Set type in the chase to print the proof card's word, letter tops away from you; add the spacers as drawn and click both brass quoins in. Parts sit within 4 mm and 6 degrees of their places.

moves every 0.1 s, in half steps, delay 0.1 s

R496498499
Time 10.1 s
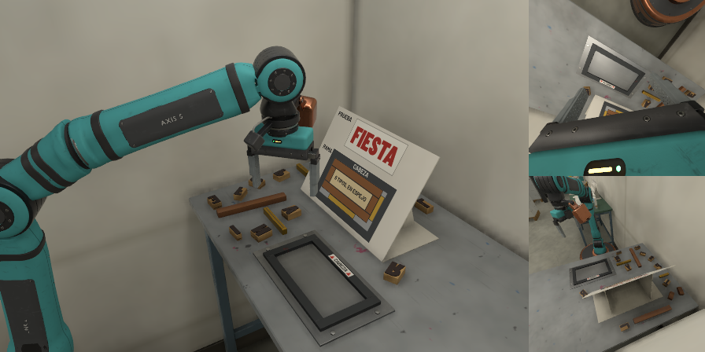C530 R505614432500600500407500538110

B501496500
B502487500
R501498499 B505473500
B507459500
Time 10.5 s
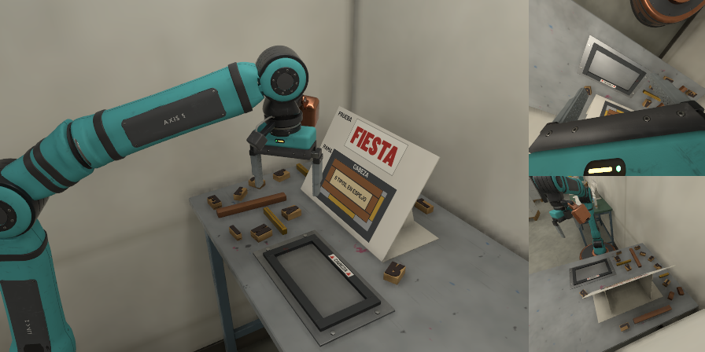C530 R507614432500600500407500538110

B510448500
B511441500
B512437501
B512435501
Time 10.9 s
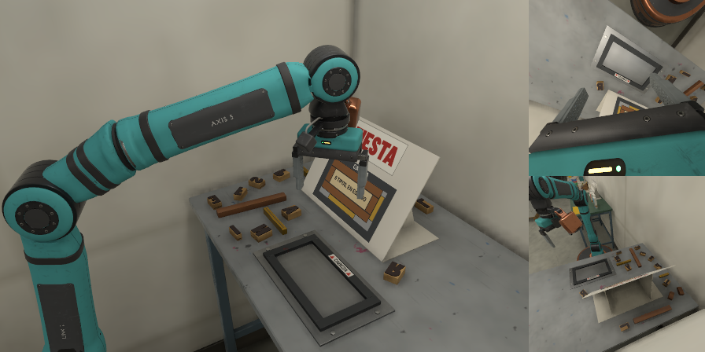C530 R530614427500600500407500538110

B512437500
B511443500
B509452500
B507462500
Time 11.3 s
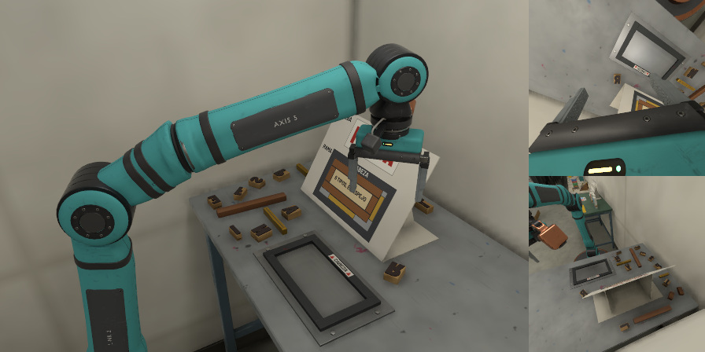C530 R555614422500600500407500538110

B504475500
B502489500
hold
hold
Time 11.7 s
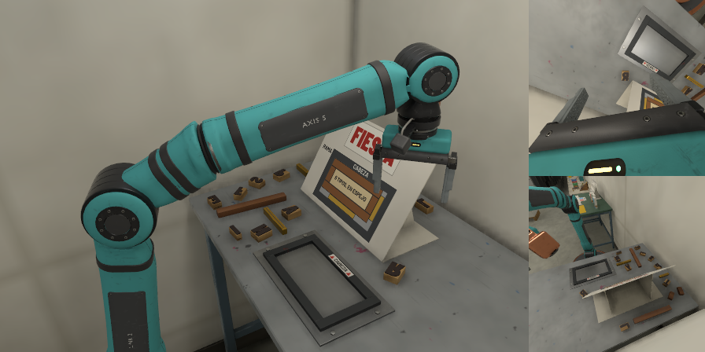C530 R563614420500600500407500538110

hold
hold
R489506512500496500460
R479514529500492500460
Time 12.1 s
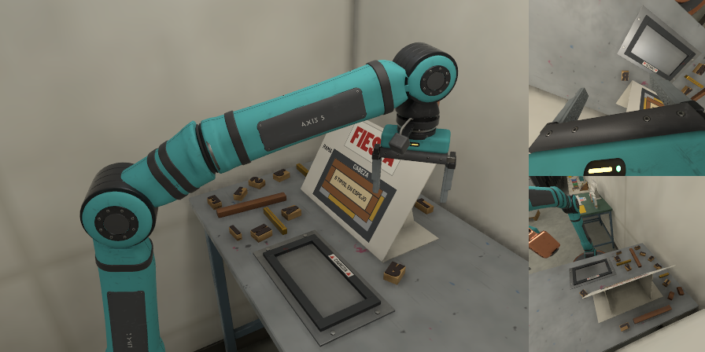C530 R563614421500600500407500537102

R463532558500484500466
R451548583500478500500
R439560602501472499500
R432566612501468499500
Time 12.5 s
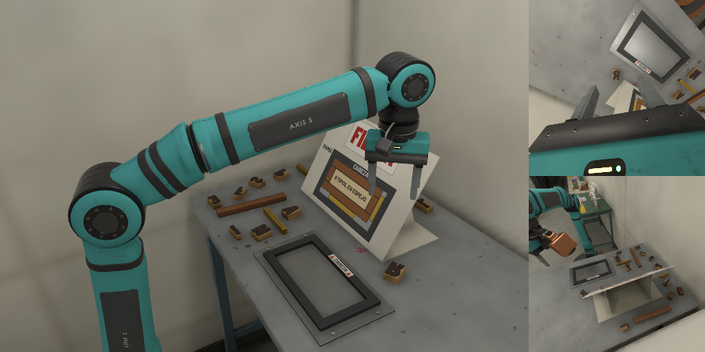C530 R556621432499600499404500527068

R432568615501468499500
R433570617501468501500
R433570617501468501500
R431570616503468500500
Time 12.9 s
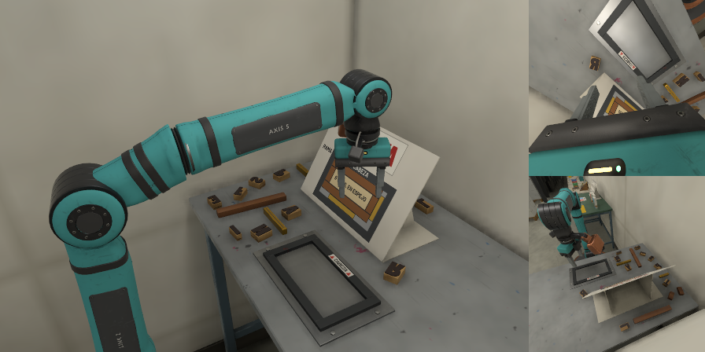C530 R543636456500600499400500505068

R431568616503468500500
R431568616503468500500
R433570617501468501500
R433570617503468500500
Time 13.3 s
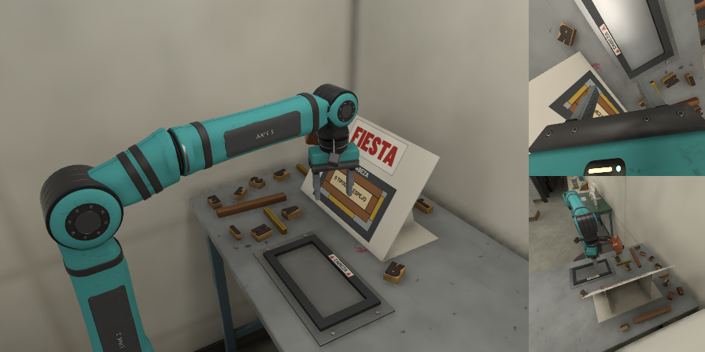C530 R532649478500600499401500484068

R433570617503468500500
R431568616503468500500
R431570616501468501500
R434570616501468501500
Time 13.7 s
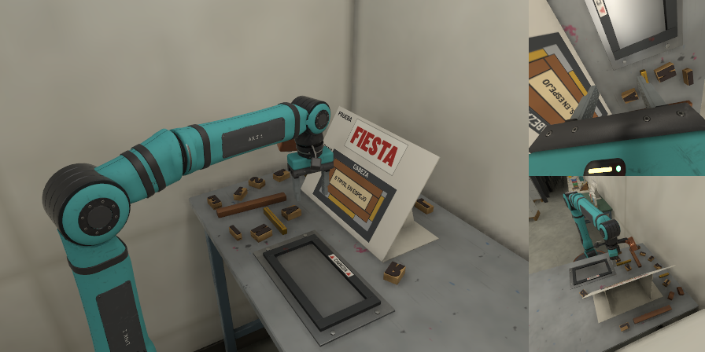C530 R521660496501600499406500467068

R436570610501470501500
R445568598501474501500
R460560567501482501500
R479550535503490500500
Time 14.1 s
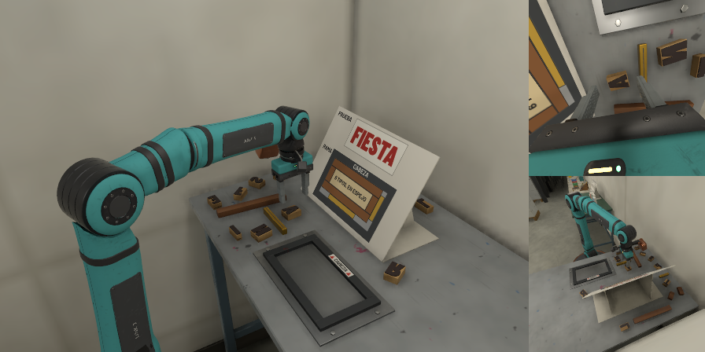C530 R511673516500600499413500450068

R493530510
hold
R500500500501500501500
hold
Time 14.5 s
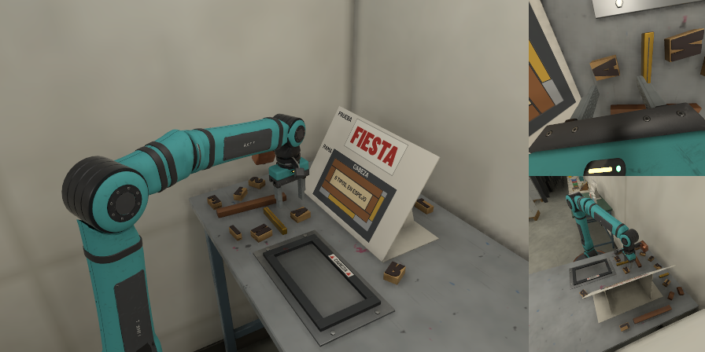C530 R510679519501600500415500448068

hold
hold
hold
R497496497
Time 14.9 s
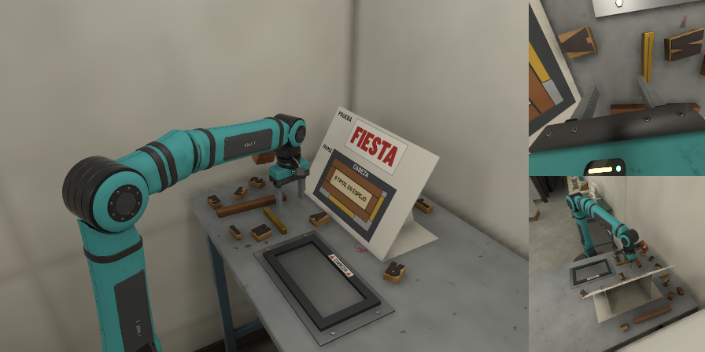C530 R510679519500600500415500448068

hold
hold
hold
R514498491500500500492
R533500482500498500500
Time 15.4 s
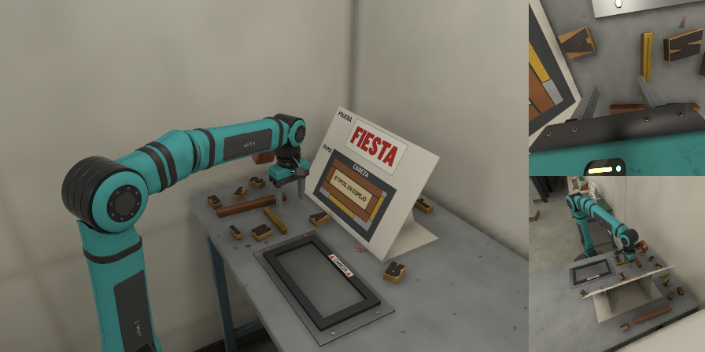C530 R509679519500600500415500448068

R561504469
R579508461500496500500
R586512457
R580518460
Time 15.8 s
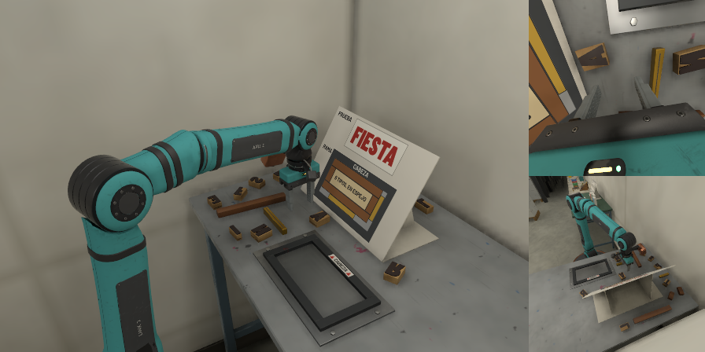C530 R519680514499600500415500447060

R553530472499498499500
R524538486
R501536496
R496528499
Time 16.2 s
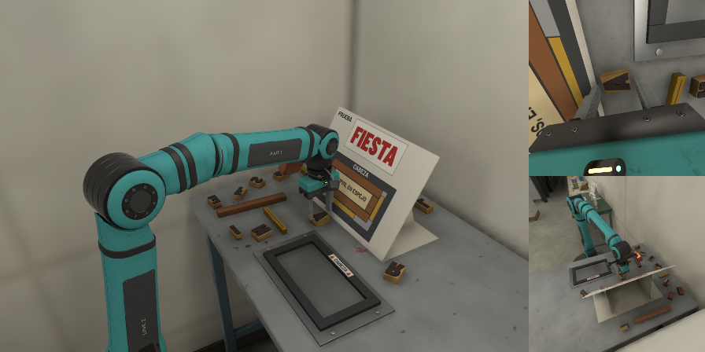C530 R530685508499600500416499446060

R496516499501500499500
hold
hold
hold
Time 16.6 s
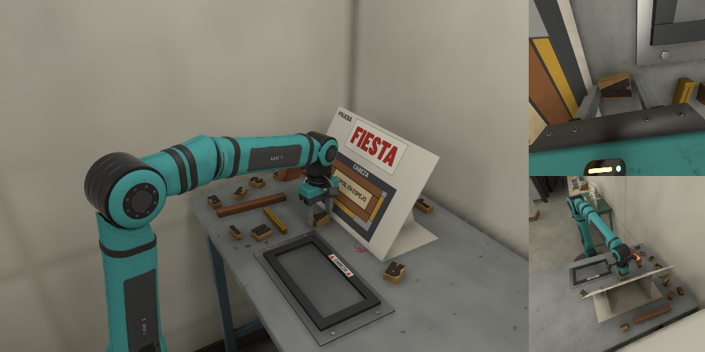C530 R530689508500600500416500446060

R499496499500500500460
R499496499500500500460
R499498499500500500460
R497498500500500500490
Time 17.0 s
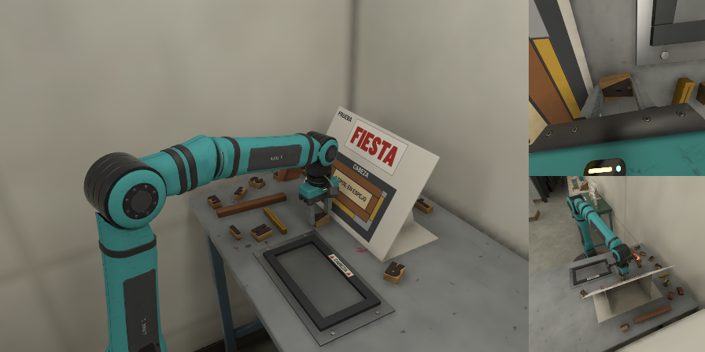C530 R530689508500600500416500446049

R497498500500500500490
R497498500500500500490
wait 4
R499496499
R499492499
R499480499
R497464497
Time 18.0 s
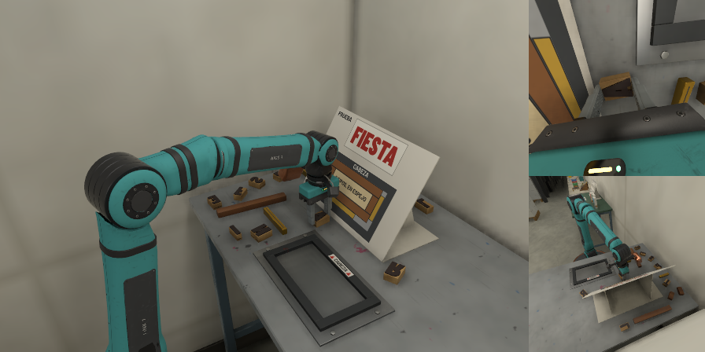C530 R530688508500600500416500446049

R495438493
R491420483
R478426450500504500500
R464450412500508500500
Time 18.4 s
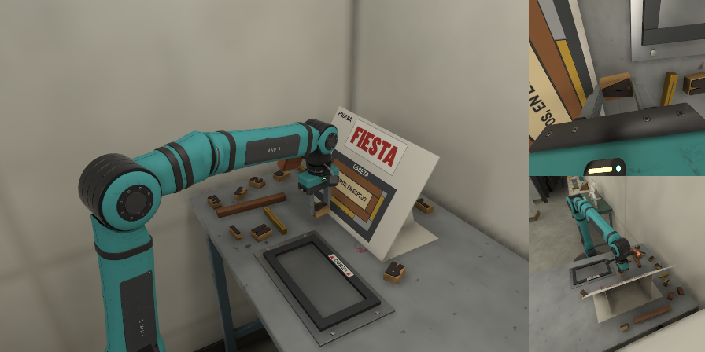C530 R529678507500600500416500446049

R453476383500510500500
R448490373499510499500
R447496372499510499500
R447500372497512500500
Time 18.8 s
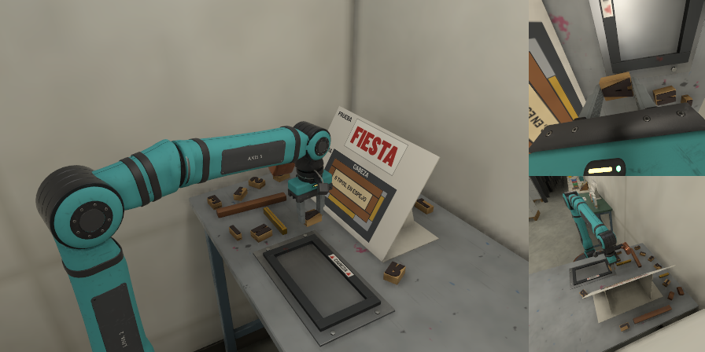C530 R520674484500600501413500451049

R451508379499510501500
R458520396499510501500
R473530432
R486534468
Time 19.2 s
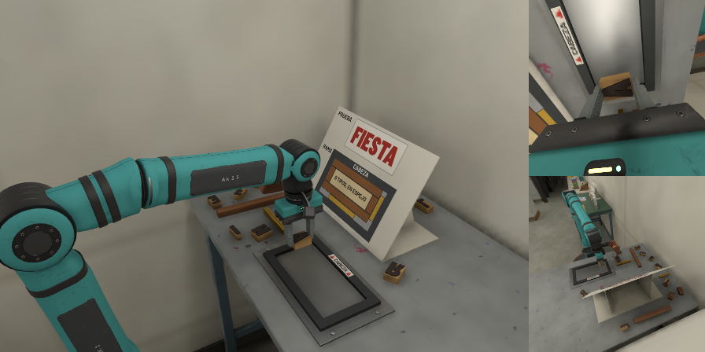C530 R512677465500600501410500457049

R497524492
hold
hold
hold
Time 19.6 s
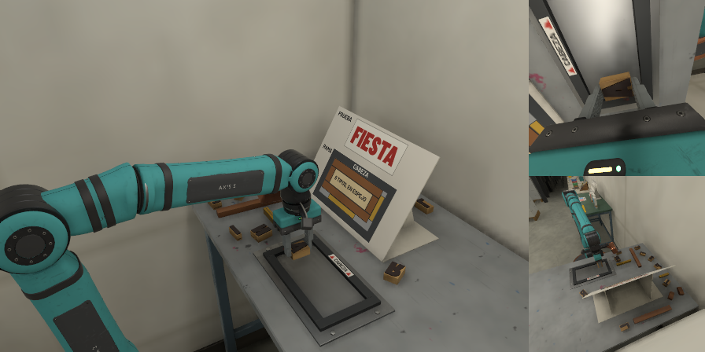C530 R511680464500600500410499457049

R499498499
R499500499
R499508499
R499518499501500499500
R499528499
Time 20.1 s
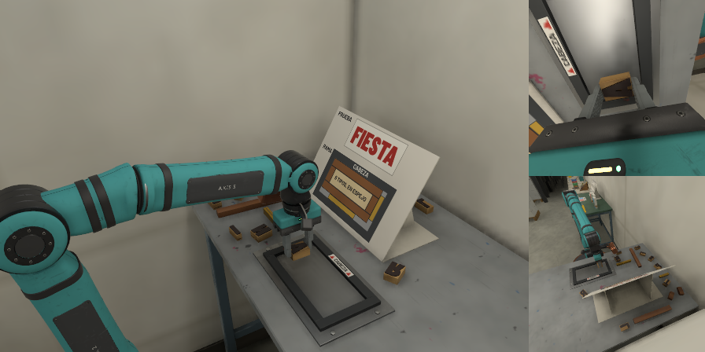C530 R511681464500600500410500457049

R499530499
R499528499
R499520499
R499512499
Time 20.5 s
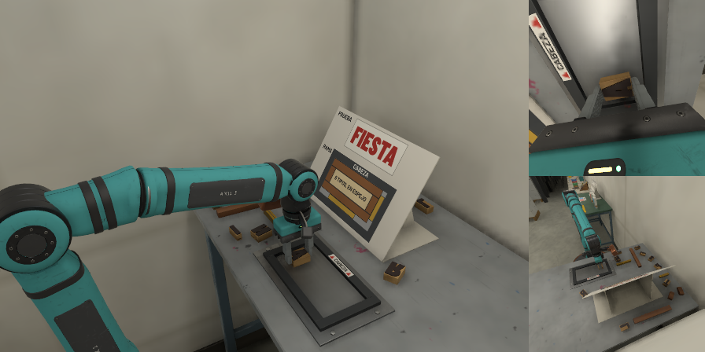C530 R511687464500600500410500457049

R499504499500500500514
R499498499500500500509
hold
hold
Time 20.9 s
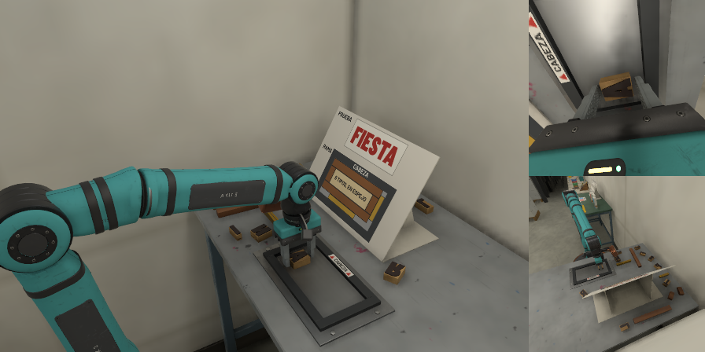C530 R511688464500600500410500457058

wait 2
R499494499
R499480499
R499462501
R500436511500504500500
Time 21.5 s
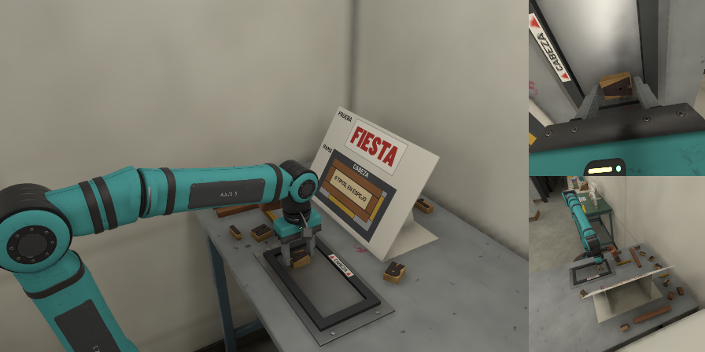C530 R512686464500600500410500457058

R500420530500510500500
R503432571503522500500
R503460609504534501500
R500484636506544503500
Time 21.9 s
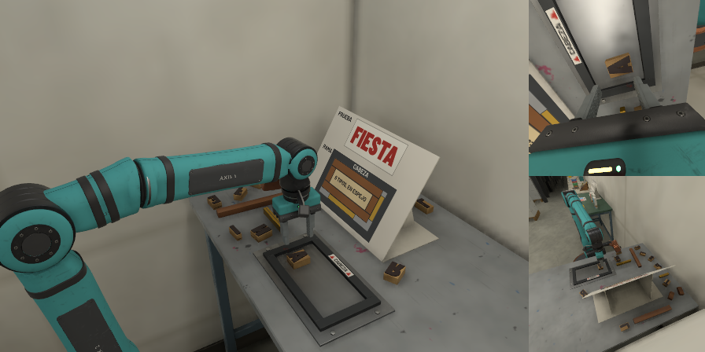C530 R512673475500600501405501468058

R493490643506548503510
R487490643507552501500
R483490645508552500500
R480492645508554500500
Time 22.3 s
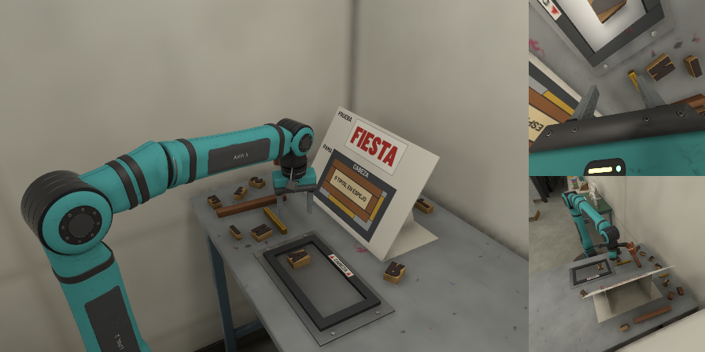C530 R511672501500600504400500500068

R478492645508554500500
R480492645510554498500
R483492645510552498500
R489492645510550498500
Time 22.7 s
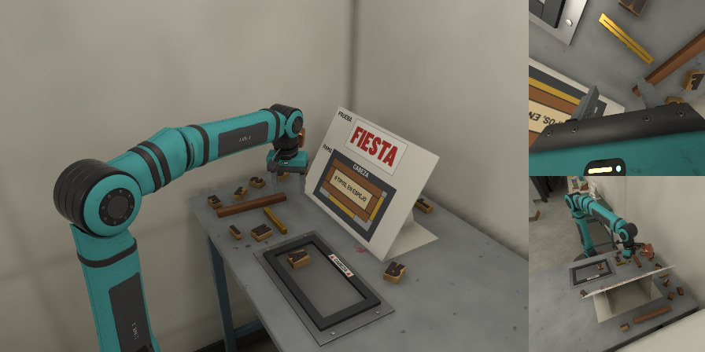C530 R509671524503600508404501529068

R499494646508548497500
R510496645508544497500
R524500642507538495500
R544502636506532497500
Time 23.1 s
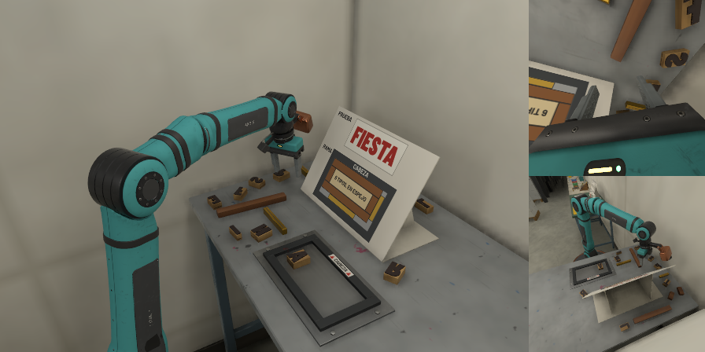C530 R510670550508599511417500556068

R562506628506524497500
R581510616506514497500
R593512602
R604516585503498497500
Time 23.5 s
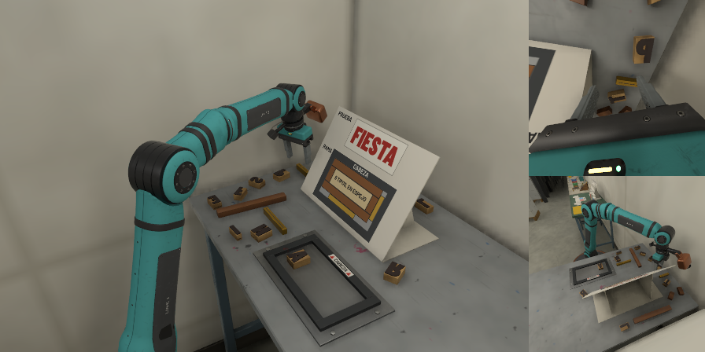C530 R524671575511599512426500567068

R601520571503494497500
R573528545
R538530521501496499500
R510522504501498499500
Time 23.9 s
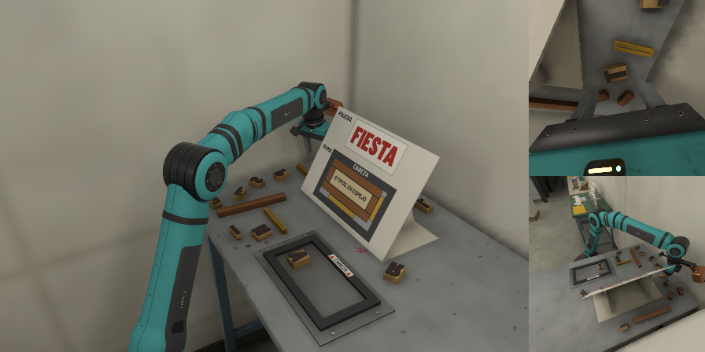C530 R539677585511598513424500565068

hold
hold
hold
R499510499
R497522500
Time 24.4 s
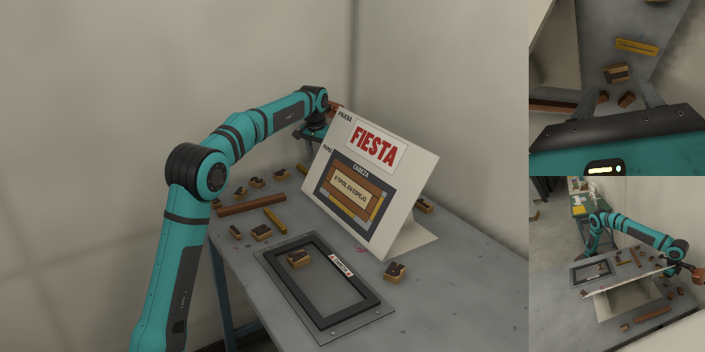C530 R539678585512598514424500565068

R497538500
R497544500
R499542499
R499530499
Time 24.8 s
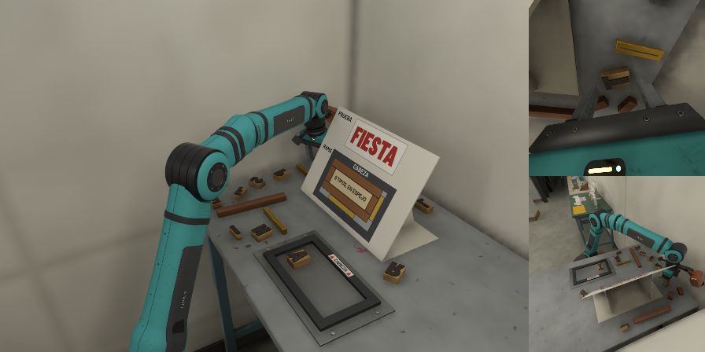C530 R539684586512598514424500565068

R499514499
R497504497500500500460
R499498499500500500460
R499496499500500500460
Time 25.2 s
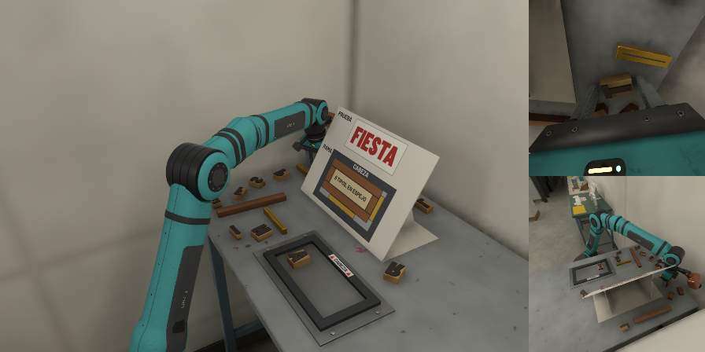C530 R539689586512598514424500565064

R499496499500500500490
R497496500500500500490
R497494500500500500490
R497492500
R499478499
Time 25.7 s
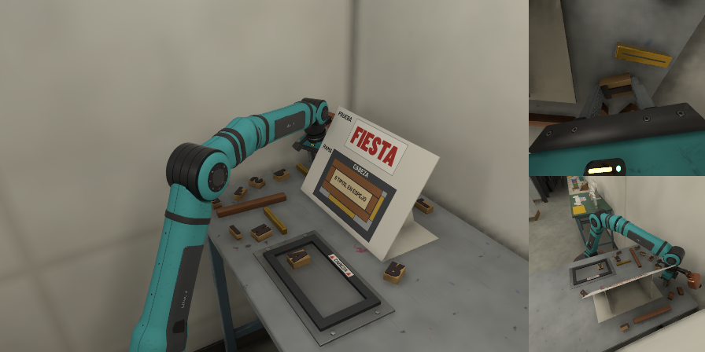C530 R539689586511598513424500565049

R496458496
R487430491
R471412481
R439422457501496499500
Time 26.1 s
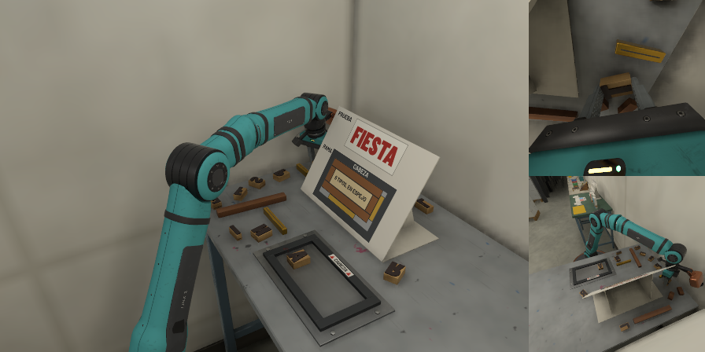C530 R538680585511598513424500565049

R408448432501492499500
R394472402501486499500
R402482385500480500500
R425492369500474500500
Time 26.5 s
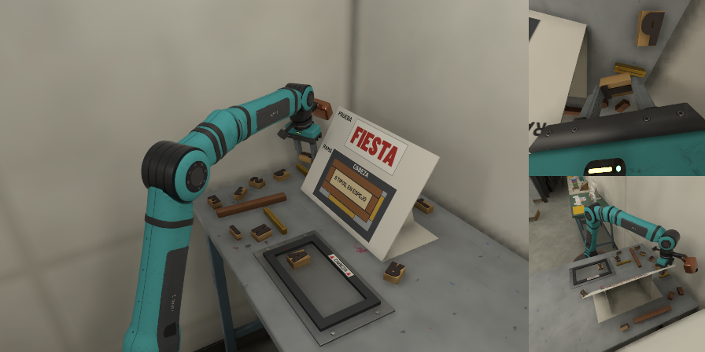C530 R525672575512598515421500561049

R445496359499468501500
R466500351499462501500
R480500348499458501500
R494504347499458501500
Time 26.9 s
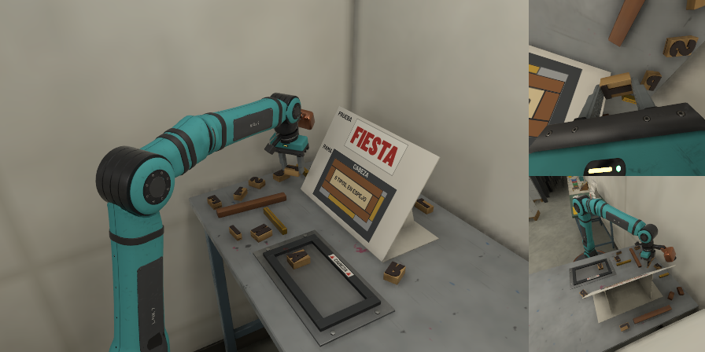C530 R513671550509598517411500545049

R502504347499458501500
R508504347499456501500
R514504347499456499500
R516504346499456499500
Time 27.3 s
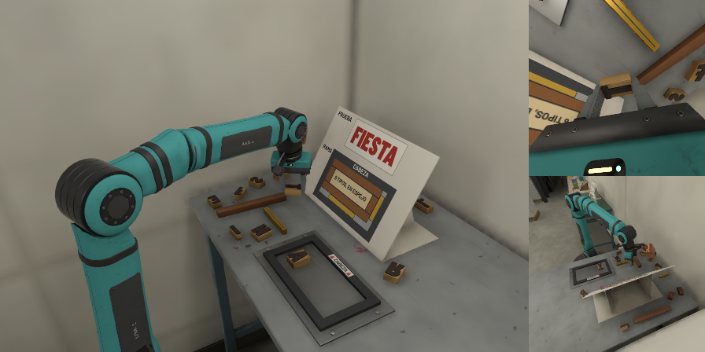C530 R513673519502598519401500515049

R518504348499456499500
R518502348497456500500
R515500348497458500500
R511498347497460500500
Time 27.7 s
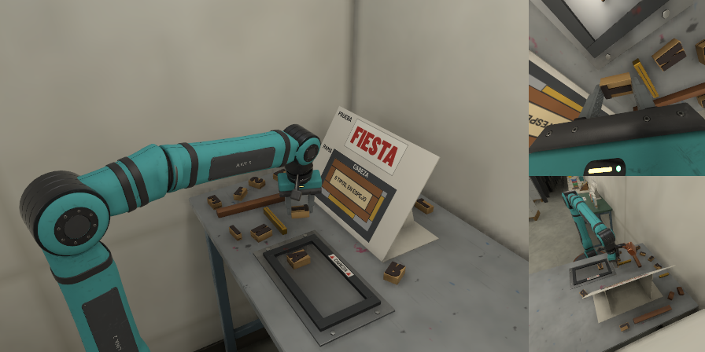C530 R516674491498598519401500487049

R505498347497460500500
R500502353497464500500
R496512369497468500500
R495524411497480500500
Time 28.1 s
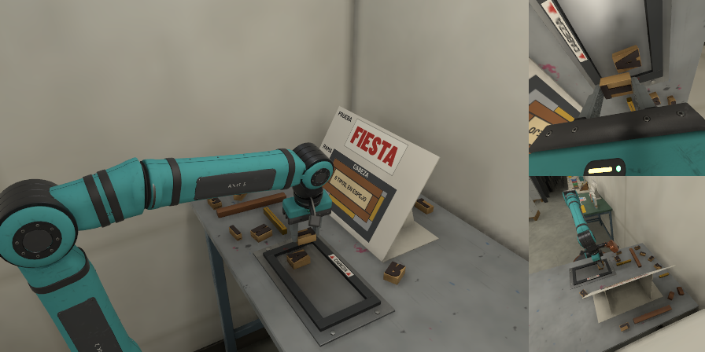C530 R516674464493598518407500463049

R497534453497490500500
R499526486
R500512497
hold
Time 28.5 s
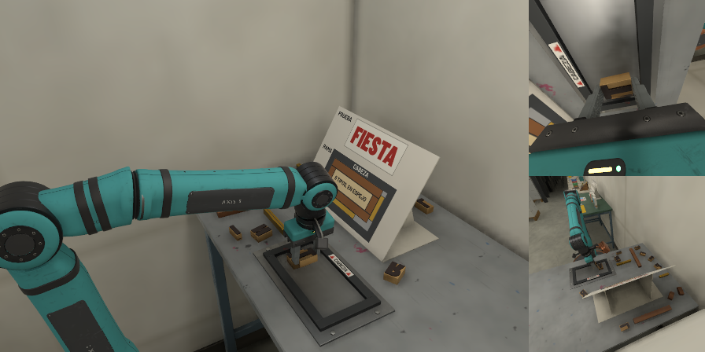C530 R516679455492598516410500457049

hold
R499508499
R499518499
R499528499
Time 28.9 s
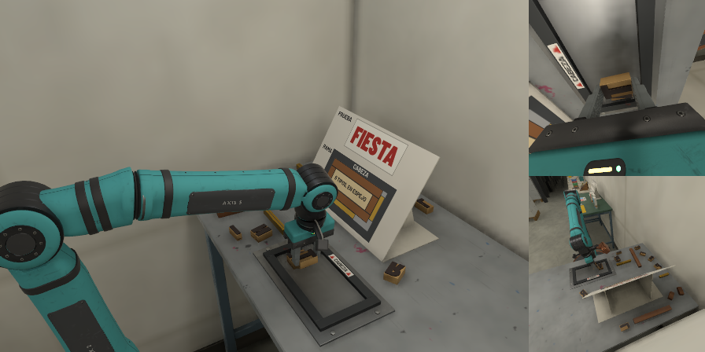C530 R516681455492598516410500457049

R497530500
R496526502
R496520502
R497510500
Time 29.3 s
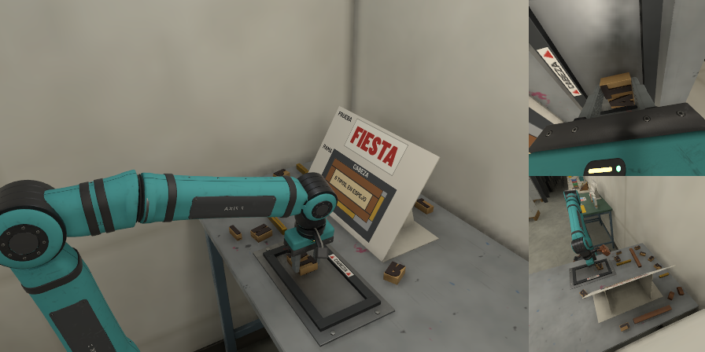C530 R515686456492598516410500457049

R497504500501500499514
R499498499501500499510
hold
hold
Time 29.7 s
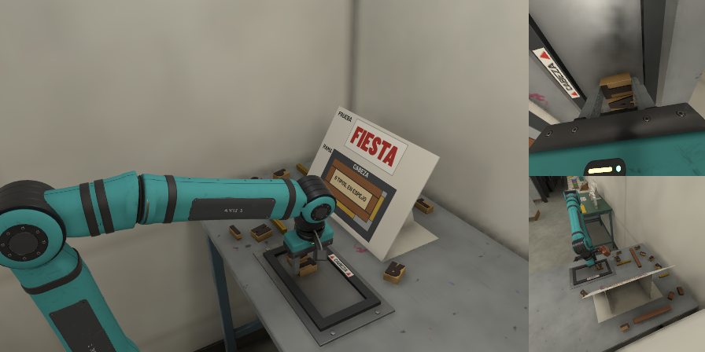C530 R515687456492598517410500457049

hold
hold
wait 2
R499494499
R499478499
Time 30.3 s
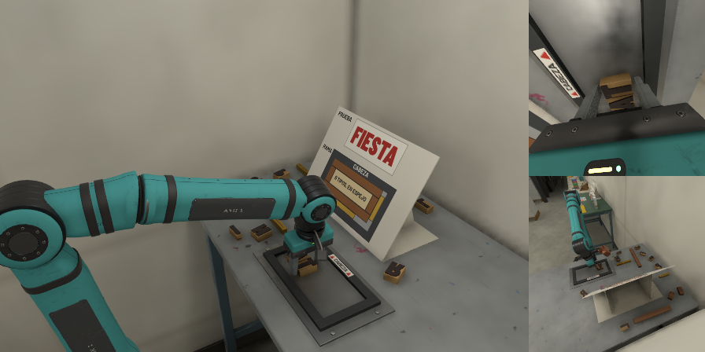C530 R515687456493598517410500457059

R497458503500498500500
R492434517499490499500
R485422543499478499500
R472440583496456499500
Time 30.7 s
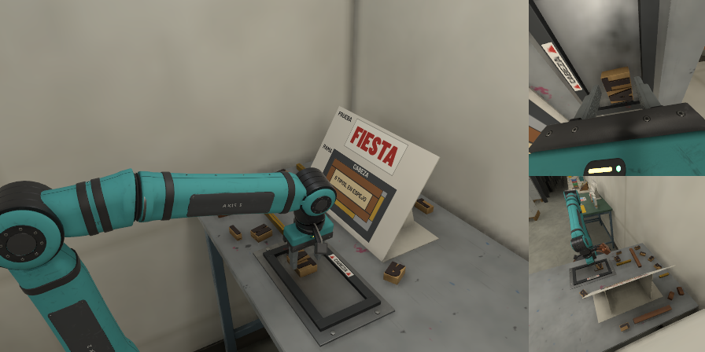C530 R515679458492598516411501454059

R462470618494438497510
R455494641496424496500
R452498646496422496500
R452498646497420494500
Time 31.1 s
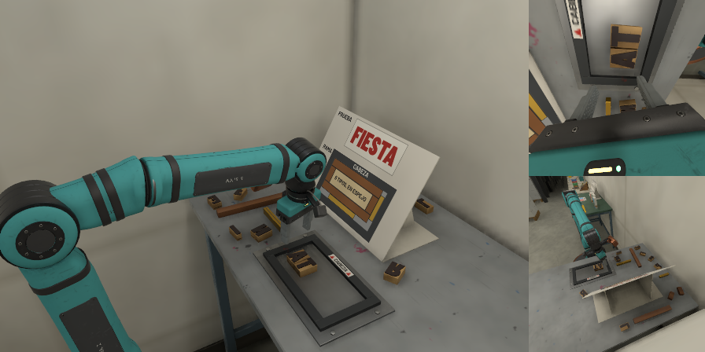C530 R510674475490599510431500428069

R452500646497422494500
R451500648500420494500
R451500648501422496500
R451498648501420496500
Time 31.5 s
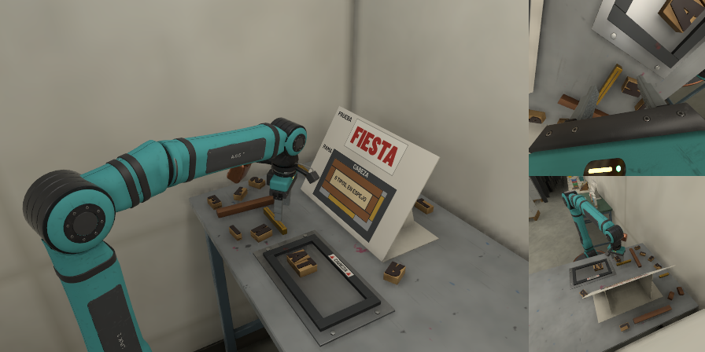C530 R502673502491600502474500403069

R452500646500422494500
R451500648503422494500
R454500648503422494500
R454500648505420494500
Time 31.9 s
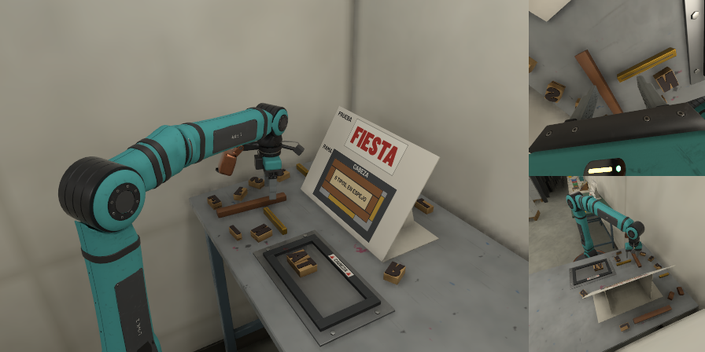C530 R493673529495600498523499403069

R453500645505422494500
R454502635505428494500
R461506619504436496500
R474520582504456498500
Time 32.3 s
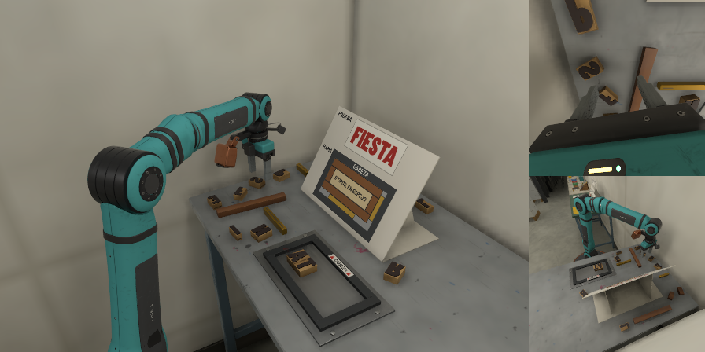C530 R485674556499600498567499426069

R486530542503476500500
R495524512
hold
hold
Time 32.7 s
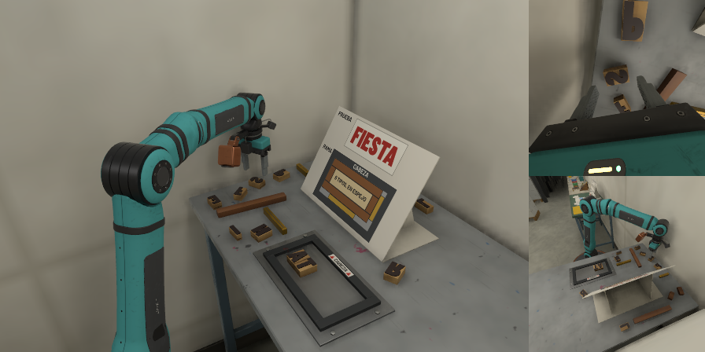C530 R482678567500600500581499441069

hold
R500510497
R501524499
R501540499500502500500
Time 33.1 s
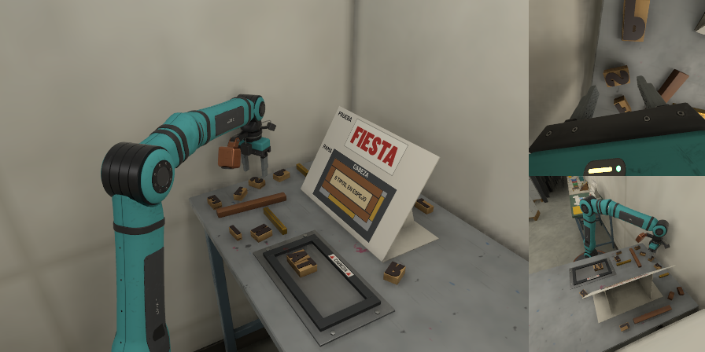C530 R482680567500600500581500441069

R501546499
R500542497
R499530499
hold
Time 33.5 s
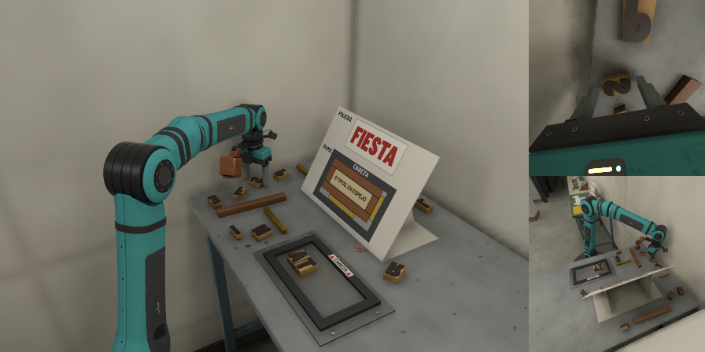C530 R482688567500600500580500440069

R499502499500500500460
R500498497500500500460
R500498497500500500460
R499498499501500501490
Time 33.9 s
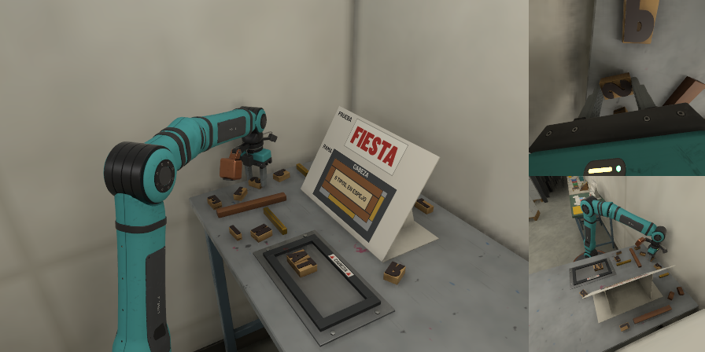C530 R482689567500600500580500440049

R499498499500500500490
R499496499500500500490
R499494499
R499478499
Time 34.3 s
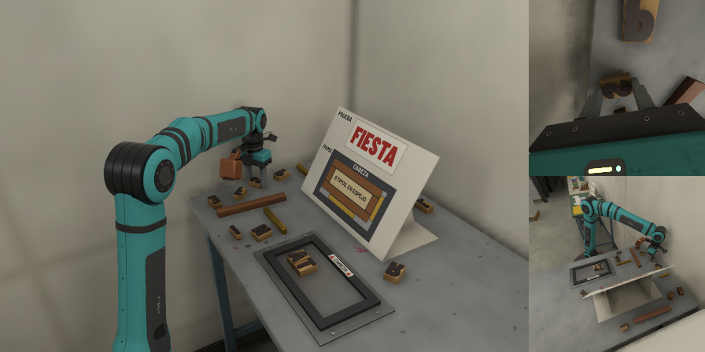C530 R482689567500600500580500440049

R500458497
R502430489501506499500
R507414471500514500500
R521428433500532500500
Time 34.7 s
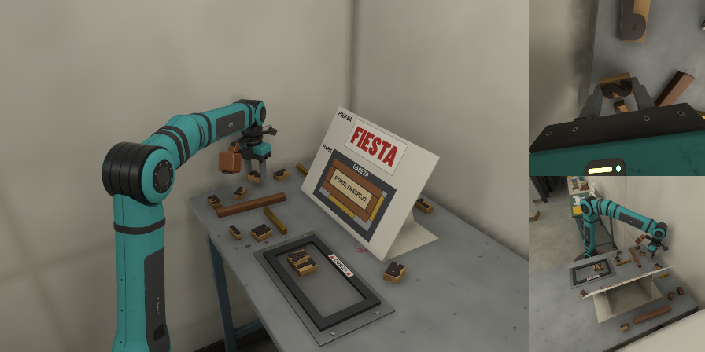C530 R482681566500600500579500439049

R535458391500552500500
R545486362500566500500
R545494354500570500500
R545498354500572500500
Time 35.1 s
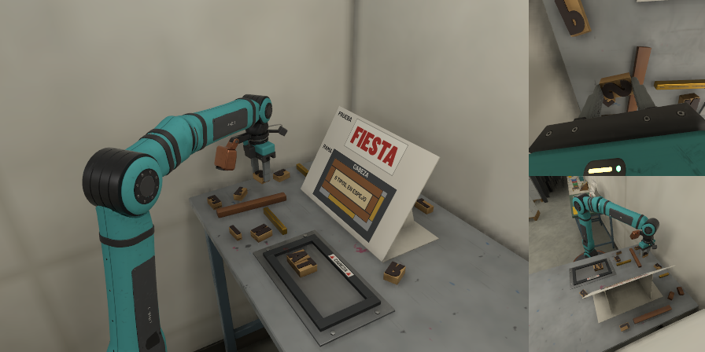C530 R490674544500600500550500413049

R545498354500572500500
R545496354500572500500
R545496354499570499500
R545498354497570500500
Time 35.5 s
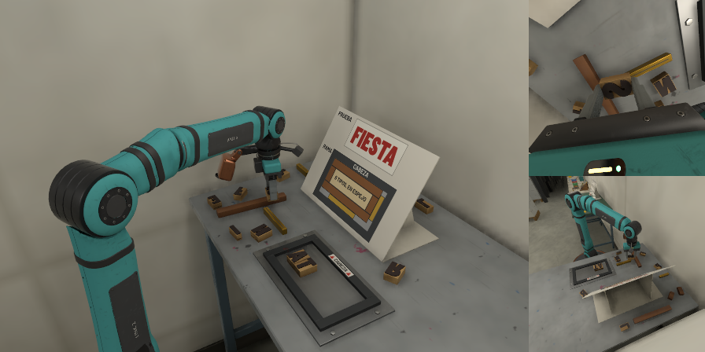C530 R497674520500600501512501401049

R548498354497572500500
R548498354499572499500
R548498354499572499500
R545498354499570499500
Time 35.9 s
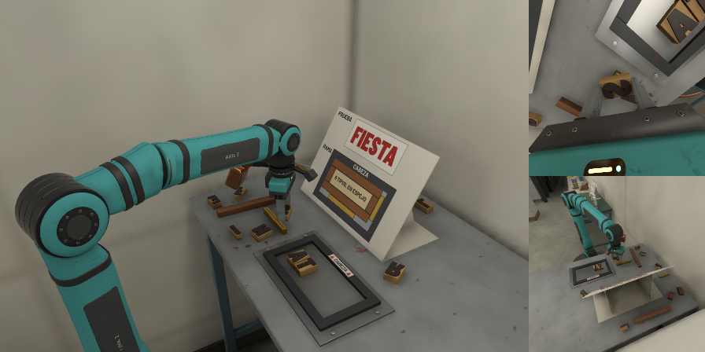C530 R505674494500600501467500406049

R545498354499570499500
R545496354499572499500
R547498355499570499500
R543504365499566499500
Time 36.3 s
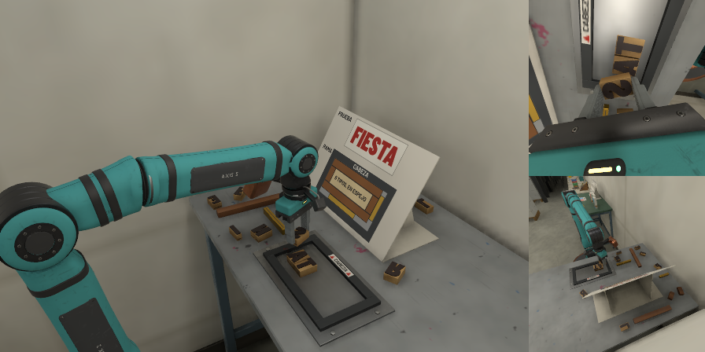C530 R514674464500600501425501434049

R538516382497556500500
R524528421497538500500
R511536461
R502528489499504499500
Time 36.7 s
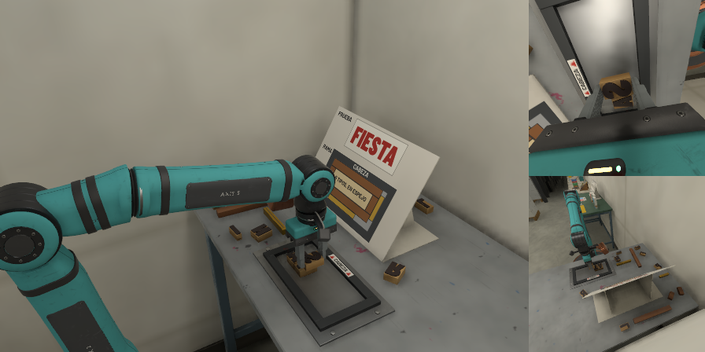C530 R519677448499600501410500456049

hold
hold
hold
R500508500
R500518500
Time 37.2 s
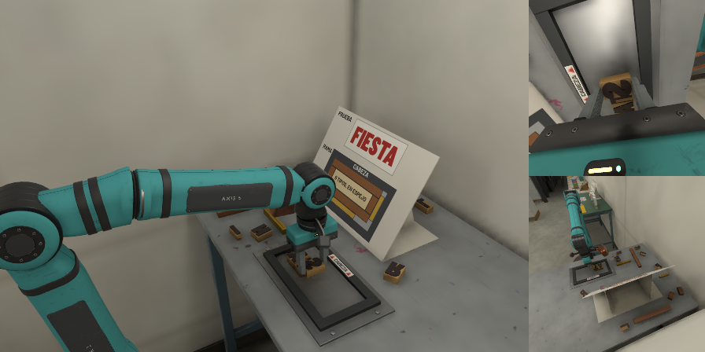C530 R519680448500600500410500457049

R499528501
R497528503
R497526503
R497520503
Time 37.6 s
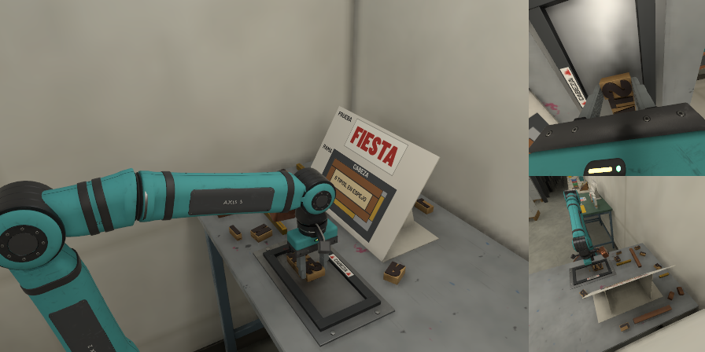C530 R519685448500600500410500457049

hold
R497502500500500500514
R499498499500500500510
hold
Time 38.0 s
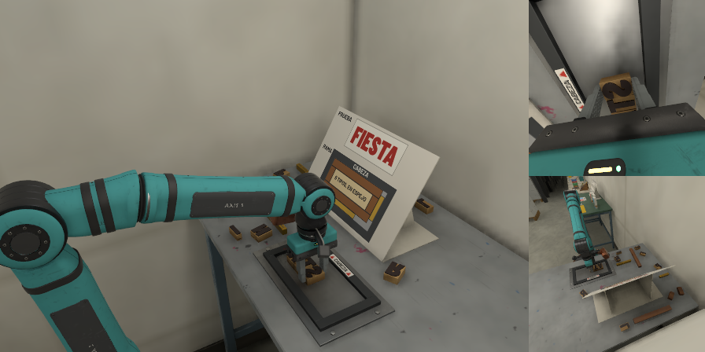C530 R519688448500600500410500457062

hold
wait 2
R497494500
R497478500
R496458502
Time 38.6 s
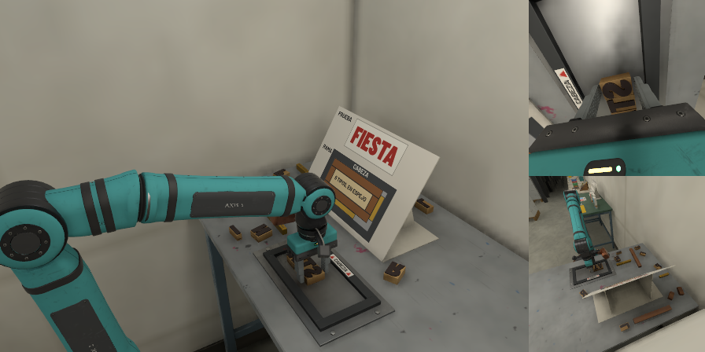C530 R519687449500600500410500457059

R486434512500492497500
R473420529500484497500
R445436563500466500500
R423466595500452500500
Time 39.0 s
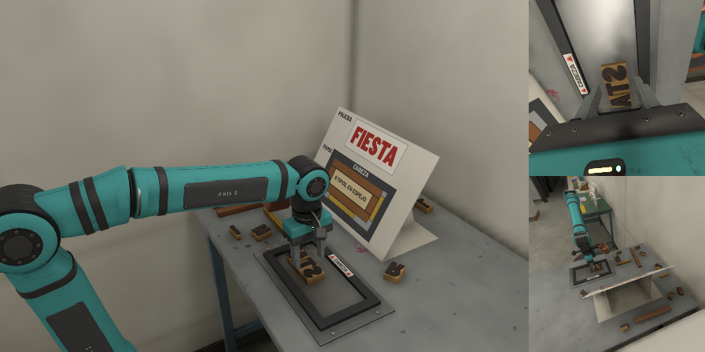C530 R516676452501600500413501451059

R407492616499440501500
R403498620500438500510
R401500619501438501500
R401500619501438501500
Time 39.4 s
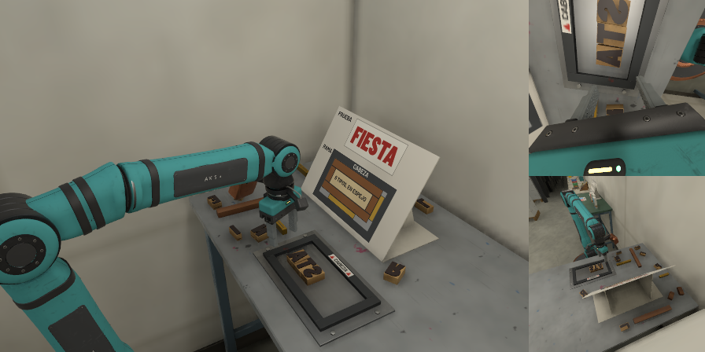C530 R501673473501600499436500423069

R401500619501438501500
R403500620500438503500
R403500620502438504500
R402500621502438504500
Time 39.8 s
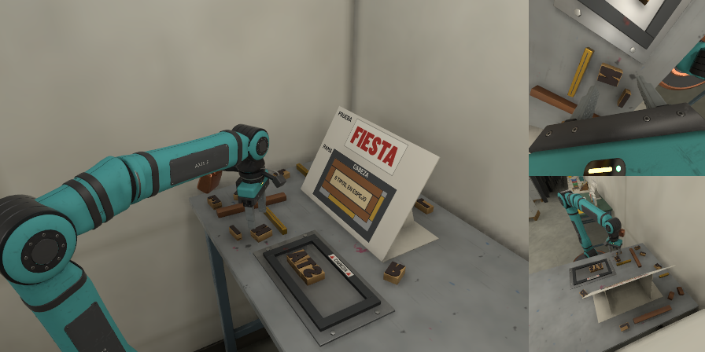C530 R483673495501600499470499405069

R402500621501438501500
R402500621501438501500
R403500620501438501500
R404500618501438501500
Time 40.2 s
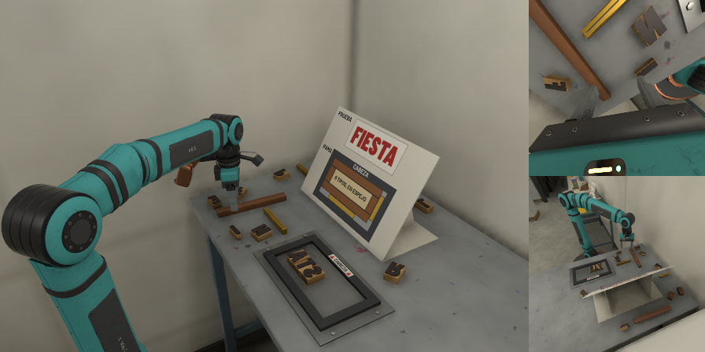C530 R466674517501600499509499400069

R410504613501440501500
R418508601501446501500
R443522570501464501500
R468532538501480501500
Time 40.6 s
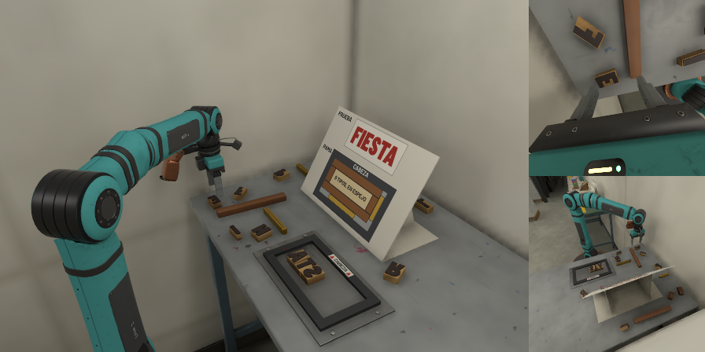C530 R450675537501600500543499410069

R489526512
hold
hold
hold
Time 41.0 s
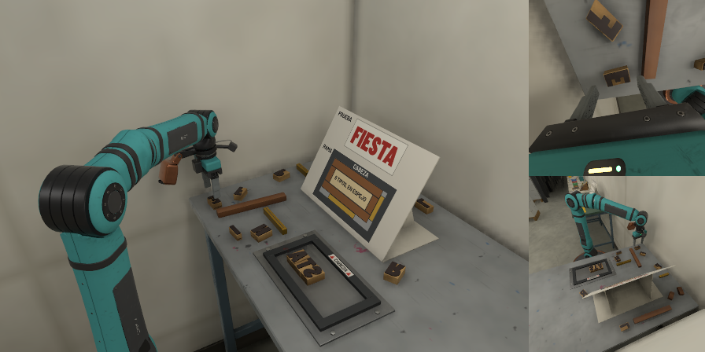C530 R448679540501600500548500412069

hold
hold
R501498499
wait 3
R500510497
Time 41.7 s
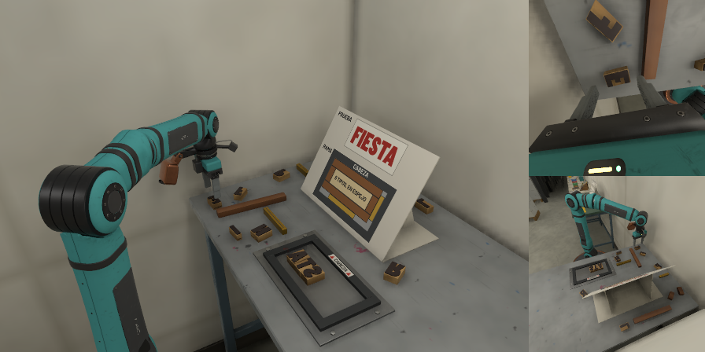C530 R448679540501600500548500412069

R500524497499498501500
R501540499499496501500
R501546499
R501540499
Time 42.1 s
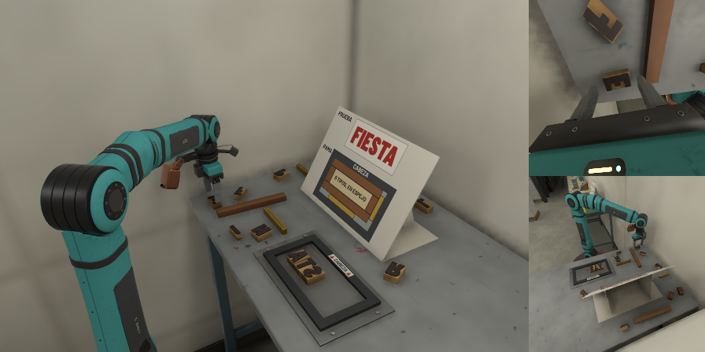C530 R448685540500600500550500413069

R500530497500498500500
R500516497
R500504497500498500460
R500498497501500499460
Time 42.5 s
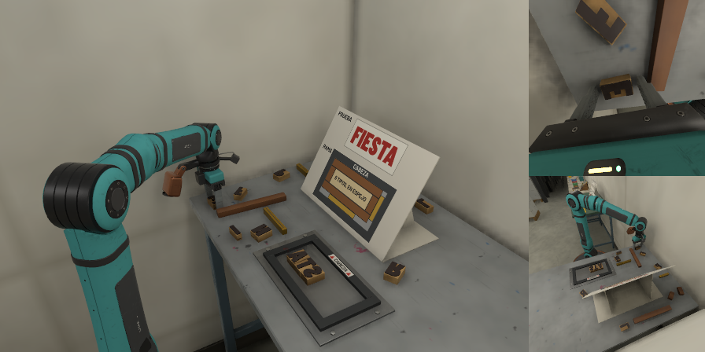C530 R448689540500600499550500414069

R500496497501500499460
R500498497501500501460
R499498499501500501490
R500498500500500500490
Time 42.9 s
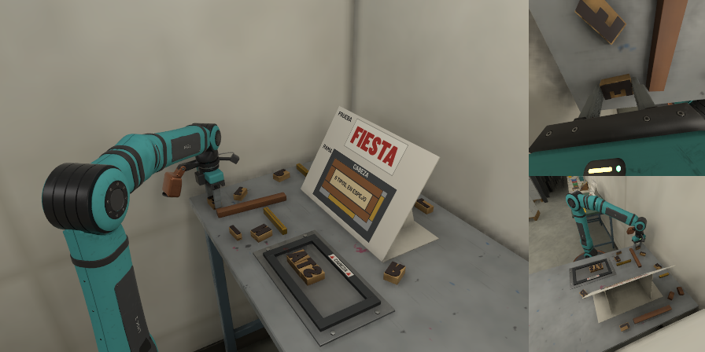C530 R448689540500600500551500414049

R500494500500500500490
R501478499
R501458496
R505430488500504500500
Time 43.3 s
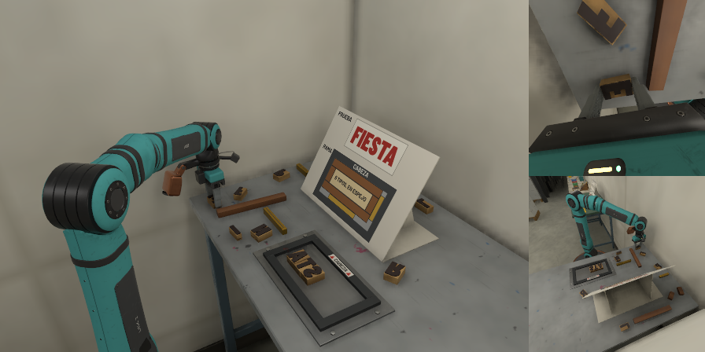C530 R449686540500600500551500414049

R516414477500510500500
R542428443500526500500
R569458411500542500500
R586486386500554500500
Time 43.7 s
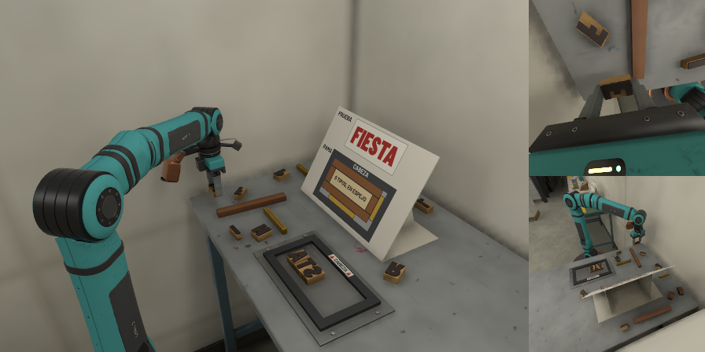C530 R455674531499600500538500407049

R590496379499558499500
R591498377499558499500
R593498379499558499500
R593498379499558499500
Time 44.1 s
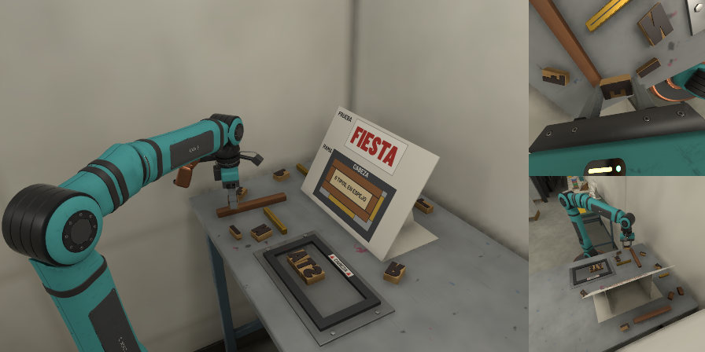C530 R469674512499600500507501400049

R593498379499558499500
R591498377498558496500
R593500376497558497500
R593500376497558497500
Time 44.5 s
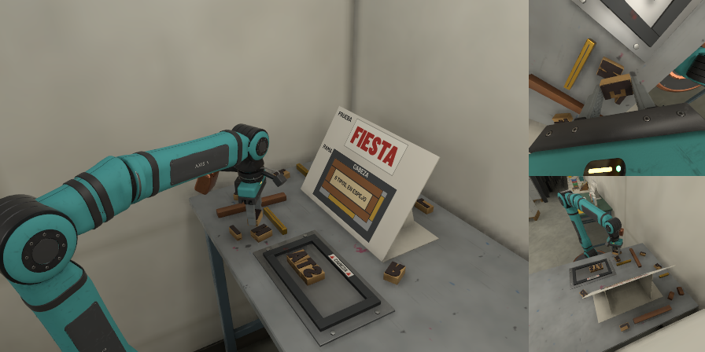C530 R488674487499600501466501406049

R593500379499558499500
R591498377499558499500
R591498377499558499500
R593498376497558497500
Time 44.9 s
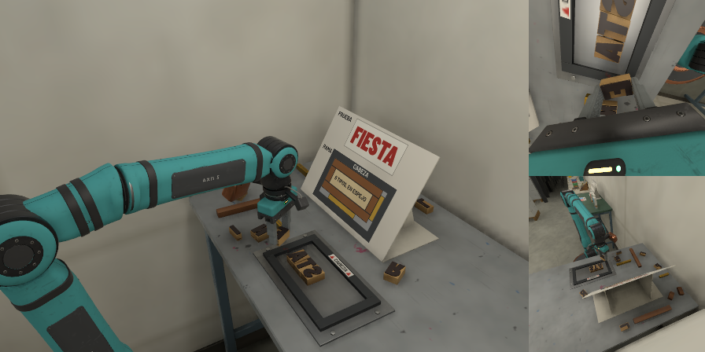C530 R504674465499600501434500425049

R593502379497556497500
R586508386497552497500
R574518399499546499500
R548528433499532499500
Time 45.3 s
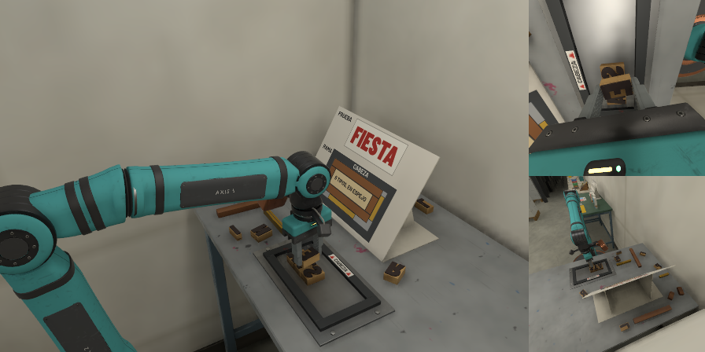C530 R518674447500600501415500448049

R524536465
R507528490
R500514497499500499500
hold
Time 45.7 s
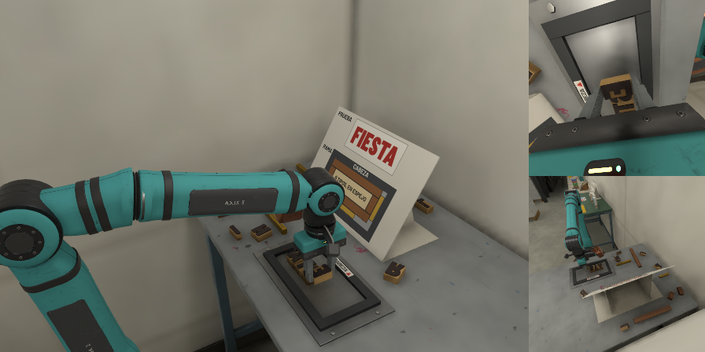C530 R523680440500600500410500457049

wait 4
R497496500
hold
hold
hold
R499508499
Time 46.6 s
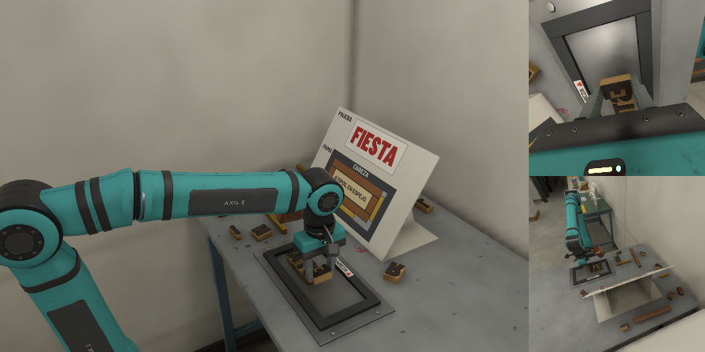C530 R523680440500600500410500457049

R497520497
R496528499
R496530502
R496526504
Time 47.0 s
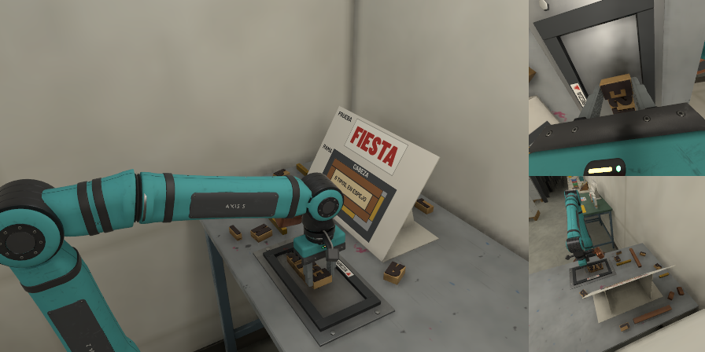C530 R523684440500600500410500457049

R497520503
R497510500
R499504499500500500514
R499500499500500500510
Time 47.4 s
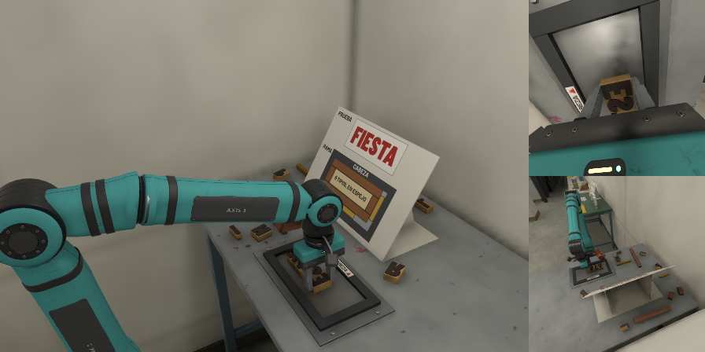C530 R522688441500600500410500457061

hold
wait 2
R499496499
R499492499
R499480499
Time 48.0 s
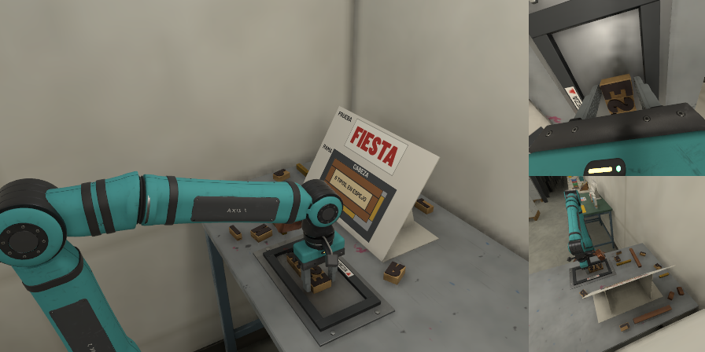C530 R522688441500600500410500457059

R497462500500502500500
R490436507500508500500
R478420518500518500500
R452434546500542500500
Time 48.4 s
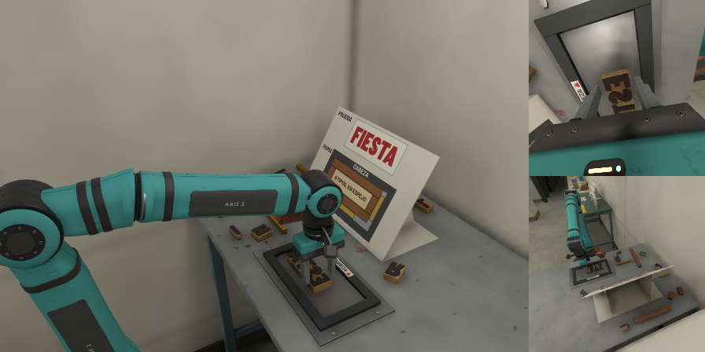C530 R522680442500600500409500459059

R427464574500568500500
R410490594500584500500
R405496600501590501510
R403498599501590501500
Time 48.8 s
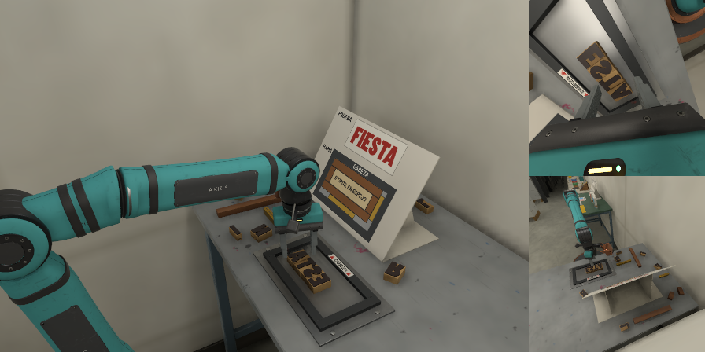C530 R509674455500600499400500500059

R405498597503590500500
R406500599503590500500
R406500599503590500500
R412504593501584501500
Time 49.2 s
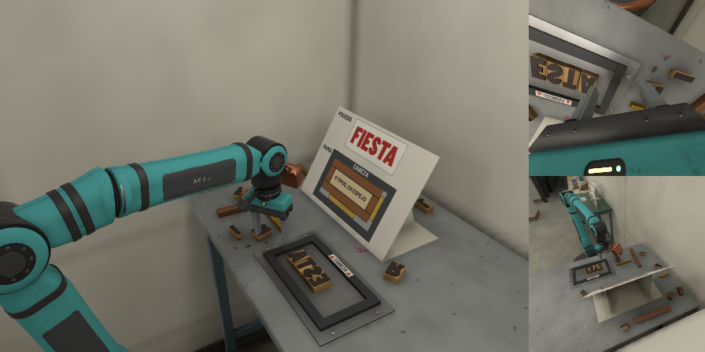C530 R491674476501600500420501561069

R420508581501574501500
R443518556501552501500
R467528532501530501500
R486526512
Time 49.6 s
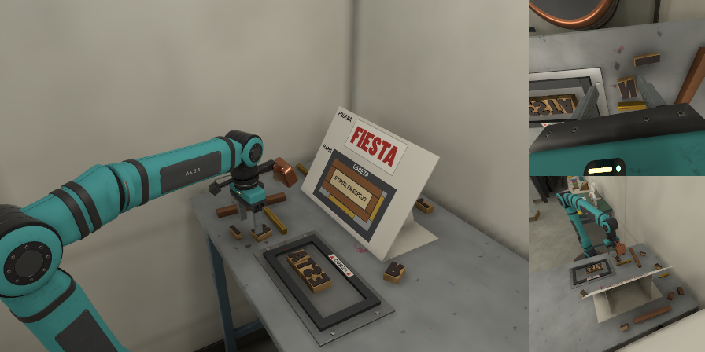C530 R480676487500600499446501584069

hold
R499504499
hold
hold
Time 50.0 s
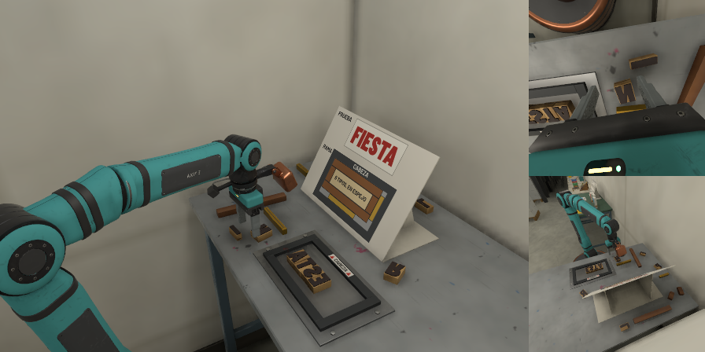C530 R479679488500600500449500586069

R489500509
R475504521
R455510537
R444518546500498500500
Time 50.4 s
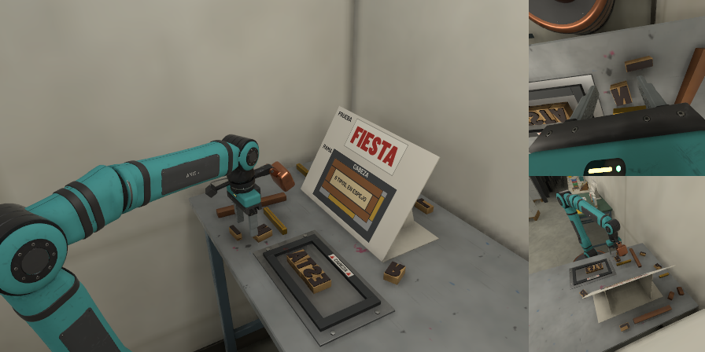C530 R477679491500600500449500586069

R449530540
R464542527
R482542511
R493532505
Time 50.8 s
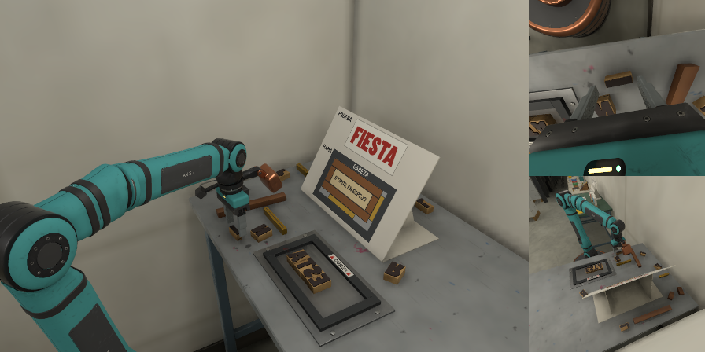C530 R469687498500600499448501585069

R499516499
R500506497501500501460
R500500497501500499460
R500498500501500499460
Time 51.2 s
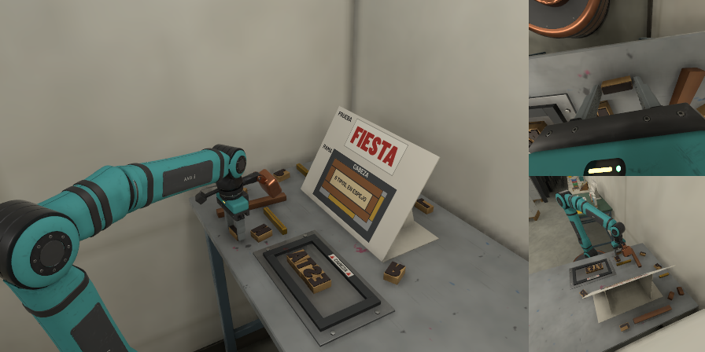C530 R468689498500600500448500585050

R500498500500500500490
R499498499500500500490
R499498499500500500490
R499494499
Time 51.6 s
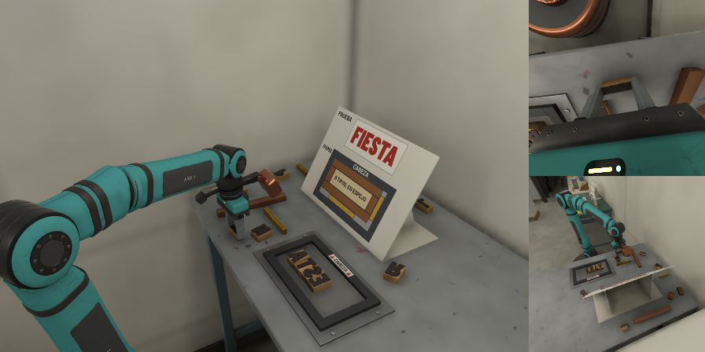C530 R468689498500600500448500585049

R499482499
R500464497
R503438494500502500500
R511420485500508500500
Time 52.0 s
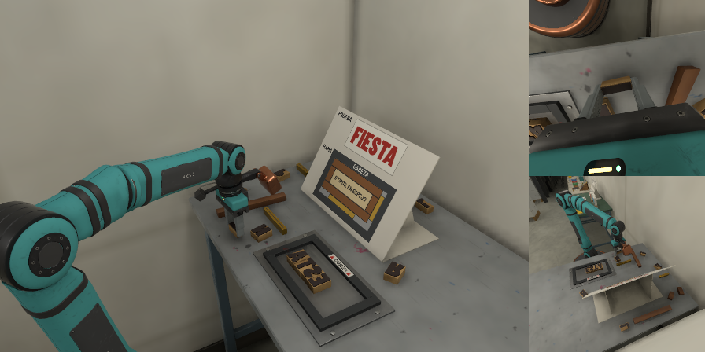C530 R468685498500600500448500585049

R534428460500530500500
R561452431500552500500
R584478409500568500500
R592492400499576499500
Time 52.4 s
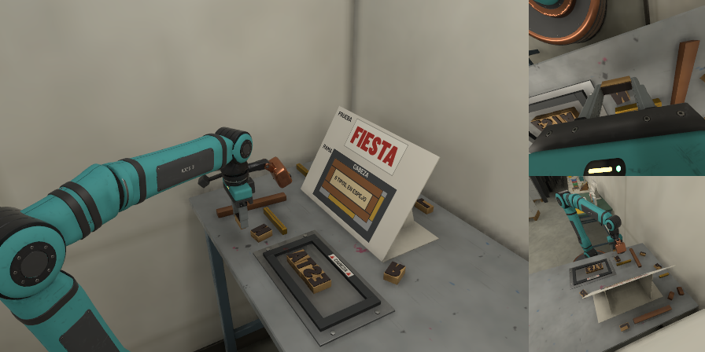C530 R478674488499600501473499596049

R595498394499578499500
R595500394497580500500
R596500393497578500500
R596500393496580499500
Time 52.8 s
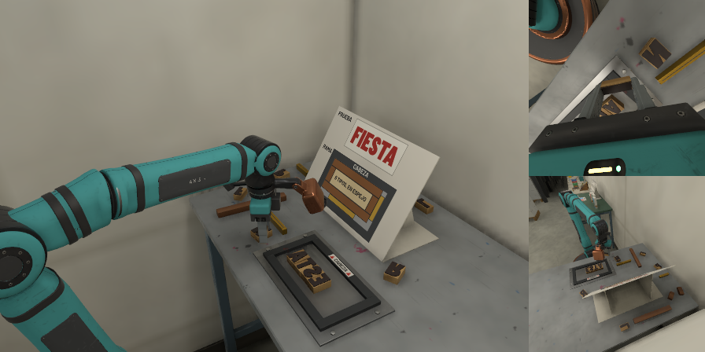C530 R493673471499600501516499599049

R596500393497578497500
R595500394497580497500
R595500394499578499500
R593502396497578500500
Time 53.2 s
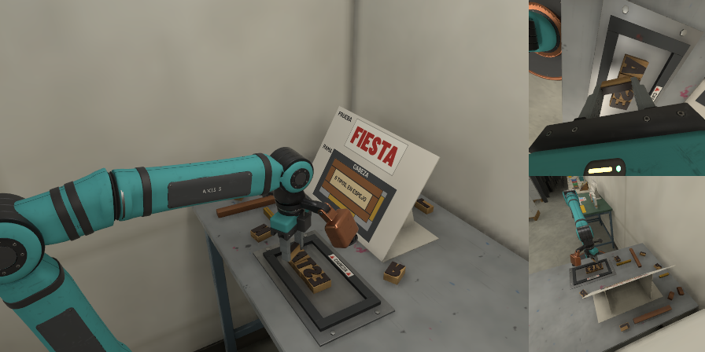C530 R512673450500600501567499574049

R584510406497568500500
R569522422496556499500
R542532452496536499500
R519534477
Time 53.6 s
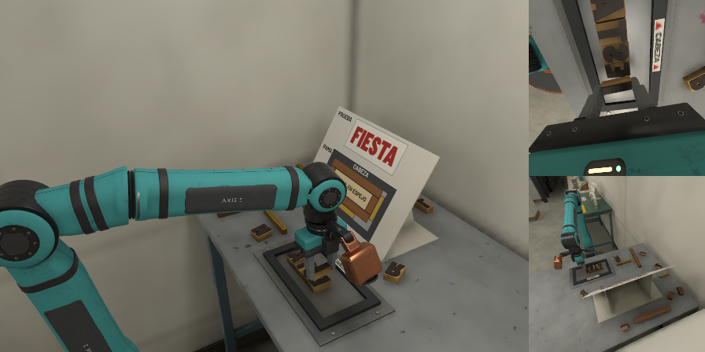C530 R525677435500600501589500545049

R504524493
hold
R499502499501500499500
hold
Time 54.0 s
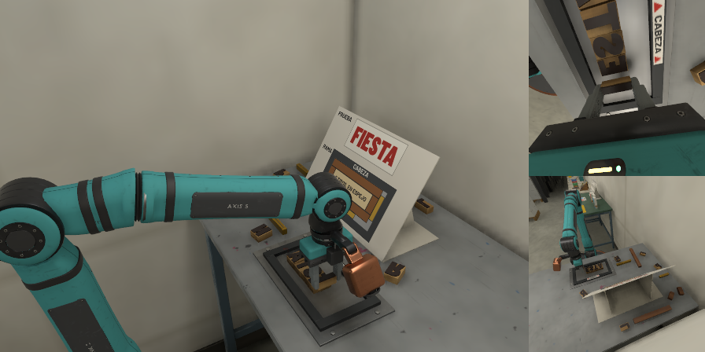C530 R526680434500600500590500543049

hold
R499508499
R497518500
R497528503
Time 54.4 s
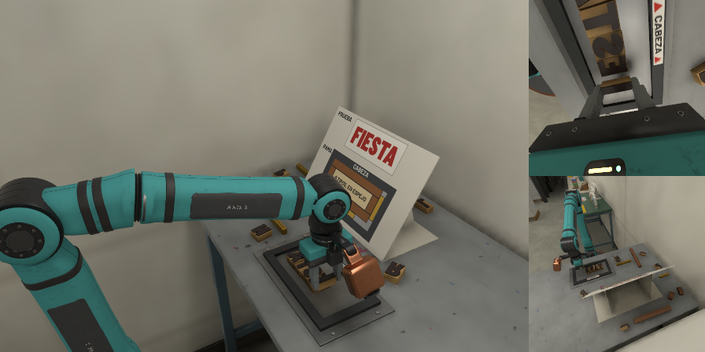C530 R526682434500600500590500543049

R497530503
R497526503
R496520502
hold
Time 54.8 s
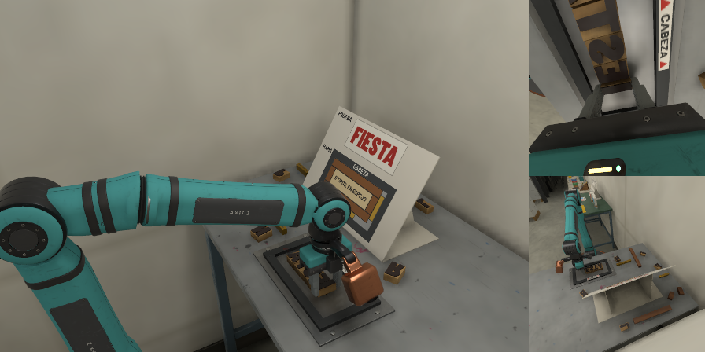C530 R525687435500600500590500543049

R497504500500500500514
R499500499500500500509
hold
hold
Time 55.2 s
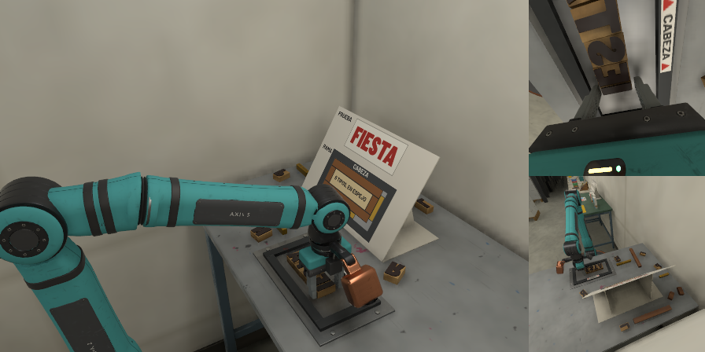C530 R525688435500600500590500543058

hold
R497496500
R499492499
R499478499
R497460500
R489434515500498500500
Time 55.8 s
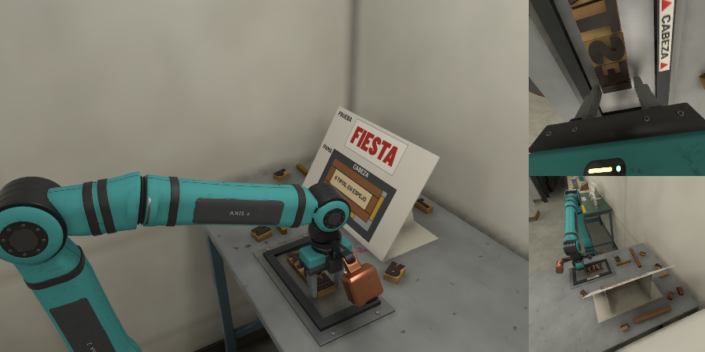C530 R525686435500600500590500543058

R480420533500494500500
R462436571500486500500
R445464604500480500500
R433488629500476500500
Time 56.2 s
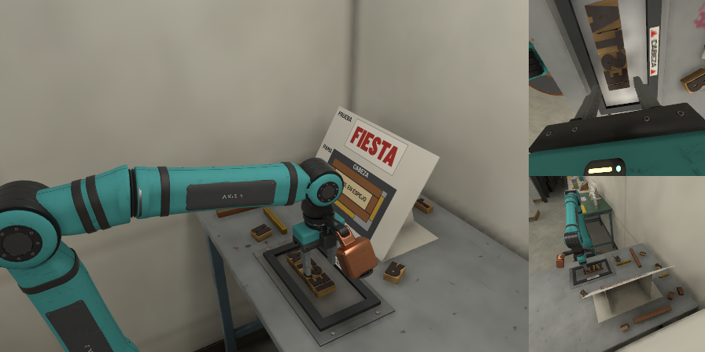C530 R521674444500600500588500548058

R430496634501476501510
R429500636501476501500
R429500636501476501500
R429500636503476500500
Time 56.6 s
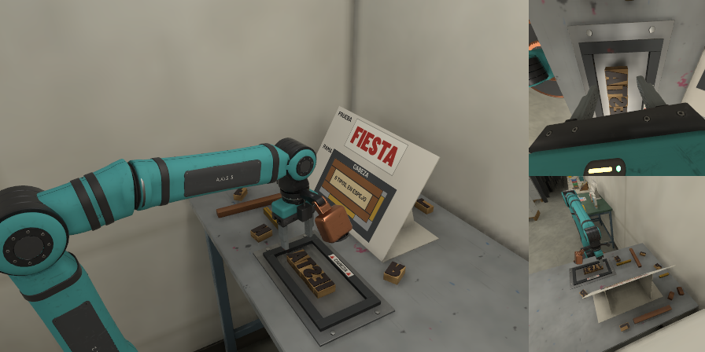C530 R508673471501600499578500562068

R430498634504476501500
R430498634503476503500
R429498636501474501500
R429500636501474501500
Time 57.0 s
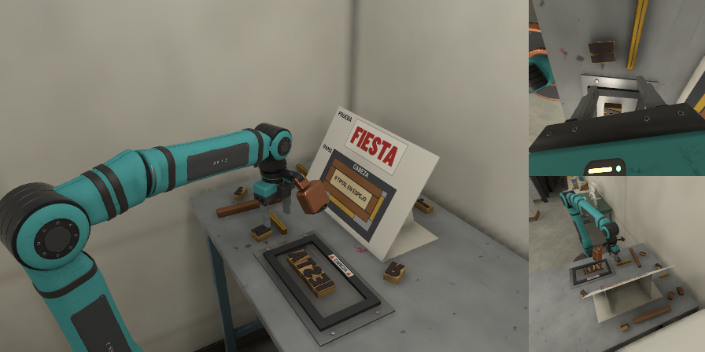C530 R497673493500600499569500572068

R429500636501474501500
R430500634503476503500
R429500636503476503500
R429500636501476501500
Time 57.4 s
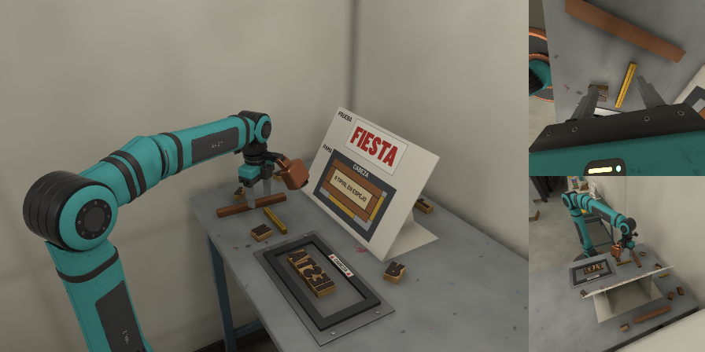C530 R485673518500600499557500582068

R430500634501476501500
R433504629501476501500
R440508616501478501500
R457522582501486501500
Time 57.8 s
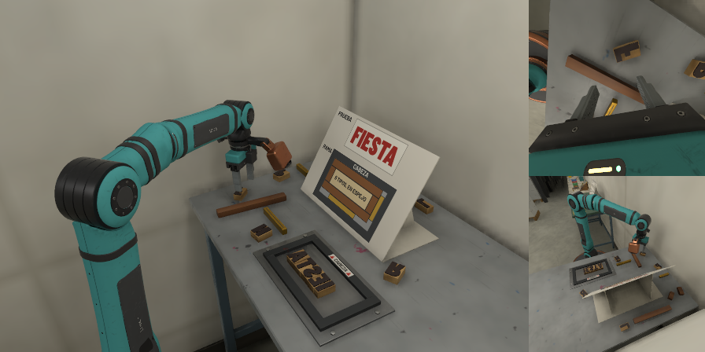C530 R472674545500600499542501591068

R475530545503492500500
R492524514
hold
R501502499501500501500
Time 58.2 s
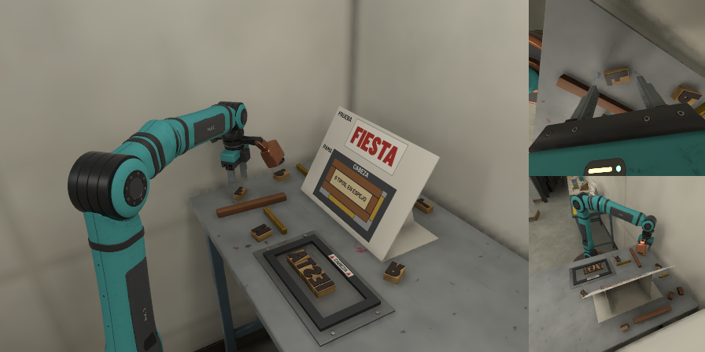C530 R469678551501600500539500592068

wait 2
R499498499
hold
R499504499
R500516497
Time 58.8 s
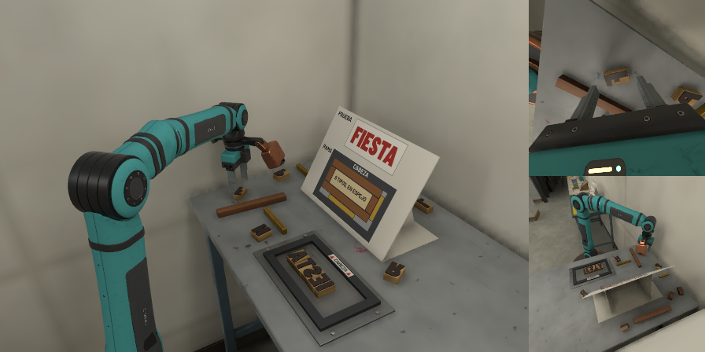C530 R469678551500600500539500592068

R500530497
R500544497
R499544499
R500536500
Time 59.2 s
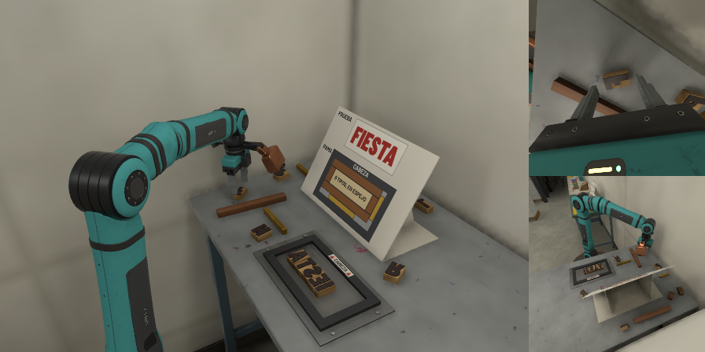C530 R469683551500600500539500592068

R499522499
hold
R500502497500502500460
R500498497500502500460
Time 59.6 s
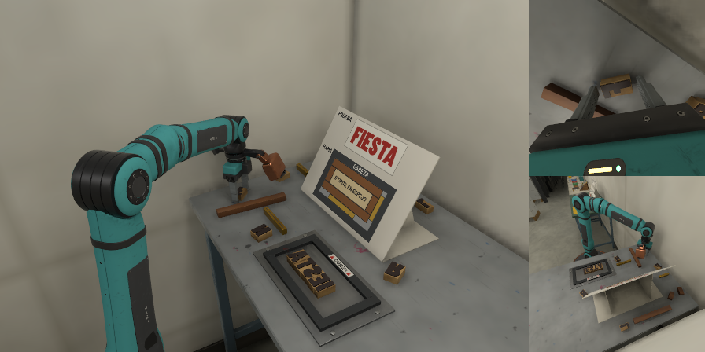C530 R469689551500600500539500592068

R501498499500500500460
R499498499500500500460
R499496499500500500490
R499496499500500500490
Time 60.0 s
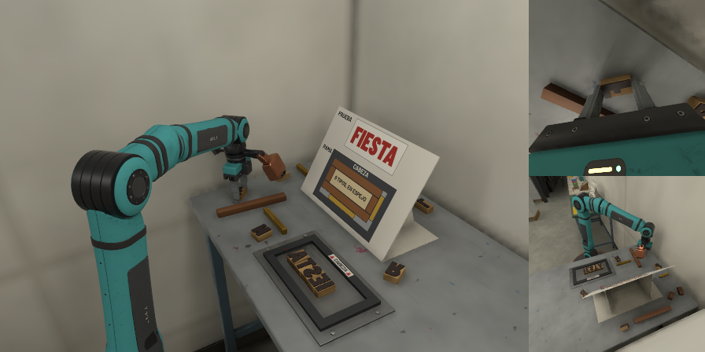C530 R469689551500600500539500592049

R501496499500500500490
hold
R499488499
R499472499
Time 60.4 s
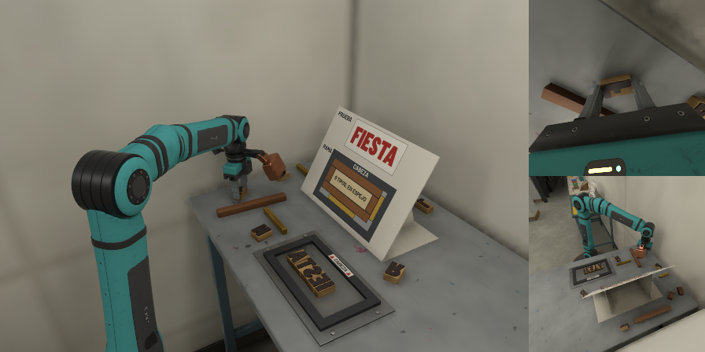C530 R469689551500600500539500592049

R500446494500498500500
R507420487500492500500
R518418460500478500500
R538440421500456500500
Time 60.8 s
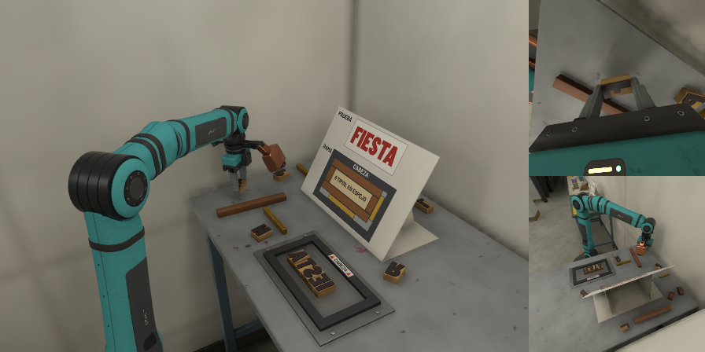C530 R470679550500600500537500593049

R555470387500438500500
R564490371500428500500
R565496367501424499500
R567498366501424499500
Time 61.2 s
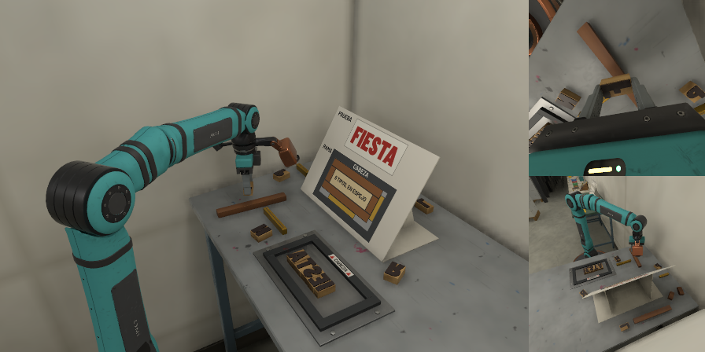C530 R479673530499600500499500600049

R565498364500424497500
R567498366499424499500
R567498366499422499500
R567498366499422499500
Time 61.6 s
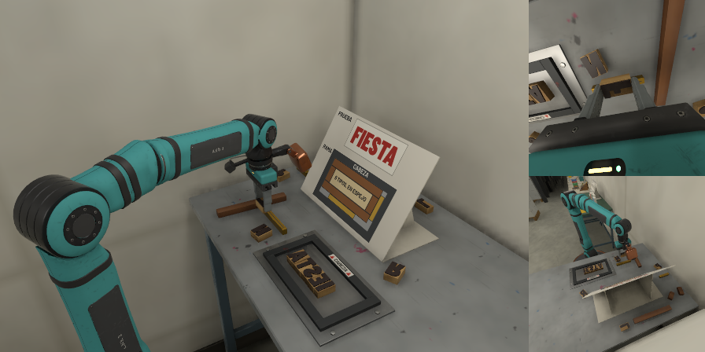C530 R493673502499600500446499584049

R565498364500424497500
R565498364500424497500
R565498364500424497500
R567498366499424499500
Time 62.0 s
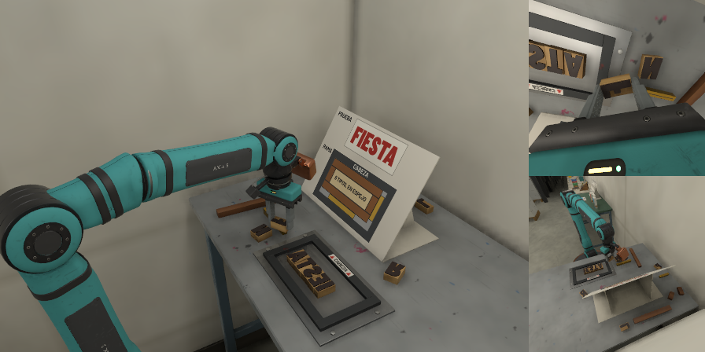C530 R503673481500600501416499554049

R567498366499424499500
R567498366499424499500
R565498364499422499500
R567498363497424497500
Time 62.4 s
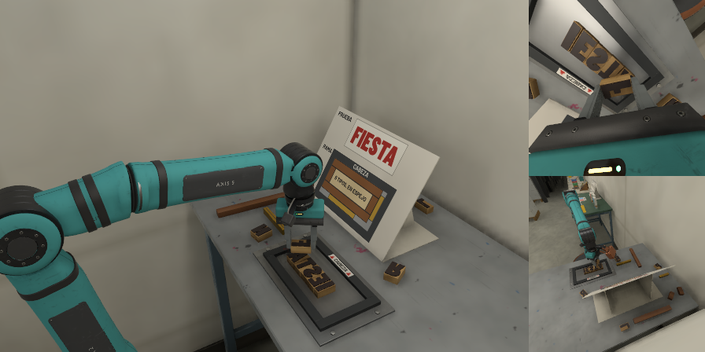C530 R515673457500600502400499508049

R564504371497428497500
R558512384496436499500
R543524415497450500500
R525534449497472500500
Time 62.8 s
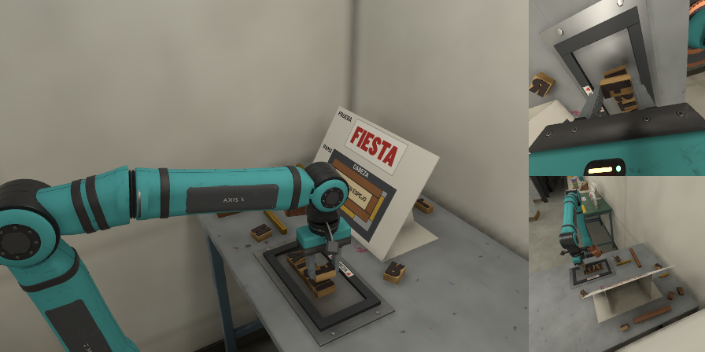C530 R525675434500600501407500464049

R511532480
hold
hold
R497498500
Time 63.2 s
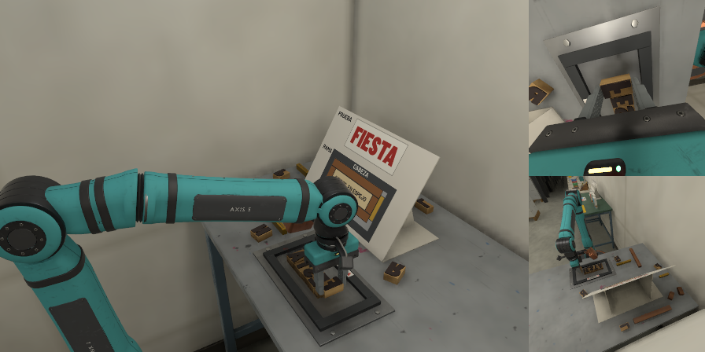C530 R528680430500600500410500457049

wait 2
R499508499
R497518500
R497528500
R496530502
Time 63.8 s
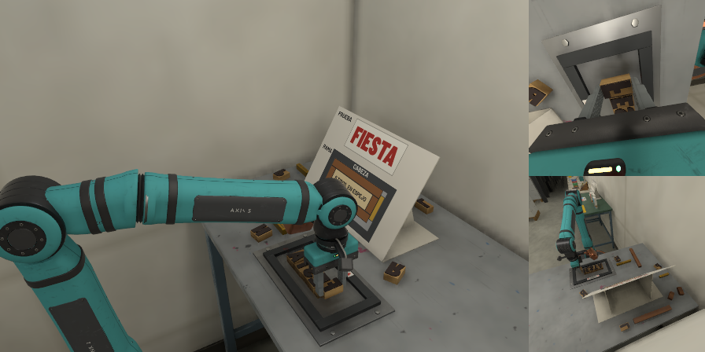C530 R528682430500600500410500457049

R496526502
R496520502
R496510502
R497504500501500499514
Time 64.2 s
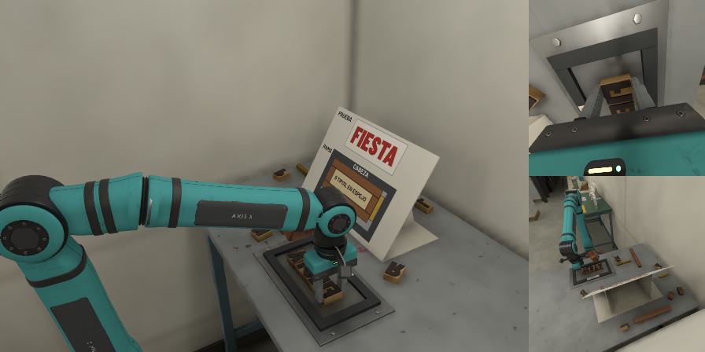C530 R527687430500600500410500457049

R497498500501500499509
R499498499
hold
hold
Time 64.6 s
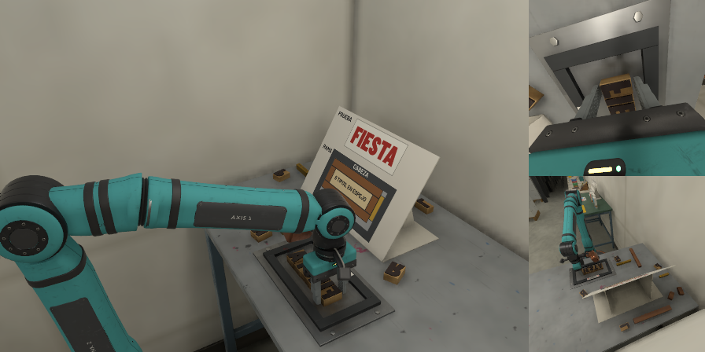C530 R527688431500600500410500457058

R499496499
R499494499
R499484499
R497470500
R497448500
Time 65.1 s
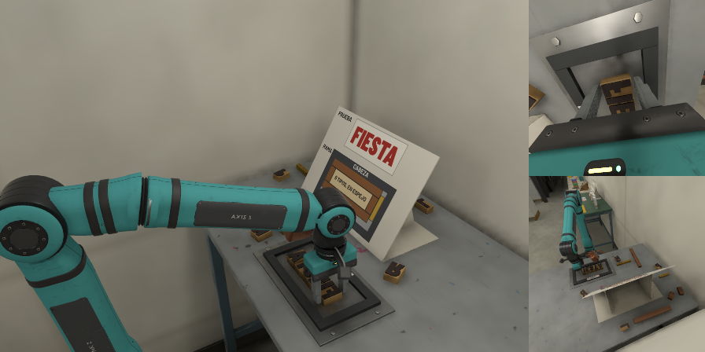C530 R527685431500600500410500457058

R497432500
R499436499
R499450499
R497474497
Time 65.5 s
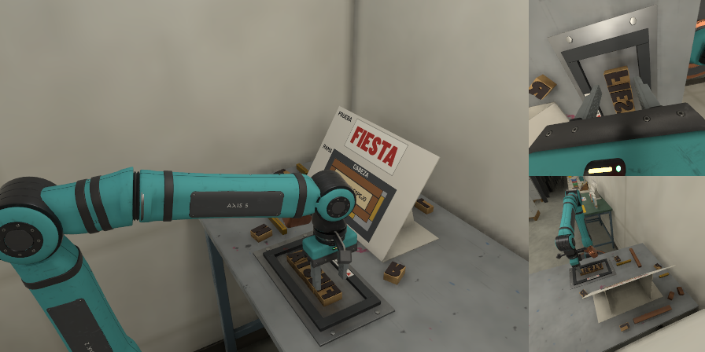C530 R527675431500600501410500457058

hold
R499496499
hold
hold
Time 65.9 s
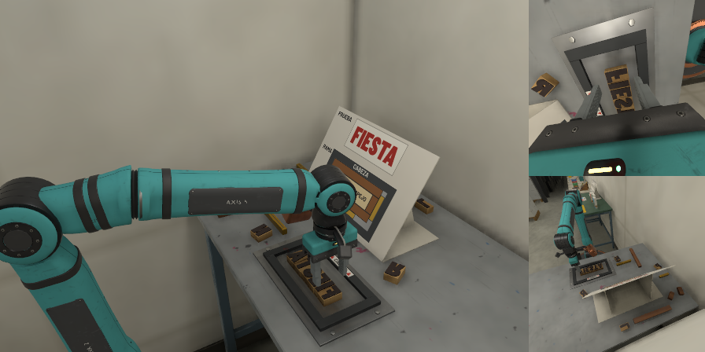C530 R527673431500600500410500457058

B501500500
B505505500
B514514500
B524525500
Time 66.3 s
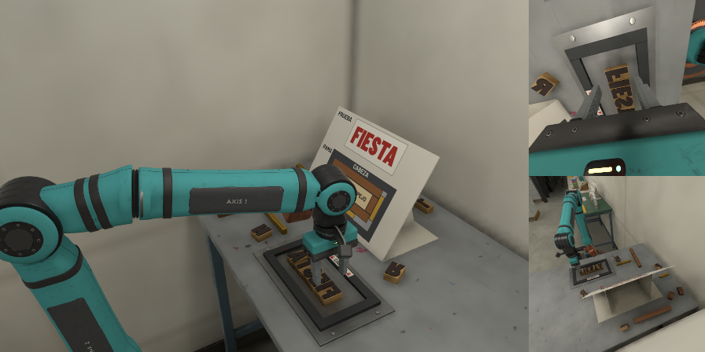C530 R527674432500600501410500457058

B533534500
B539541500
B543545500
B544547500
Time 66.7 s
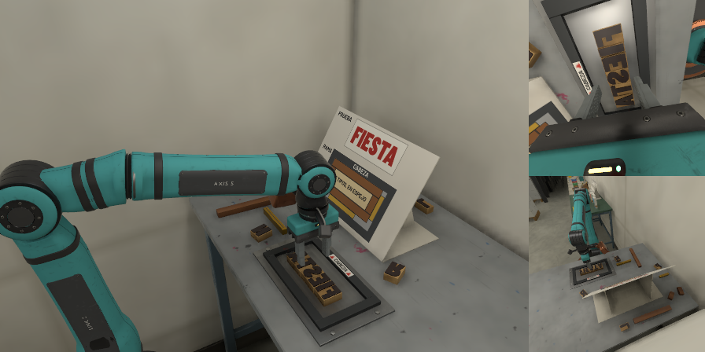C530 R518673451500600500410500457058

B543545500
R497498497 B539540500
B533533500
B524525500
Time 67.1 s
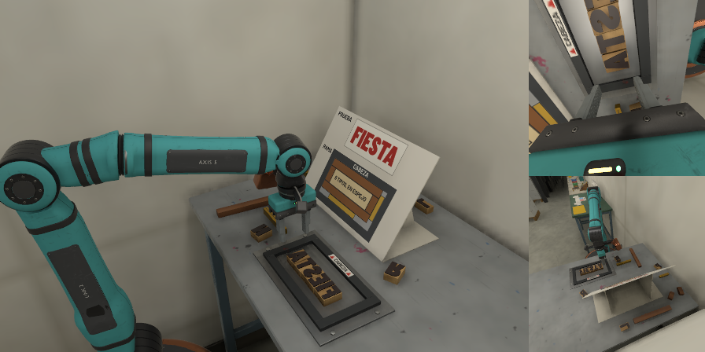C530 R508673473500600500410500457058

B514515500
hold
hold
hold
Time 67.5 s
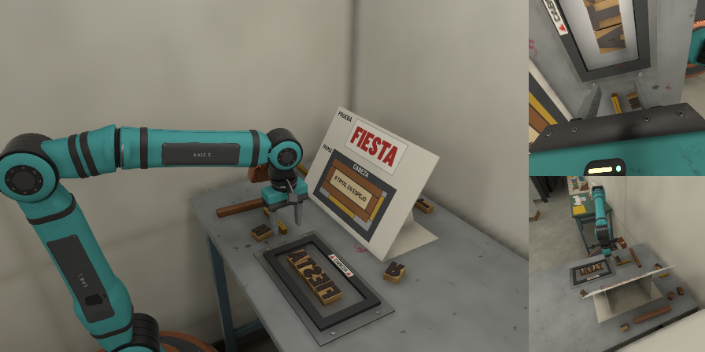C530 R505673480500600500410500457058

hold
hold
hold
R499498513500506500479
R500496530501514501500
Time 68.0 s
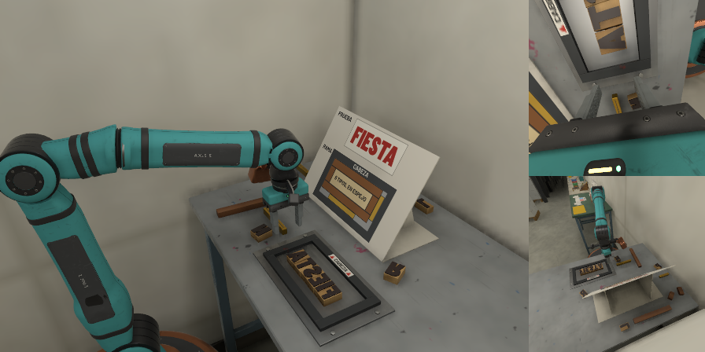C530 R506674480500600500410500457058

R501496564504528501500
R504494593507540501500
R506494620507552501500
R507494634509558502500
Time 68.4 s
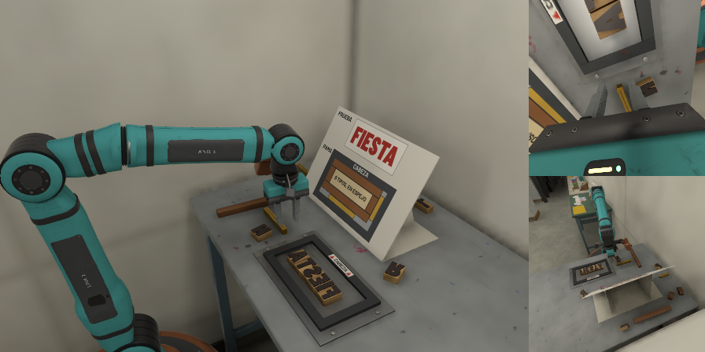C530 R506673492500600503403500475037

R507494643510562501500
R507494645510564498500
R507494645511566497500
R510494645511566497500
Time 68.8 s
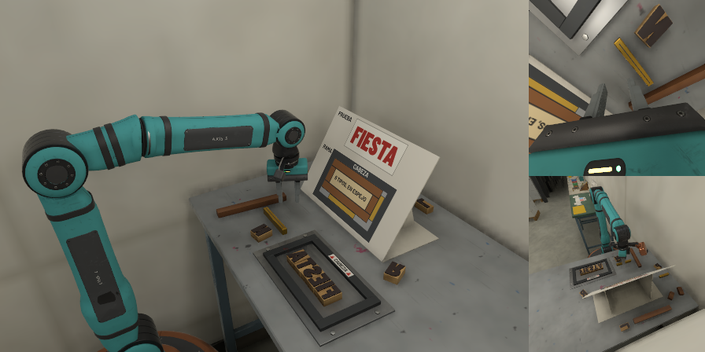C530 R509673518501600507401500515037

R513494642511566494500
R516494642510566493500
R520496635508566491500
R525498629507566493500
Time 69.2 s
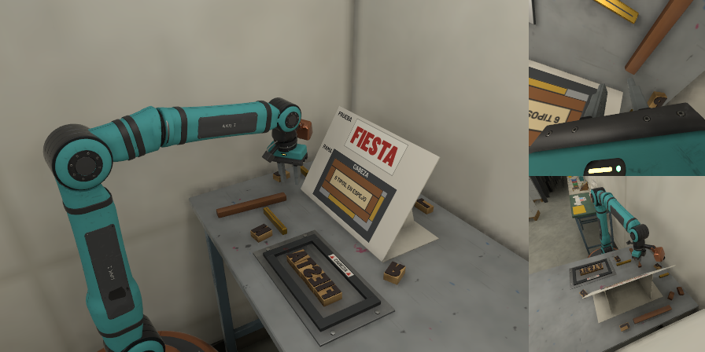C530 R511672541507599510413502550037

R535502622505568491500
R544506617504572493500
R561510608502576491500
R575514599501580493500
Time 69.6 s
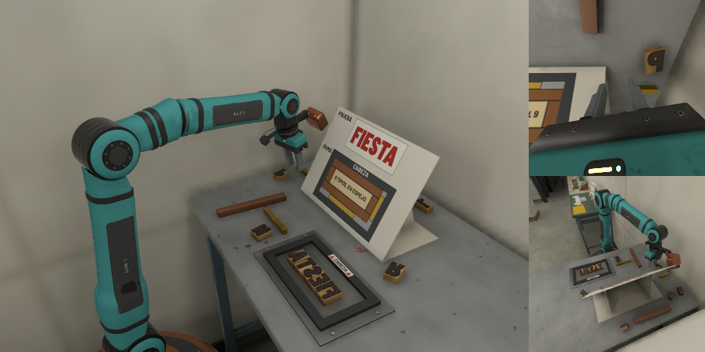C530 R518673563516598507443503582037

R590518583500580494500
R599520567501578499500
R608520548501576501500
R612520535506576503500
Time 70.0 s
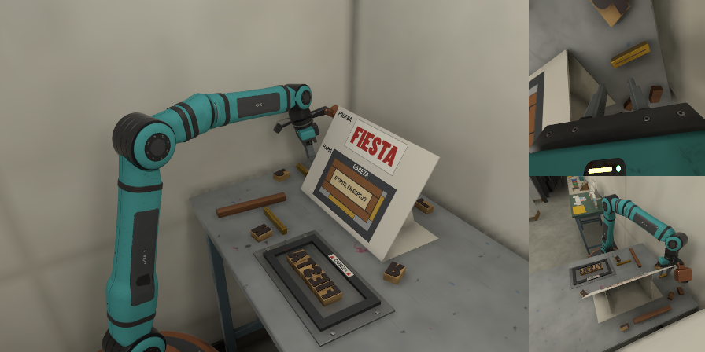C530 R536677581520598497496504600037

R609520524506572503500
R598518520507564501500
R574512514503548500500
R548506509501532499500
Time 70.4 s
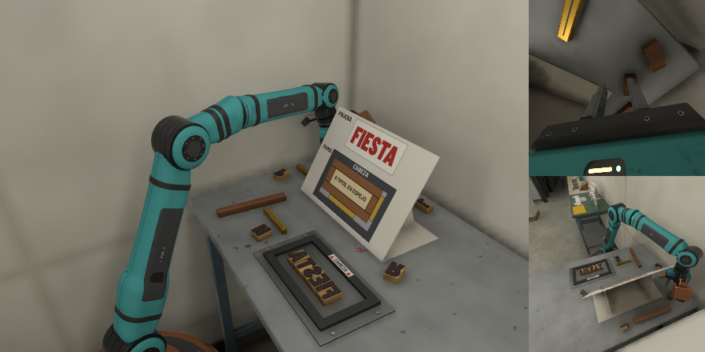C530 R554680585516599493535501594037

R521500503501518499500
hold
hold
hold
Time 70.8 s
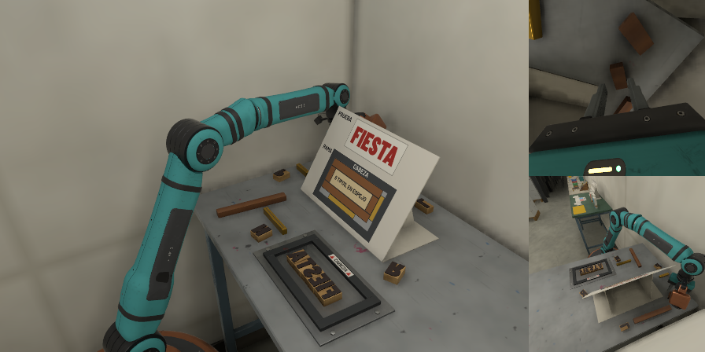C530 R560681586515599492549500587037

hold
R501508501500498500500
R503518503
R504528504
R503528503
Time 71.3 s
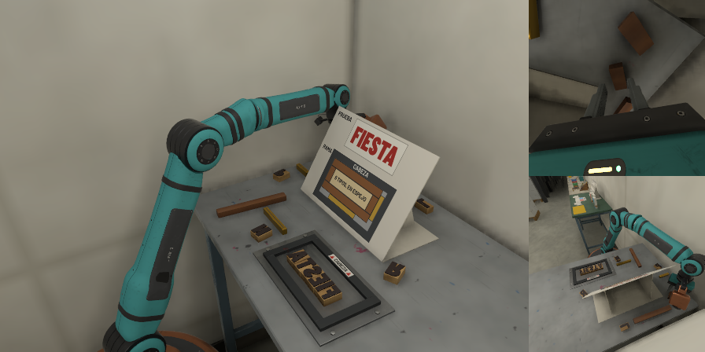C530 R561684587515599492549500587037

R501526501
R500520500
R499512499
R499502499500500500463
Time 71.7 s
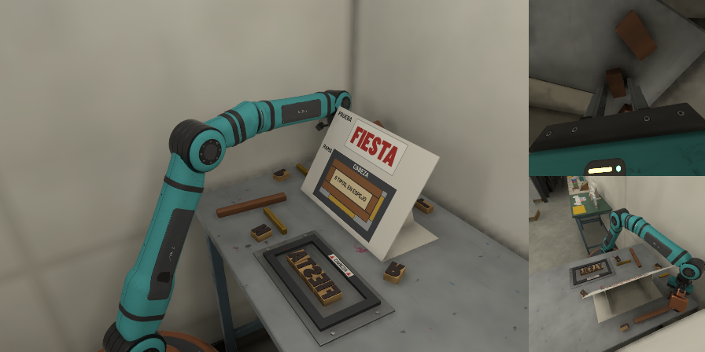C530 R562688587515599492549500587037

hold
hold
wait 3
R496492499
R491482498500496500500
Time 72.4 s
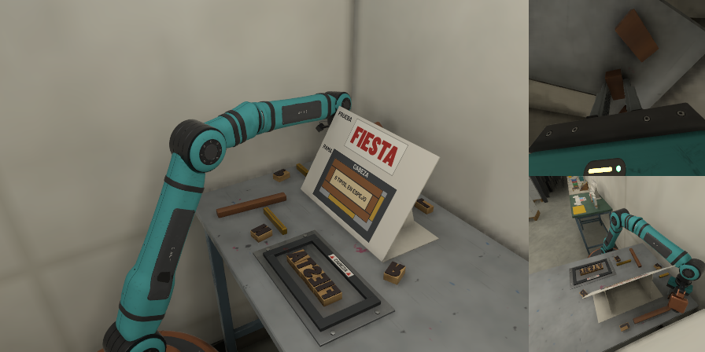C530 R562689587515599492549500587024

R481470496500490500500
R451466488499474499500
R417470481499458499500
R386472473499442499500
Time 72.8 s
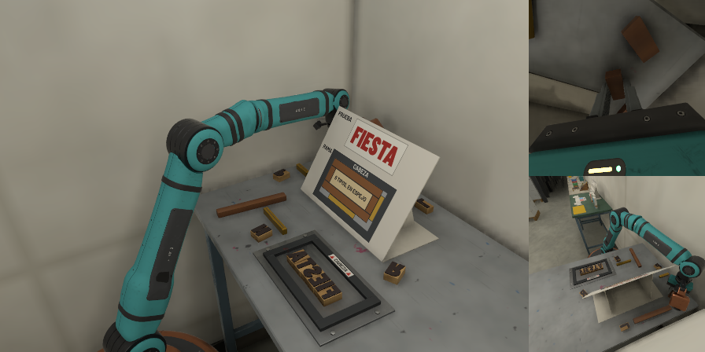C530 R557685586516599493539501592024

R374472471499436499500
R373472467499434499500
R375472458500434500500
R380474444503434500500
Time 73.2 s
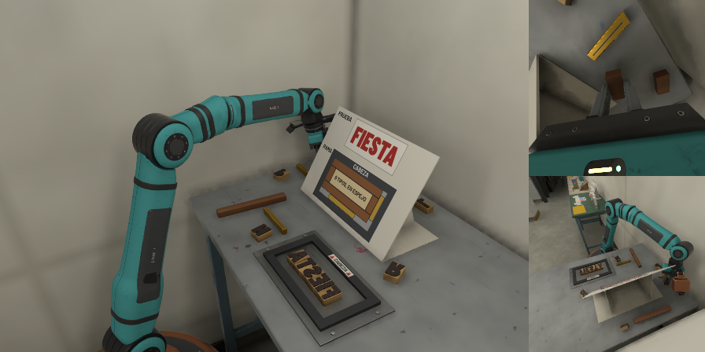C530 R537681582518598497505502600024

R388474429501436499500
R399476415503440497500
R408480405501448496500
R429488391500458497500
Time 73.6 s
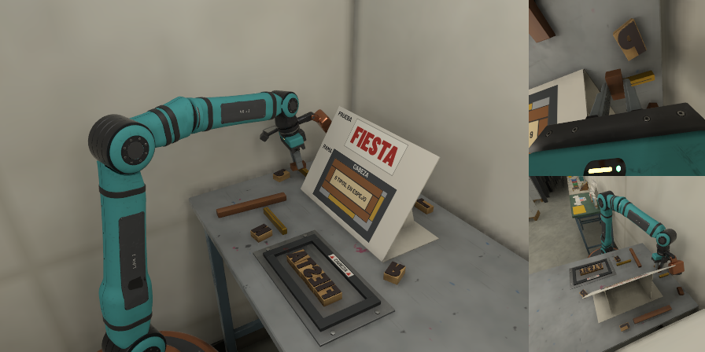C530 R515677568519598507461501592024

R447496380500470500500
R472506371500482503500
R488514366500492506500
R500520364497498506500
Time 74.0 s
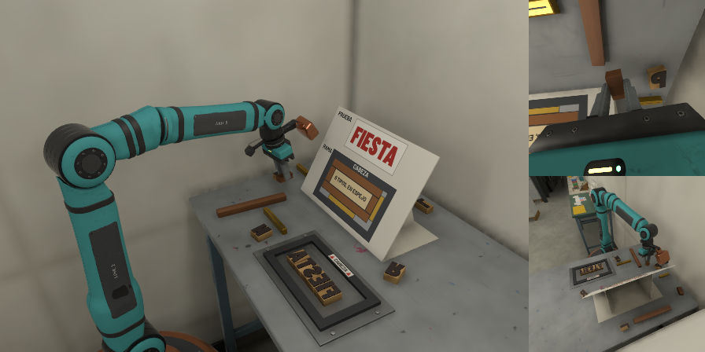C530 R506677547518598511444501583024

R506522372496502504500
R507516398496502504500
R506510429
R504504463
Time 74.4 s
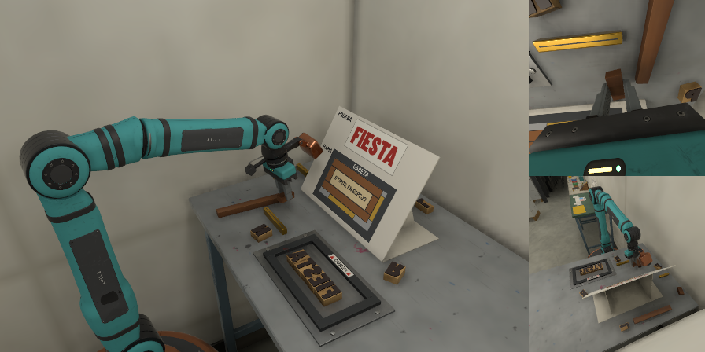C530 R507681525514598510444499583024

hold
R498498496
hold
hold
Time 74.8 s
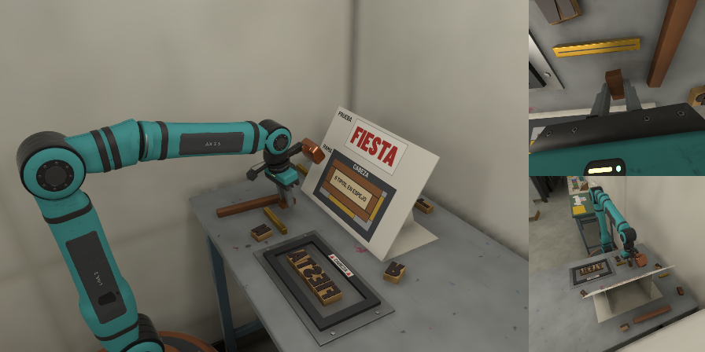C530 R507681522514599509445500583024

hold
R501508501
R503518503
R506530503
R506534503
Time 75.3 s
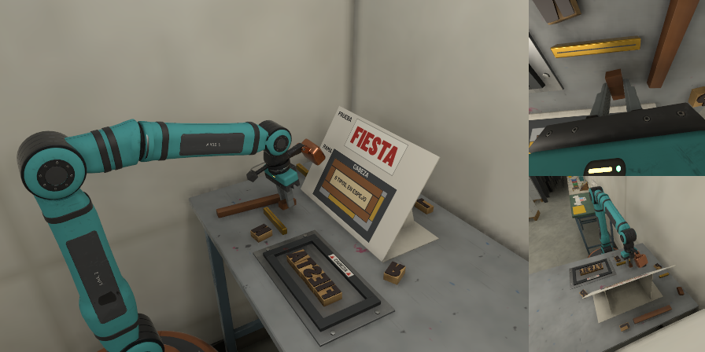C530 R507683523514599509445500583024

R504530501
R501520501
R499508499
R499502499500500500515
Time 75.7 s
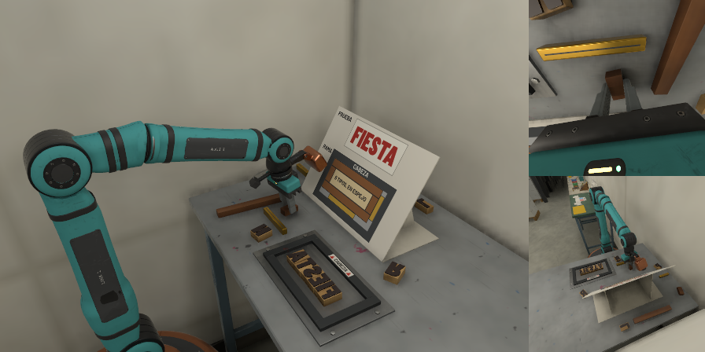C530 R509689523514599509445500583024

hold
hold
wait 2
R497496500
R497492500
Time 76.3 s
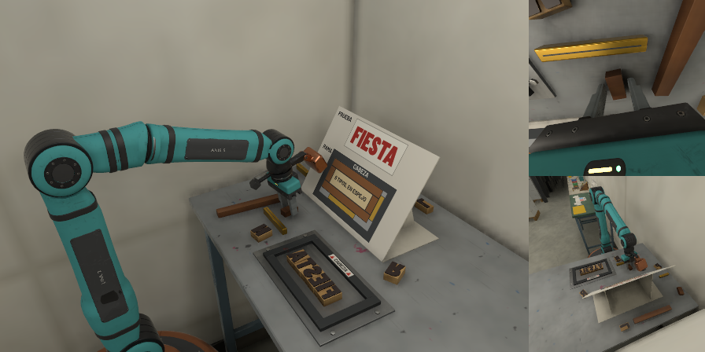C530 R509689523514599509445500583039

R499478499
R499462499
R499434499500494500500
R497416500500484500500
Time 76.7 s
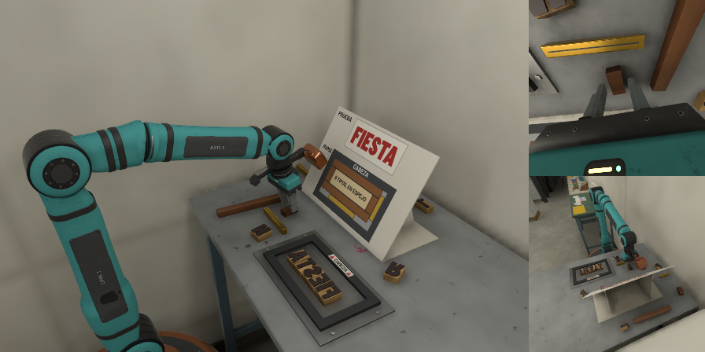C530 R509685523514599509445500583039

R499426499497458503500
R499454499493430505500
R499482499492412506500
R499494499492406506529
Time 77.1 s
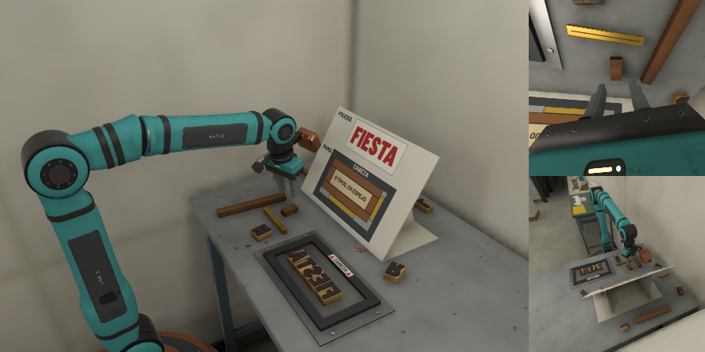C530 R509674523508599510418501557039

R497496497490406505500
R497498497490406502500
R496498499490406502500
R499498499492406500500
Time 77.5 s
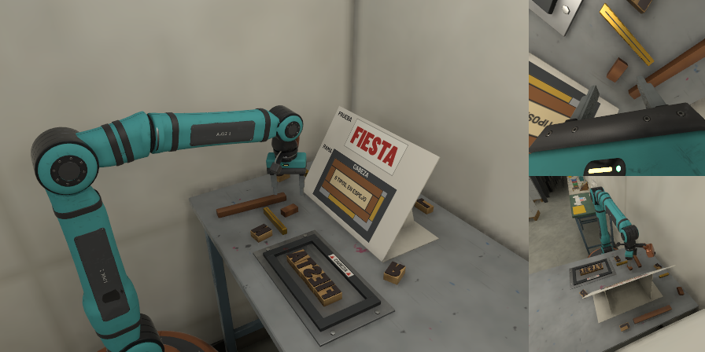C530 R508674523501600507400501507068

R499502499490408499500
R499508499491416498500
R496520499493440499500
R497528500496468499500
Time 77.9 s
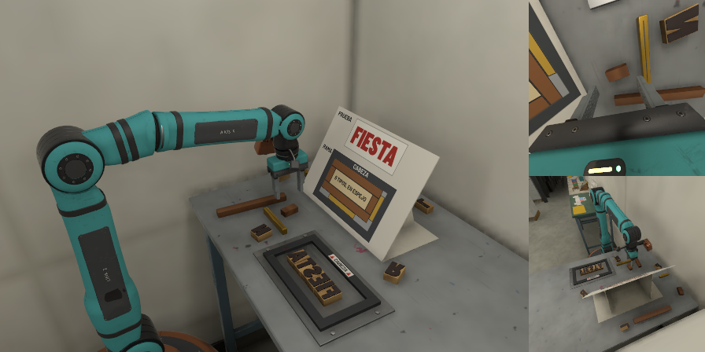C530 R508675523500600501414500449068

R499524499
R499510499
R497500497500500500500
hold
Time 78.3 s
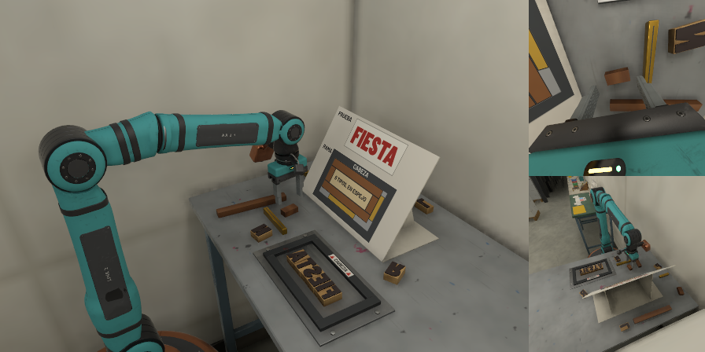C530 R509678523500600500416500445068

hold
R497510500
R497524500
R496540499
R497546497
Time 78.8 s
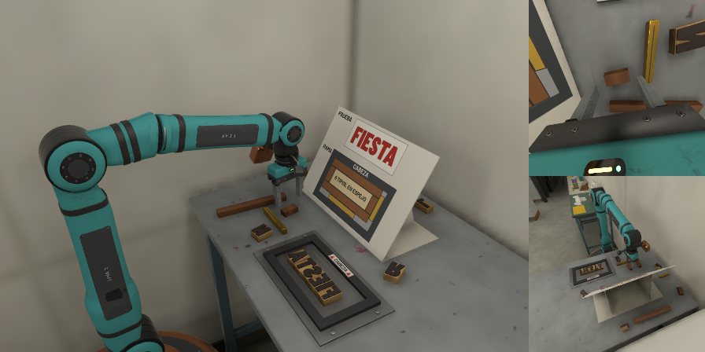C530 R508681523500600500417500445068

R497542497
R497530497
R499514499
R496504499501500499460
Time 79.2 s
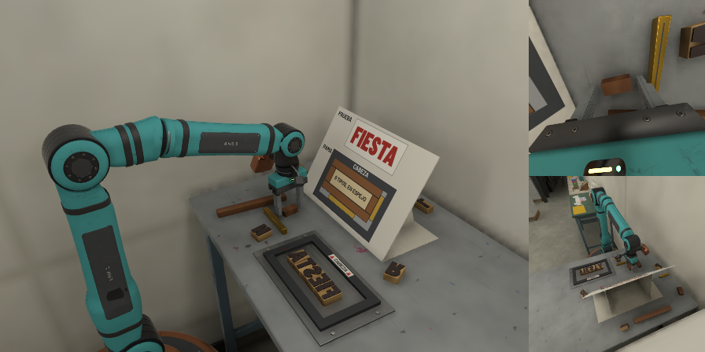C530 R508688523500600500417500445068

R497498500501500499460
R496496499500500500460
R499496499500500500490
R499498499500500500490
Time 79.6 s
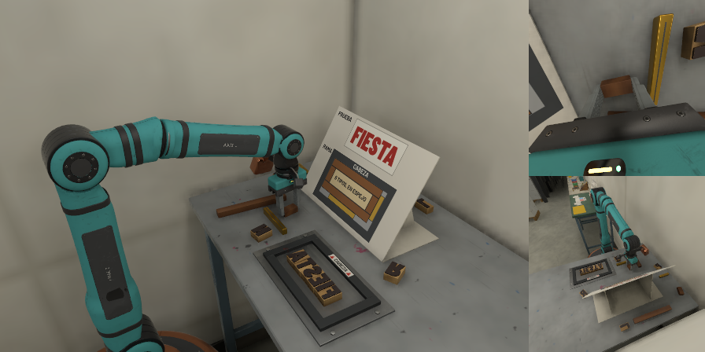C530 R508689523500600500417500445049

R499496499500500500490
R499492499
R499480499
R499464499
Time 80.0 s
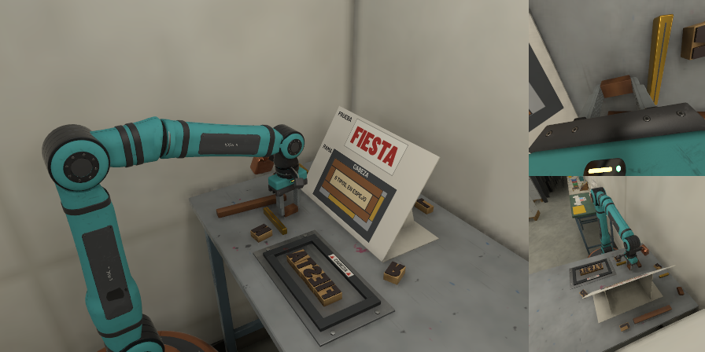C530 R508689523500600500417500445049

R498436493
R502418483
R509426446500502500500
R520452407500504500500
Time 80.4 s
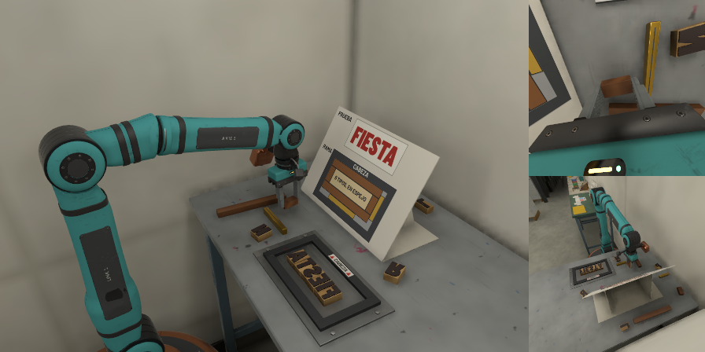C530 R509677521500600500417500445049

R528478376500506500500
R530490364499506499500
R531496360499506499500
R531498360
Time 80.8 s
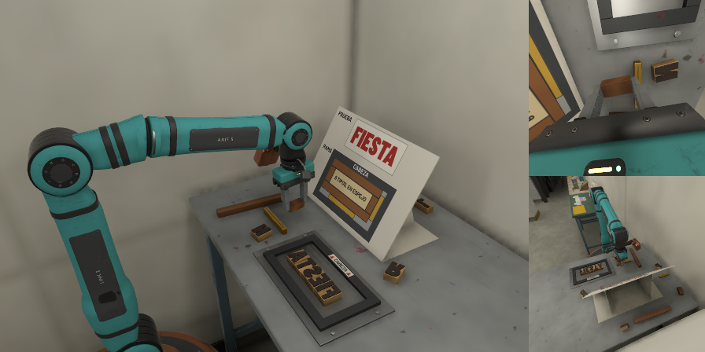C530 R513673502500600501415500447049

R531498360499506499500
R531498360497506500500
R533498359497506500500
R533500359497506500500
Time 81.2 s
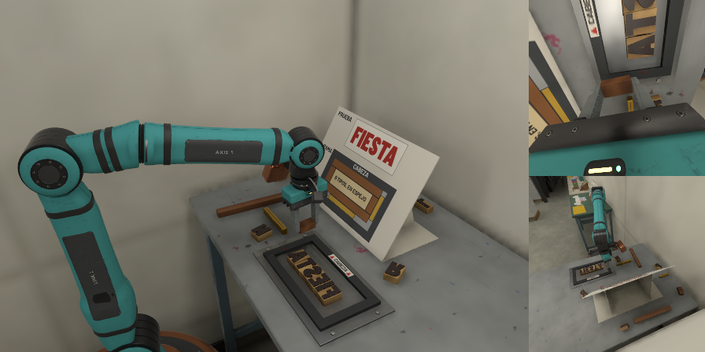C530 R519673474500600501413500450049

R533500359497506497500
R533498359497506497500
R533498359496506499500
R531500360497506500500
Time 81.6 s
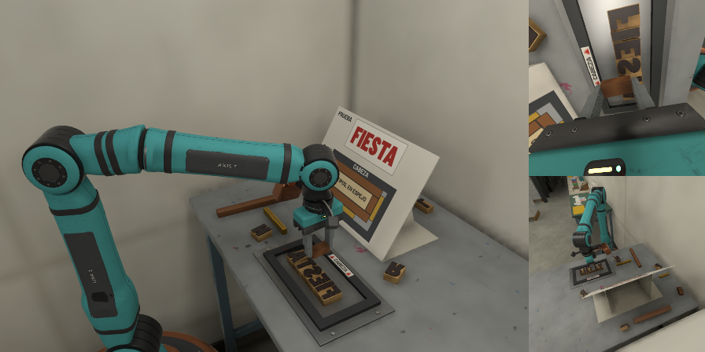C530 R524673452500600501412501453049

R529512371497506500500
R524520389
R514534426497504500500
R507536463
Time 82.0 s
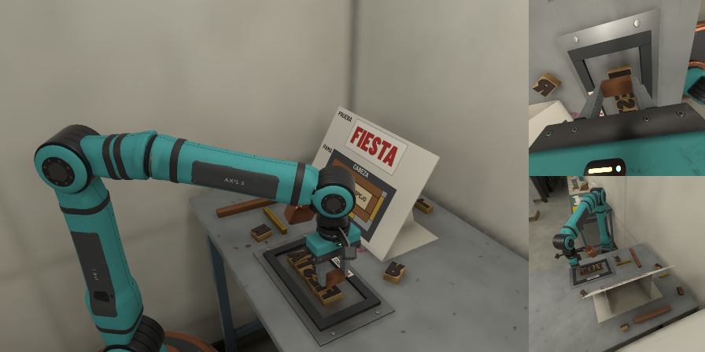C530 R530675429500600501410500456049

R500526489
hold
hold
hold
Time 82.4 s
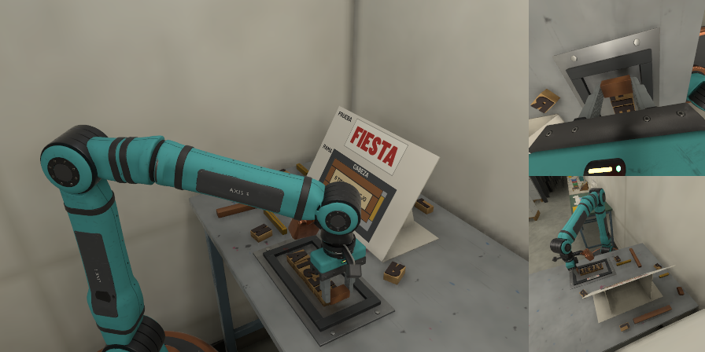C530 R531680424500600500410500457049

R499508499
R499520499
R497530500
R496530502
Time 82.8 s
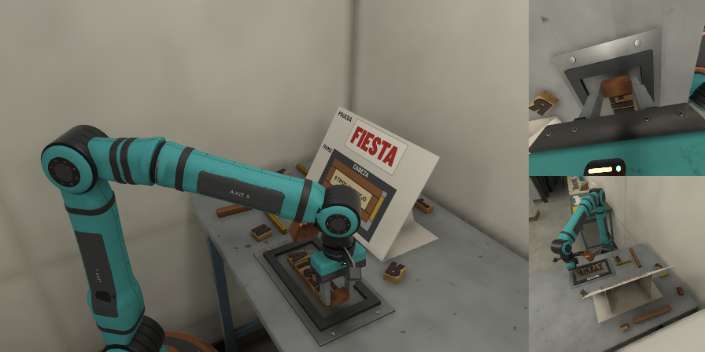C530 R531683424500600500410500457049

R494526503
R496520502
R499510501501500499500
R497504500501500499514
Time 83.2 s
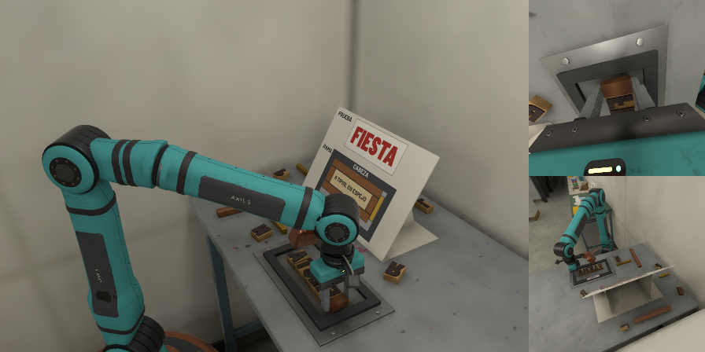C530 R530688424500600500410500457049

R497498500501500499509
hold
hold
hold
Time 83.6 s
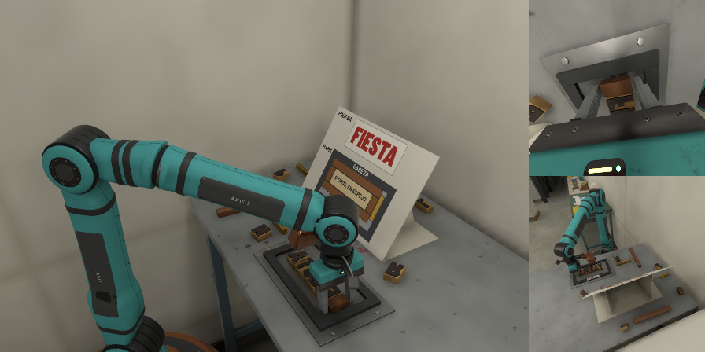C530 R530688424500600500410501457058

hold
R499496499
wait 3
R496480499
R496462502
R495436512500502500500
R491428530500508500500
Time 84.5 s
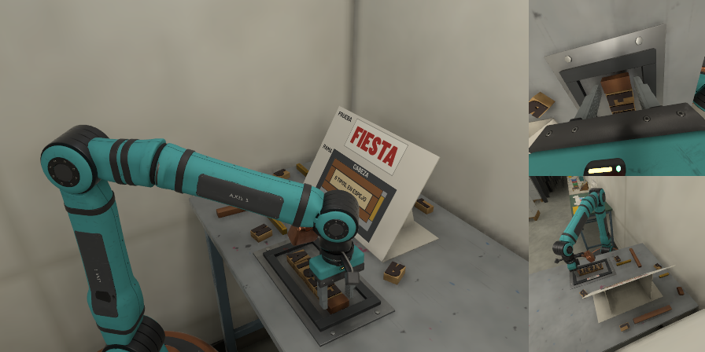C530 R530682425500600500410500457058

R483444571501520501500
R473472611501530501500
R467492639504536501500
R465498647504538501504
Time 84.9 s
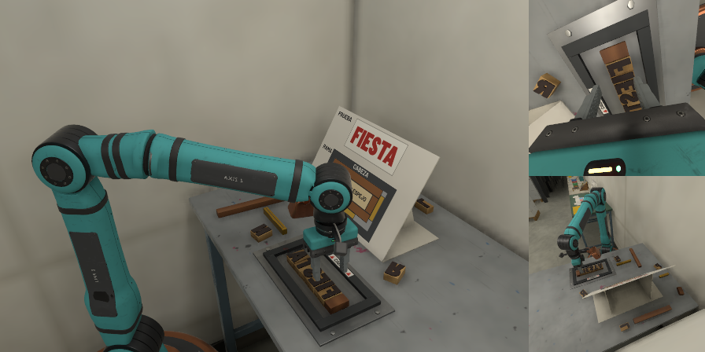C530 R527675442500600501404500472058

R465496647506538500500
R465498647506538500500
R466496646507538501500
R466496646507536501500
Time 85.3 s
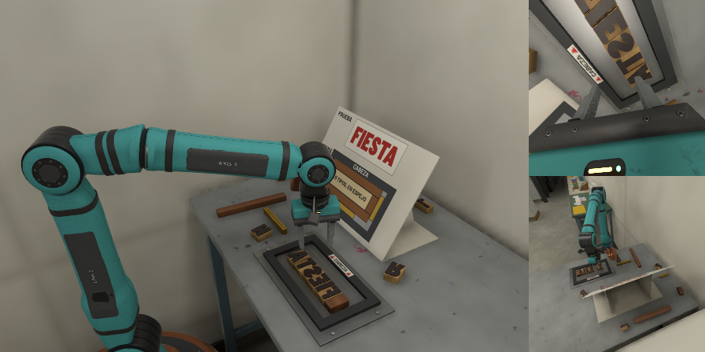C530 R522675466500600502400500494062

R466494649508536500500
R466494649507536498500
R468494647507538498500
R471494647507538498500
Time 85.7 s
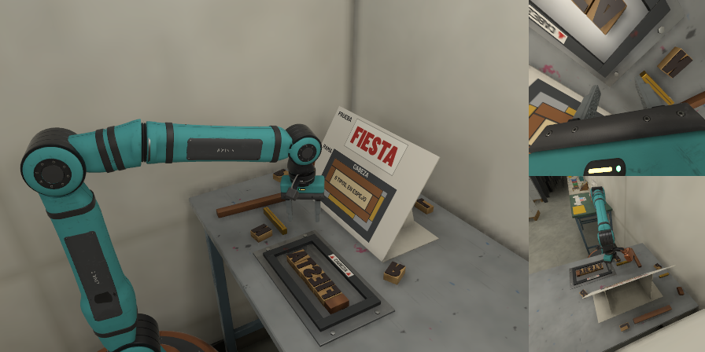C530 R516674496501600505402500520062

R472492648508536497500
R473490650508536497500
R479490649508538497500
R483490648507540495500
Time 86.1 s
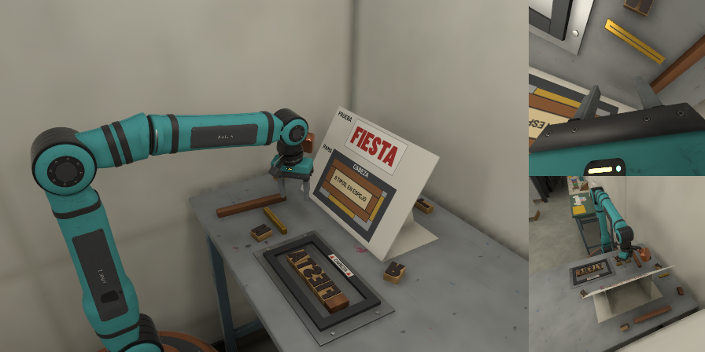C530 R512673520505600508408501540062

R488488636505540494500
R494488622504538496500
R501488605503536497500
R508490595503536500500
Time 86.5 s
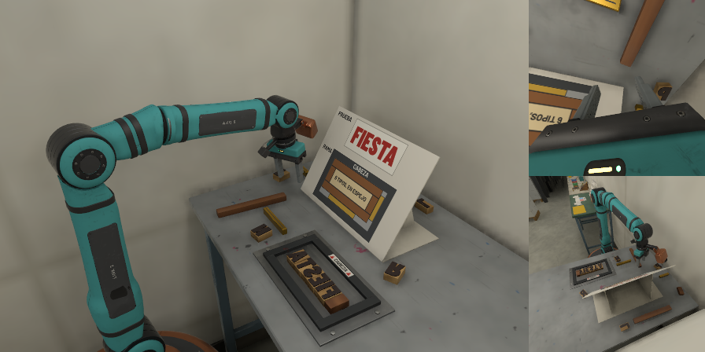C530 R511671544509599508421502561062

R513490589503540500500
R520490587501542501500
R529490584500546500500
R536490579500546503500
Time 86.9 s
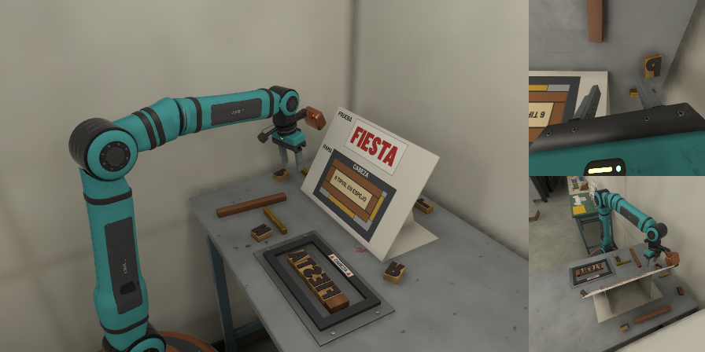C530 R515670562511599505442502582062

R541490571500548503500
R546490565500548503500
R553490557499548504500
R559490554499550504500
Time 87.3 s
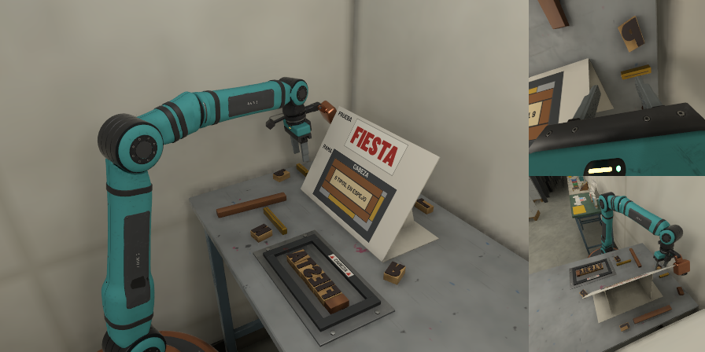C530 R523669574510599502466501594062

R564490548499550504500
R568490544499550504500
R568488538500550506500
R568488533502550504500
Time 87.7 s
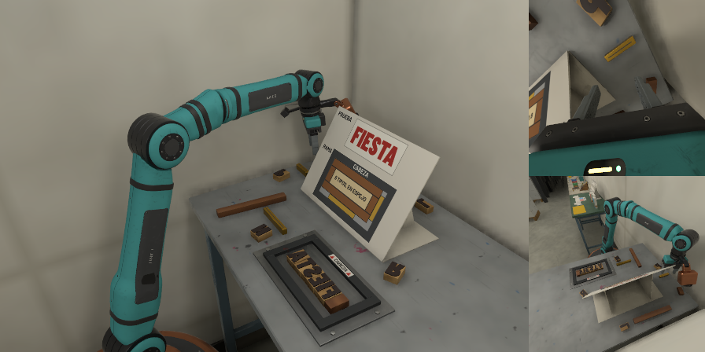C530 R537667583506600499502501600062

R568488527502552504500
R567486524502552504500
R567486524500552506500
R565488521500554506500
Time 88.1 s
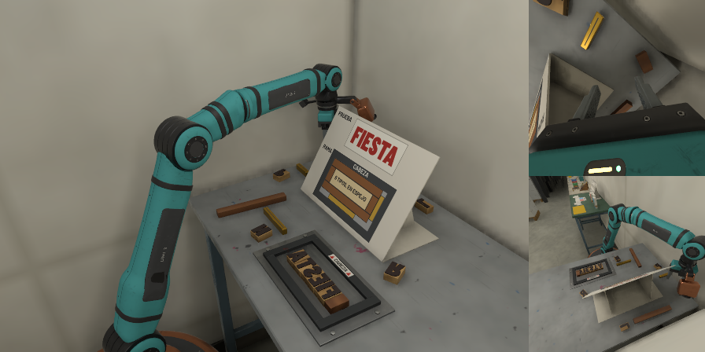C530 R548665588503600498531501595062

R562488522500556506500
R557490520502558504500
R552492523500562506500
R543496524500564506500
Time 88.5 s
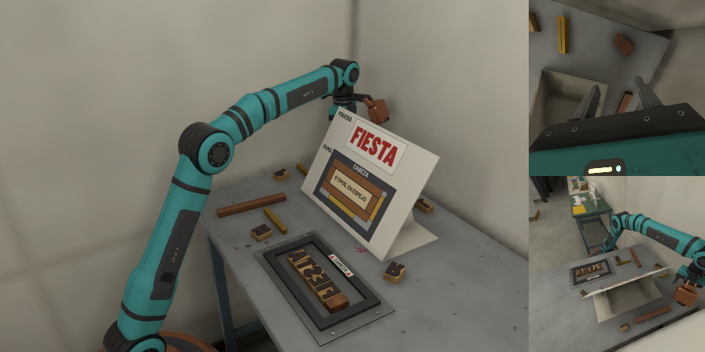C530 R560664592499600498563502578062

R532502527502568507500
R518510528503570508500
R500520527506566508500
R484530526509560505500
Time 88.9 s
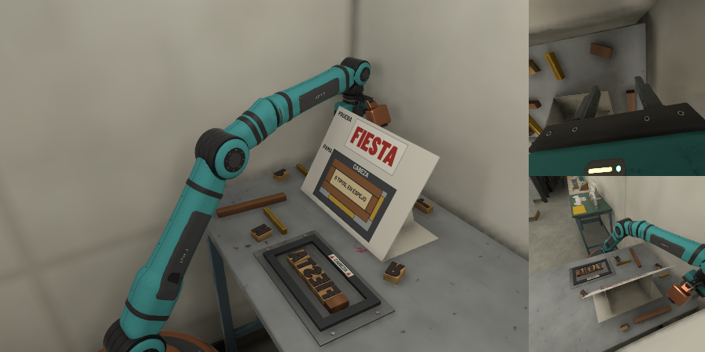C530 R566666597494600502592505539062

R468534523511548502500
R460536517514538499500
R460538514517526499500
R461538510517520496500
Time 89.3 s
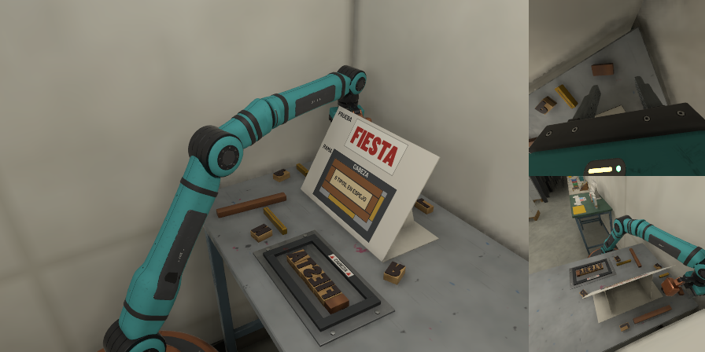C530 R561672601494599510599504515062

R464534510517514496500
R465532508515512495500
R469528507514508497500
R473524505513506498500
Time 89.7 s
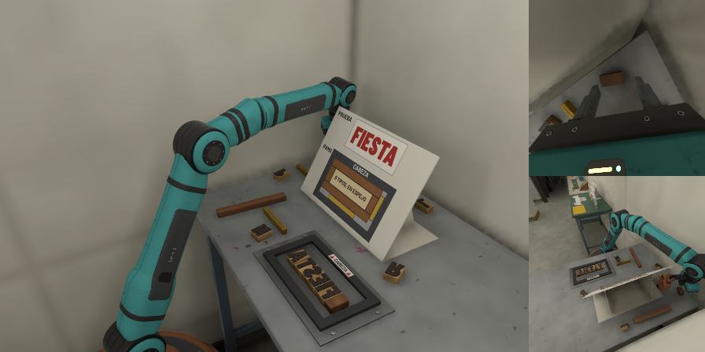C530 R554680603498598522600500506062

R483512504
hold
hold
hold
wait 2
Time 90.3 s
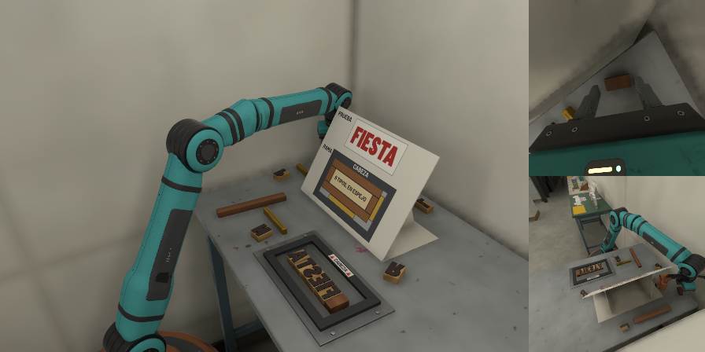C530 R552682604499597525600500505062

R496496499
hold
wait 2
R499506499500502500500
R499514499
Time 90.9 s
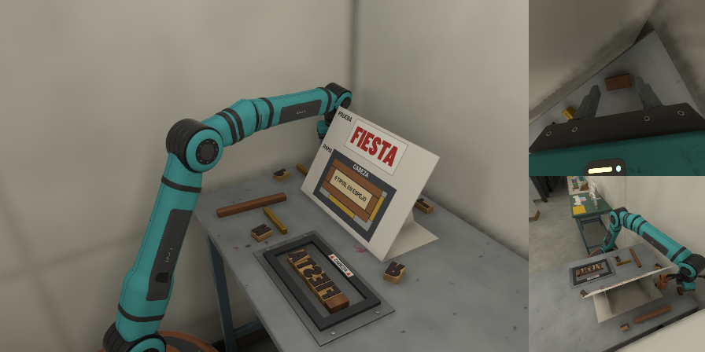C530 R552682604499597525600500505062

R499522499
R499524499
R499522499499500499500
R499518499
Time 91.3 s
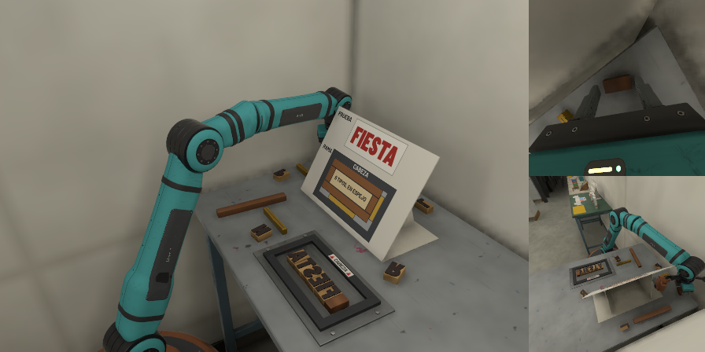C530 R552686604499597525600500504062

R497510500
R499502499500500500460
R499498499500500500460
R499496499500500500460
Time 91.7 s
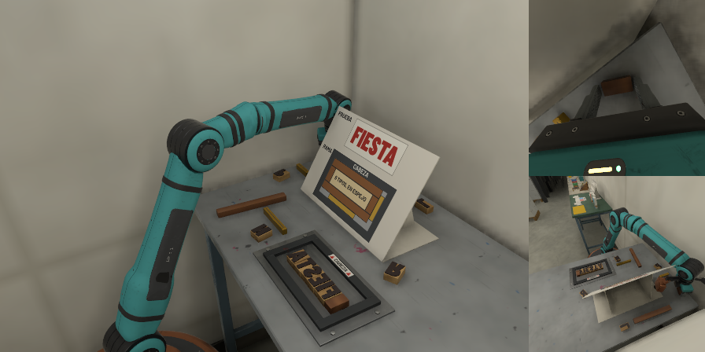C530 R552689604499597525600500504049

R497496500501500499490
R496496499501500499490
R497494497500500500490
R499492499
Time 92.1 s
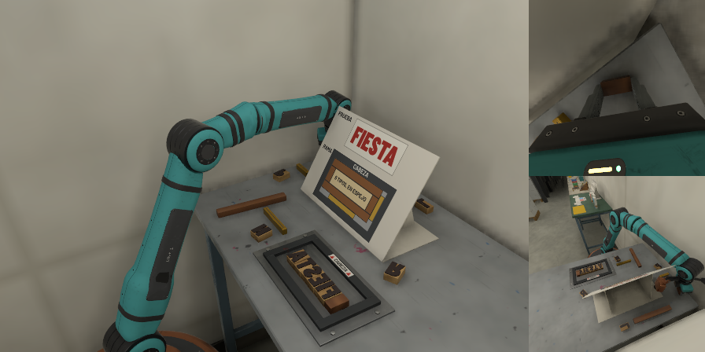C530 R552688604499597525600500504049

R499482499
R499470499500502500500
R504458496497504500500
R511456494492506500500
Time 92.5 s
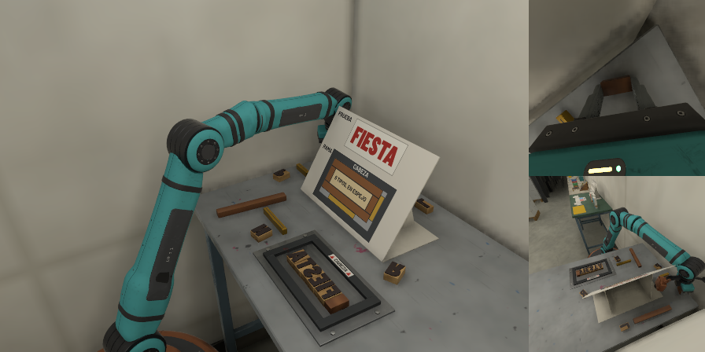C530 R552685604499597525600500503049

R524458492486508501500
R532458489482508502500
R543454488476502505500
R550448487475492507500
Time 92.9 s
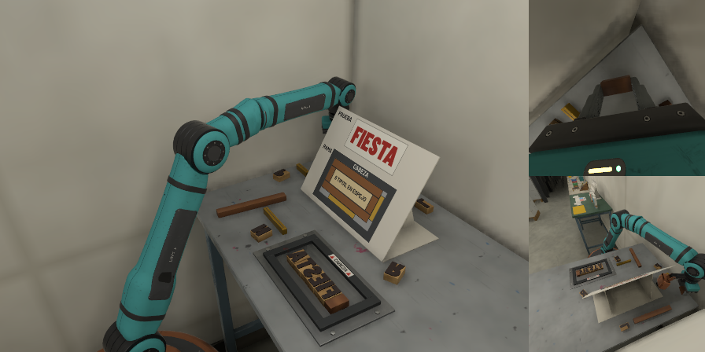C530 R557678602499599516600501498049

R547450484475476507500
R540452477480458506500
R519460471487444502500
R500468465494434497500
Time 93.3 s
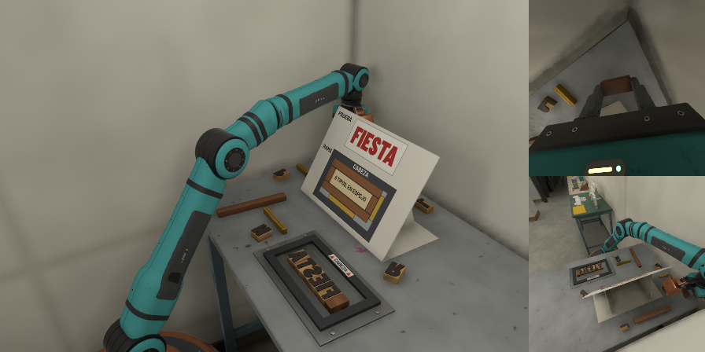C530 R566669599494600500599506515049

R474476460500430494500
R460482461503428494500
R449488464503430494500
R442492468504430496500
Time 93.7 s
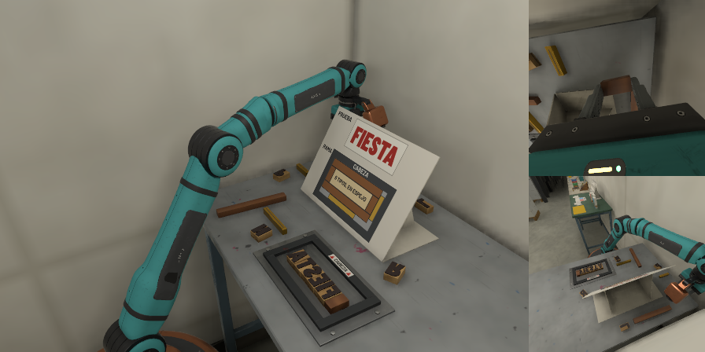C530 R561666592497600498582504556049

R435494473504434496500
R433494476501436496500
R431494477498438496500
R431494477497440497500
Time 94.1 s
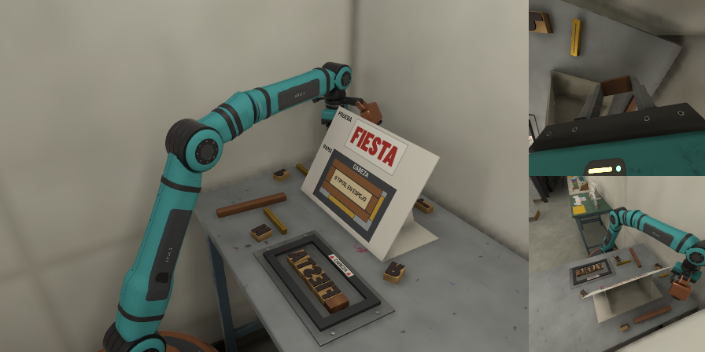C530 R550665588500600498552501586049

R431496474499442499500
R432496473499442499500
R431498469499440499500
R432498462499438499500
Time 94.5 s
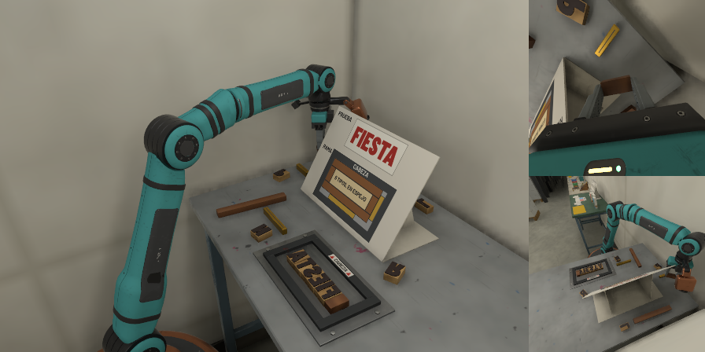C530 R538665583502600497516503599049

R434498453500436500500
R436498446501436501500
R441498440500438503500
R447500437500440503500
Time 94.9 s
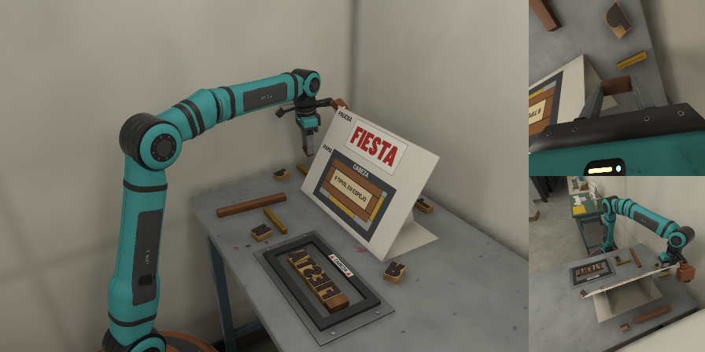C530 R526665575503600498475503597049

R452500431499440504500
R456502427499442504500
R460502420499442504500
R466504416499446504500
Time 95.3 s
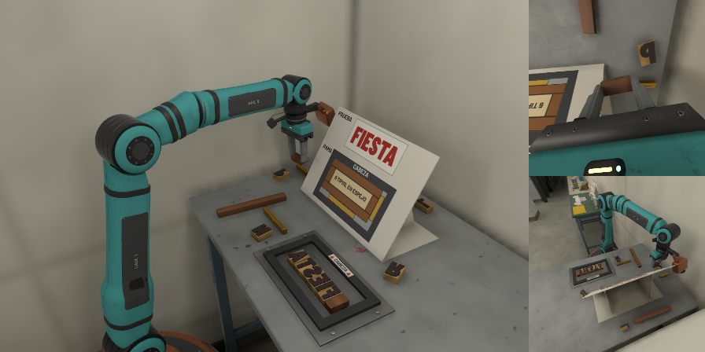C530 R518666563501600498441502581049

R470504412496448504500
R477504410496452504500
R479506405493452505500
R483506395493452505500
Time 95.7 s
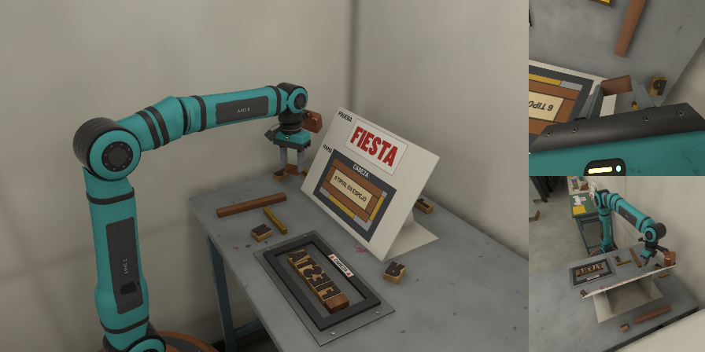C530 R512668545499600496416501553049

R484508379492448506500
R485510366490444505500
R486510356489442503500
R488510350487442502500
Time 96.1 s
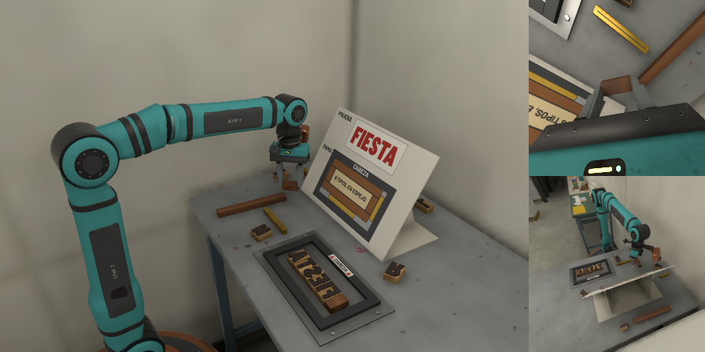C530 R510670521498600490402501521049

R491510350487442502500
R494510350486444501500
R494510350486444498500
R495510352486446495500
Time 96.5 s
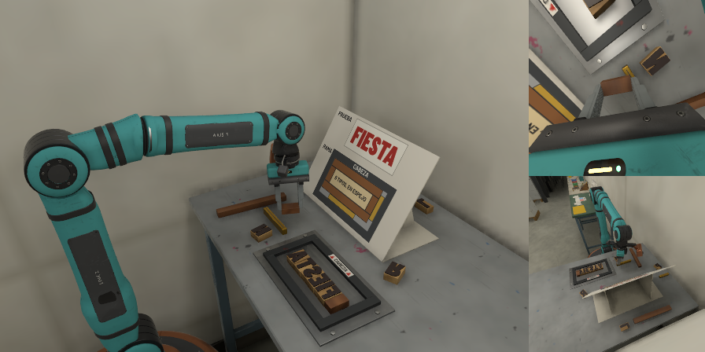C530 R508672494503599483401500485049

R496512363486450495500
R497516383488458495500
R497526424491472498500
R497532465
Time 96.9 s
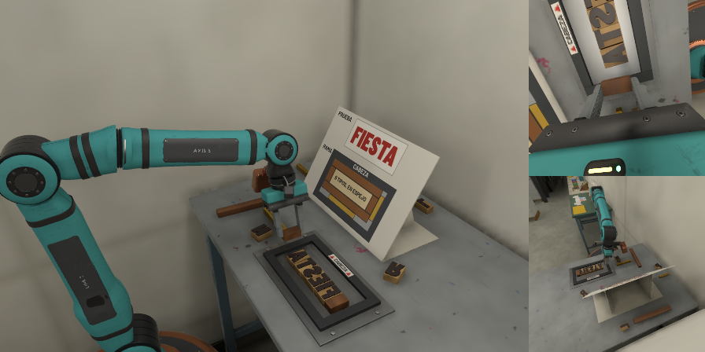C530 R507676472510597479409500458049

R500526492
R500512500
hold
hold
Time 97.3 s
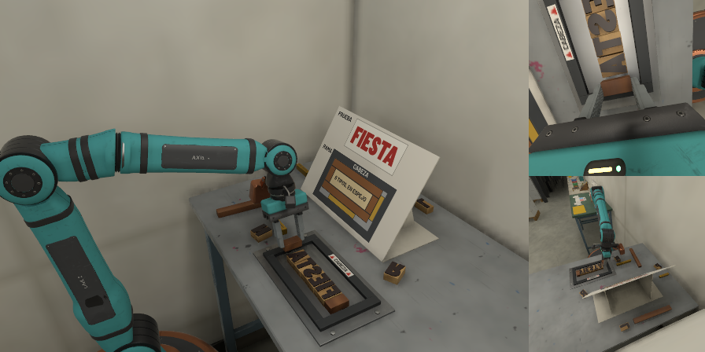C530 R507680471511597478410500457049

R499508499
R500518500
R500528500
R500528500
R499526499
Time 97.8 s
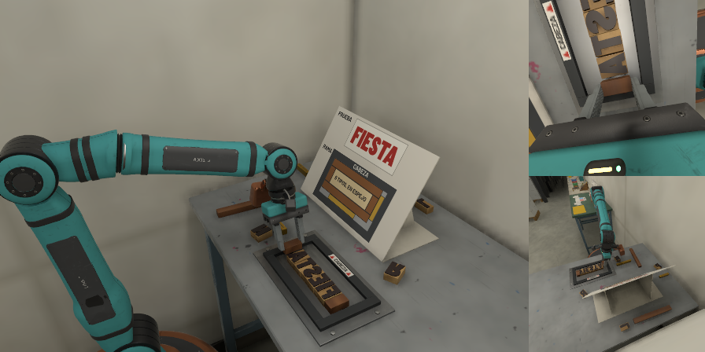C530 R508683472510597478410500457049

R497520497
R497512497
R499502499501500499514
R499498501501500499509
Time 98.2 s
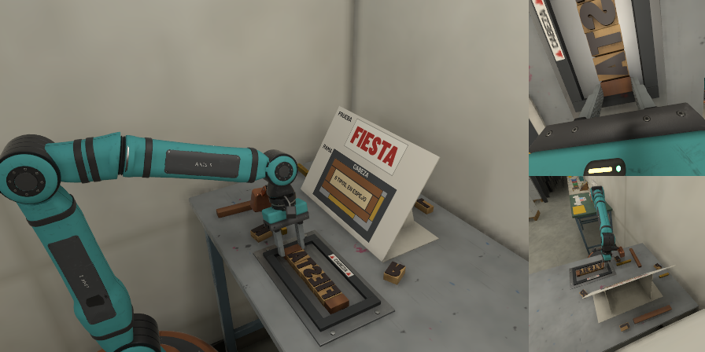C530 R508687471510597478410500457049

hold
hold
R499492499
R497478497
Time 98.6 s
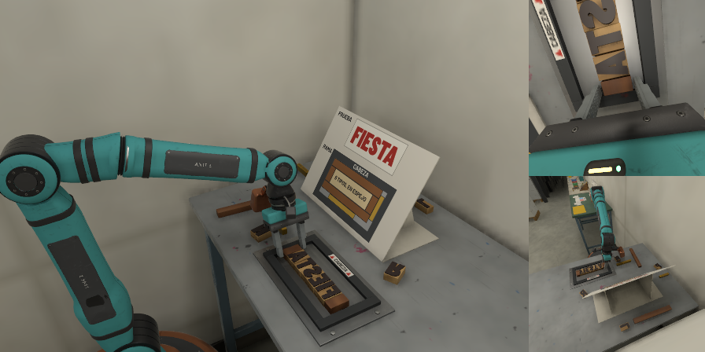C530 R508687472511597478410500457058

R497458500500502500500
R488434513501512501500
R474422534504528501500
R449440567509556502500
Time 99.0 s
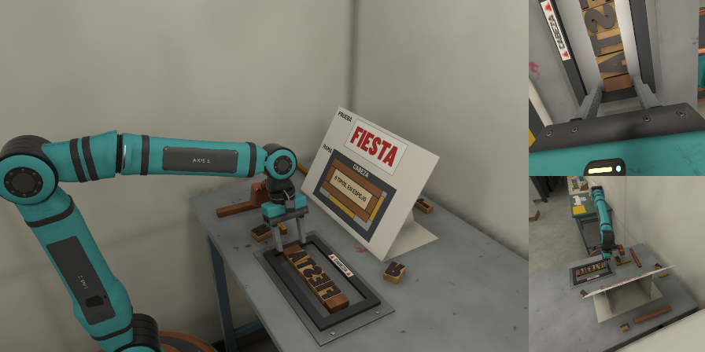C530 R507679473510597478408500461058

R429470595511580502487
R417494614514596502500
R414498620516602501500
R413498621515602498500
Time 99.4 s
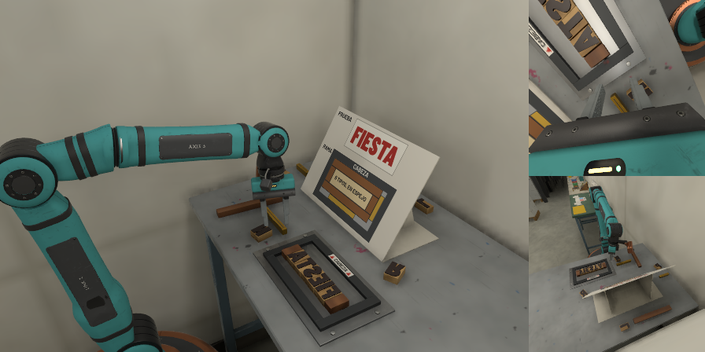C530 R497673488501598482400501501045

R412500622515602495500
R411500620515600492500
R414500617515598492500
R421502607514590491500
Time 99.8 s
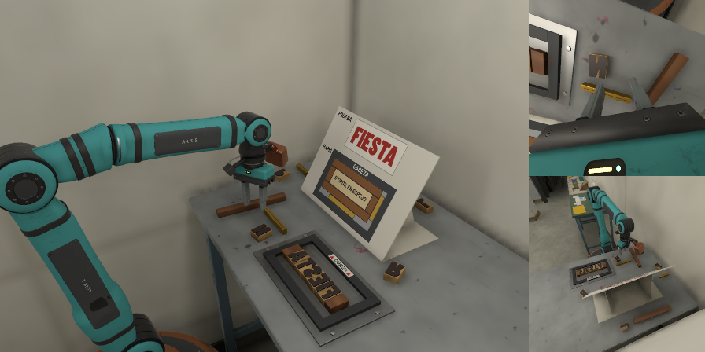C530 R479673513496600493426502567045

R430508596511580491500
R450520569507556493500
R472532539503532497500
R489528515503512500500
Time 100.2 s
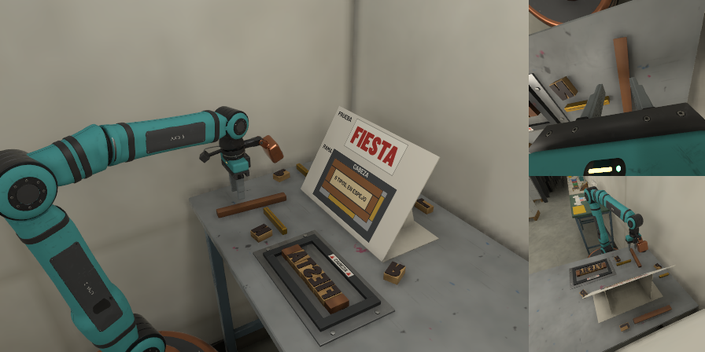C530 R468675529501600499463501593045

hold
hold
hold
R499500499500500500500
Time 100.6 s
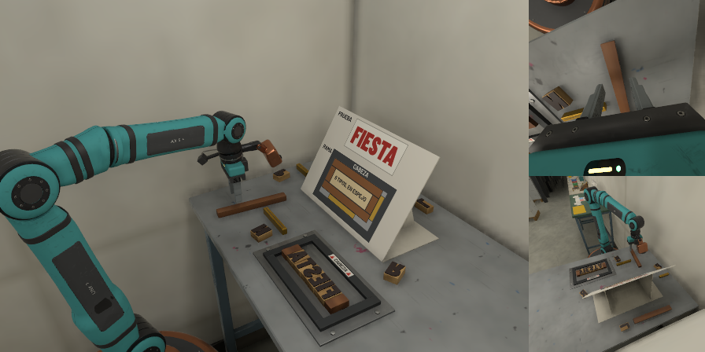C530 R468678530500600500466500594045

R500500497
R507502501
R520506505
R539516514
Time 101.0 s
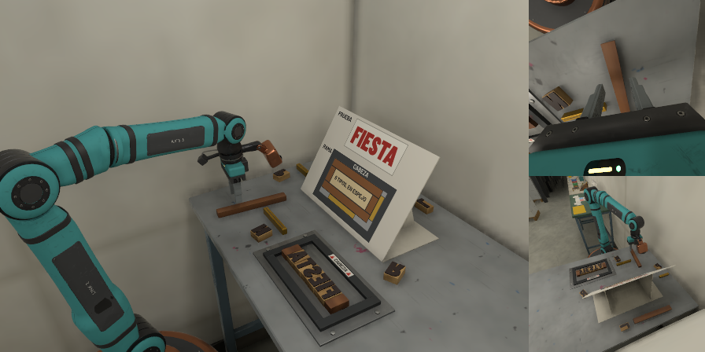C530 R468679530500600500466500594045

R553524519
R552530518
R539532511
R520528505
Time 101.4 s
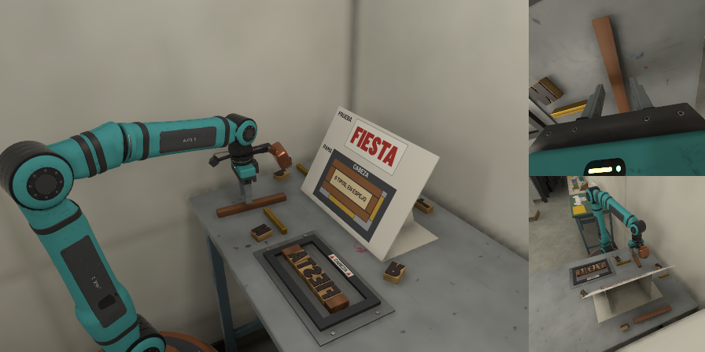C530 R477684533500600500466500594045

R506524503
R499514499
R499506499500500500460
R499500499500500500460
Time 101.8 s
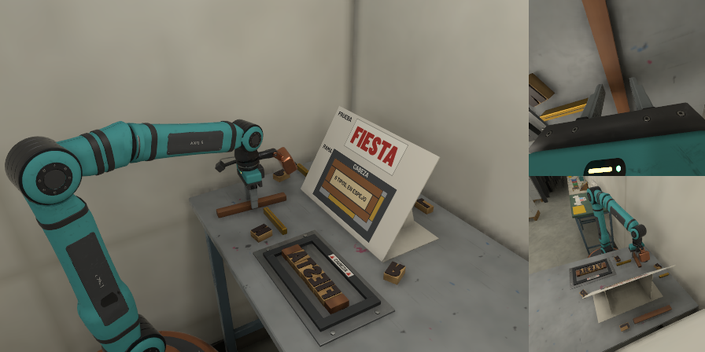C530 R479688534500600500466500594045

R499498499500500500464
hold
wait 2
R499494499
R499482499
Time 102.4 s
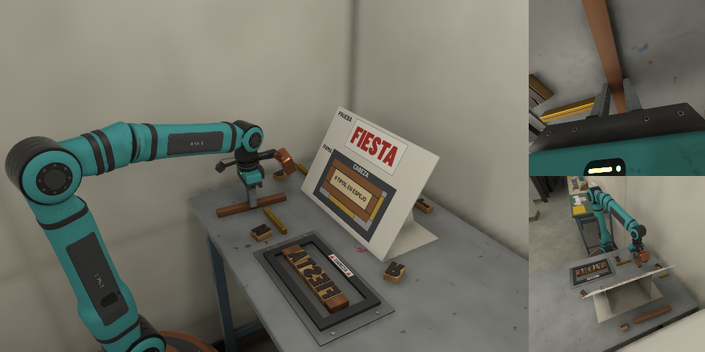C530 R479688534500600500466500594024

R499464499
R504436490500494500500
R513418477500486500500
R537428442500466500500
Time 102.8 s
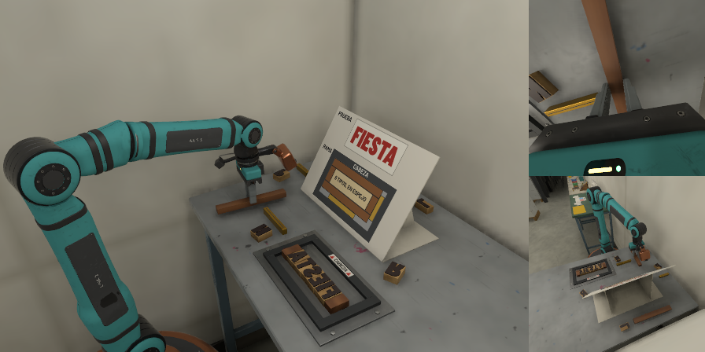C530 R480681533500600500464500593024

R560458408500446500500
R576486385500432500500
R580496378500428497500
R581498376500426497500
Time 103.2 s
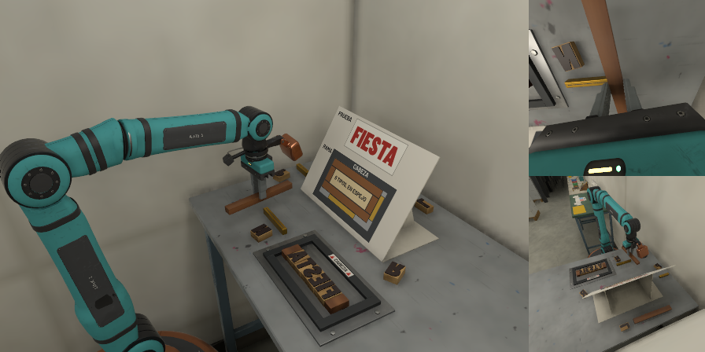C530 R490673517499600501435499576024

R581498374499426499500
R583500375499426499500
R583500375497426497500
R583498375497426497500
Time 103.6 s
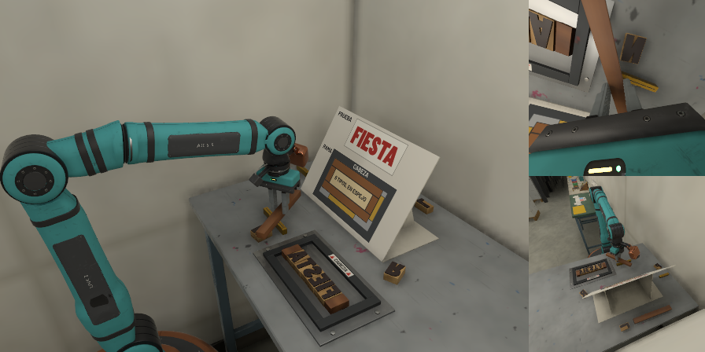C530 R505673494500600501408499538024

R581498374497426497500
R581498374497426500500
R581500376497426500500
R576504385497432500500
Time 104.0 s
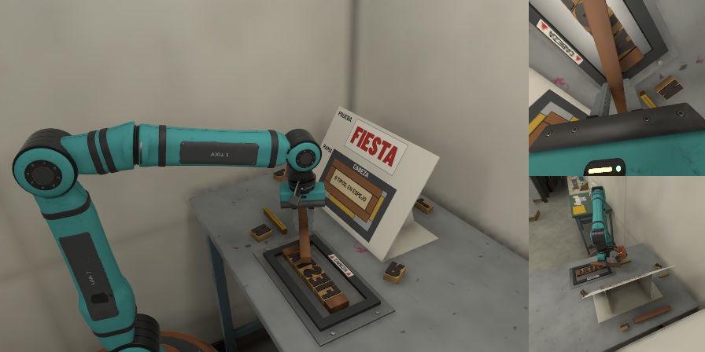C530 R520673471500600501400500491024

R567510398499440499500
R544522429499460499500
R522530461497478497500
R507526487
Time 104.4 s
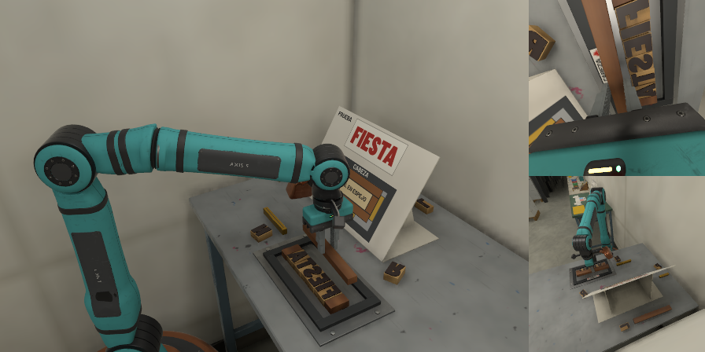C530 R530675456500600501408500460024

hold
R497500500500500500500
R497498500
hold
hold
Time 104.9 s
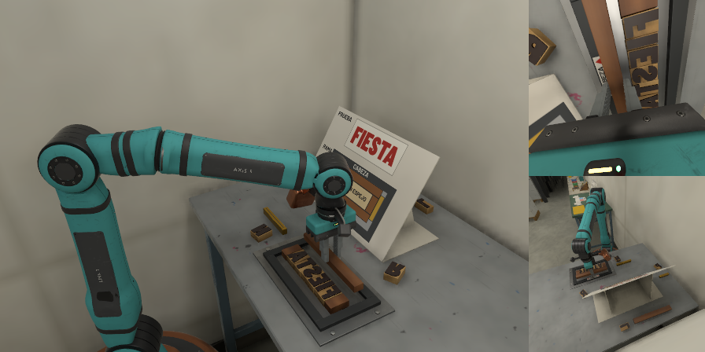C530 R531679454500600500410500457024

hold
R499506499
R499516499
R499526499
R497528500
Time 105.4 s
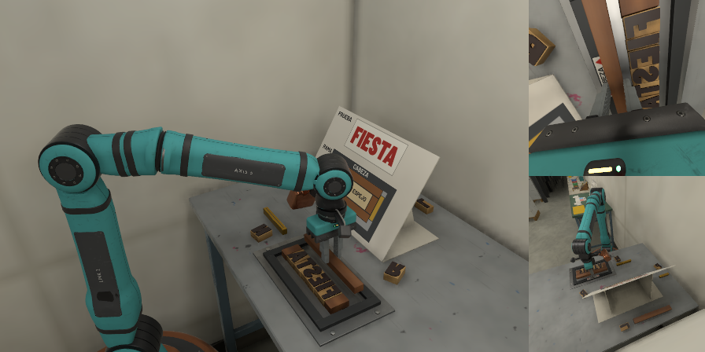C530 R531681454500600500410500457024

R497526500
R497520500
R497510497
R497504497500500500514
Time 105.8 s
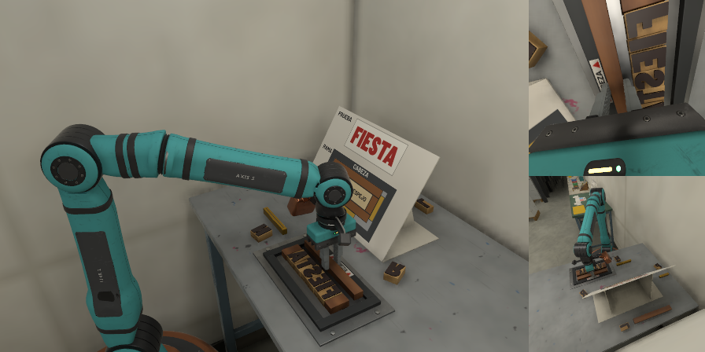C530 R531686454500600500410500457024

R499498499500500500504
hold
hold
R499492499
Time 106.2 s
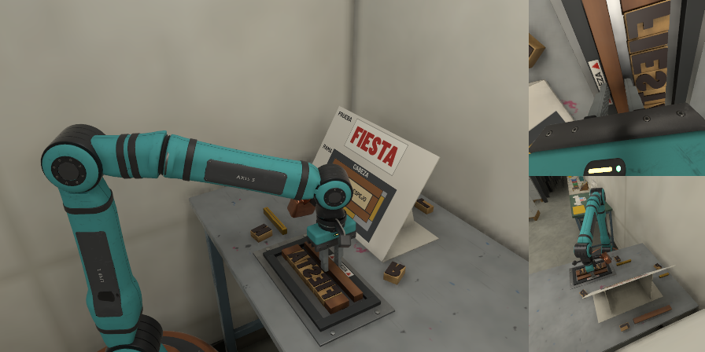C530 R531686454500600500410500457028

R497478497
R496462502
R491446519503506500500
R486438544504514501500
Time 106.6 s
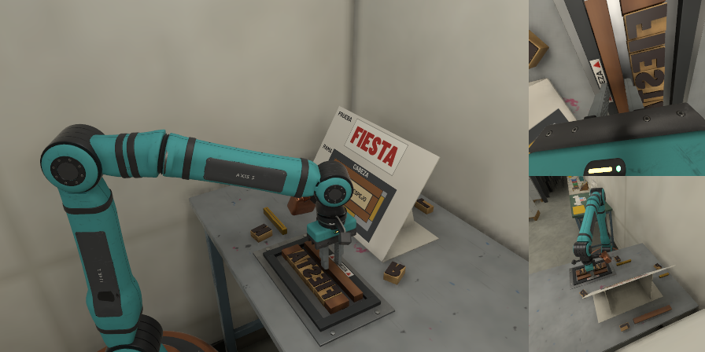C530 R531683454500600500410500457028

R478452583506528503500
R469474616509540502511
R463490637509546502500
R462492644511548502500
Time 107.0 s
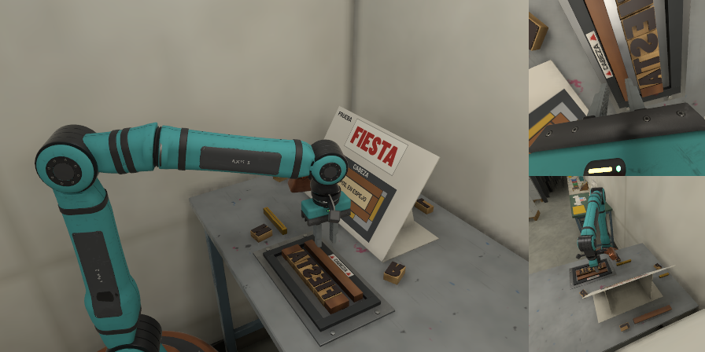C530 R527675470499600504403500475039

R463492646513548501500
R463492646514548499500
R465492644514548499500
R466490646515548498500
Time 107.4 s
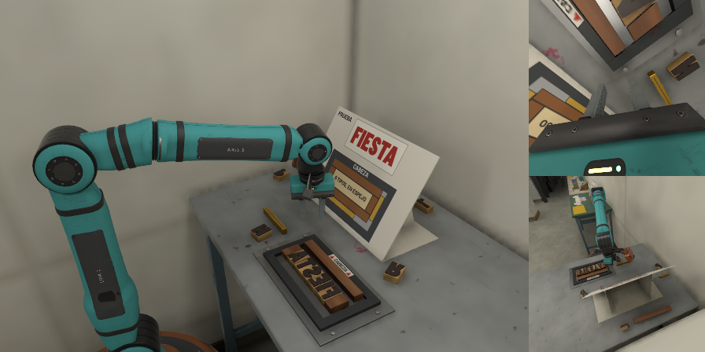C530 R522674494500600509400500502039

R471490647515548498500
R472490648515550495500
R475490648514552494500
R479490647515552492500
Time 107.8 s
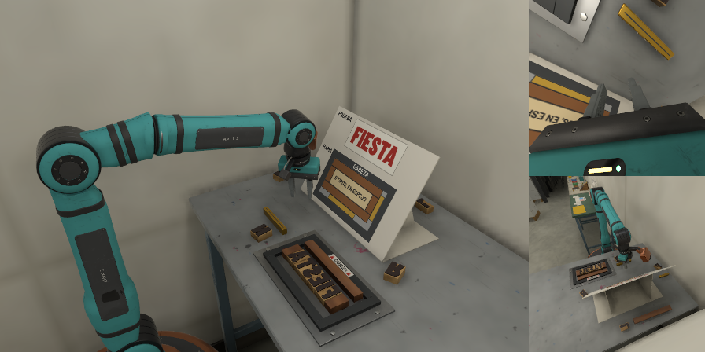C530 R517672524507598516407501536039

R486492639514552491500
R493494632514550491500
R501496620511550491500
R509498611509548490500
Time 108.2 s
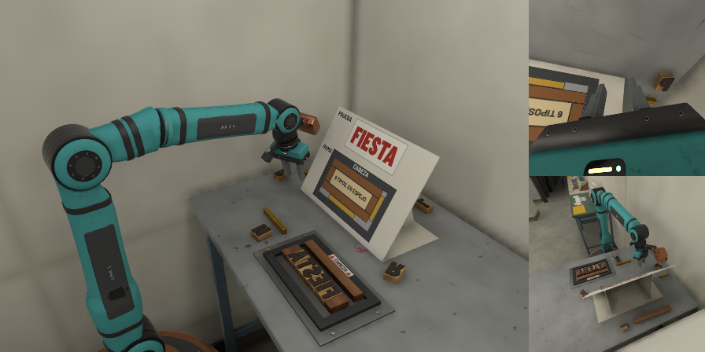C530 R515671546517597519421501561039

R521502601508550491500
R533506593508552491500
R550512584505556491500
R564516578504560490500
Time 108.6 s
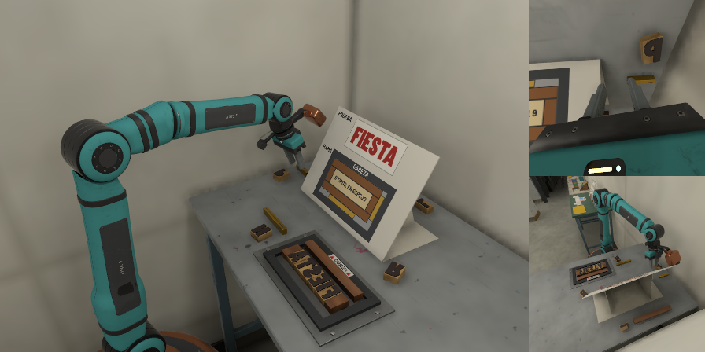C530 R520672567529594516449501586039

R575518566501560490500
R581518553501560490500
R584516536501560490500
R586516522500558489500
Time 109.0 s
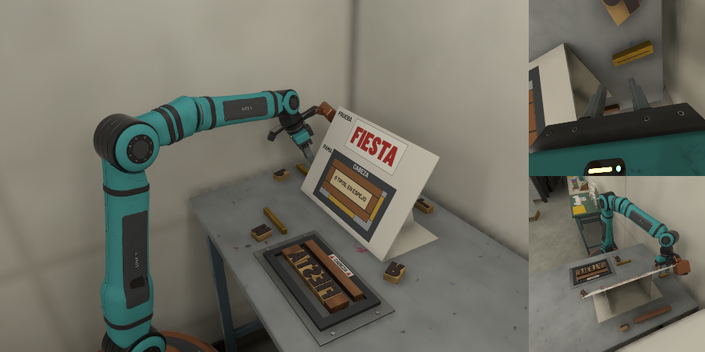C530 R534676579538592504485503599039

R588514508501558487500
R589512495501558487500
R589508487499560486500
R588506478498562485500
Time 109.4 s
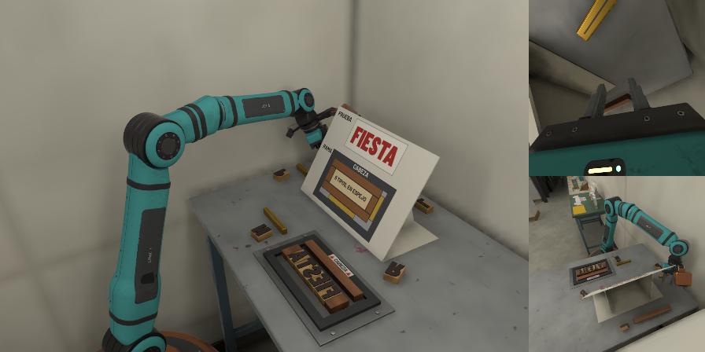C530 R549679581543590491518502598039

R587504474495564482500
R586502468491566481500
R585502467486568479500
R582504467481568480500
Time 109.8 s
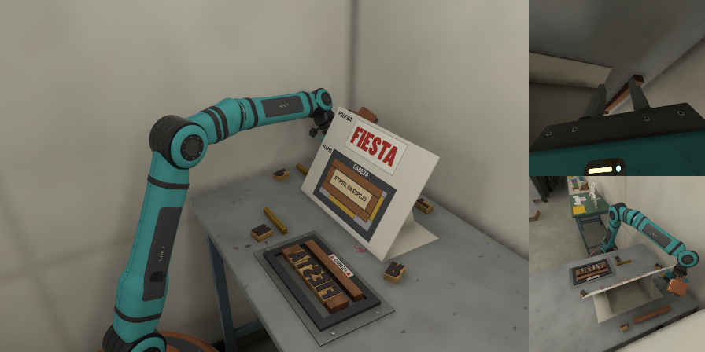C530 R565680576544585471555500583039

R577502470478566480500
R570502475475562483500
R553500481477550487500
R535500489481536491500
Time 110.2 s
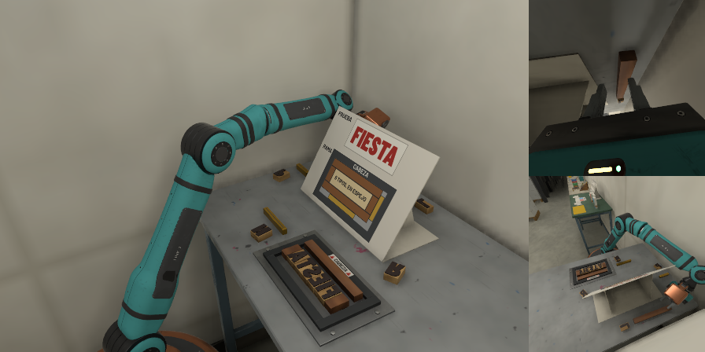C530 R580681571536575445584499554039

R514496494488518495500
R503494497494508497500
hold
hold
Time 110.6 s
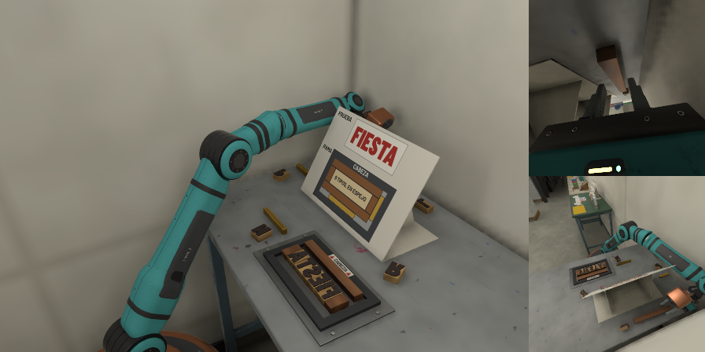C530 R584681569529569433592499539039

R499498499
hold
hold
R497506500
R496516502500498500500
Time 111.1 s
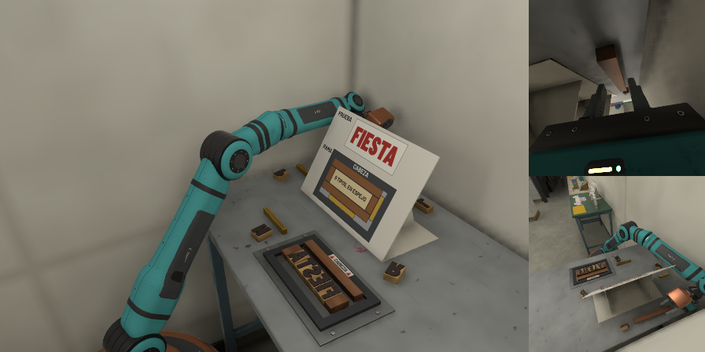C530 R585681569529568433592500539039

R496522502
R497522500
R497520500
R497520500
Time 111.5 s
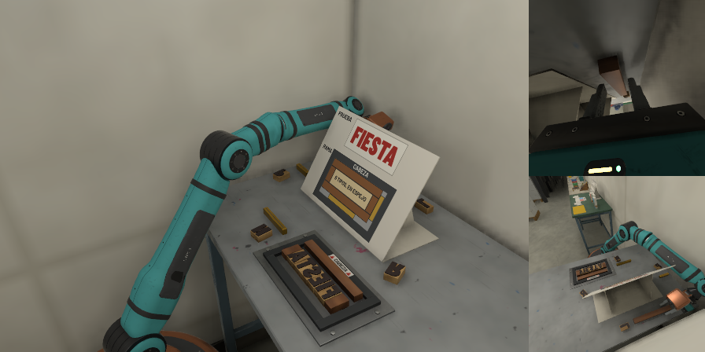C530 R584686570529568433592500540039

hold
R499504499
hold
R499496499500500500461
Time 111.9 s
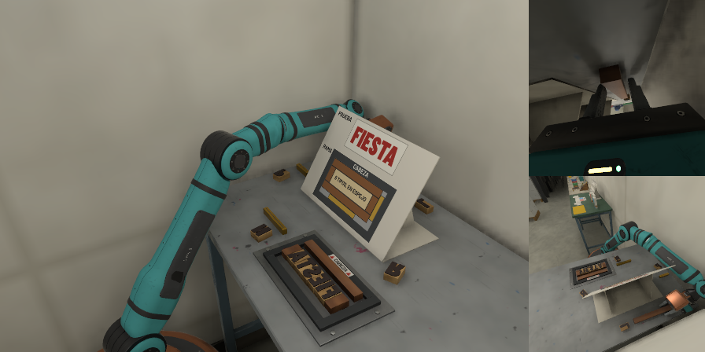C530 R584688570529568433592500540039

hold
hold
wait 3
R497490497
R497484497
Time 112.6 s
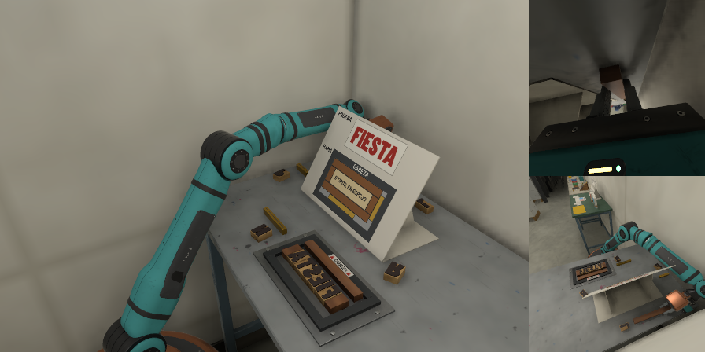C530 R584688570529568433592500540024

R497476500
R497474500
R497478500
hold
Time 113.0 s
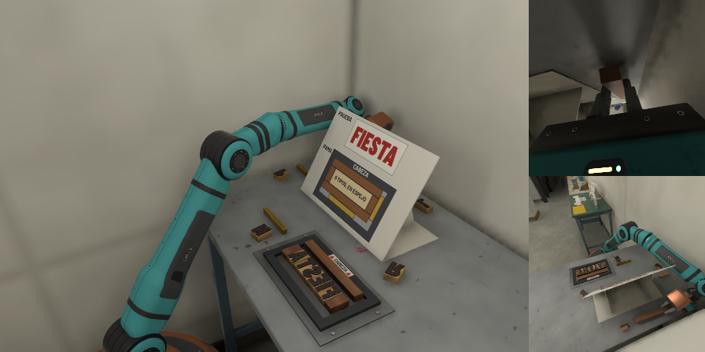C530 R584685570529569433592500540024

R499492499
hold
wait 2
R493496493499488499500
R487494491500474500500
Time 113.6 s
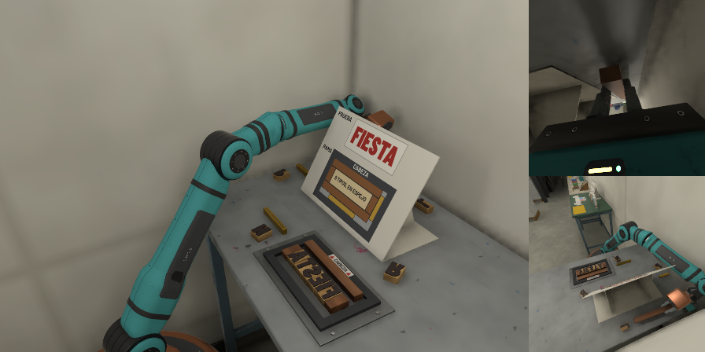C530 R585684570529568433592500540024

R476492491500454500500
R466490496500440500500
R453494503499434499500
R444494508501436499500
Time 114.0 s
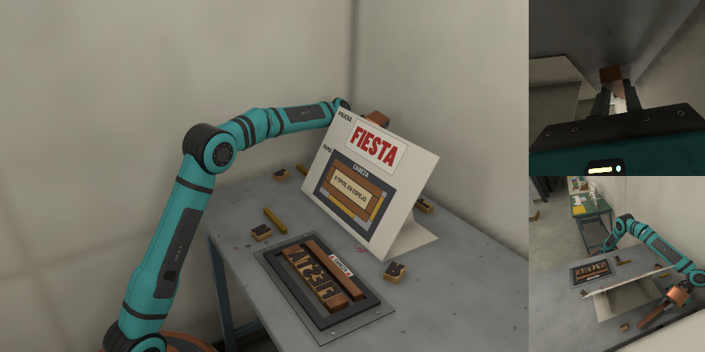C530 R581684569547568444576501565024

R435496511503444500500
R431496513503448500500
R431496518501454501500
R436498520501456501500
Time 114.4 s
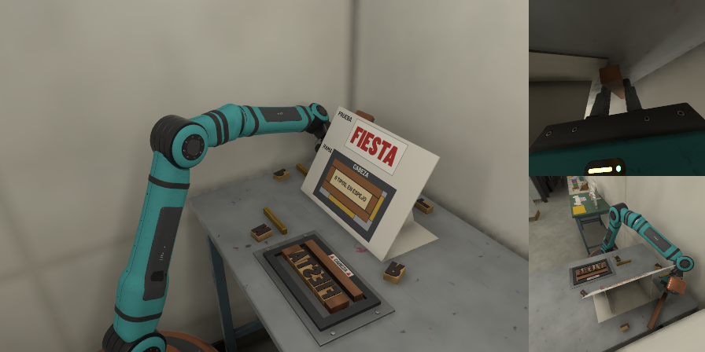C530 R569683571564568464549501587024

R440500524502460504500
R444500525502460504500
R449498526500462503500
R453496525501462501500
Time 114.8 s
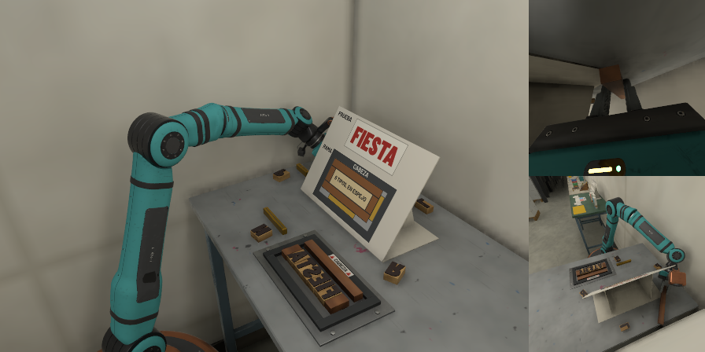C530 R559684576569570482524501597024

R453494525500462500500
R451490523501462499500
R446486521501462496500
R437480515504460496500
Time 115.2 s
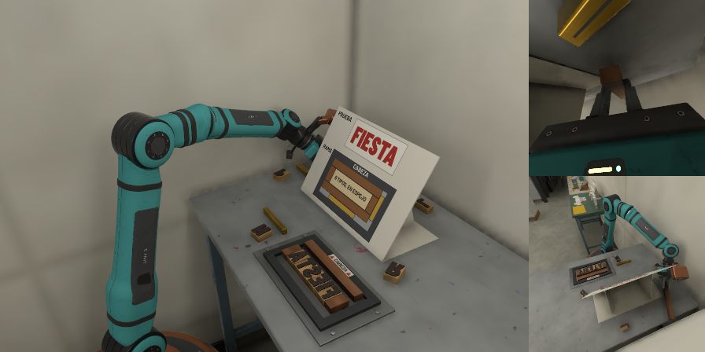C530 R551683581572570499500502600024

R425476504503460497500
R412474489501462499500
R394476467501466499500
R379482448503472500500
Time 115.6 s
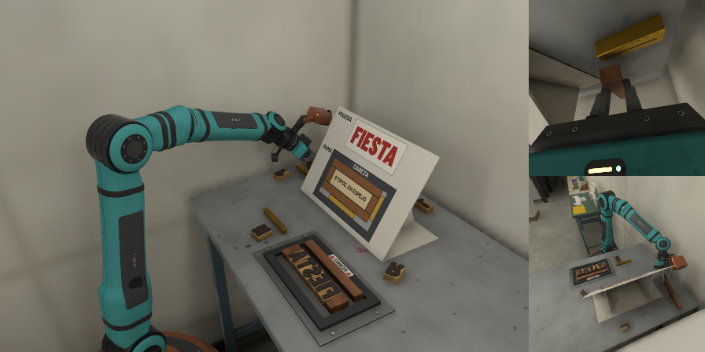C530 R537680581571568517476501597024

R370488432501478501500
R368496422500484503500
R371502416499488501500
R373504413500492500500
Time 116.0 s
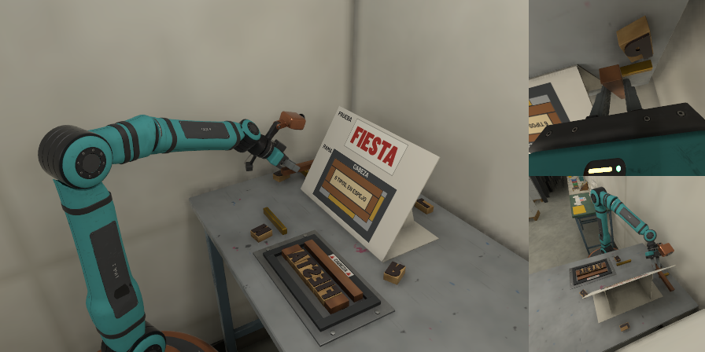C530 R511679567568568528462500592024

R376506410500494500500
R378506412499496501500
R385506415499496501500
R393506421
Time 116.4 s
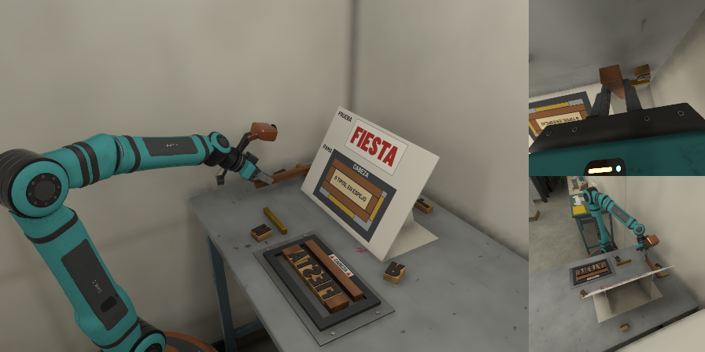C530 R491680554567568530459501591024

R406506425501498501500
R414506431501498501500
R433504443
R450502460
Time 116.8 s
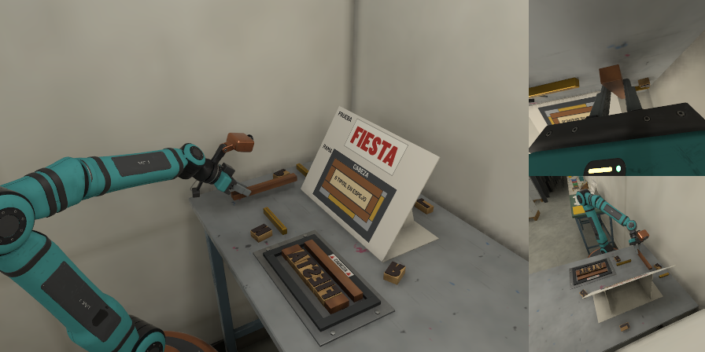C530 R474681541567568531457500590024

R474502478499500501500
hold
hold
hold
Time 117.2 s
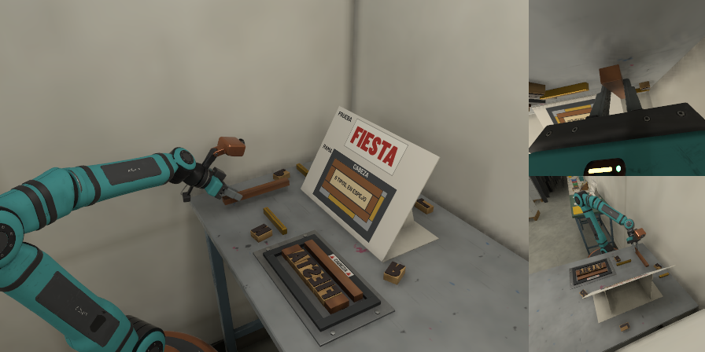C530 R469682537566568531457500590024

R500496497
R500500497
R500512497
R499528499
R499534499
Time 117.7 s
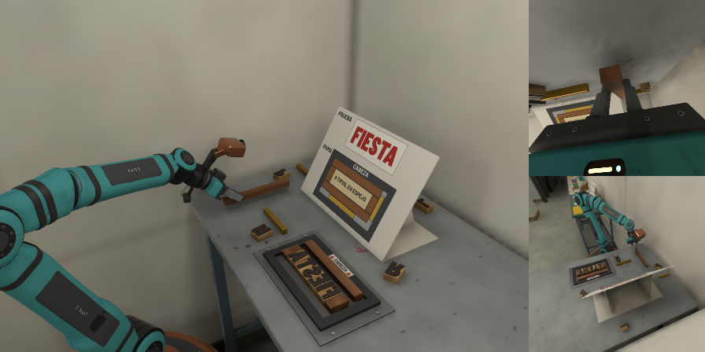C530 R469684537566568531457500590024

R499528499
R500516497
R500506497500500500515
hold
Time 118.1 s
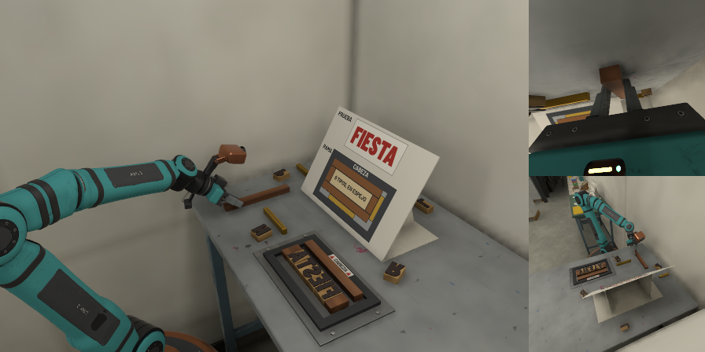C530 R469688537566568531457500590036

hold
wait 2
R500496500
R500494500
R500482500
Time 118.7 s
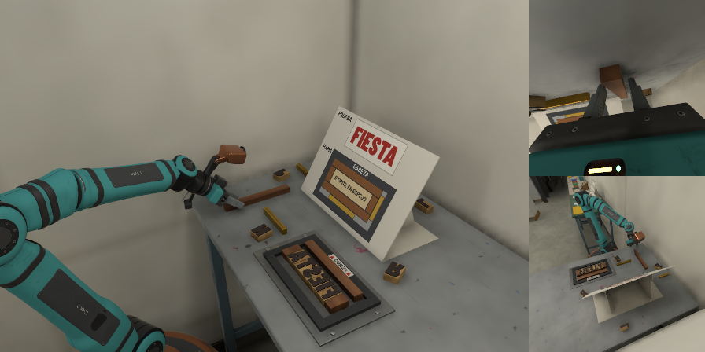C530 R469688537566568531457500590039

R499468499
R501442499500500503500
R504426498496500510500
R513432504486500527500
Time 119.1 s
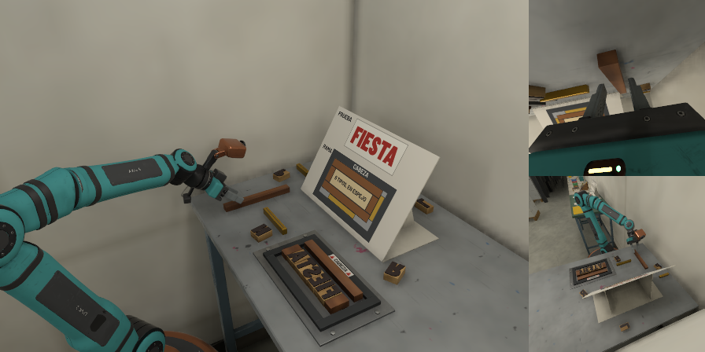C530 R469681537565569531457500590039

R519454509476500546500
R527478514469500564500
R530490517465500574506
R530500517465500574500
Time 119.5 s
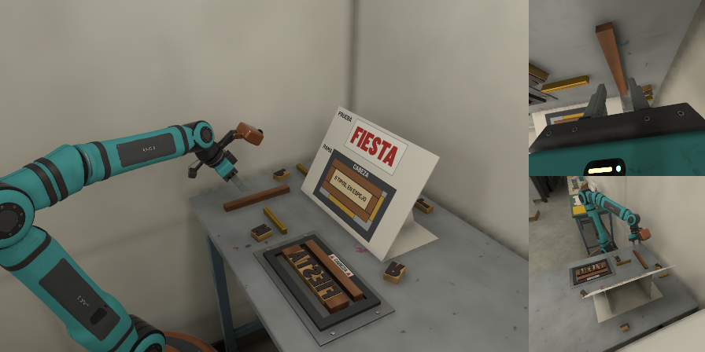C530 R473674539541589519457500590039

R529510516466500569500
R522520509474500552500
R511526502484500532500
R501522499
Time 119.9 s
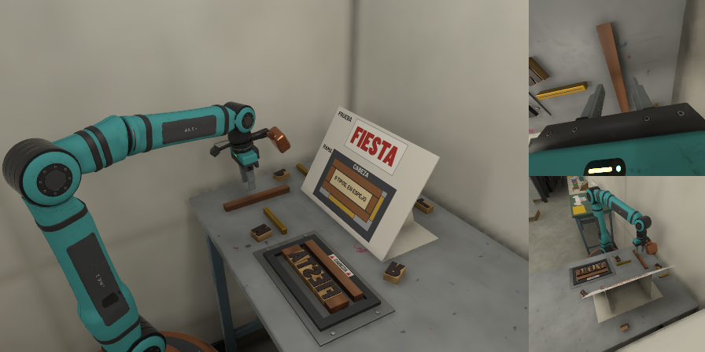C530 R478677542501600501457500590045

hold
hold
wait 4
R501500499
hold
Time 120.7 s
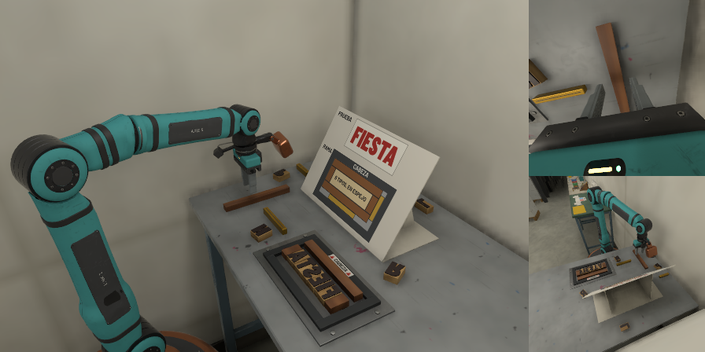C530 R478678541500600500457500590045

hold
hold
R504508501
R513518507
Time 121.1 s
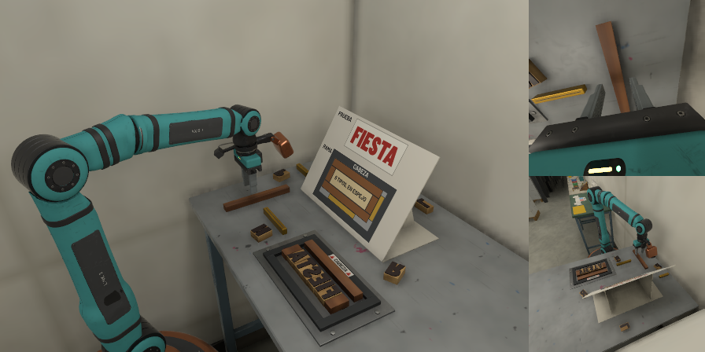C530 R479679541500600500457500590045

R522532509
R526540510
R519538506
R507528504
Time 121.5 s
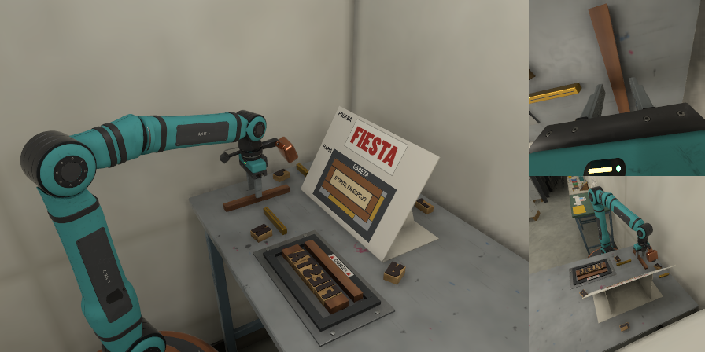C530 R483685543500600500457500590045

R499514499
R499506499500500500460
R499500499500500500460
R499498499500500500461
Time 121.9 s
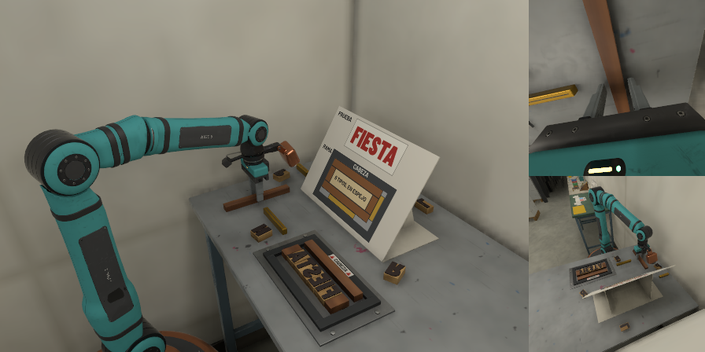C530 R483688543500600500457500590028

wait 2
R499496499
R499492499
R499480499
R499464499500502500500
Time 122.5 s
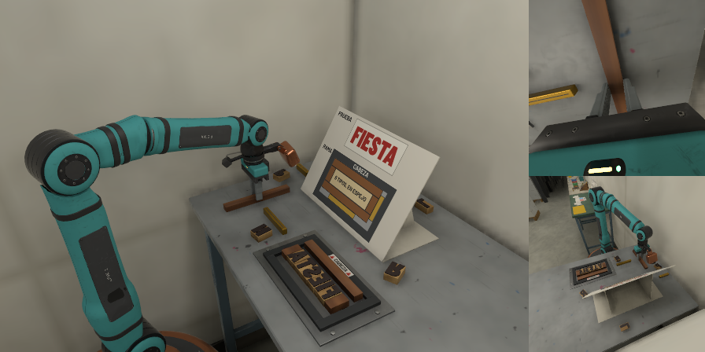C530 R483688543500600500457500590024

R501438490500504500500
R505420474500512500500
R516430436500528500500
R526458398500544500500
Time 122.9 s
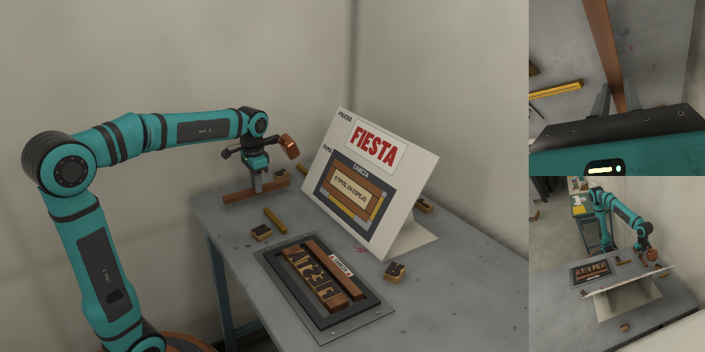C530 R483679542500600500460500592024

R533484373500556500500
R536494364499560499500
R535498361499562499500
R535500361496562499500
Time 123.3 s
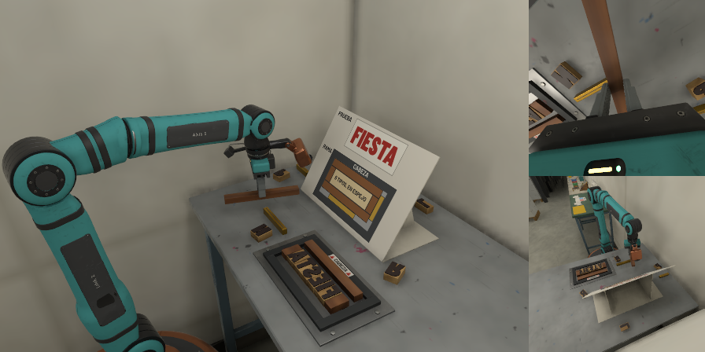C530 R489673522499600501491499600024

R537500360497562500500
R537500360497560500500
R537498360499560499500
R535498361496562499500
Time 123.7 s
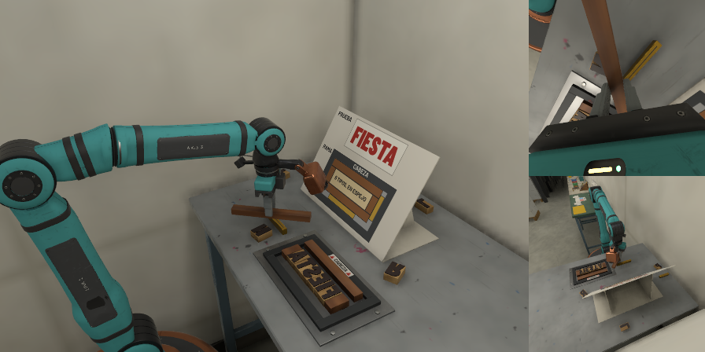C530 R495673496499600501530499596024

R535498361496562499500
R537498360497562500500
R537498360497560500500
R535500361497560500500
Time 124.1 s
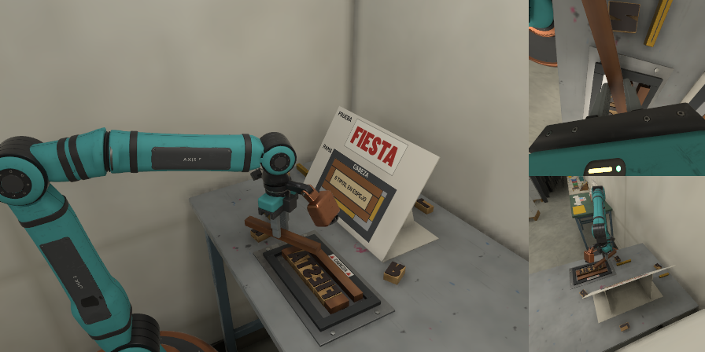C530 R502673472500600501564499577024

R533506373497556500500
R528512390497548500500
R520524426497532500500
R508530461497516500500
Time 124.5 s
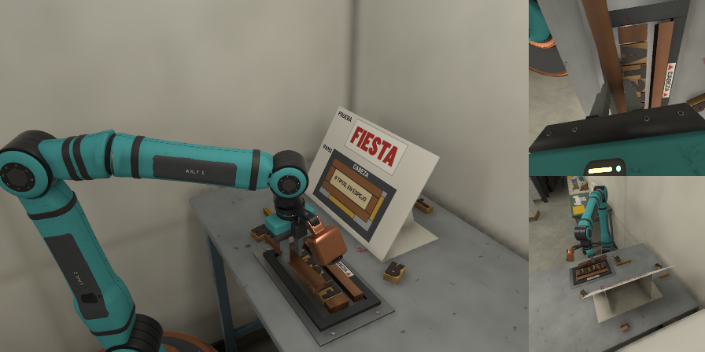C530 R508675446500600501588500547024

R501524487
R498510496499502499500
hold
hold
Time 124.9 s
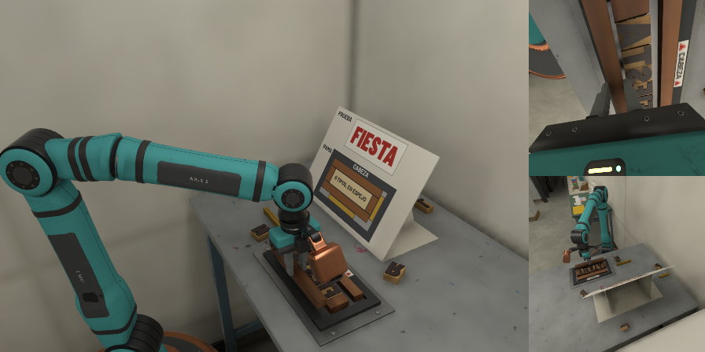C530 R509679444500600500590500543024

R499508499
R499518499
R504520501
R512514505
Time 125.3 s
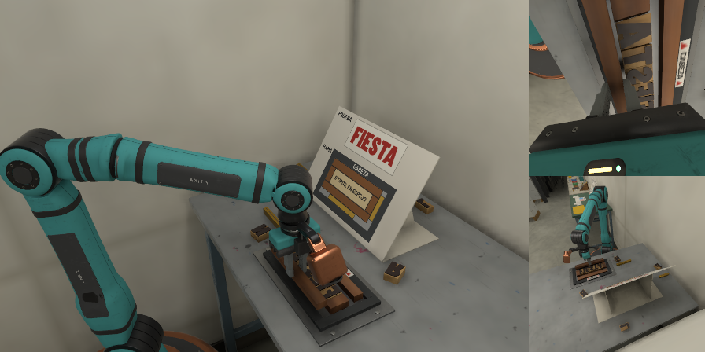C530 R509680443500600500590500543024

R519504509
R520500511
R520496511
R516498509
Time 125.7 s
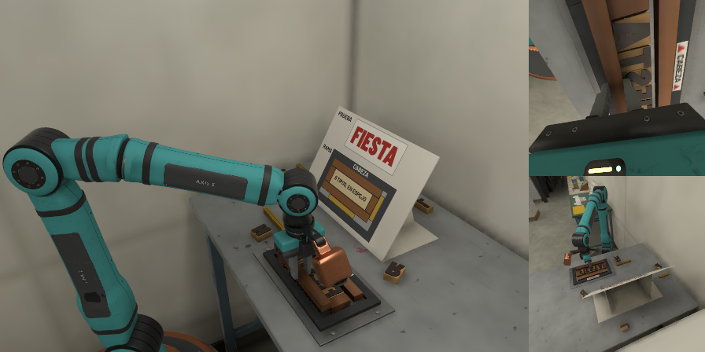C530 R513682445500600500590500543024

R509498505
hold
R491496495
R483498492
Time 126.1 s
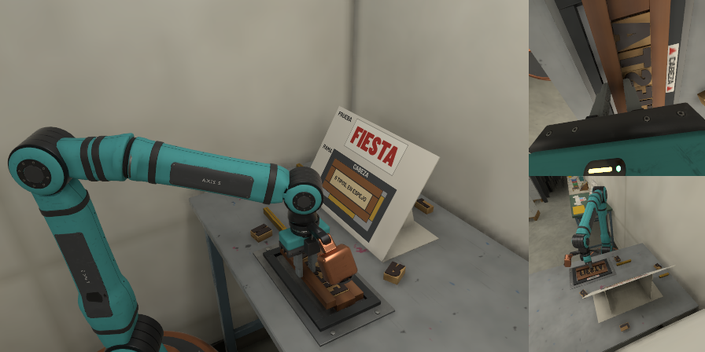C530 R515683446500600500590500543024

R480504489
R483512492
R490518493
R494516497
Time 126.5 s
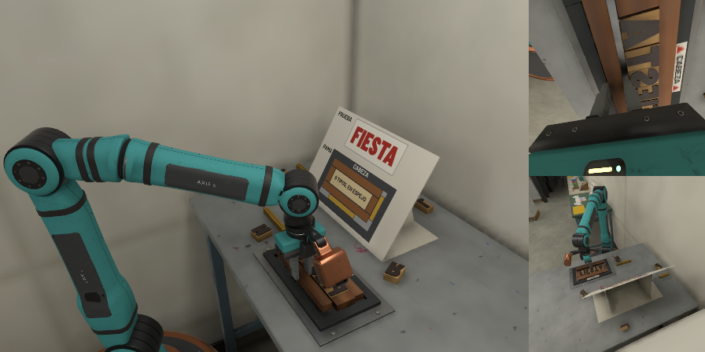C530 R512684445500600500590500543024

R496510499
R497504500500500500514
R499498499500500500504
hold
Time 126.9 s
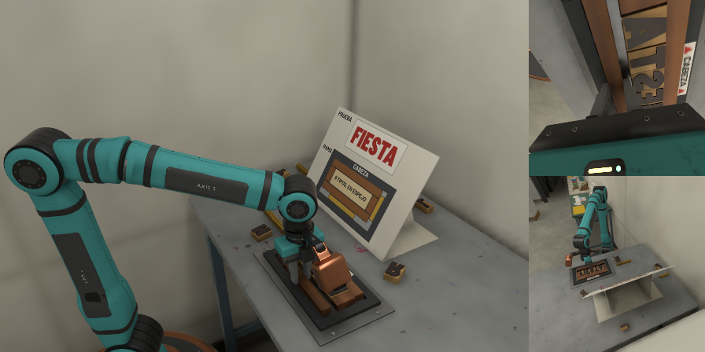C530 R511686445500600500590500543028

R500496500
R497494500
R496480499
R496464502
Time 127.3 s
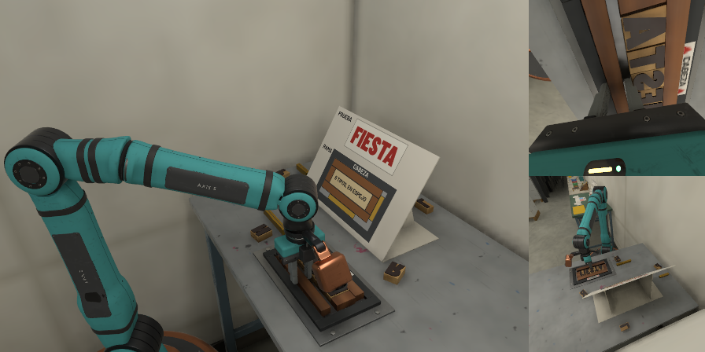C530 R512686445500600500590500543028

R494442516
R490428537
R479442576
R472468607501500499508
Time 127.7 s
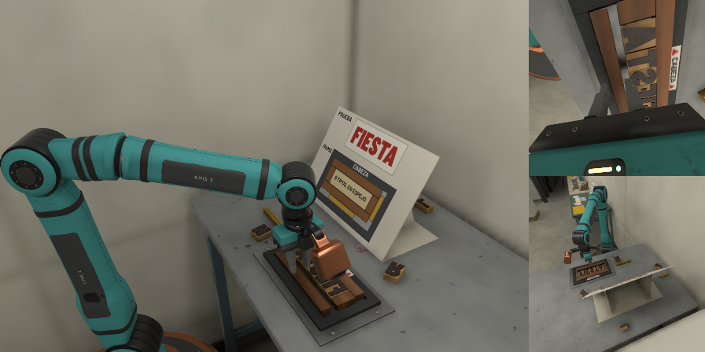C530 R511676449500600500590500543028

R466490632
R464498636
R463498637
R466500637
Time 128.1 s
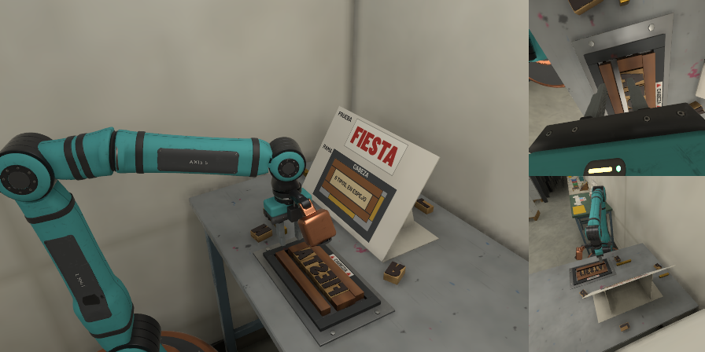C530 R505673472501600499590500543036

R465498639
R466500637
R466504629
R469512616
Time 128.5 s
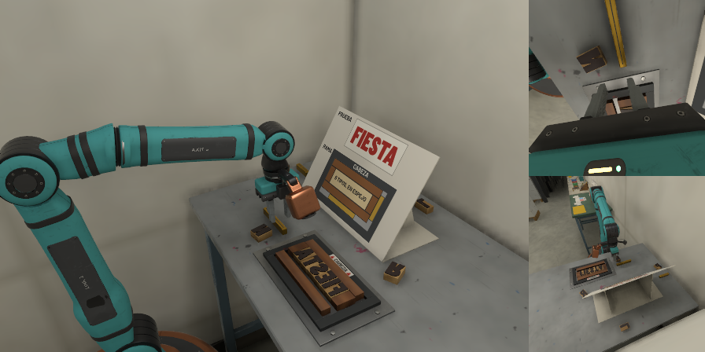C530 R500673497501600499590500543036

R478522580
R488530543
R495524512
R499512501501500501500
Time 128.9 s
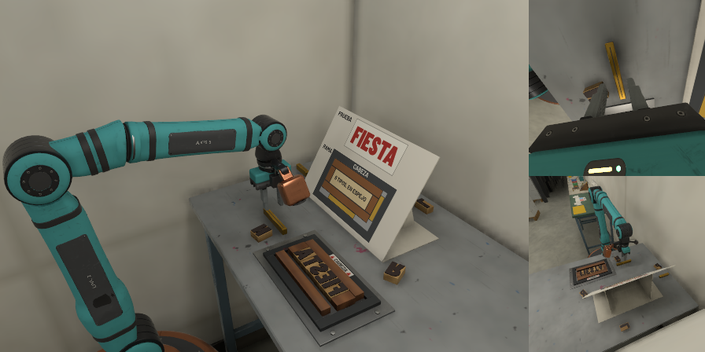C530 R496678511501600499590500543036

hold
hold
hold
R497508497
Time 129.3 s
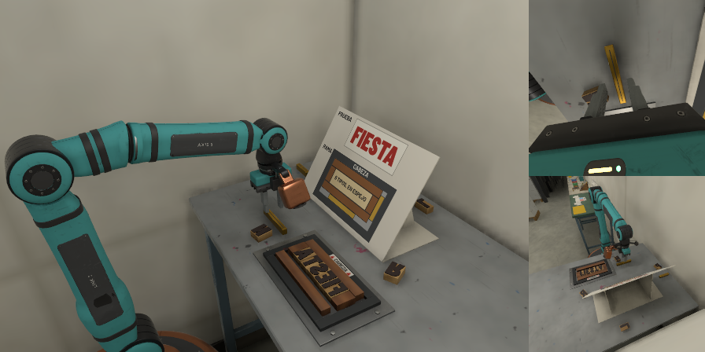C530 R496679511500600500590500543036

R498518496
R500532494
R503538494
R501536496
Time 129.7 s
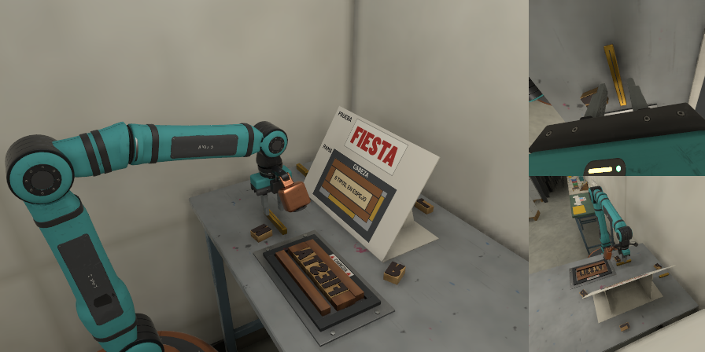C530 R497682511500600500590500543036

R500526497
hold
R499504499500500500464
hold
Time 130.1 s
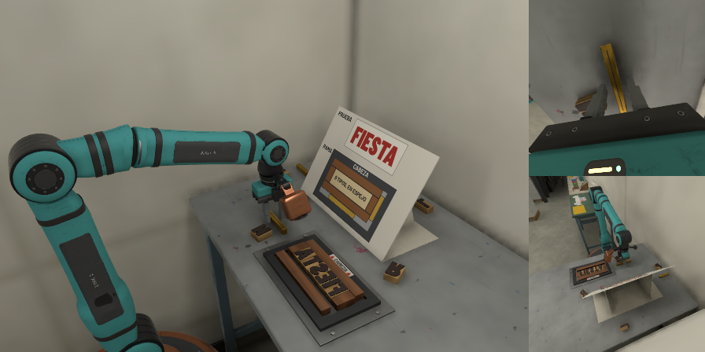C530 R497687510500600500590500543036

hold
hold
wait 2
R497494500
R497480500
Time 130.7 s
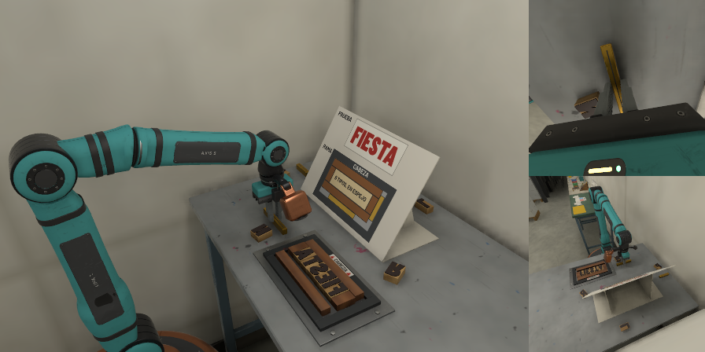C530 R497688510500600500590500543015

R497462497
R499436486
R503420467
R508432429
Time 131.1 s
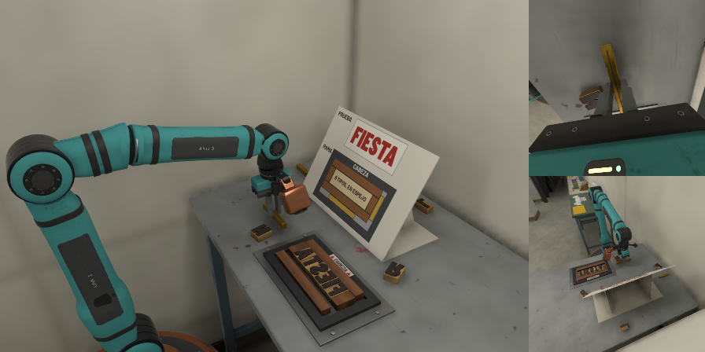C530 R497680509500600500590500543015

R514460390
R517486363
R518496356
R520498355
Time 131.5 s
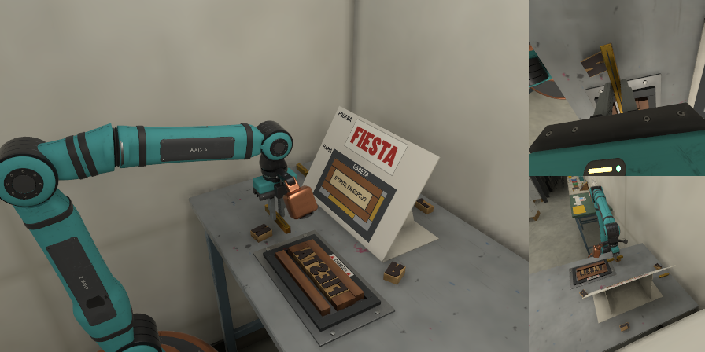C530 R500673490500600501590500543015

R520498355
R520498355
R518500356
R519504362
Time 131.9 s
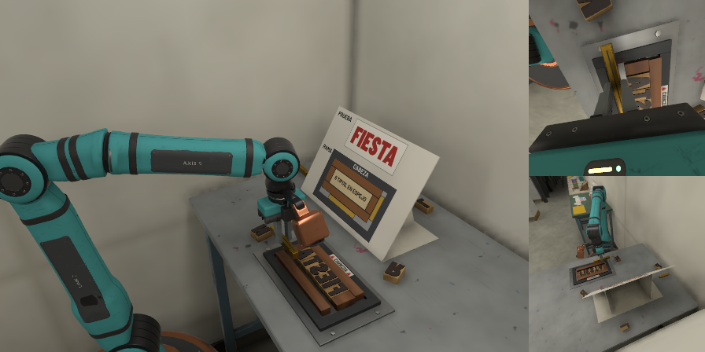C530 R503673464500600501590500543015

R515510375
R509520413
R504528452
R501524484
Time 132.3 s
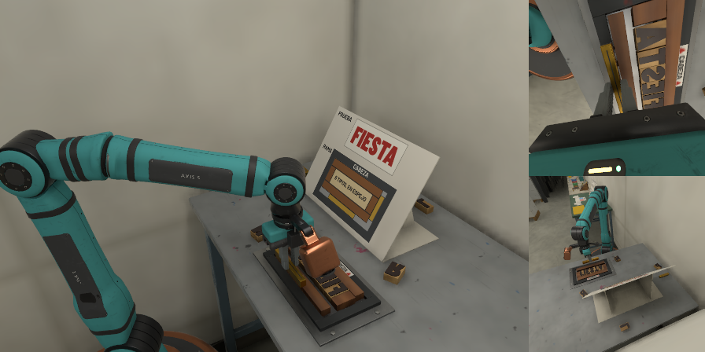C530 R506676444500600501590500543015

R500512494
hold
hold
hold
R496510499
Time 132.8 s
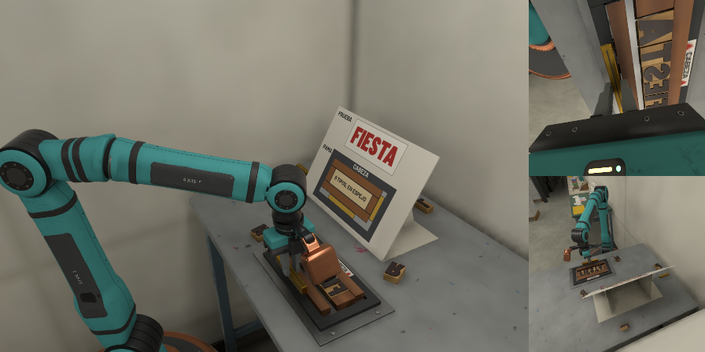C530 R506679443500600500590500543015

R497522500
R506520503
R514510508
R519500509
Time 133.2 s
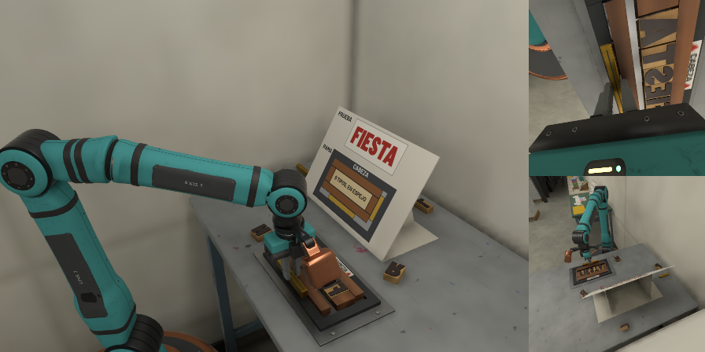C530 R507682444500600500590500543015

R519498509501498499500
hold
hold
R499502499
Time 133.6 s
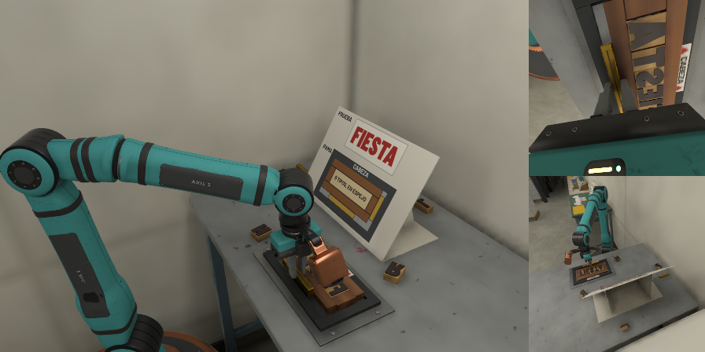C530 R510682445500600500590500544015

R499506499
R499510499
R497508500
R497506500
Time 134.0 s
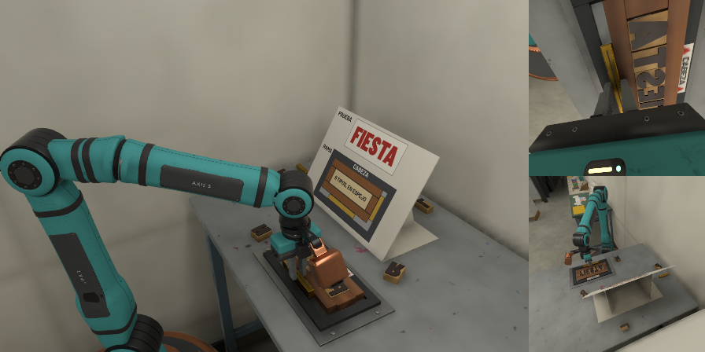C530 R510684445500600500590500544015

R497502500500500500514
R499498499500500500506
hold
hold
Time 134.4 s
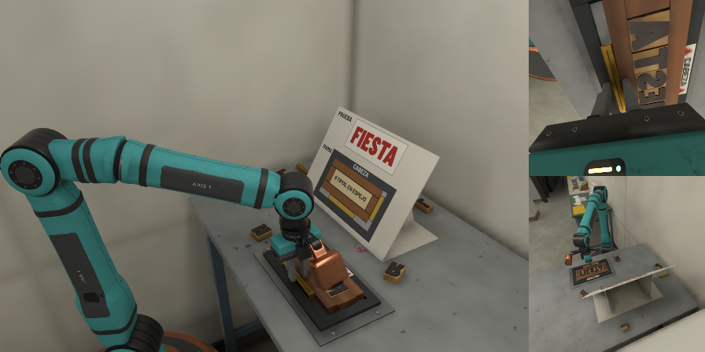C530 R510684445500600500590500544021

hold
hold
hold
R496492499
R496486499
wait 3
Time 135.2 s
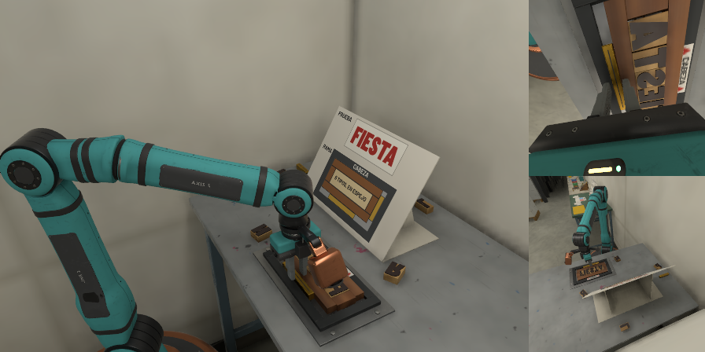C530 R509683445500600500590500544021

R497498500500500500479
hold
hold
hold
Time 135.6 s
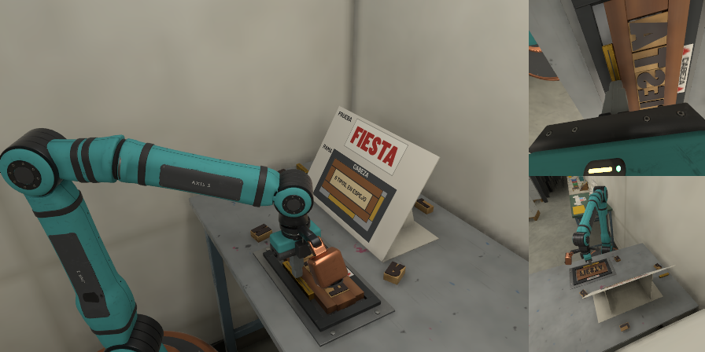C530 R509683445500600500590500544000

R497500497
R497504497
R499510499
R499512499
R499510499
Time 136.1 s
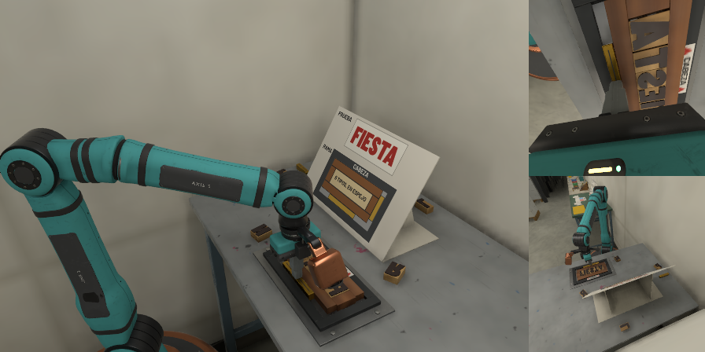C530 R509684445500600500590500544000

hold
hold
hold
R497502500
R497498500
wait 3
R499480499
R496460504500498500500
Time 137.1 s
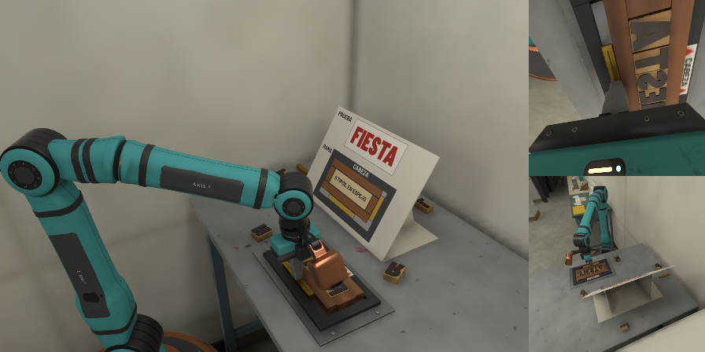C530 R509685445500600500590500544000

R490438529499486499500
R483434563499470499500
R473450603499450499500
R467474630499438499540
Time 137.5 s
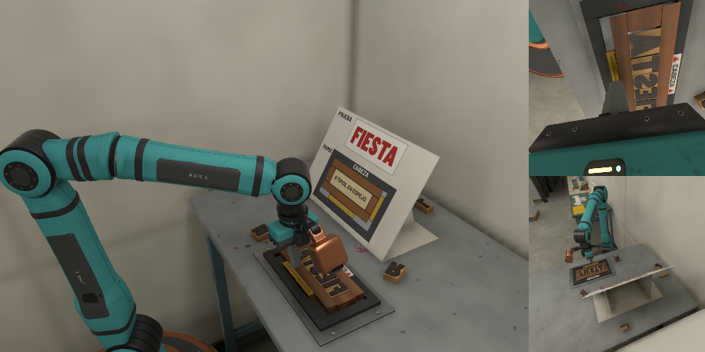C530 R508676450500600499586500551000

R465490644500430497540
R465494650500426497540
R466494651500424497540
R468494653501426499540
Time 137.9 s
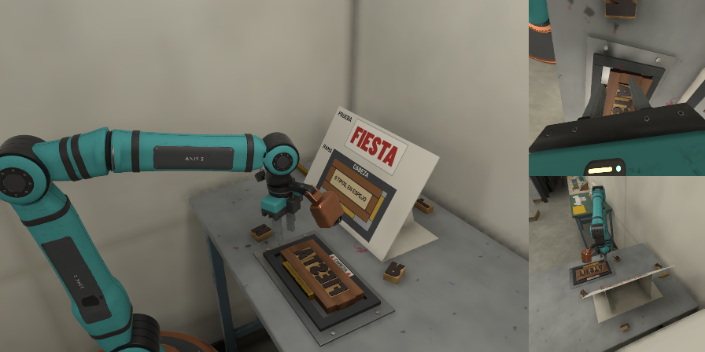C530 R503673475502600498558501581048

R471494653501426499523
R476494652503428500500
R481494654503428500500
R486494653503432500500
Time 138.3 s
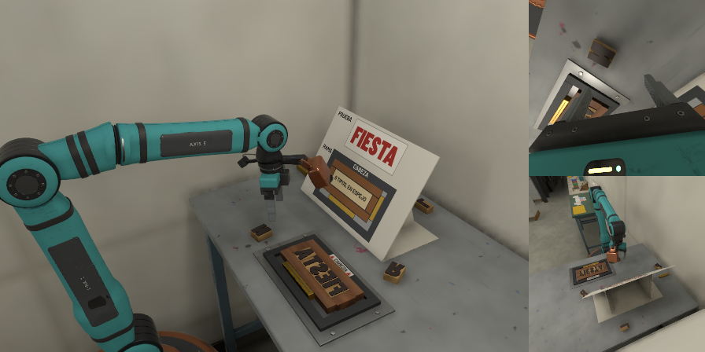C530 R498672502504600498515502599092

R491496655503434500500
R499498654504440501500
R510498654503446503500
R522498653503454503500
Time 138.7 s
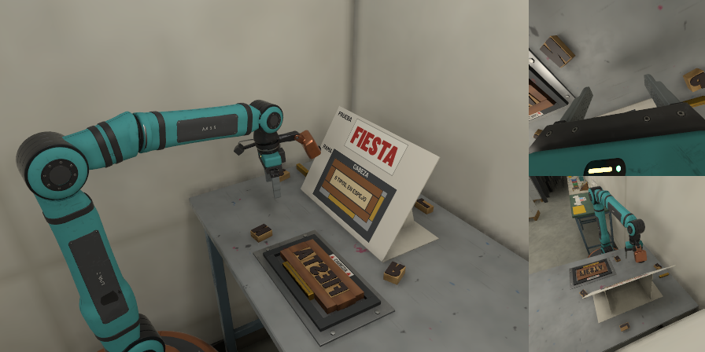C530 R497671534504600500469501595092

R536500650501464501500
R548504645501474501500
R564506638500488503500
R576508630500500503500
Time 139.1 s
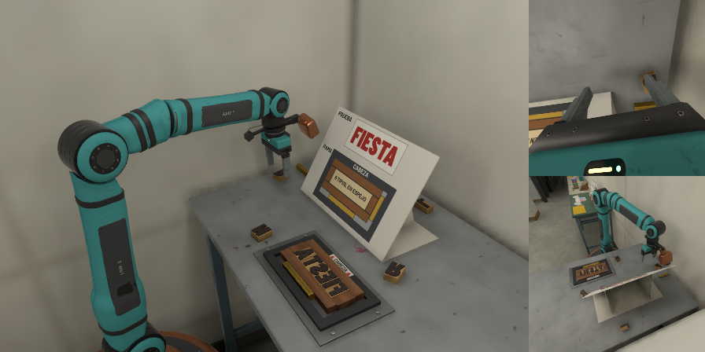C530 R503671558503600501450501586092

R587512618500514503500
R585516600500520503500
R562526568500518503500
R533532535
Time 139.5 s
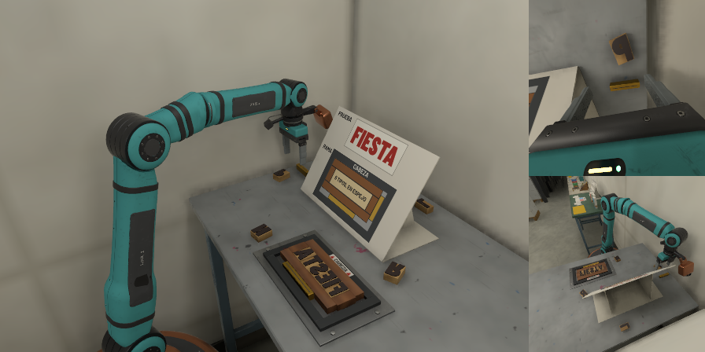C530 R520674582501600500455501589092

R509524511
hold
hold
hold
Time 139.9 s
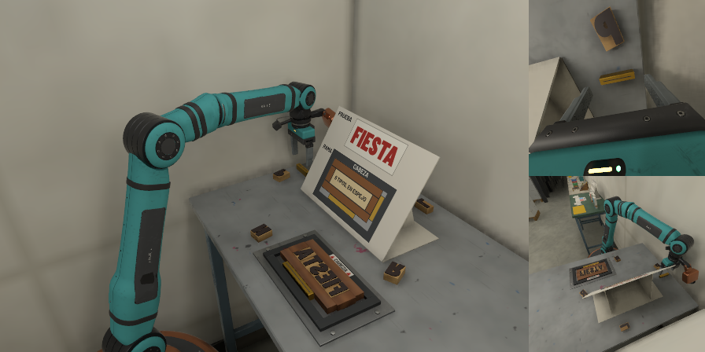C530 R523678585500600500458500591092

R500508500500502500500
R501520501
R504534501
R504540501
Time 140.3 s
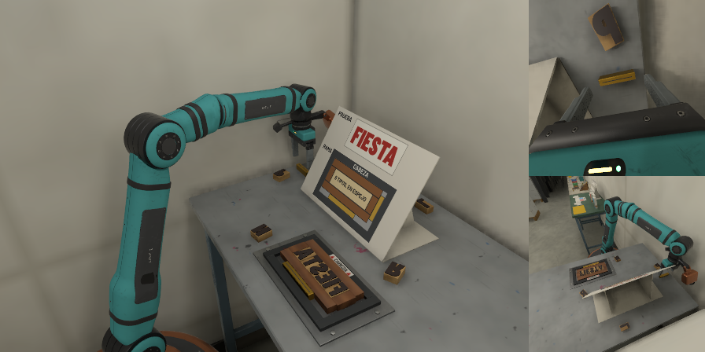C530 R524682585500600500458500591092

R503536500
R500528500
hold
R497502500501500499460
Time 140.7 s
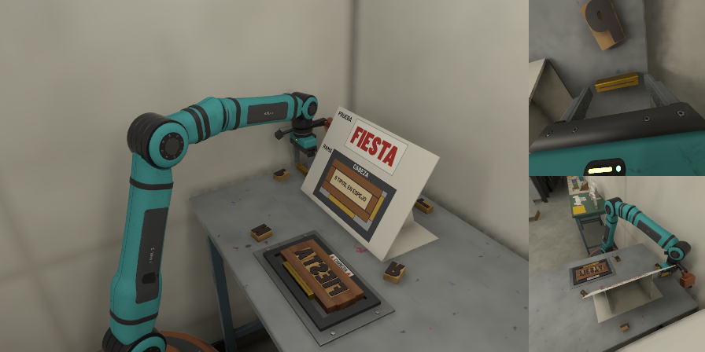C530 R524687585500600500458500591092

R497498500501500499460
R497496497500500500460
R497498497500500500460
R499496499500500500490
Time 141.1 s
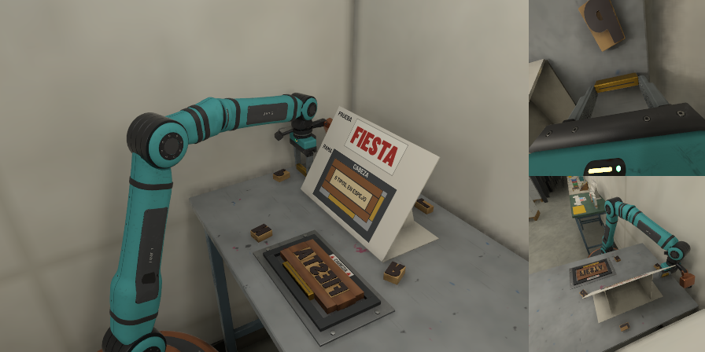C530 R524688585500600500458500591073

R497496500500502500490
R497492500500502500490
R499478499
R499458499
R500428494
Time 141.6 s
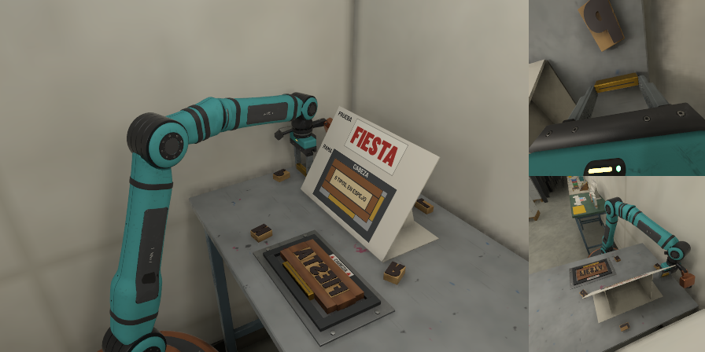C530 R524687585500600500459500591073

R501402490500502500500
R508378477500508500500
R513368463500516500500
R519362450501522499500
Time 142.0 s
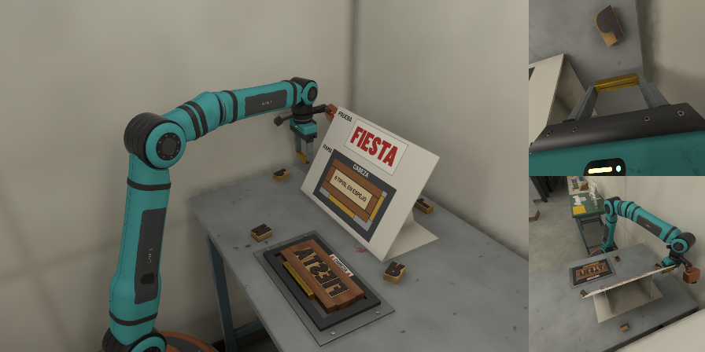C530 R525671584500600500461500592073

R520362443500524497500
R520364437499526499500
R518368430499528499500
R517374420500530500500
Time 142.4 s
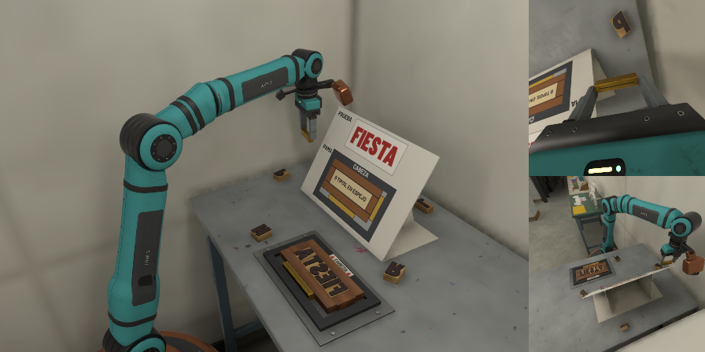C530 R529644572501600500477500597073

R516380409500534500500
R516392397500538500500
R515404386499540499500
R512420375497542500500
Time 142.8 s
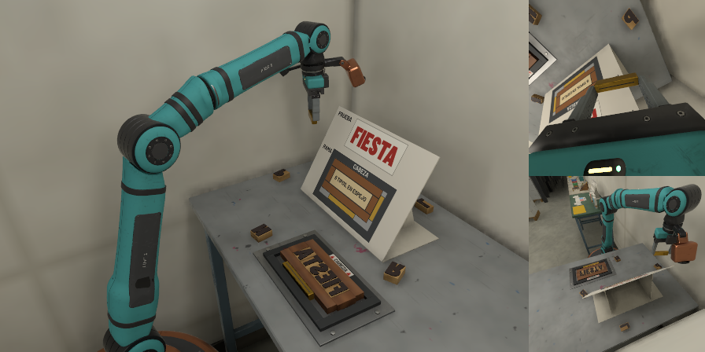C530 R532625558501600501496499600073

R509436367497544500500
R508458358499546501500
R505476353500546500500
R504498351500546500500
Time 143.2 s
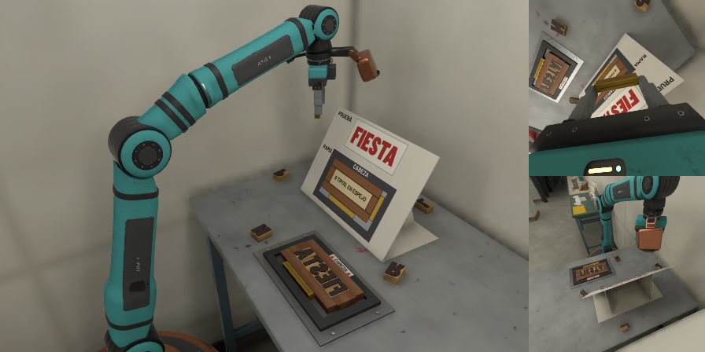C530 R534613534501600500524500597073

R502514350499544499500
R503530353497540500500
R503540356497538500500
R501552360499536501500
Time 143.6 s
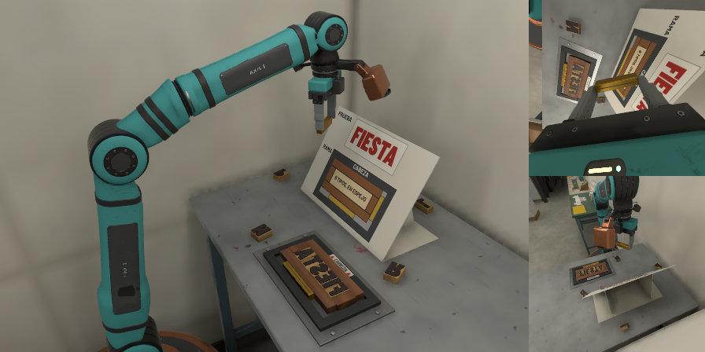C530 R535614507501600501550499587073

R502562363500534500500
R502570365499530499500
R502574368499528499500
R502578371497526500500
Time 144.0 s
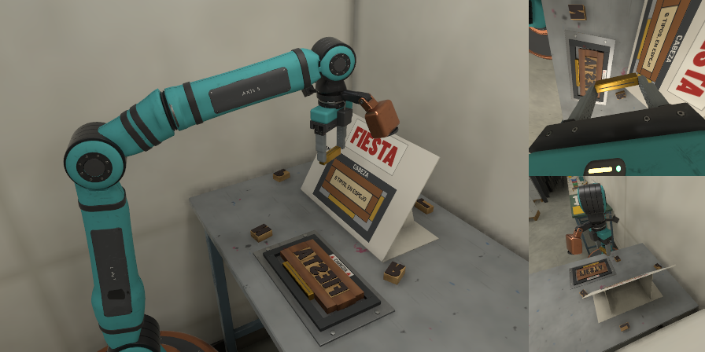C530 R535627479500600501569499572073

R502584374497526500500
R502588377499524499500
R502590380499522499500
R502592380499520499500
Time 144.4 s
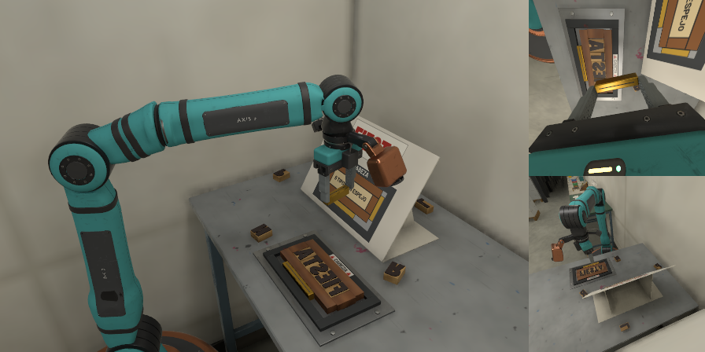C530 R536640460500600501579500561073

R505596382497518500500
R507600384499518499500
R505600388499516499500
R504600395499514499500
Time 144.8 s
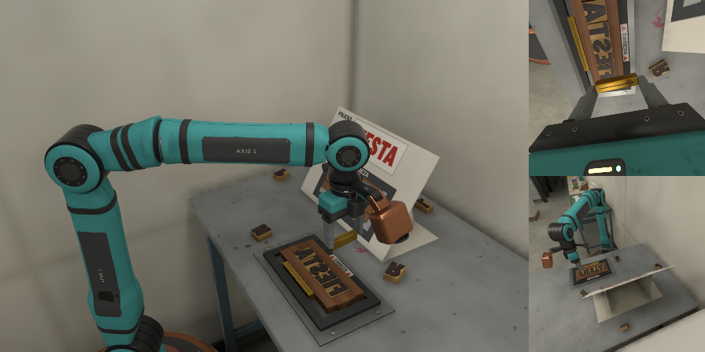C530 R537657438500600501586500551073

R502596407497512500500
R502580436497508500500
R500560465
R500532489499502499500
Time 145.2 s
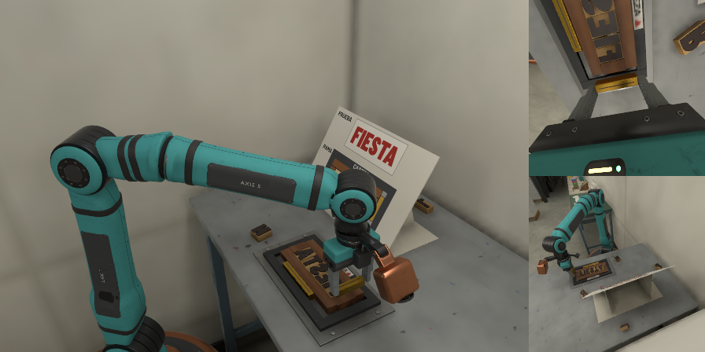C530 R537674421500600501590500544073

R497514497
hold
hold
hold
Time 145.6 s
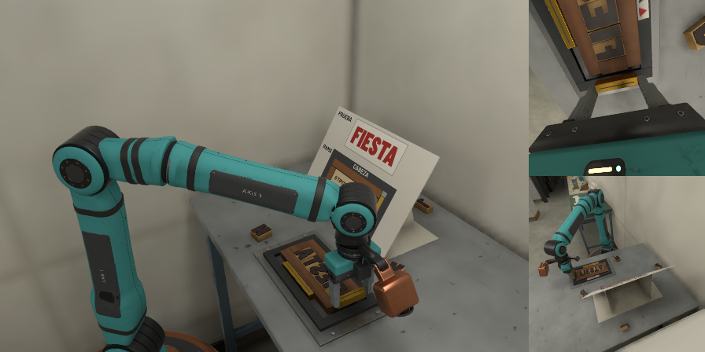C530 R538679420500600500590500543073

R499508499
R497516500
R496520504
R492514509
R491508513
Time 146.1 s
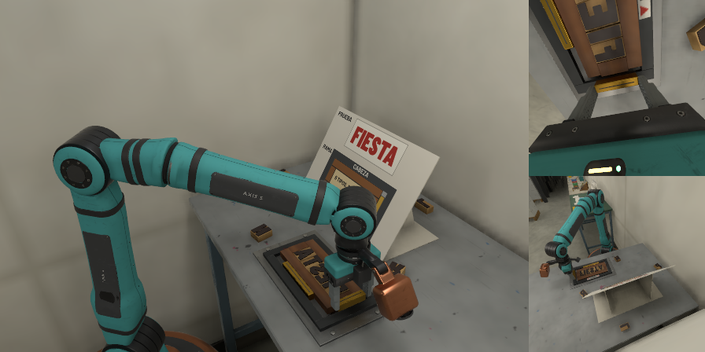C530 R538681420500600500590500543073

R491502513
hold
hold
R497504500
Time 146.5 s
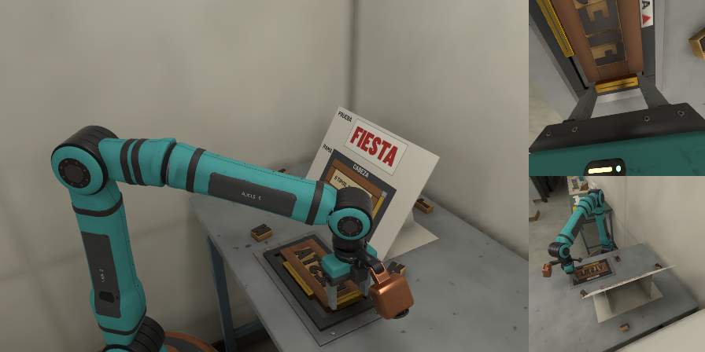C530 R536683423500600500590500543073

R497512500
R497518500
R497518500
R497514500
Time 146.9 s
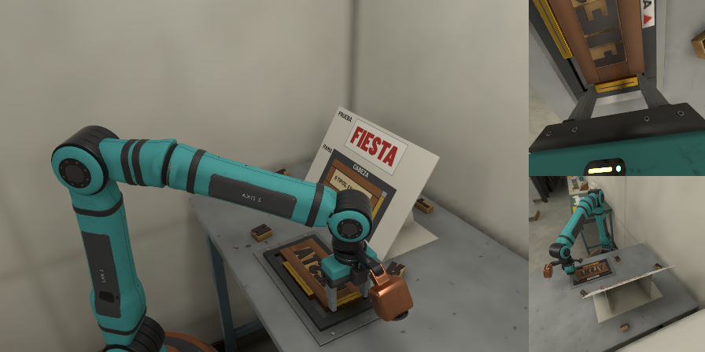C530 R536685423500600500590500543073

R499510499
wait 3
R497504500
R497502500
R497500500
R497496500
hold
hold
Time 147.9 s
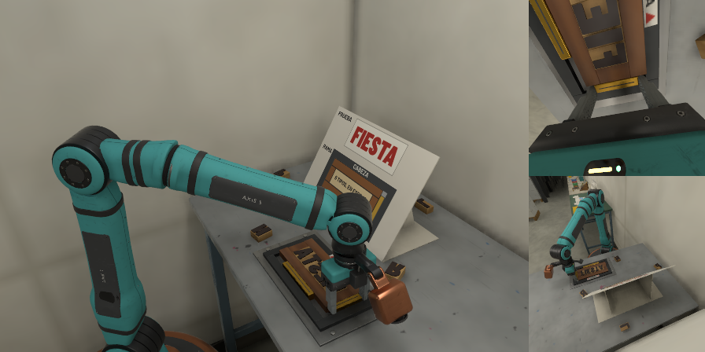C530 R536686423500600500590500543073

hold
R497496500501500501514
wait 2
R499498499501500499500
R499498499
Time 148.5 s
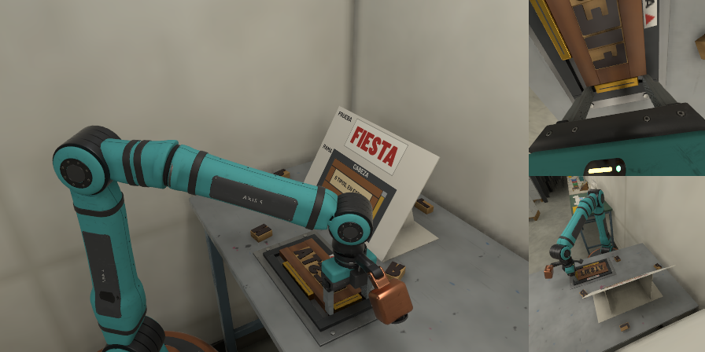C530 R536686423500600500590500543087

hold
R499486499
R499470499
R494444503
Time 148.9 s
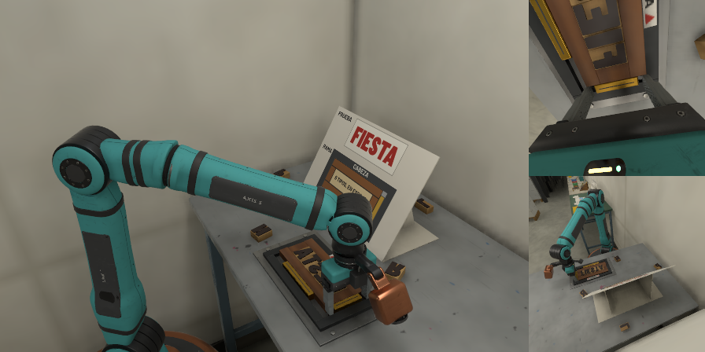C530 R536686423500600500590500543087

R486420509
R475406524
R460408537
R451416550500500500523
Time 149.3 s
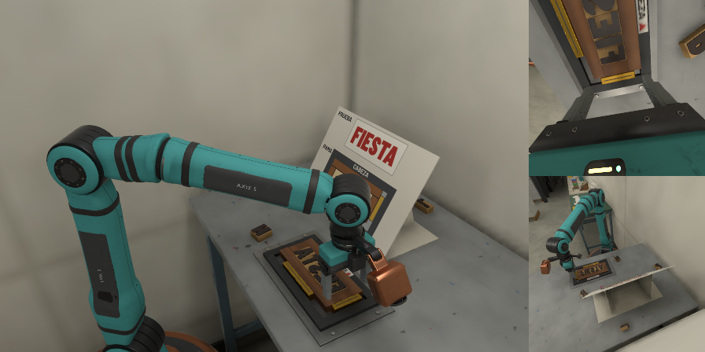C530 R535673425500600500590500543087

R444420555
R450430552
R458444540
R473464527
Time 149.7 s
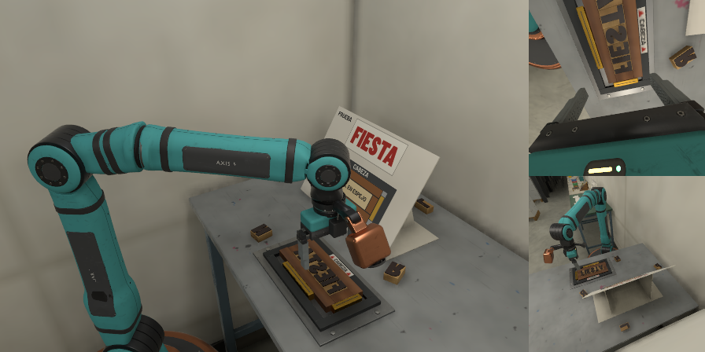C530 R526659434501600500590500543110

hold
hold
hold
hold
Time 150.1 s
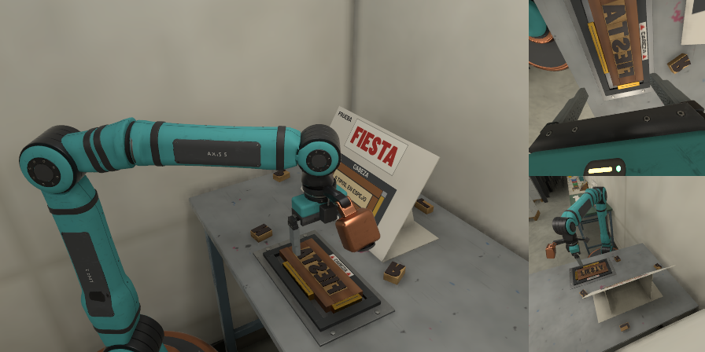C530 R523655438500600500590500543110

hold
hold
hold
hold
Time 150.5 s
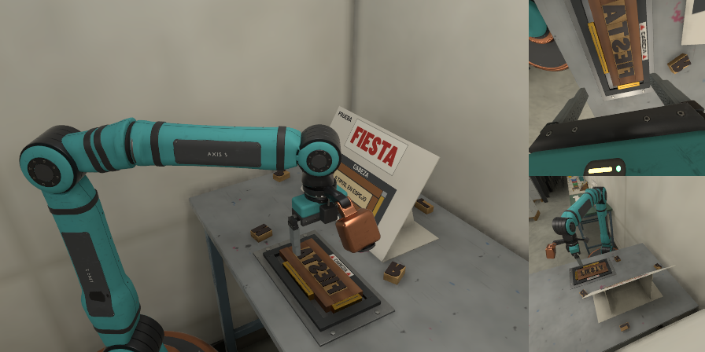C530 R523655438500600500590500543110

hold
hold
hold
hold
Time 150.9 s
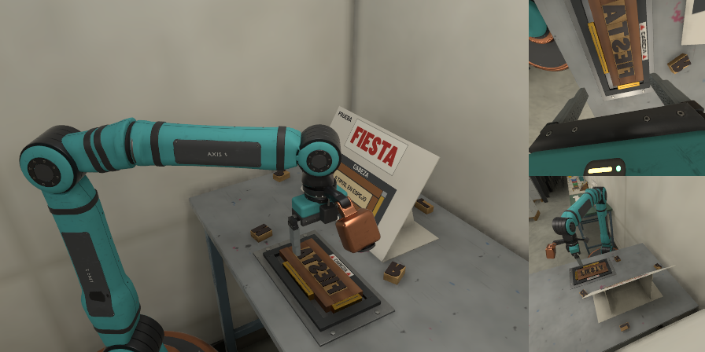C530 R523655438500600500590500543110

done
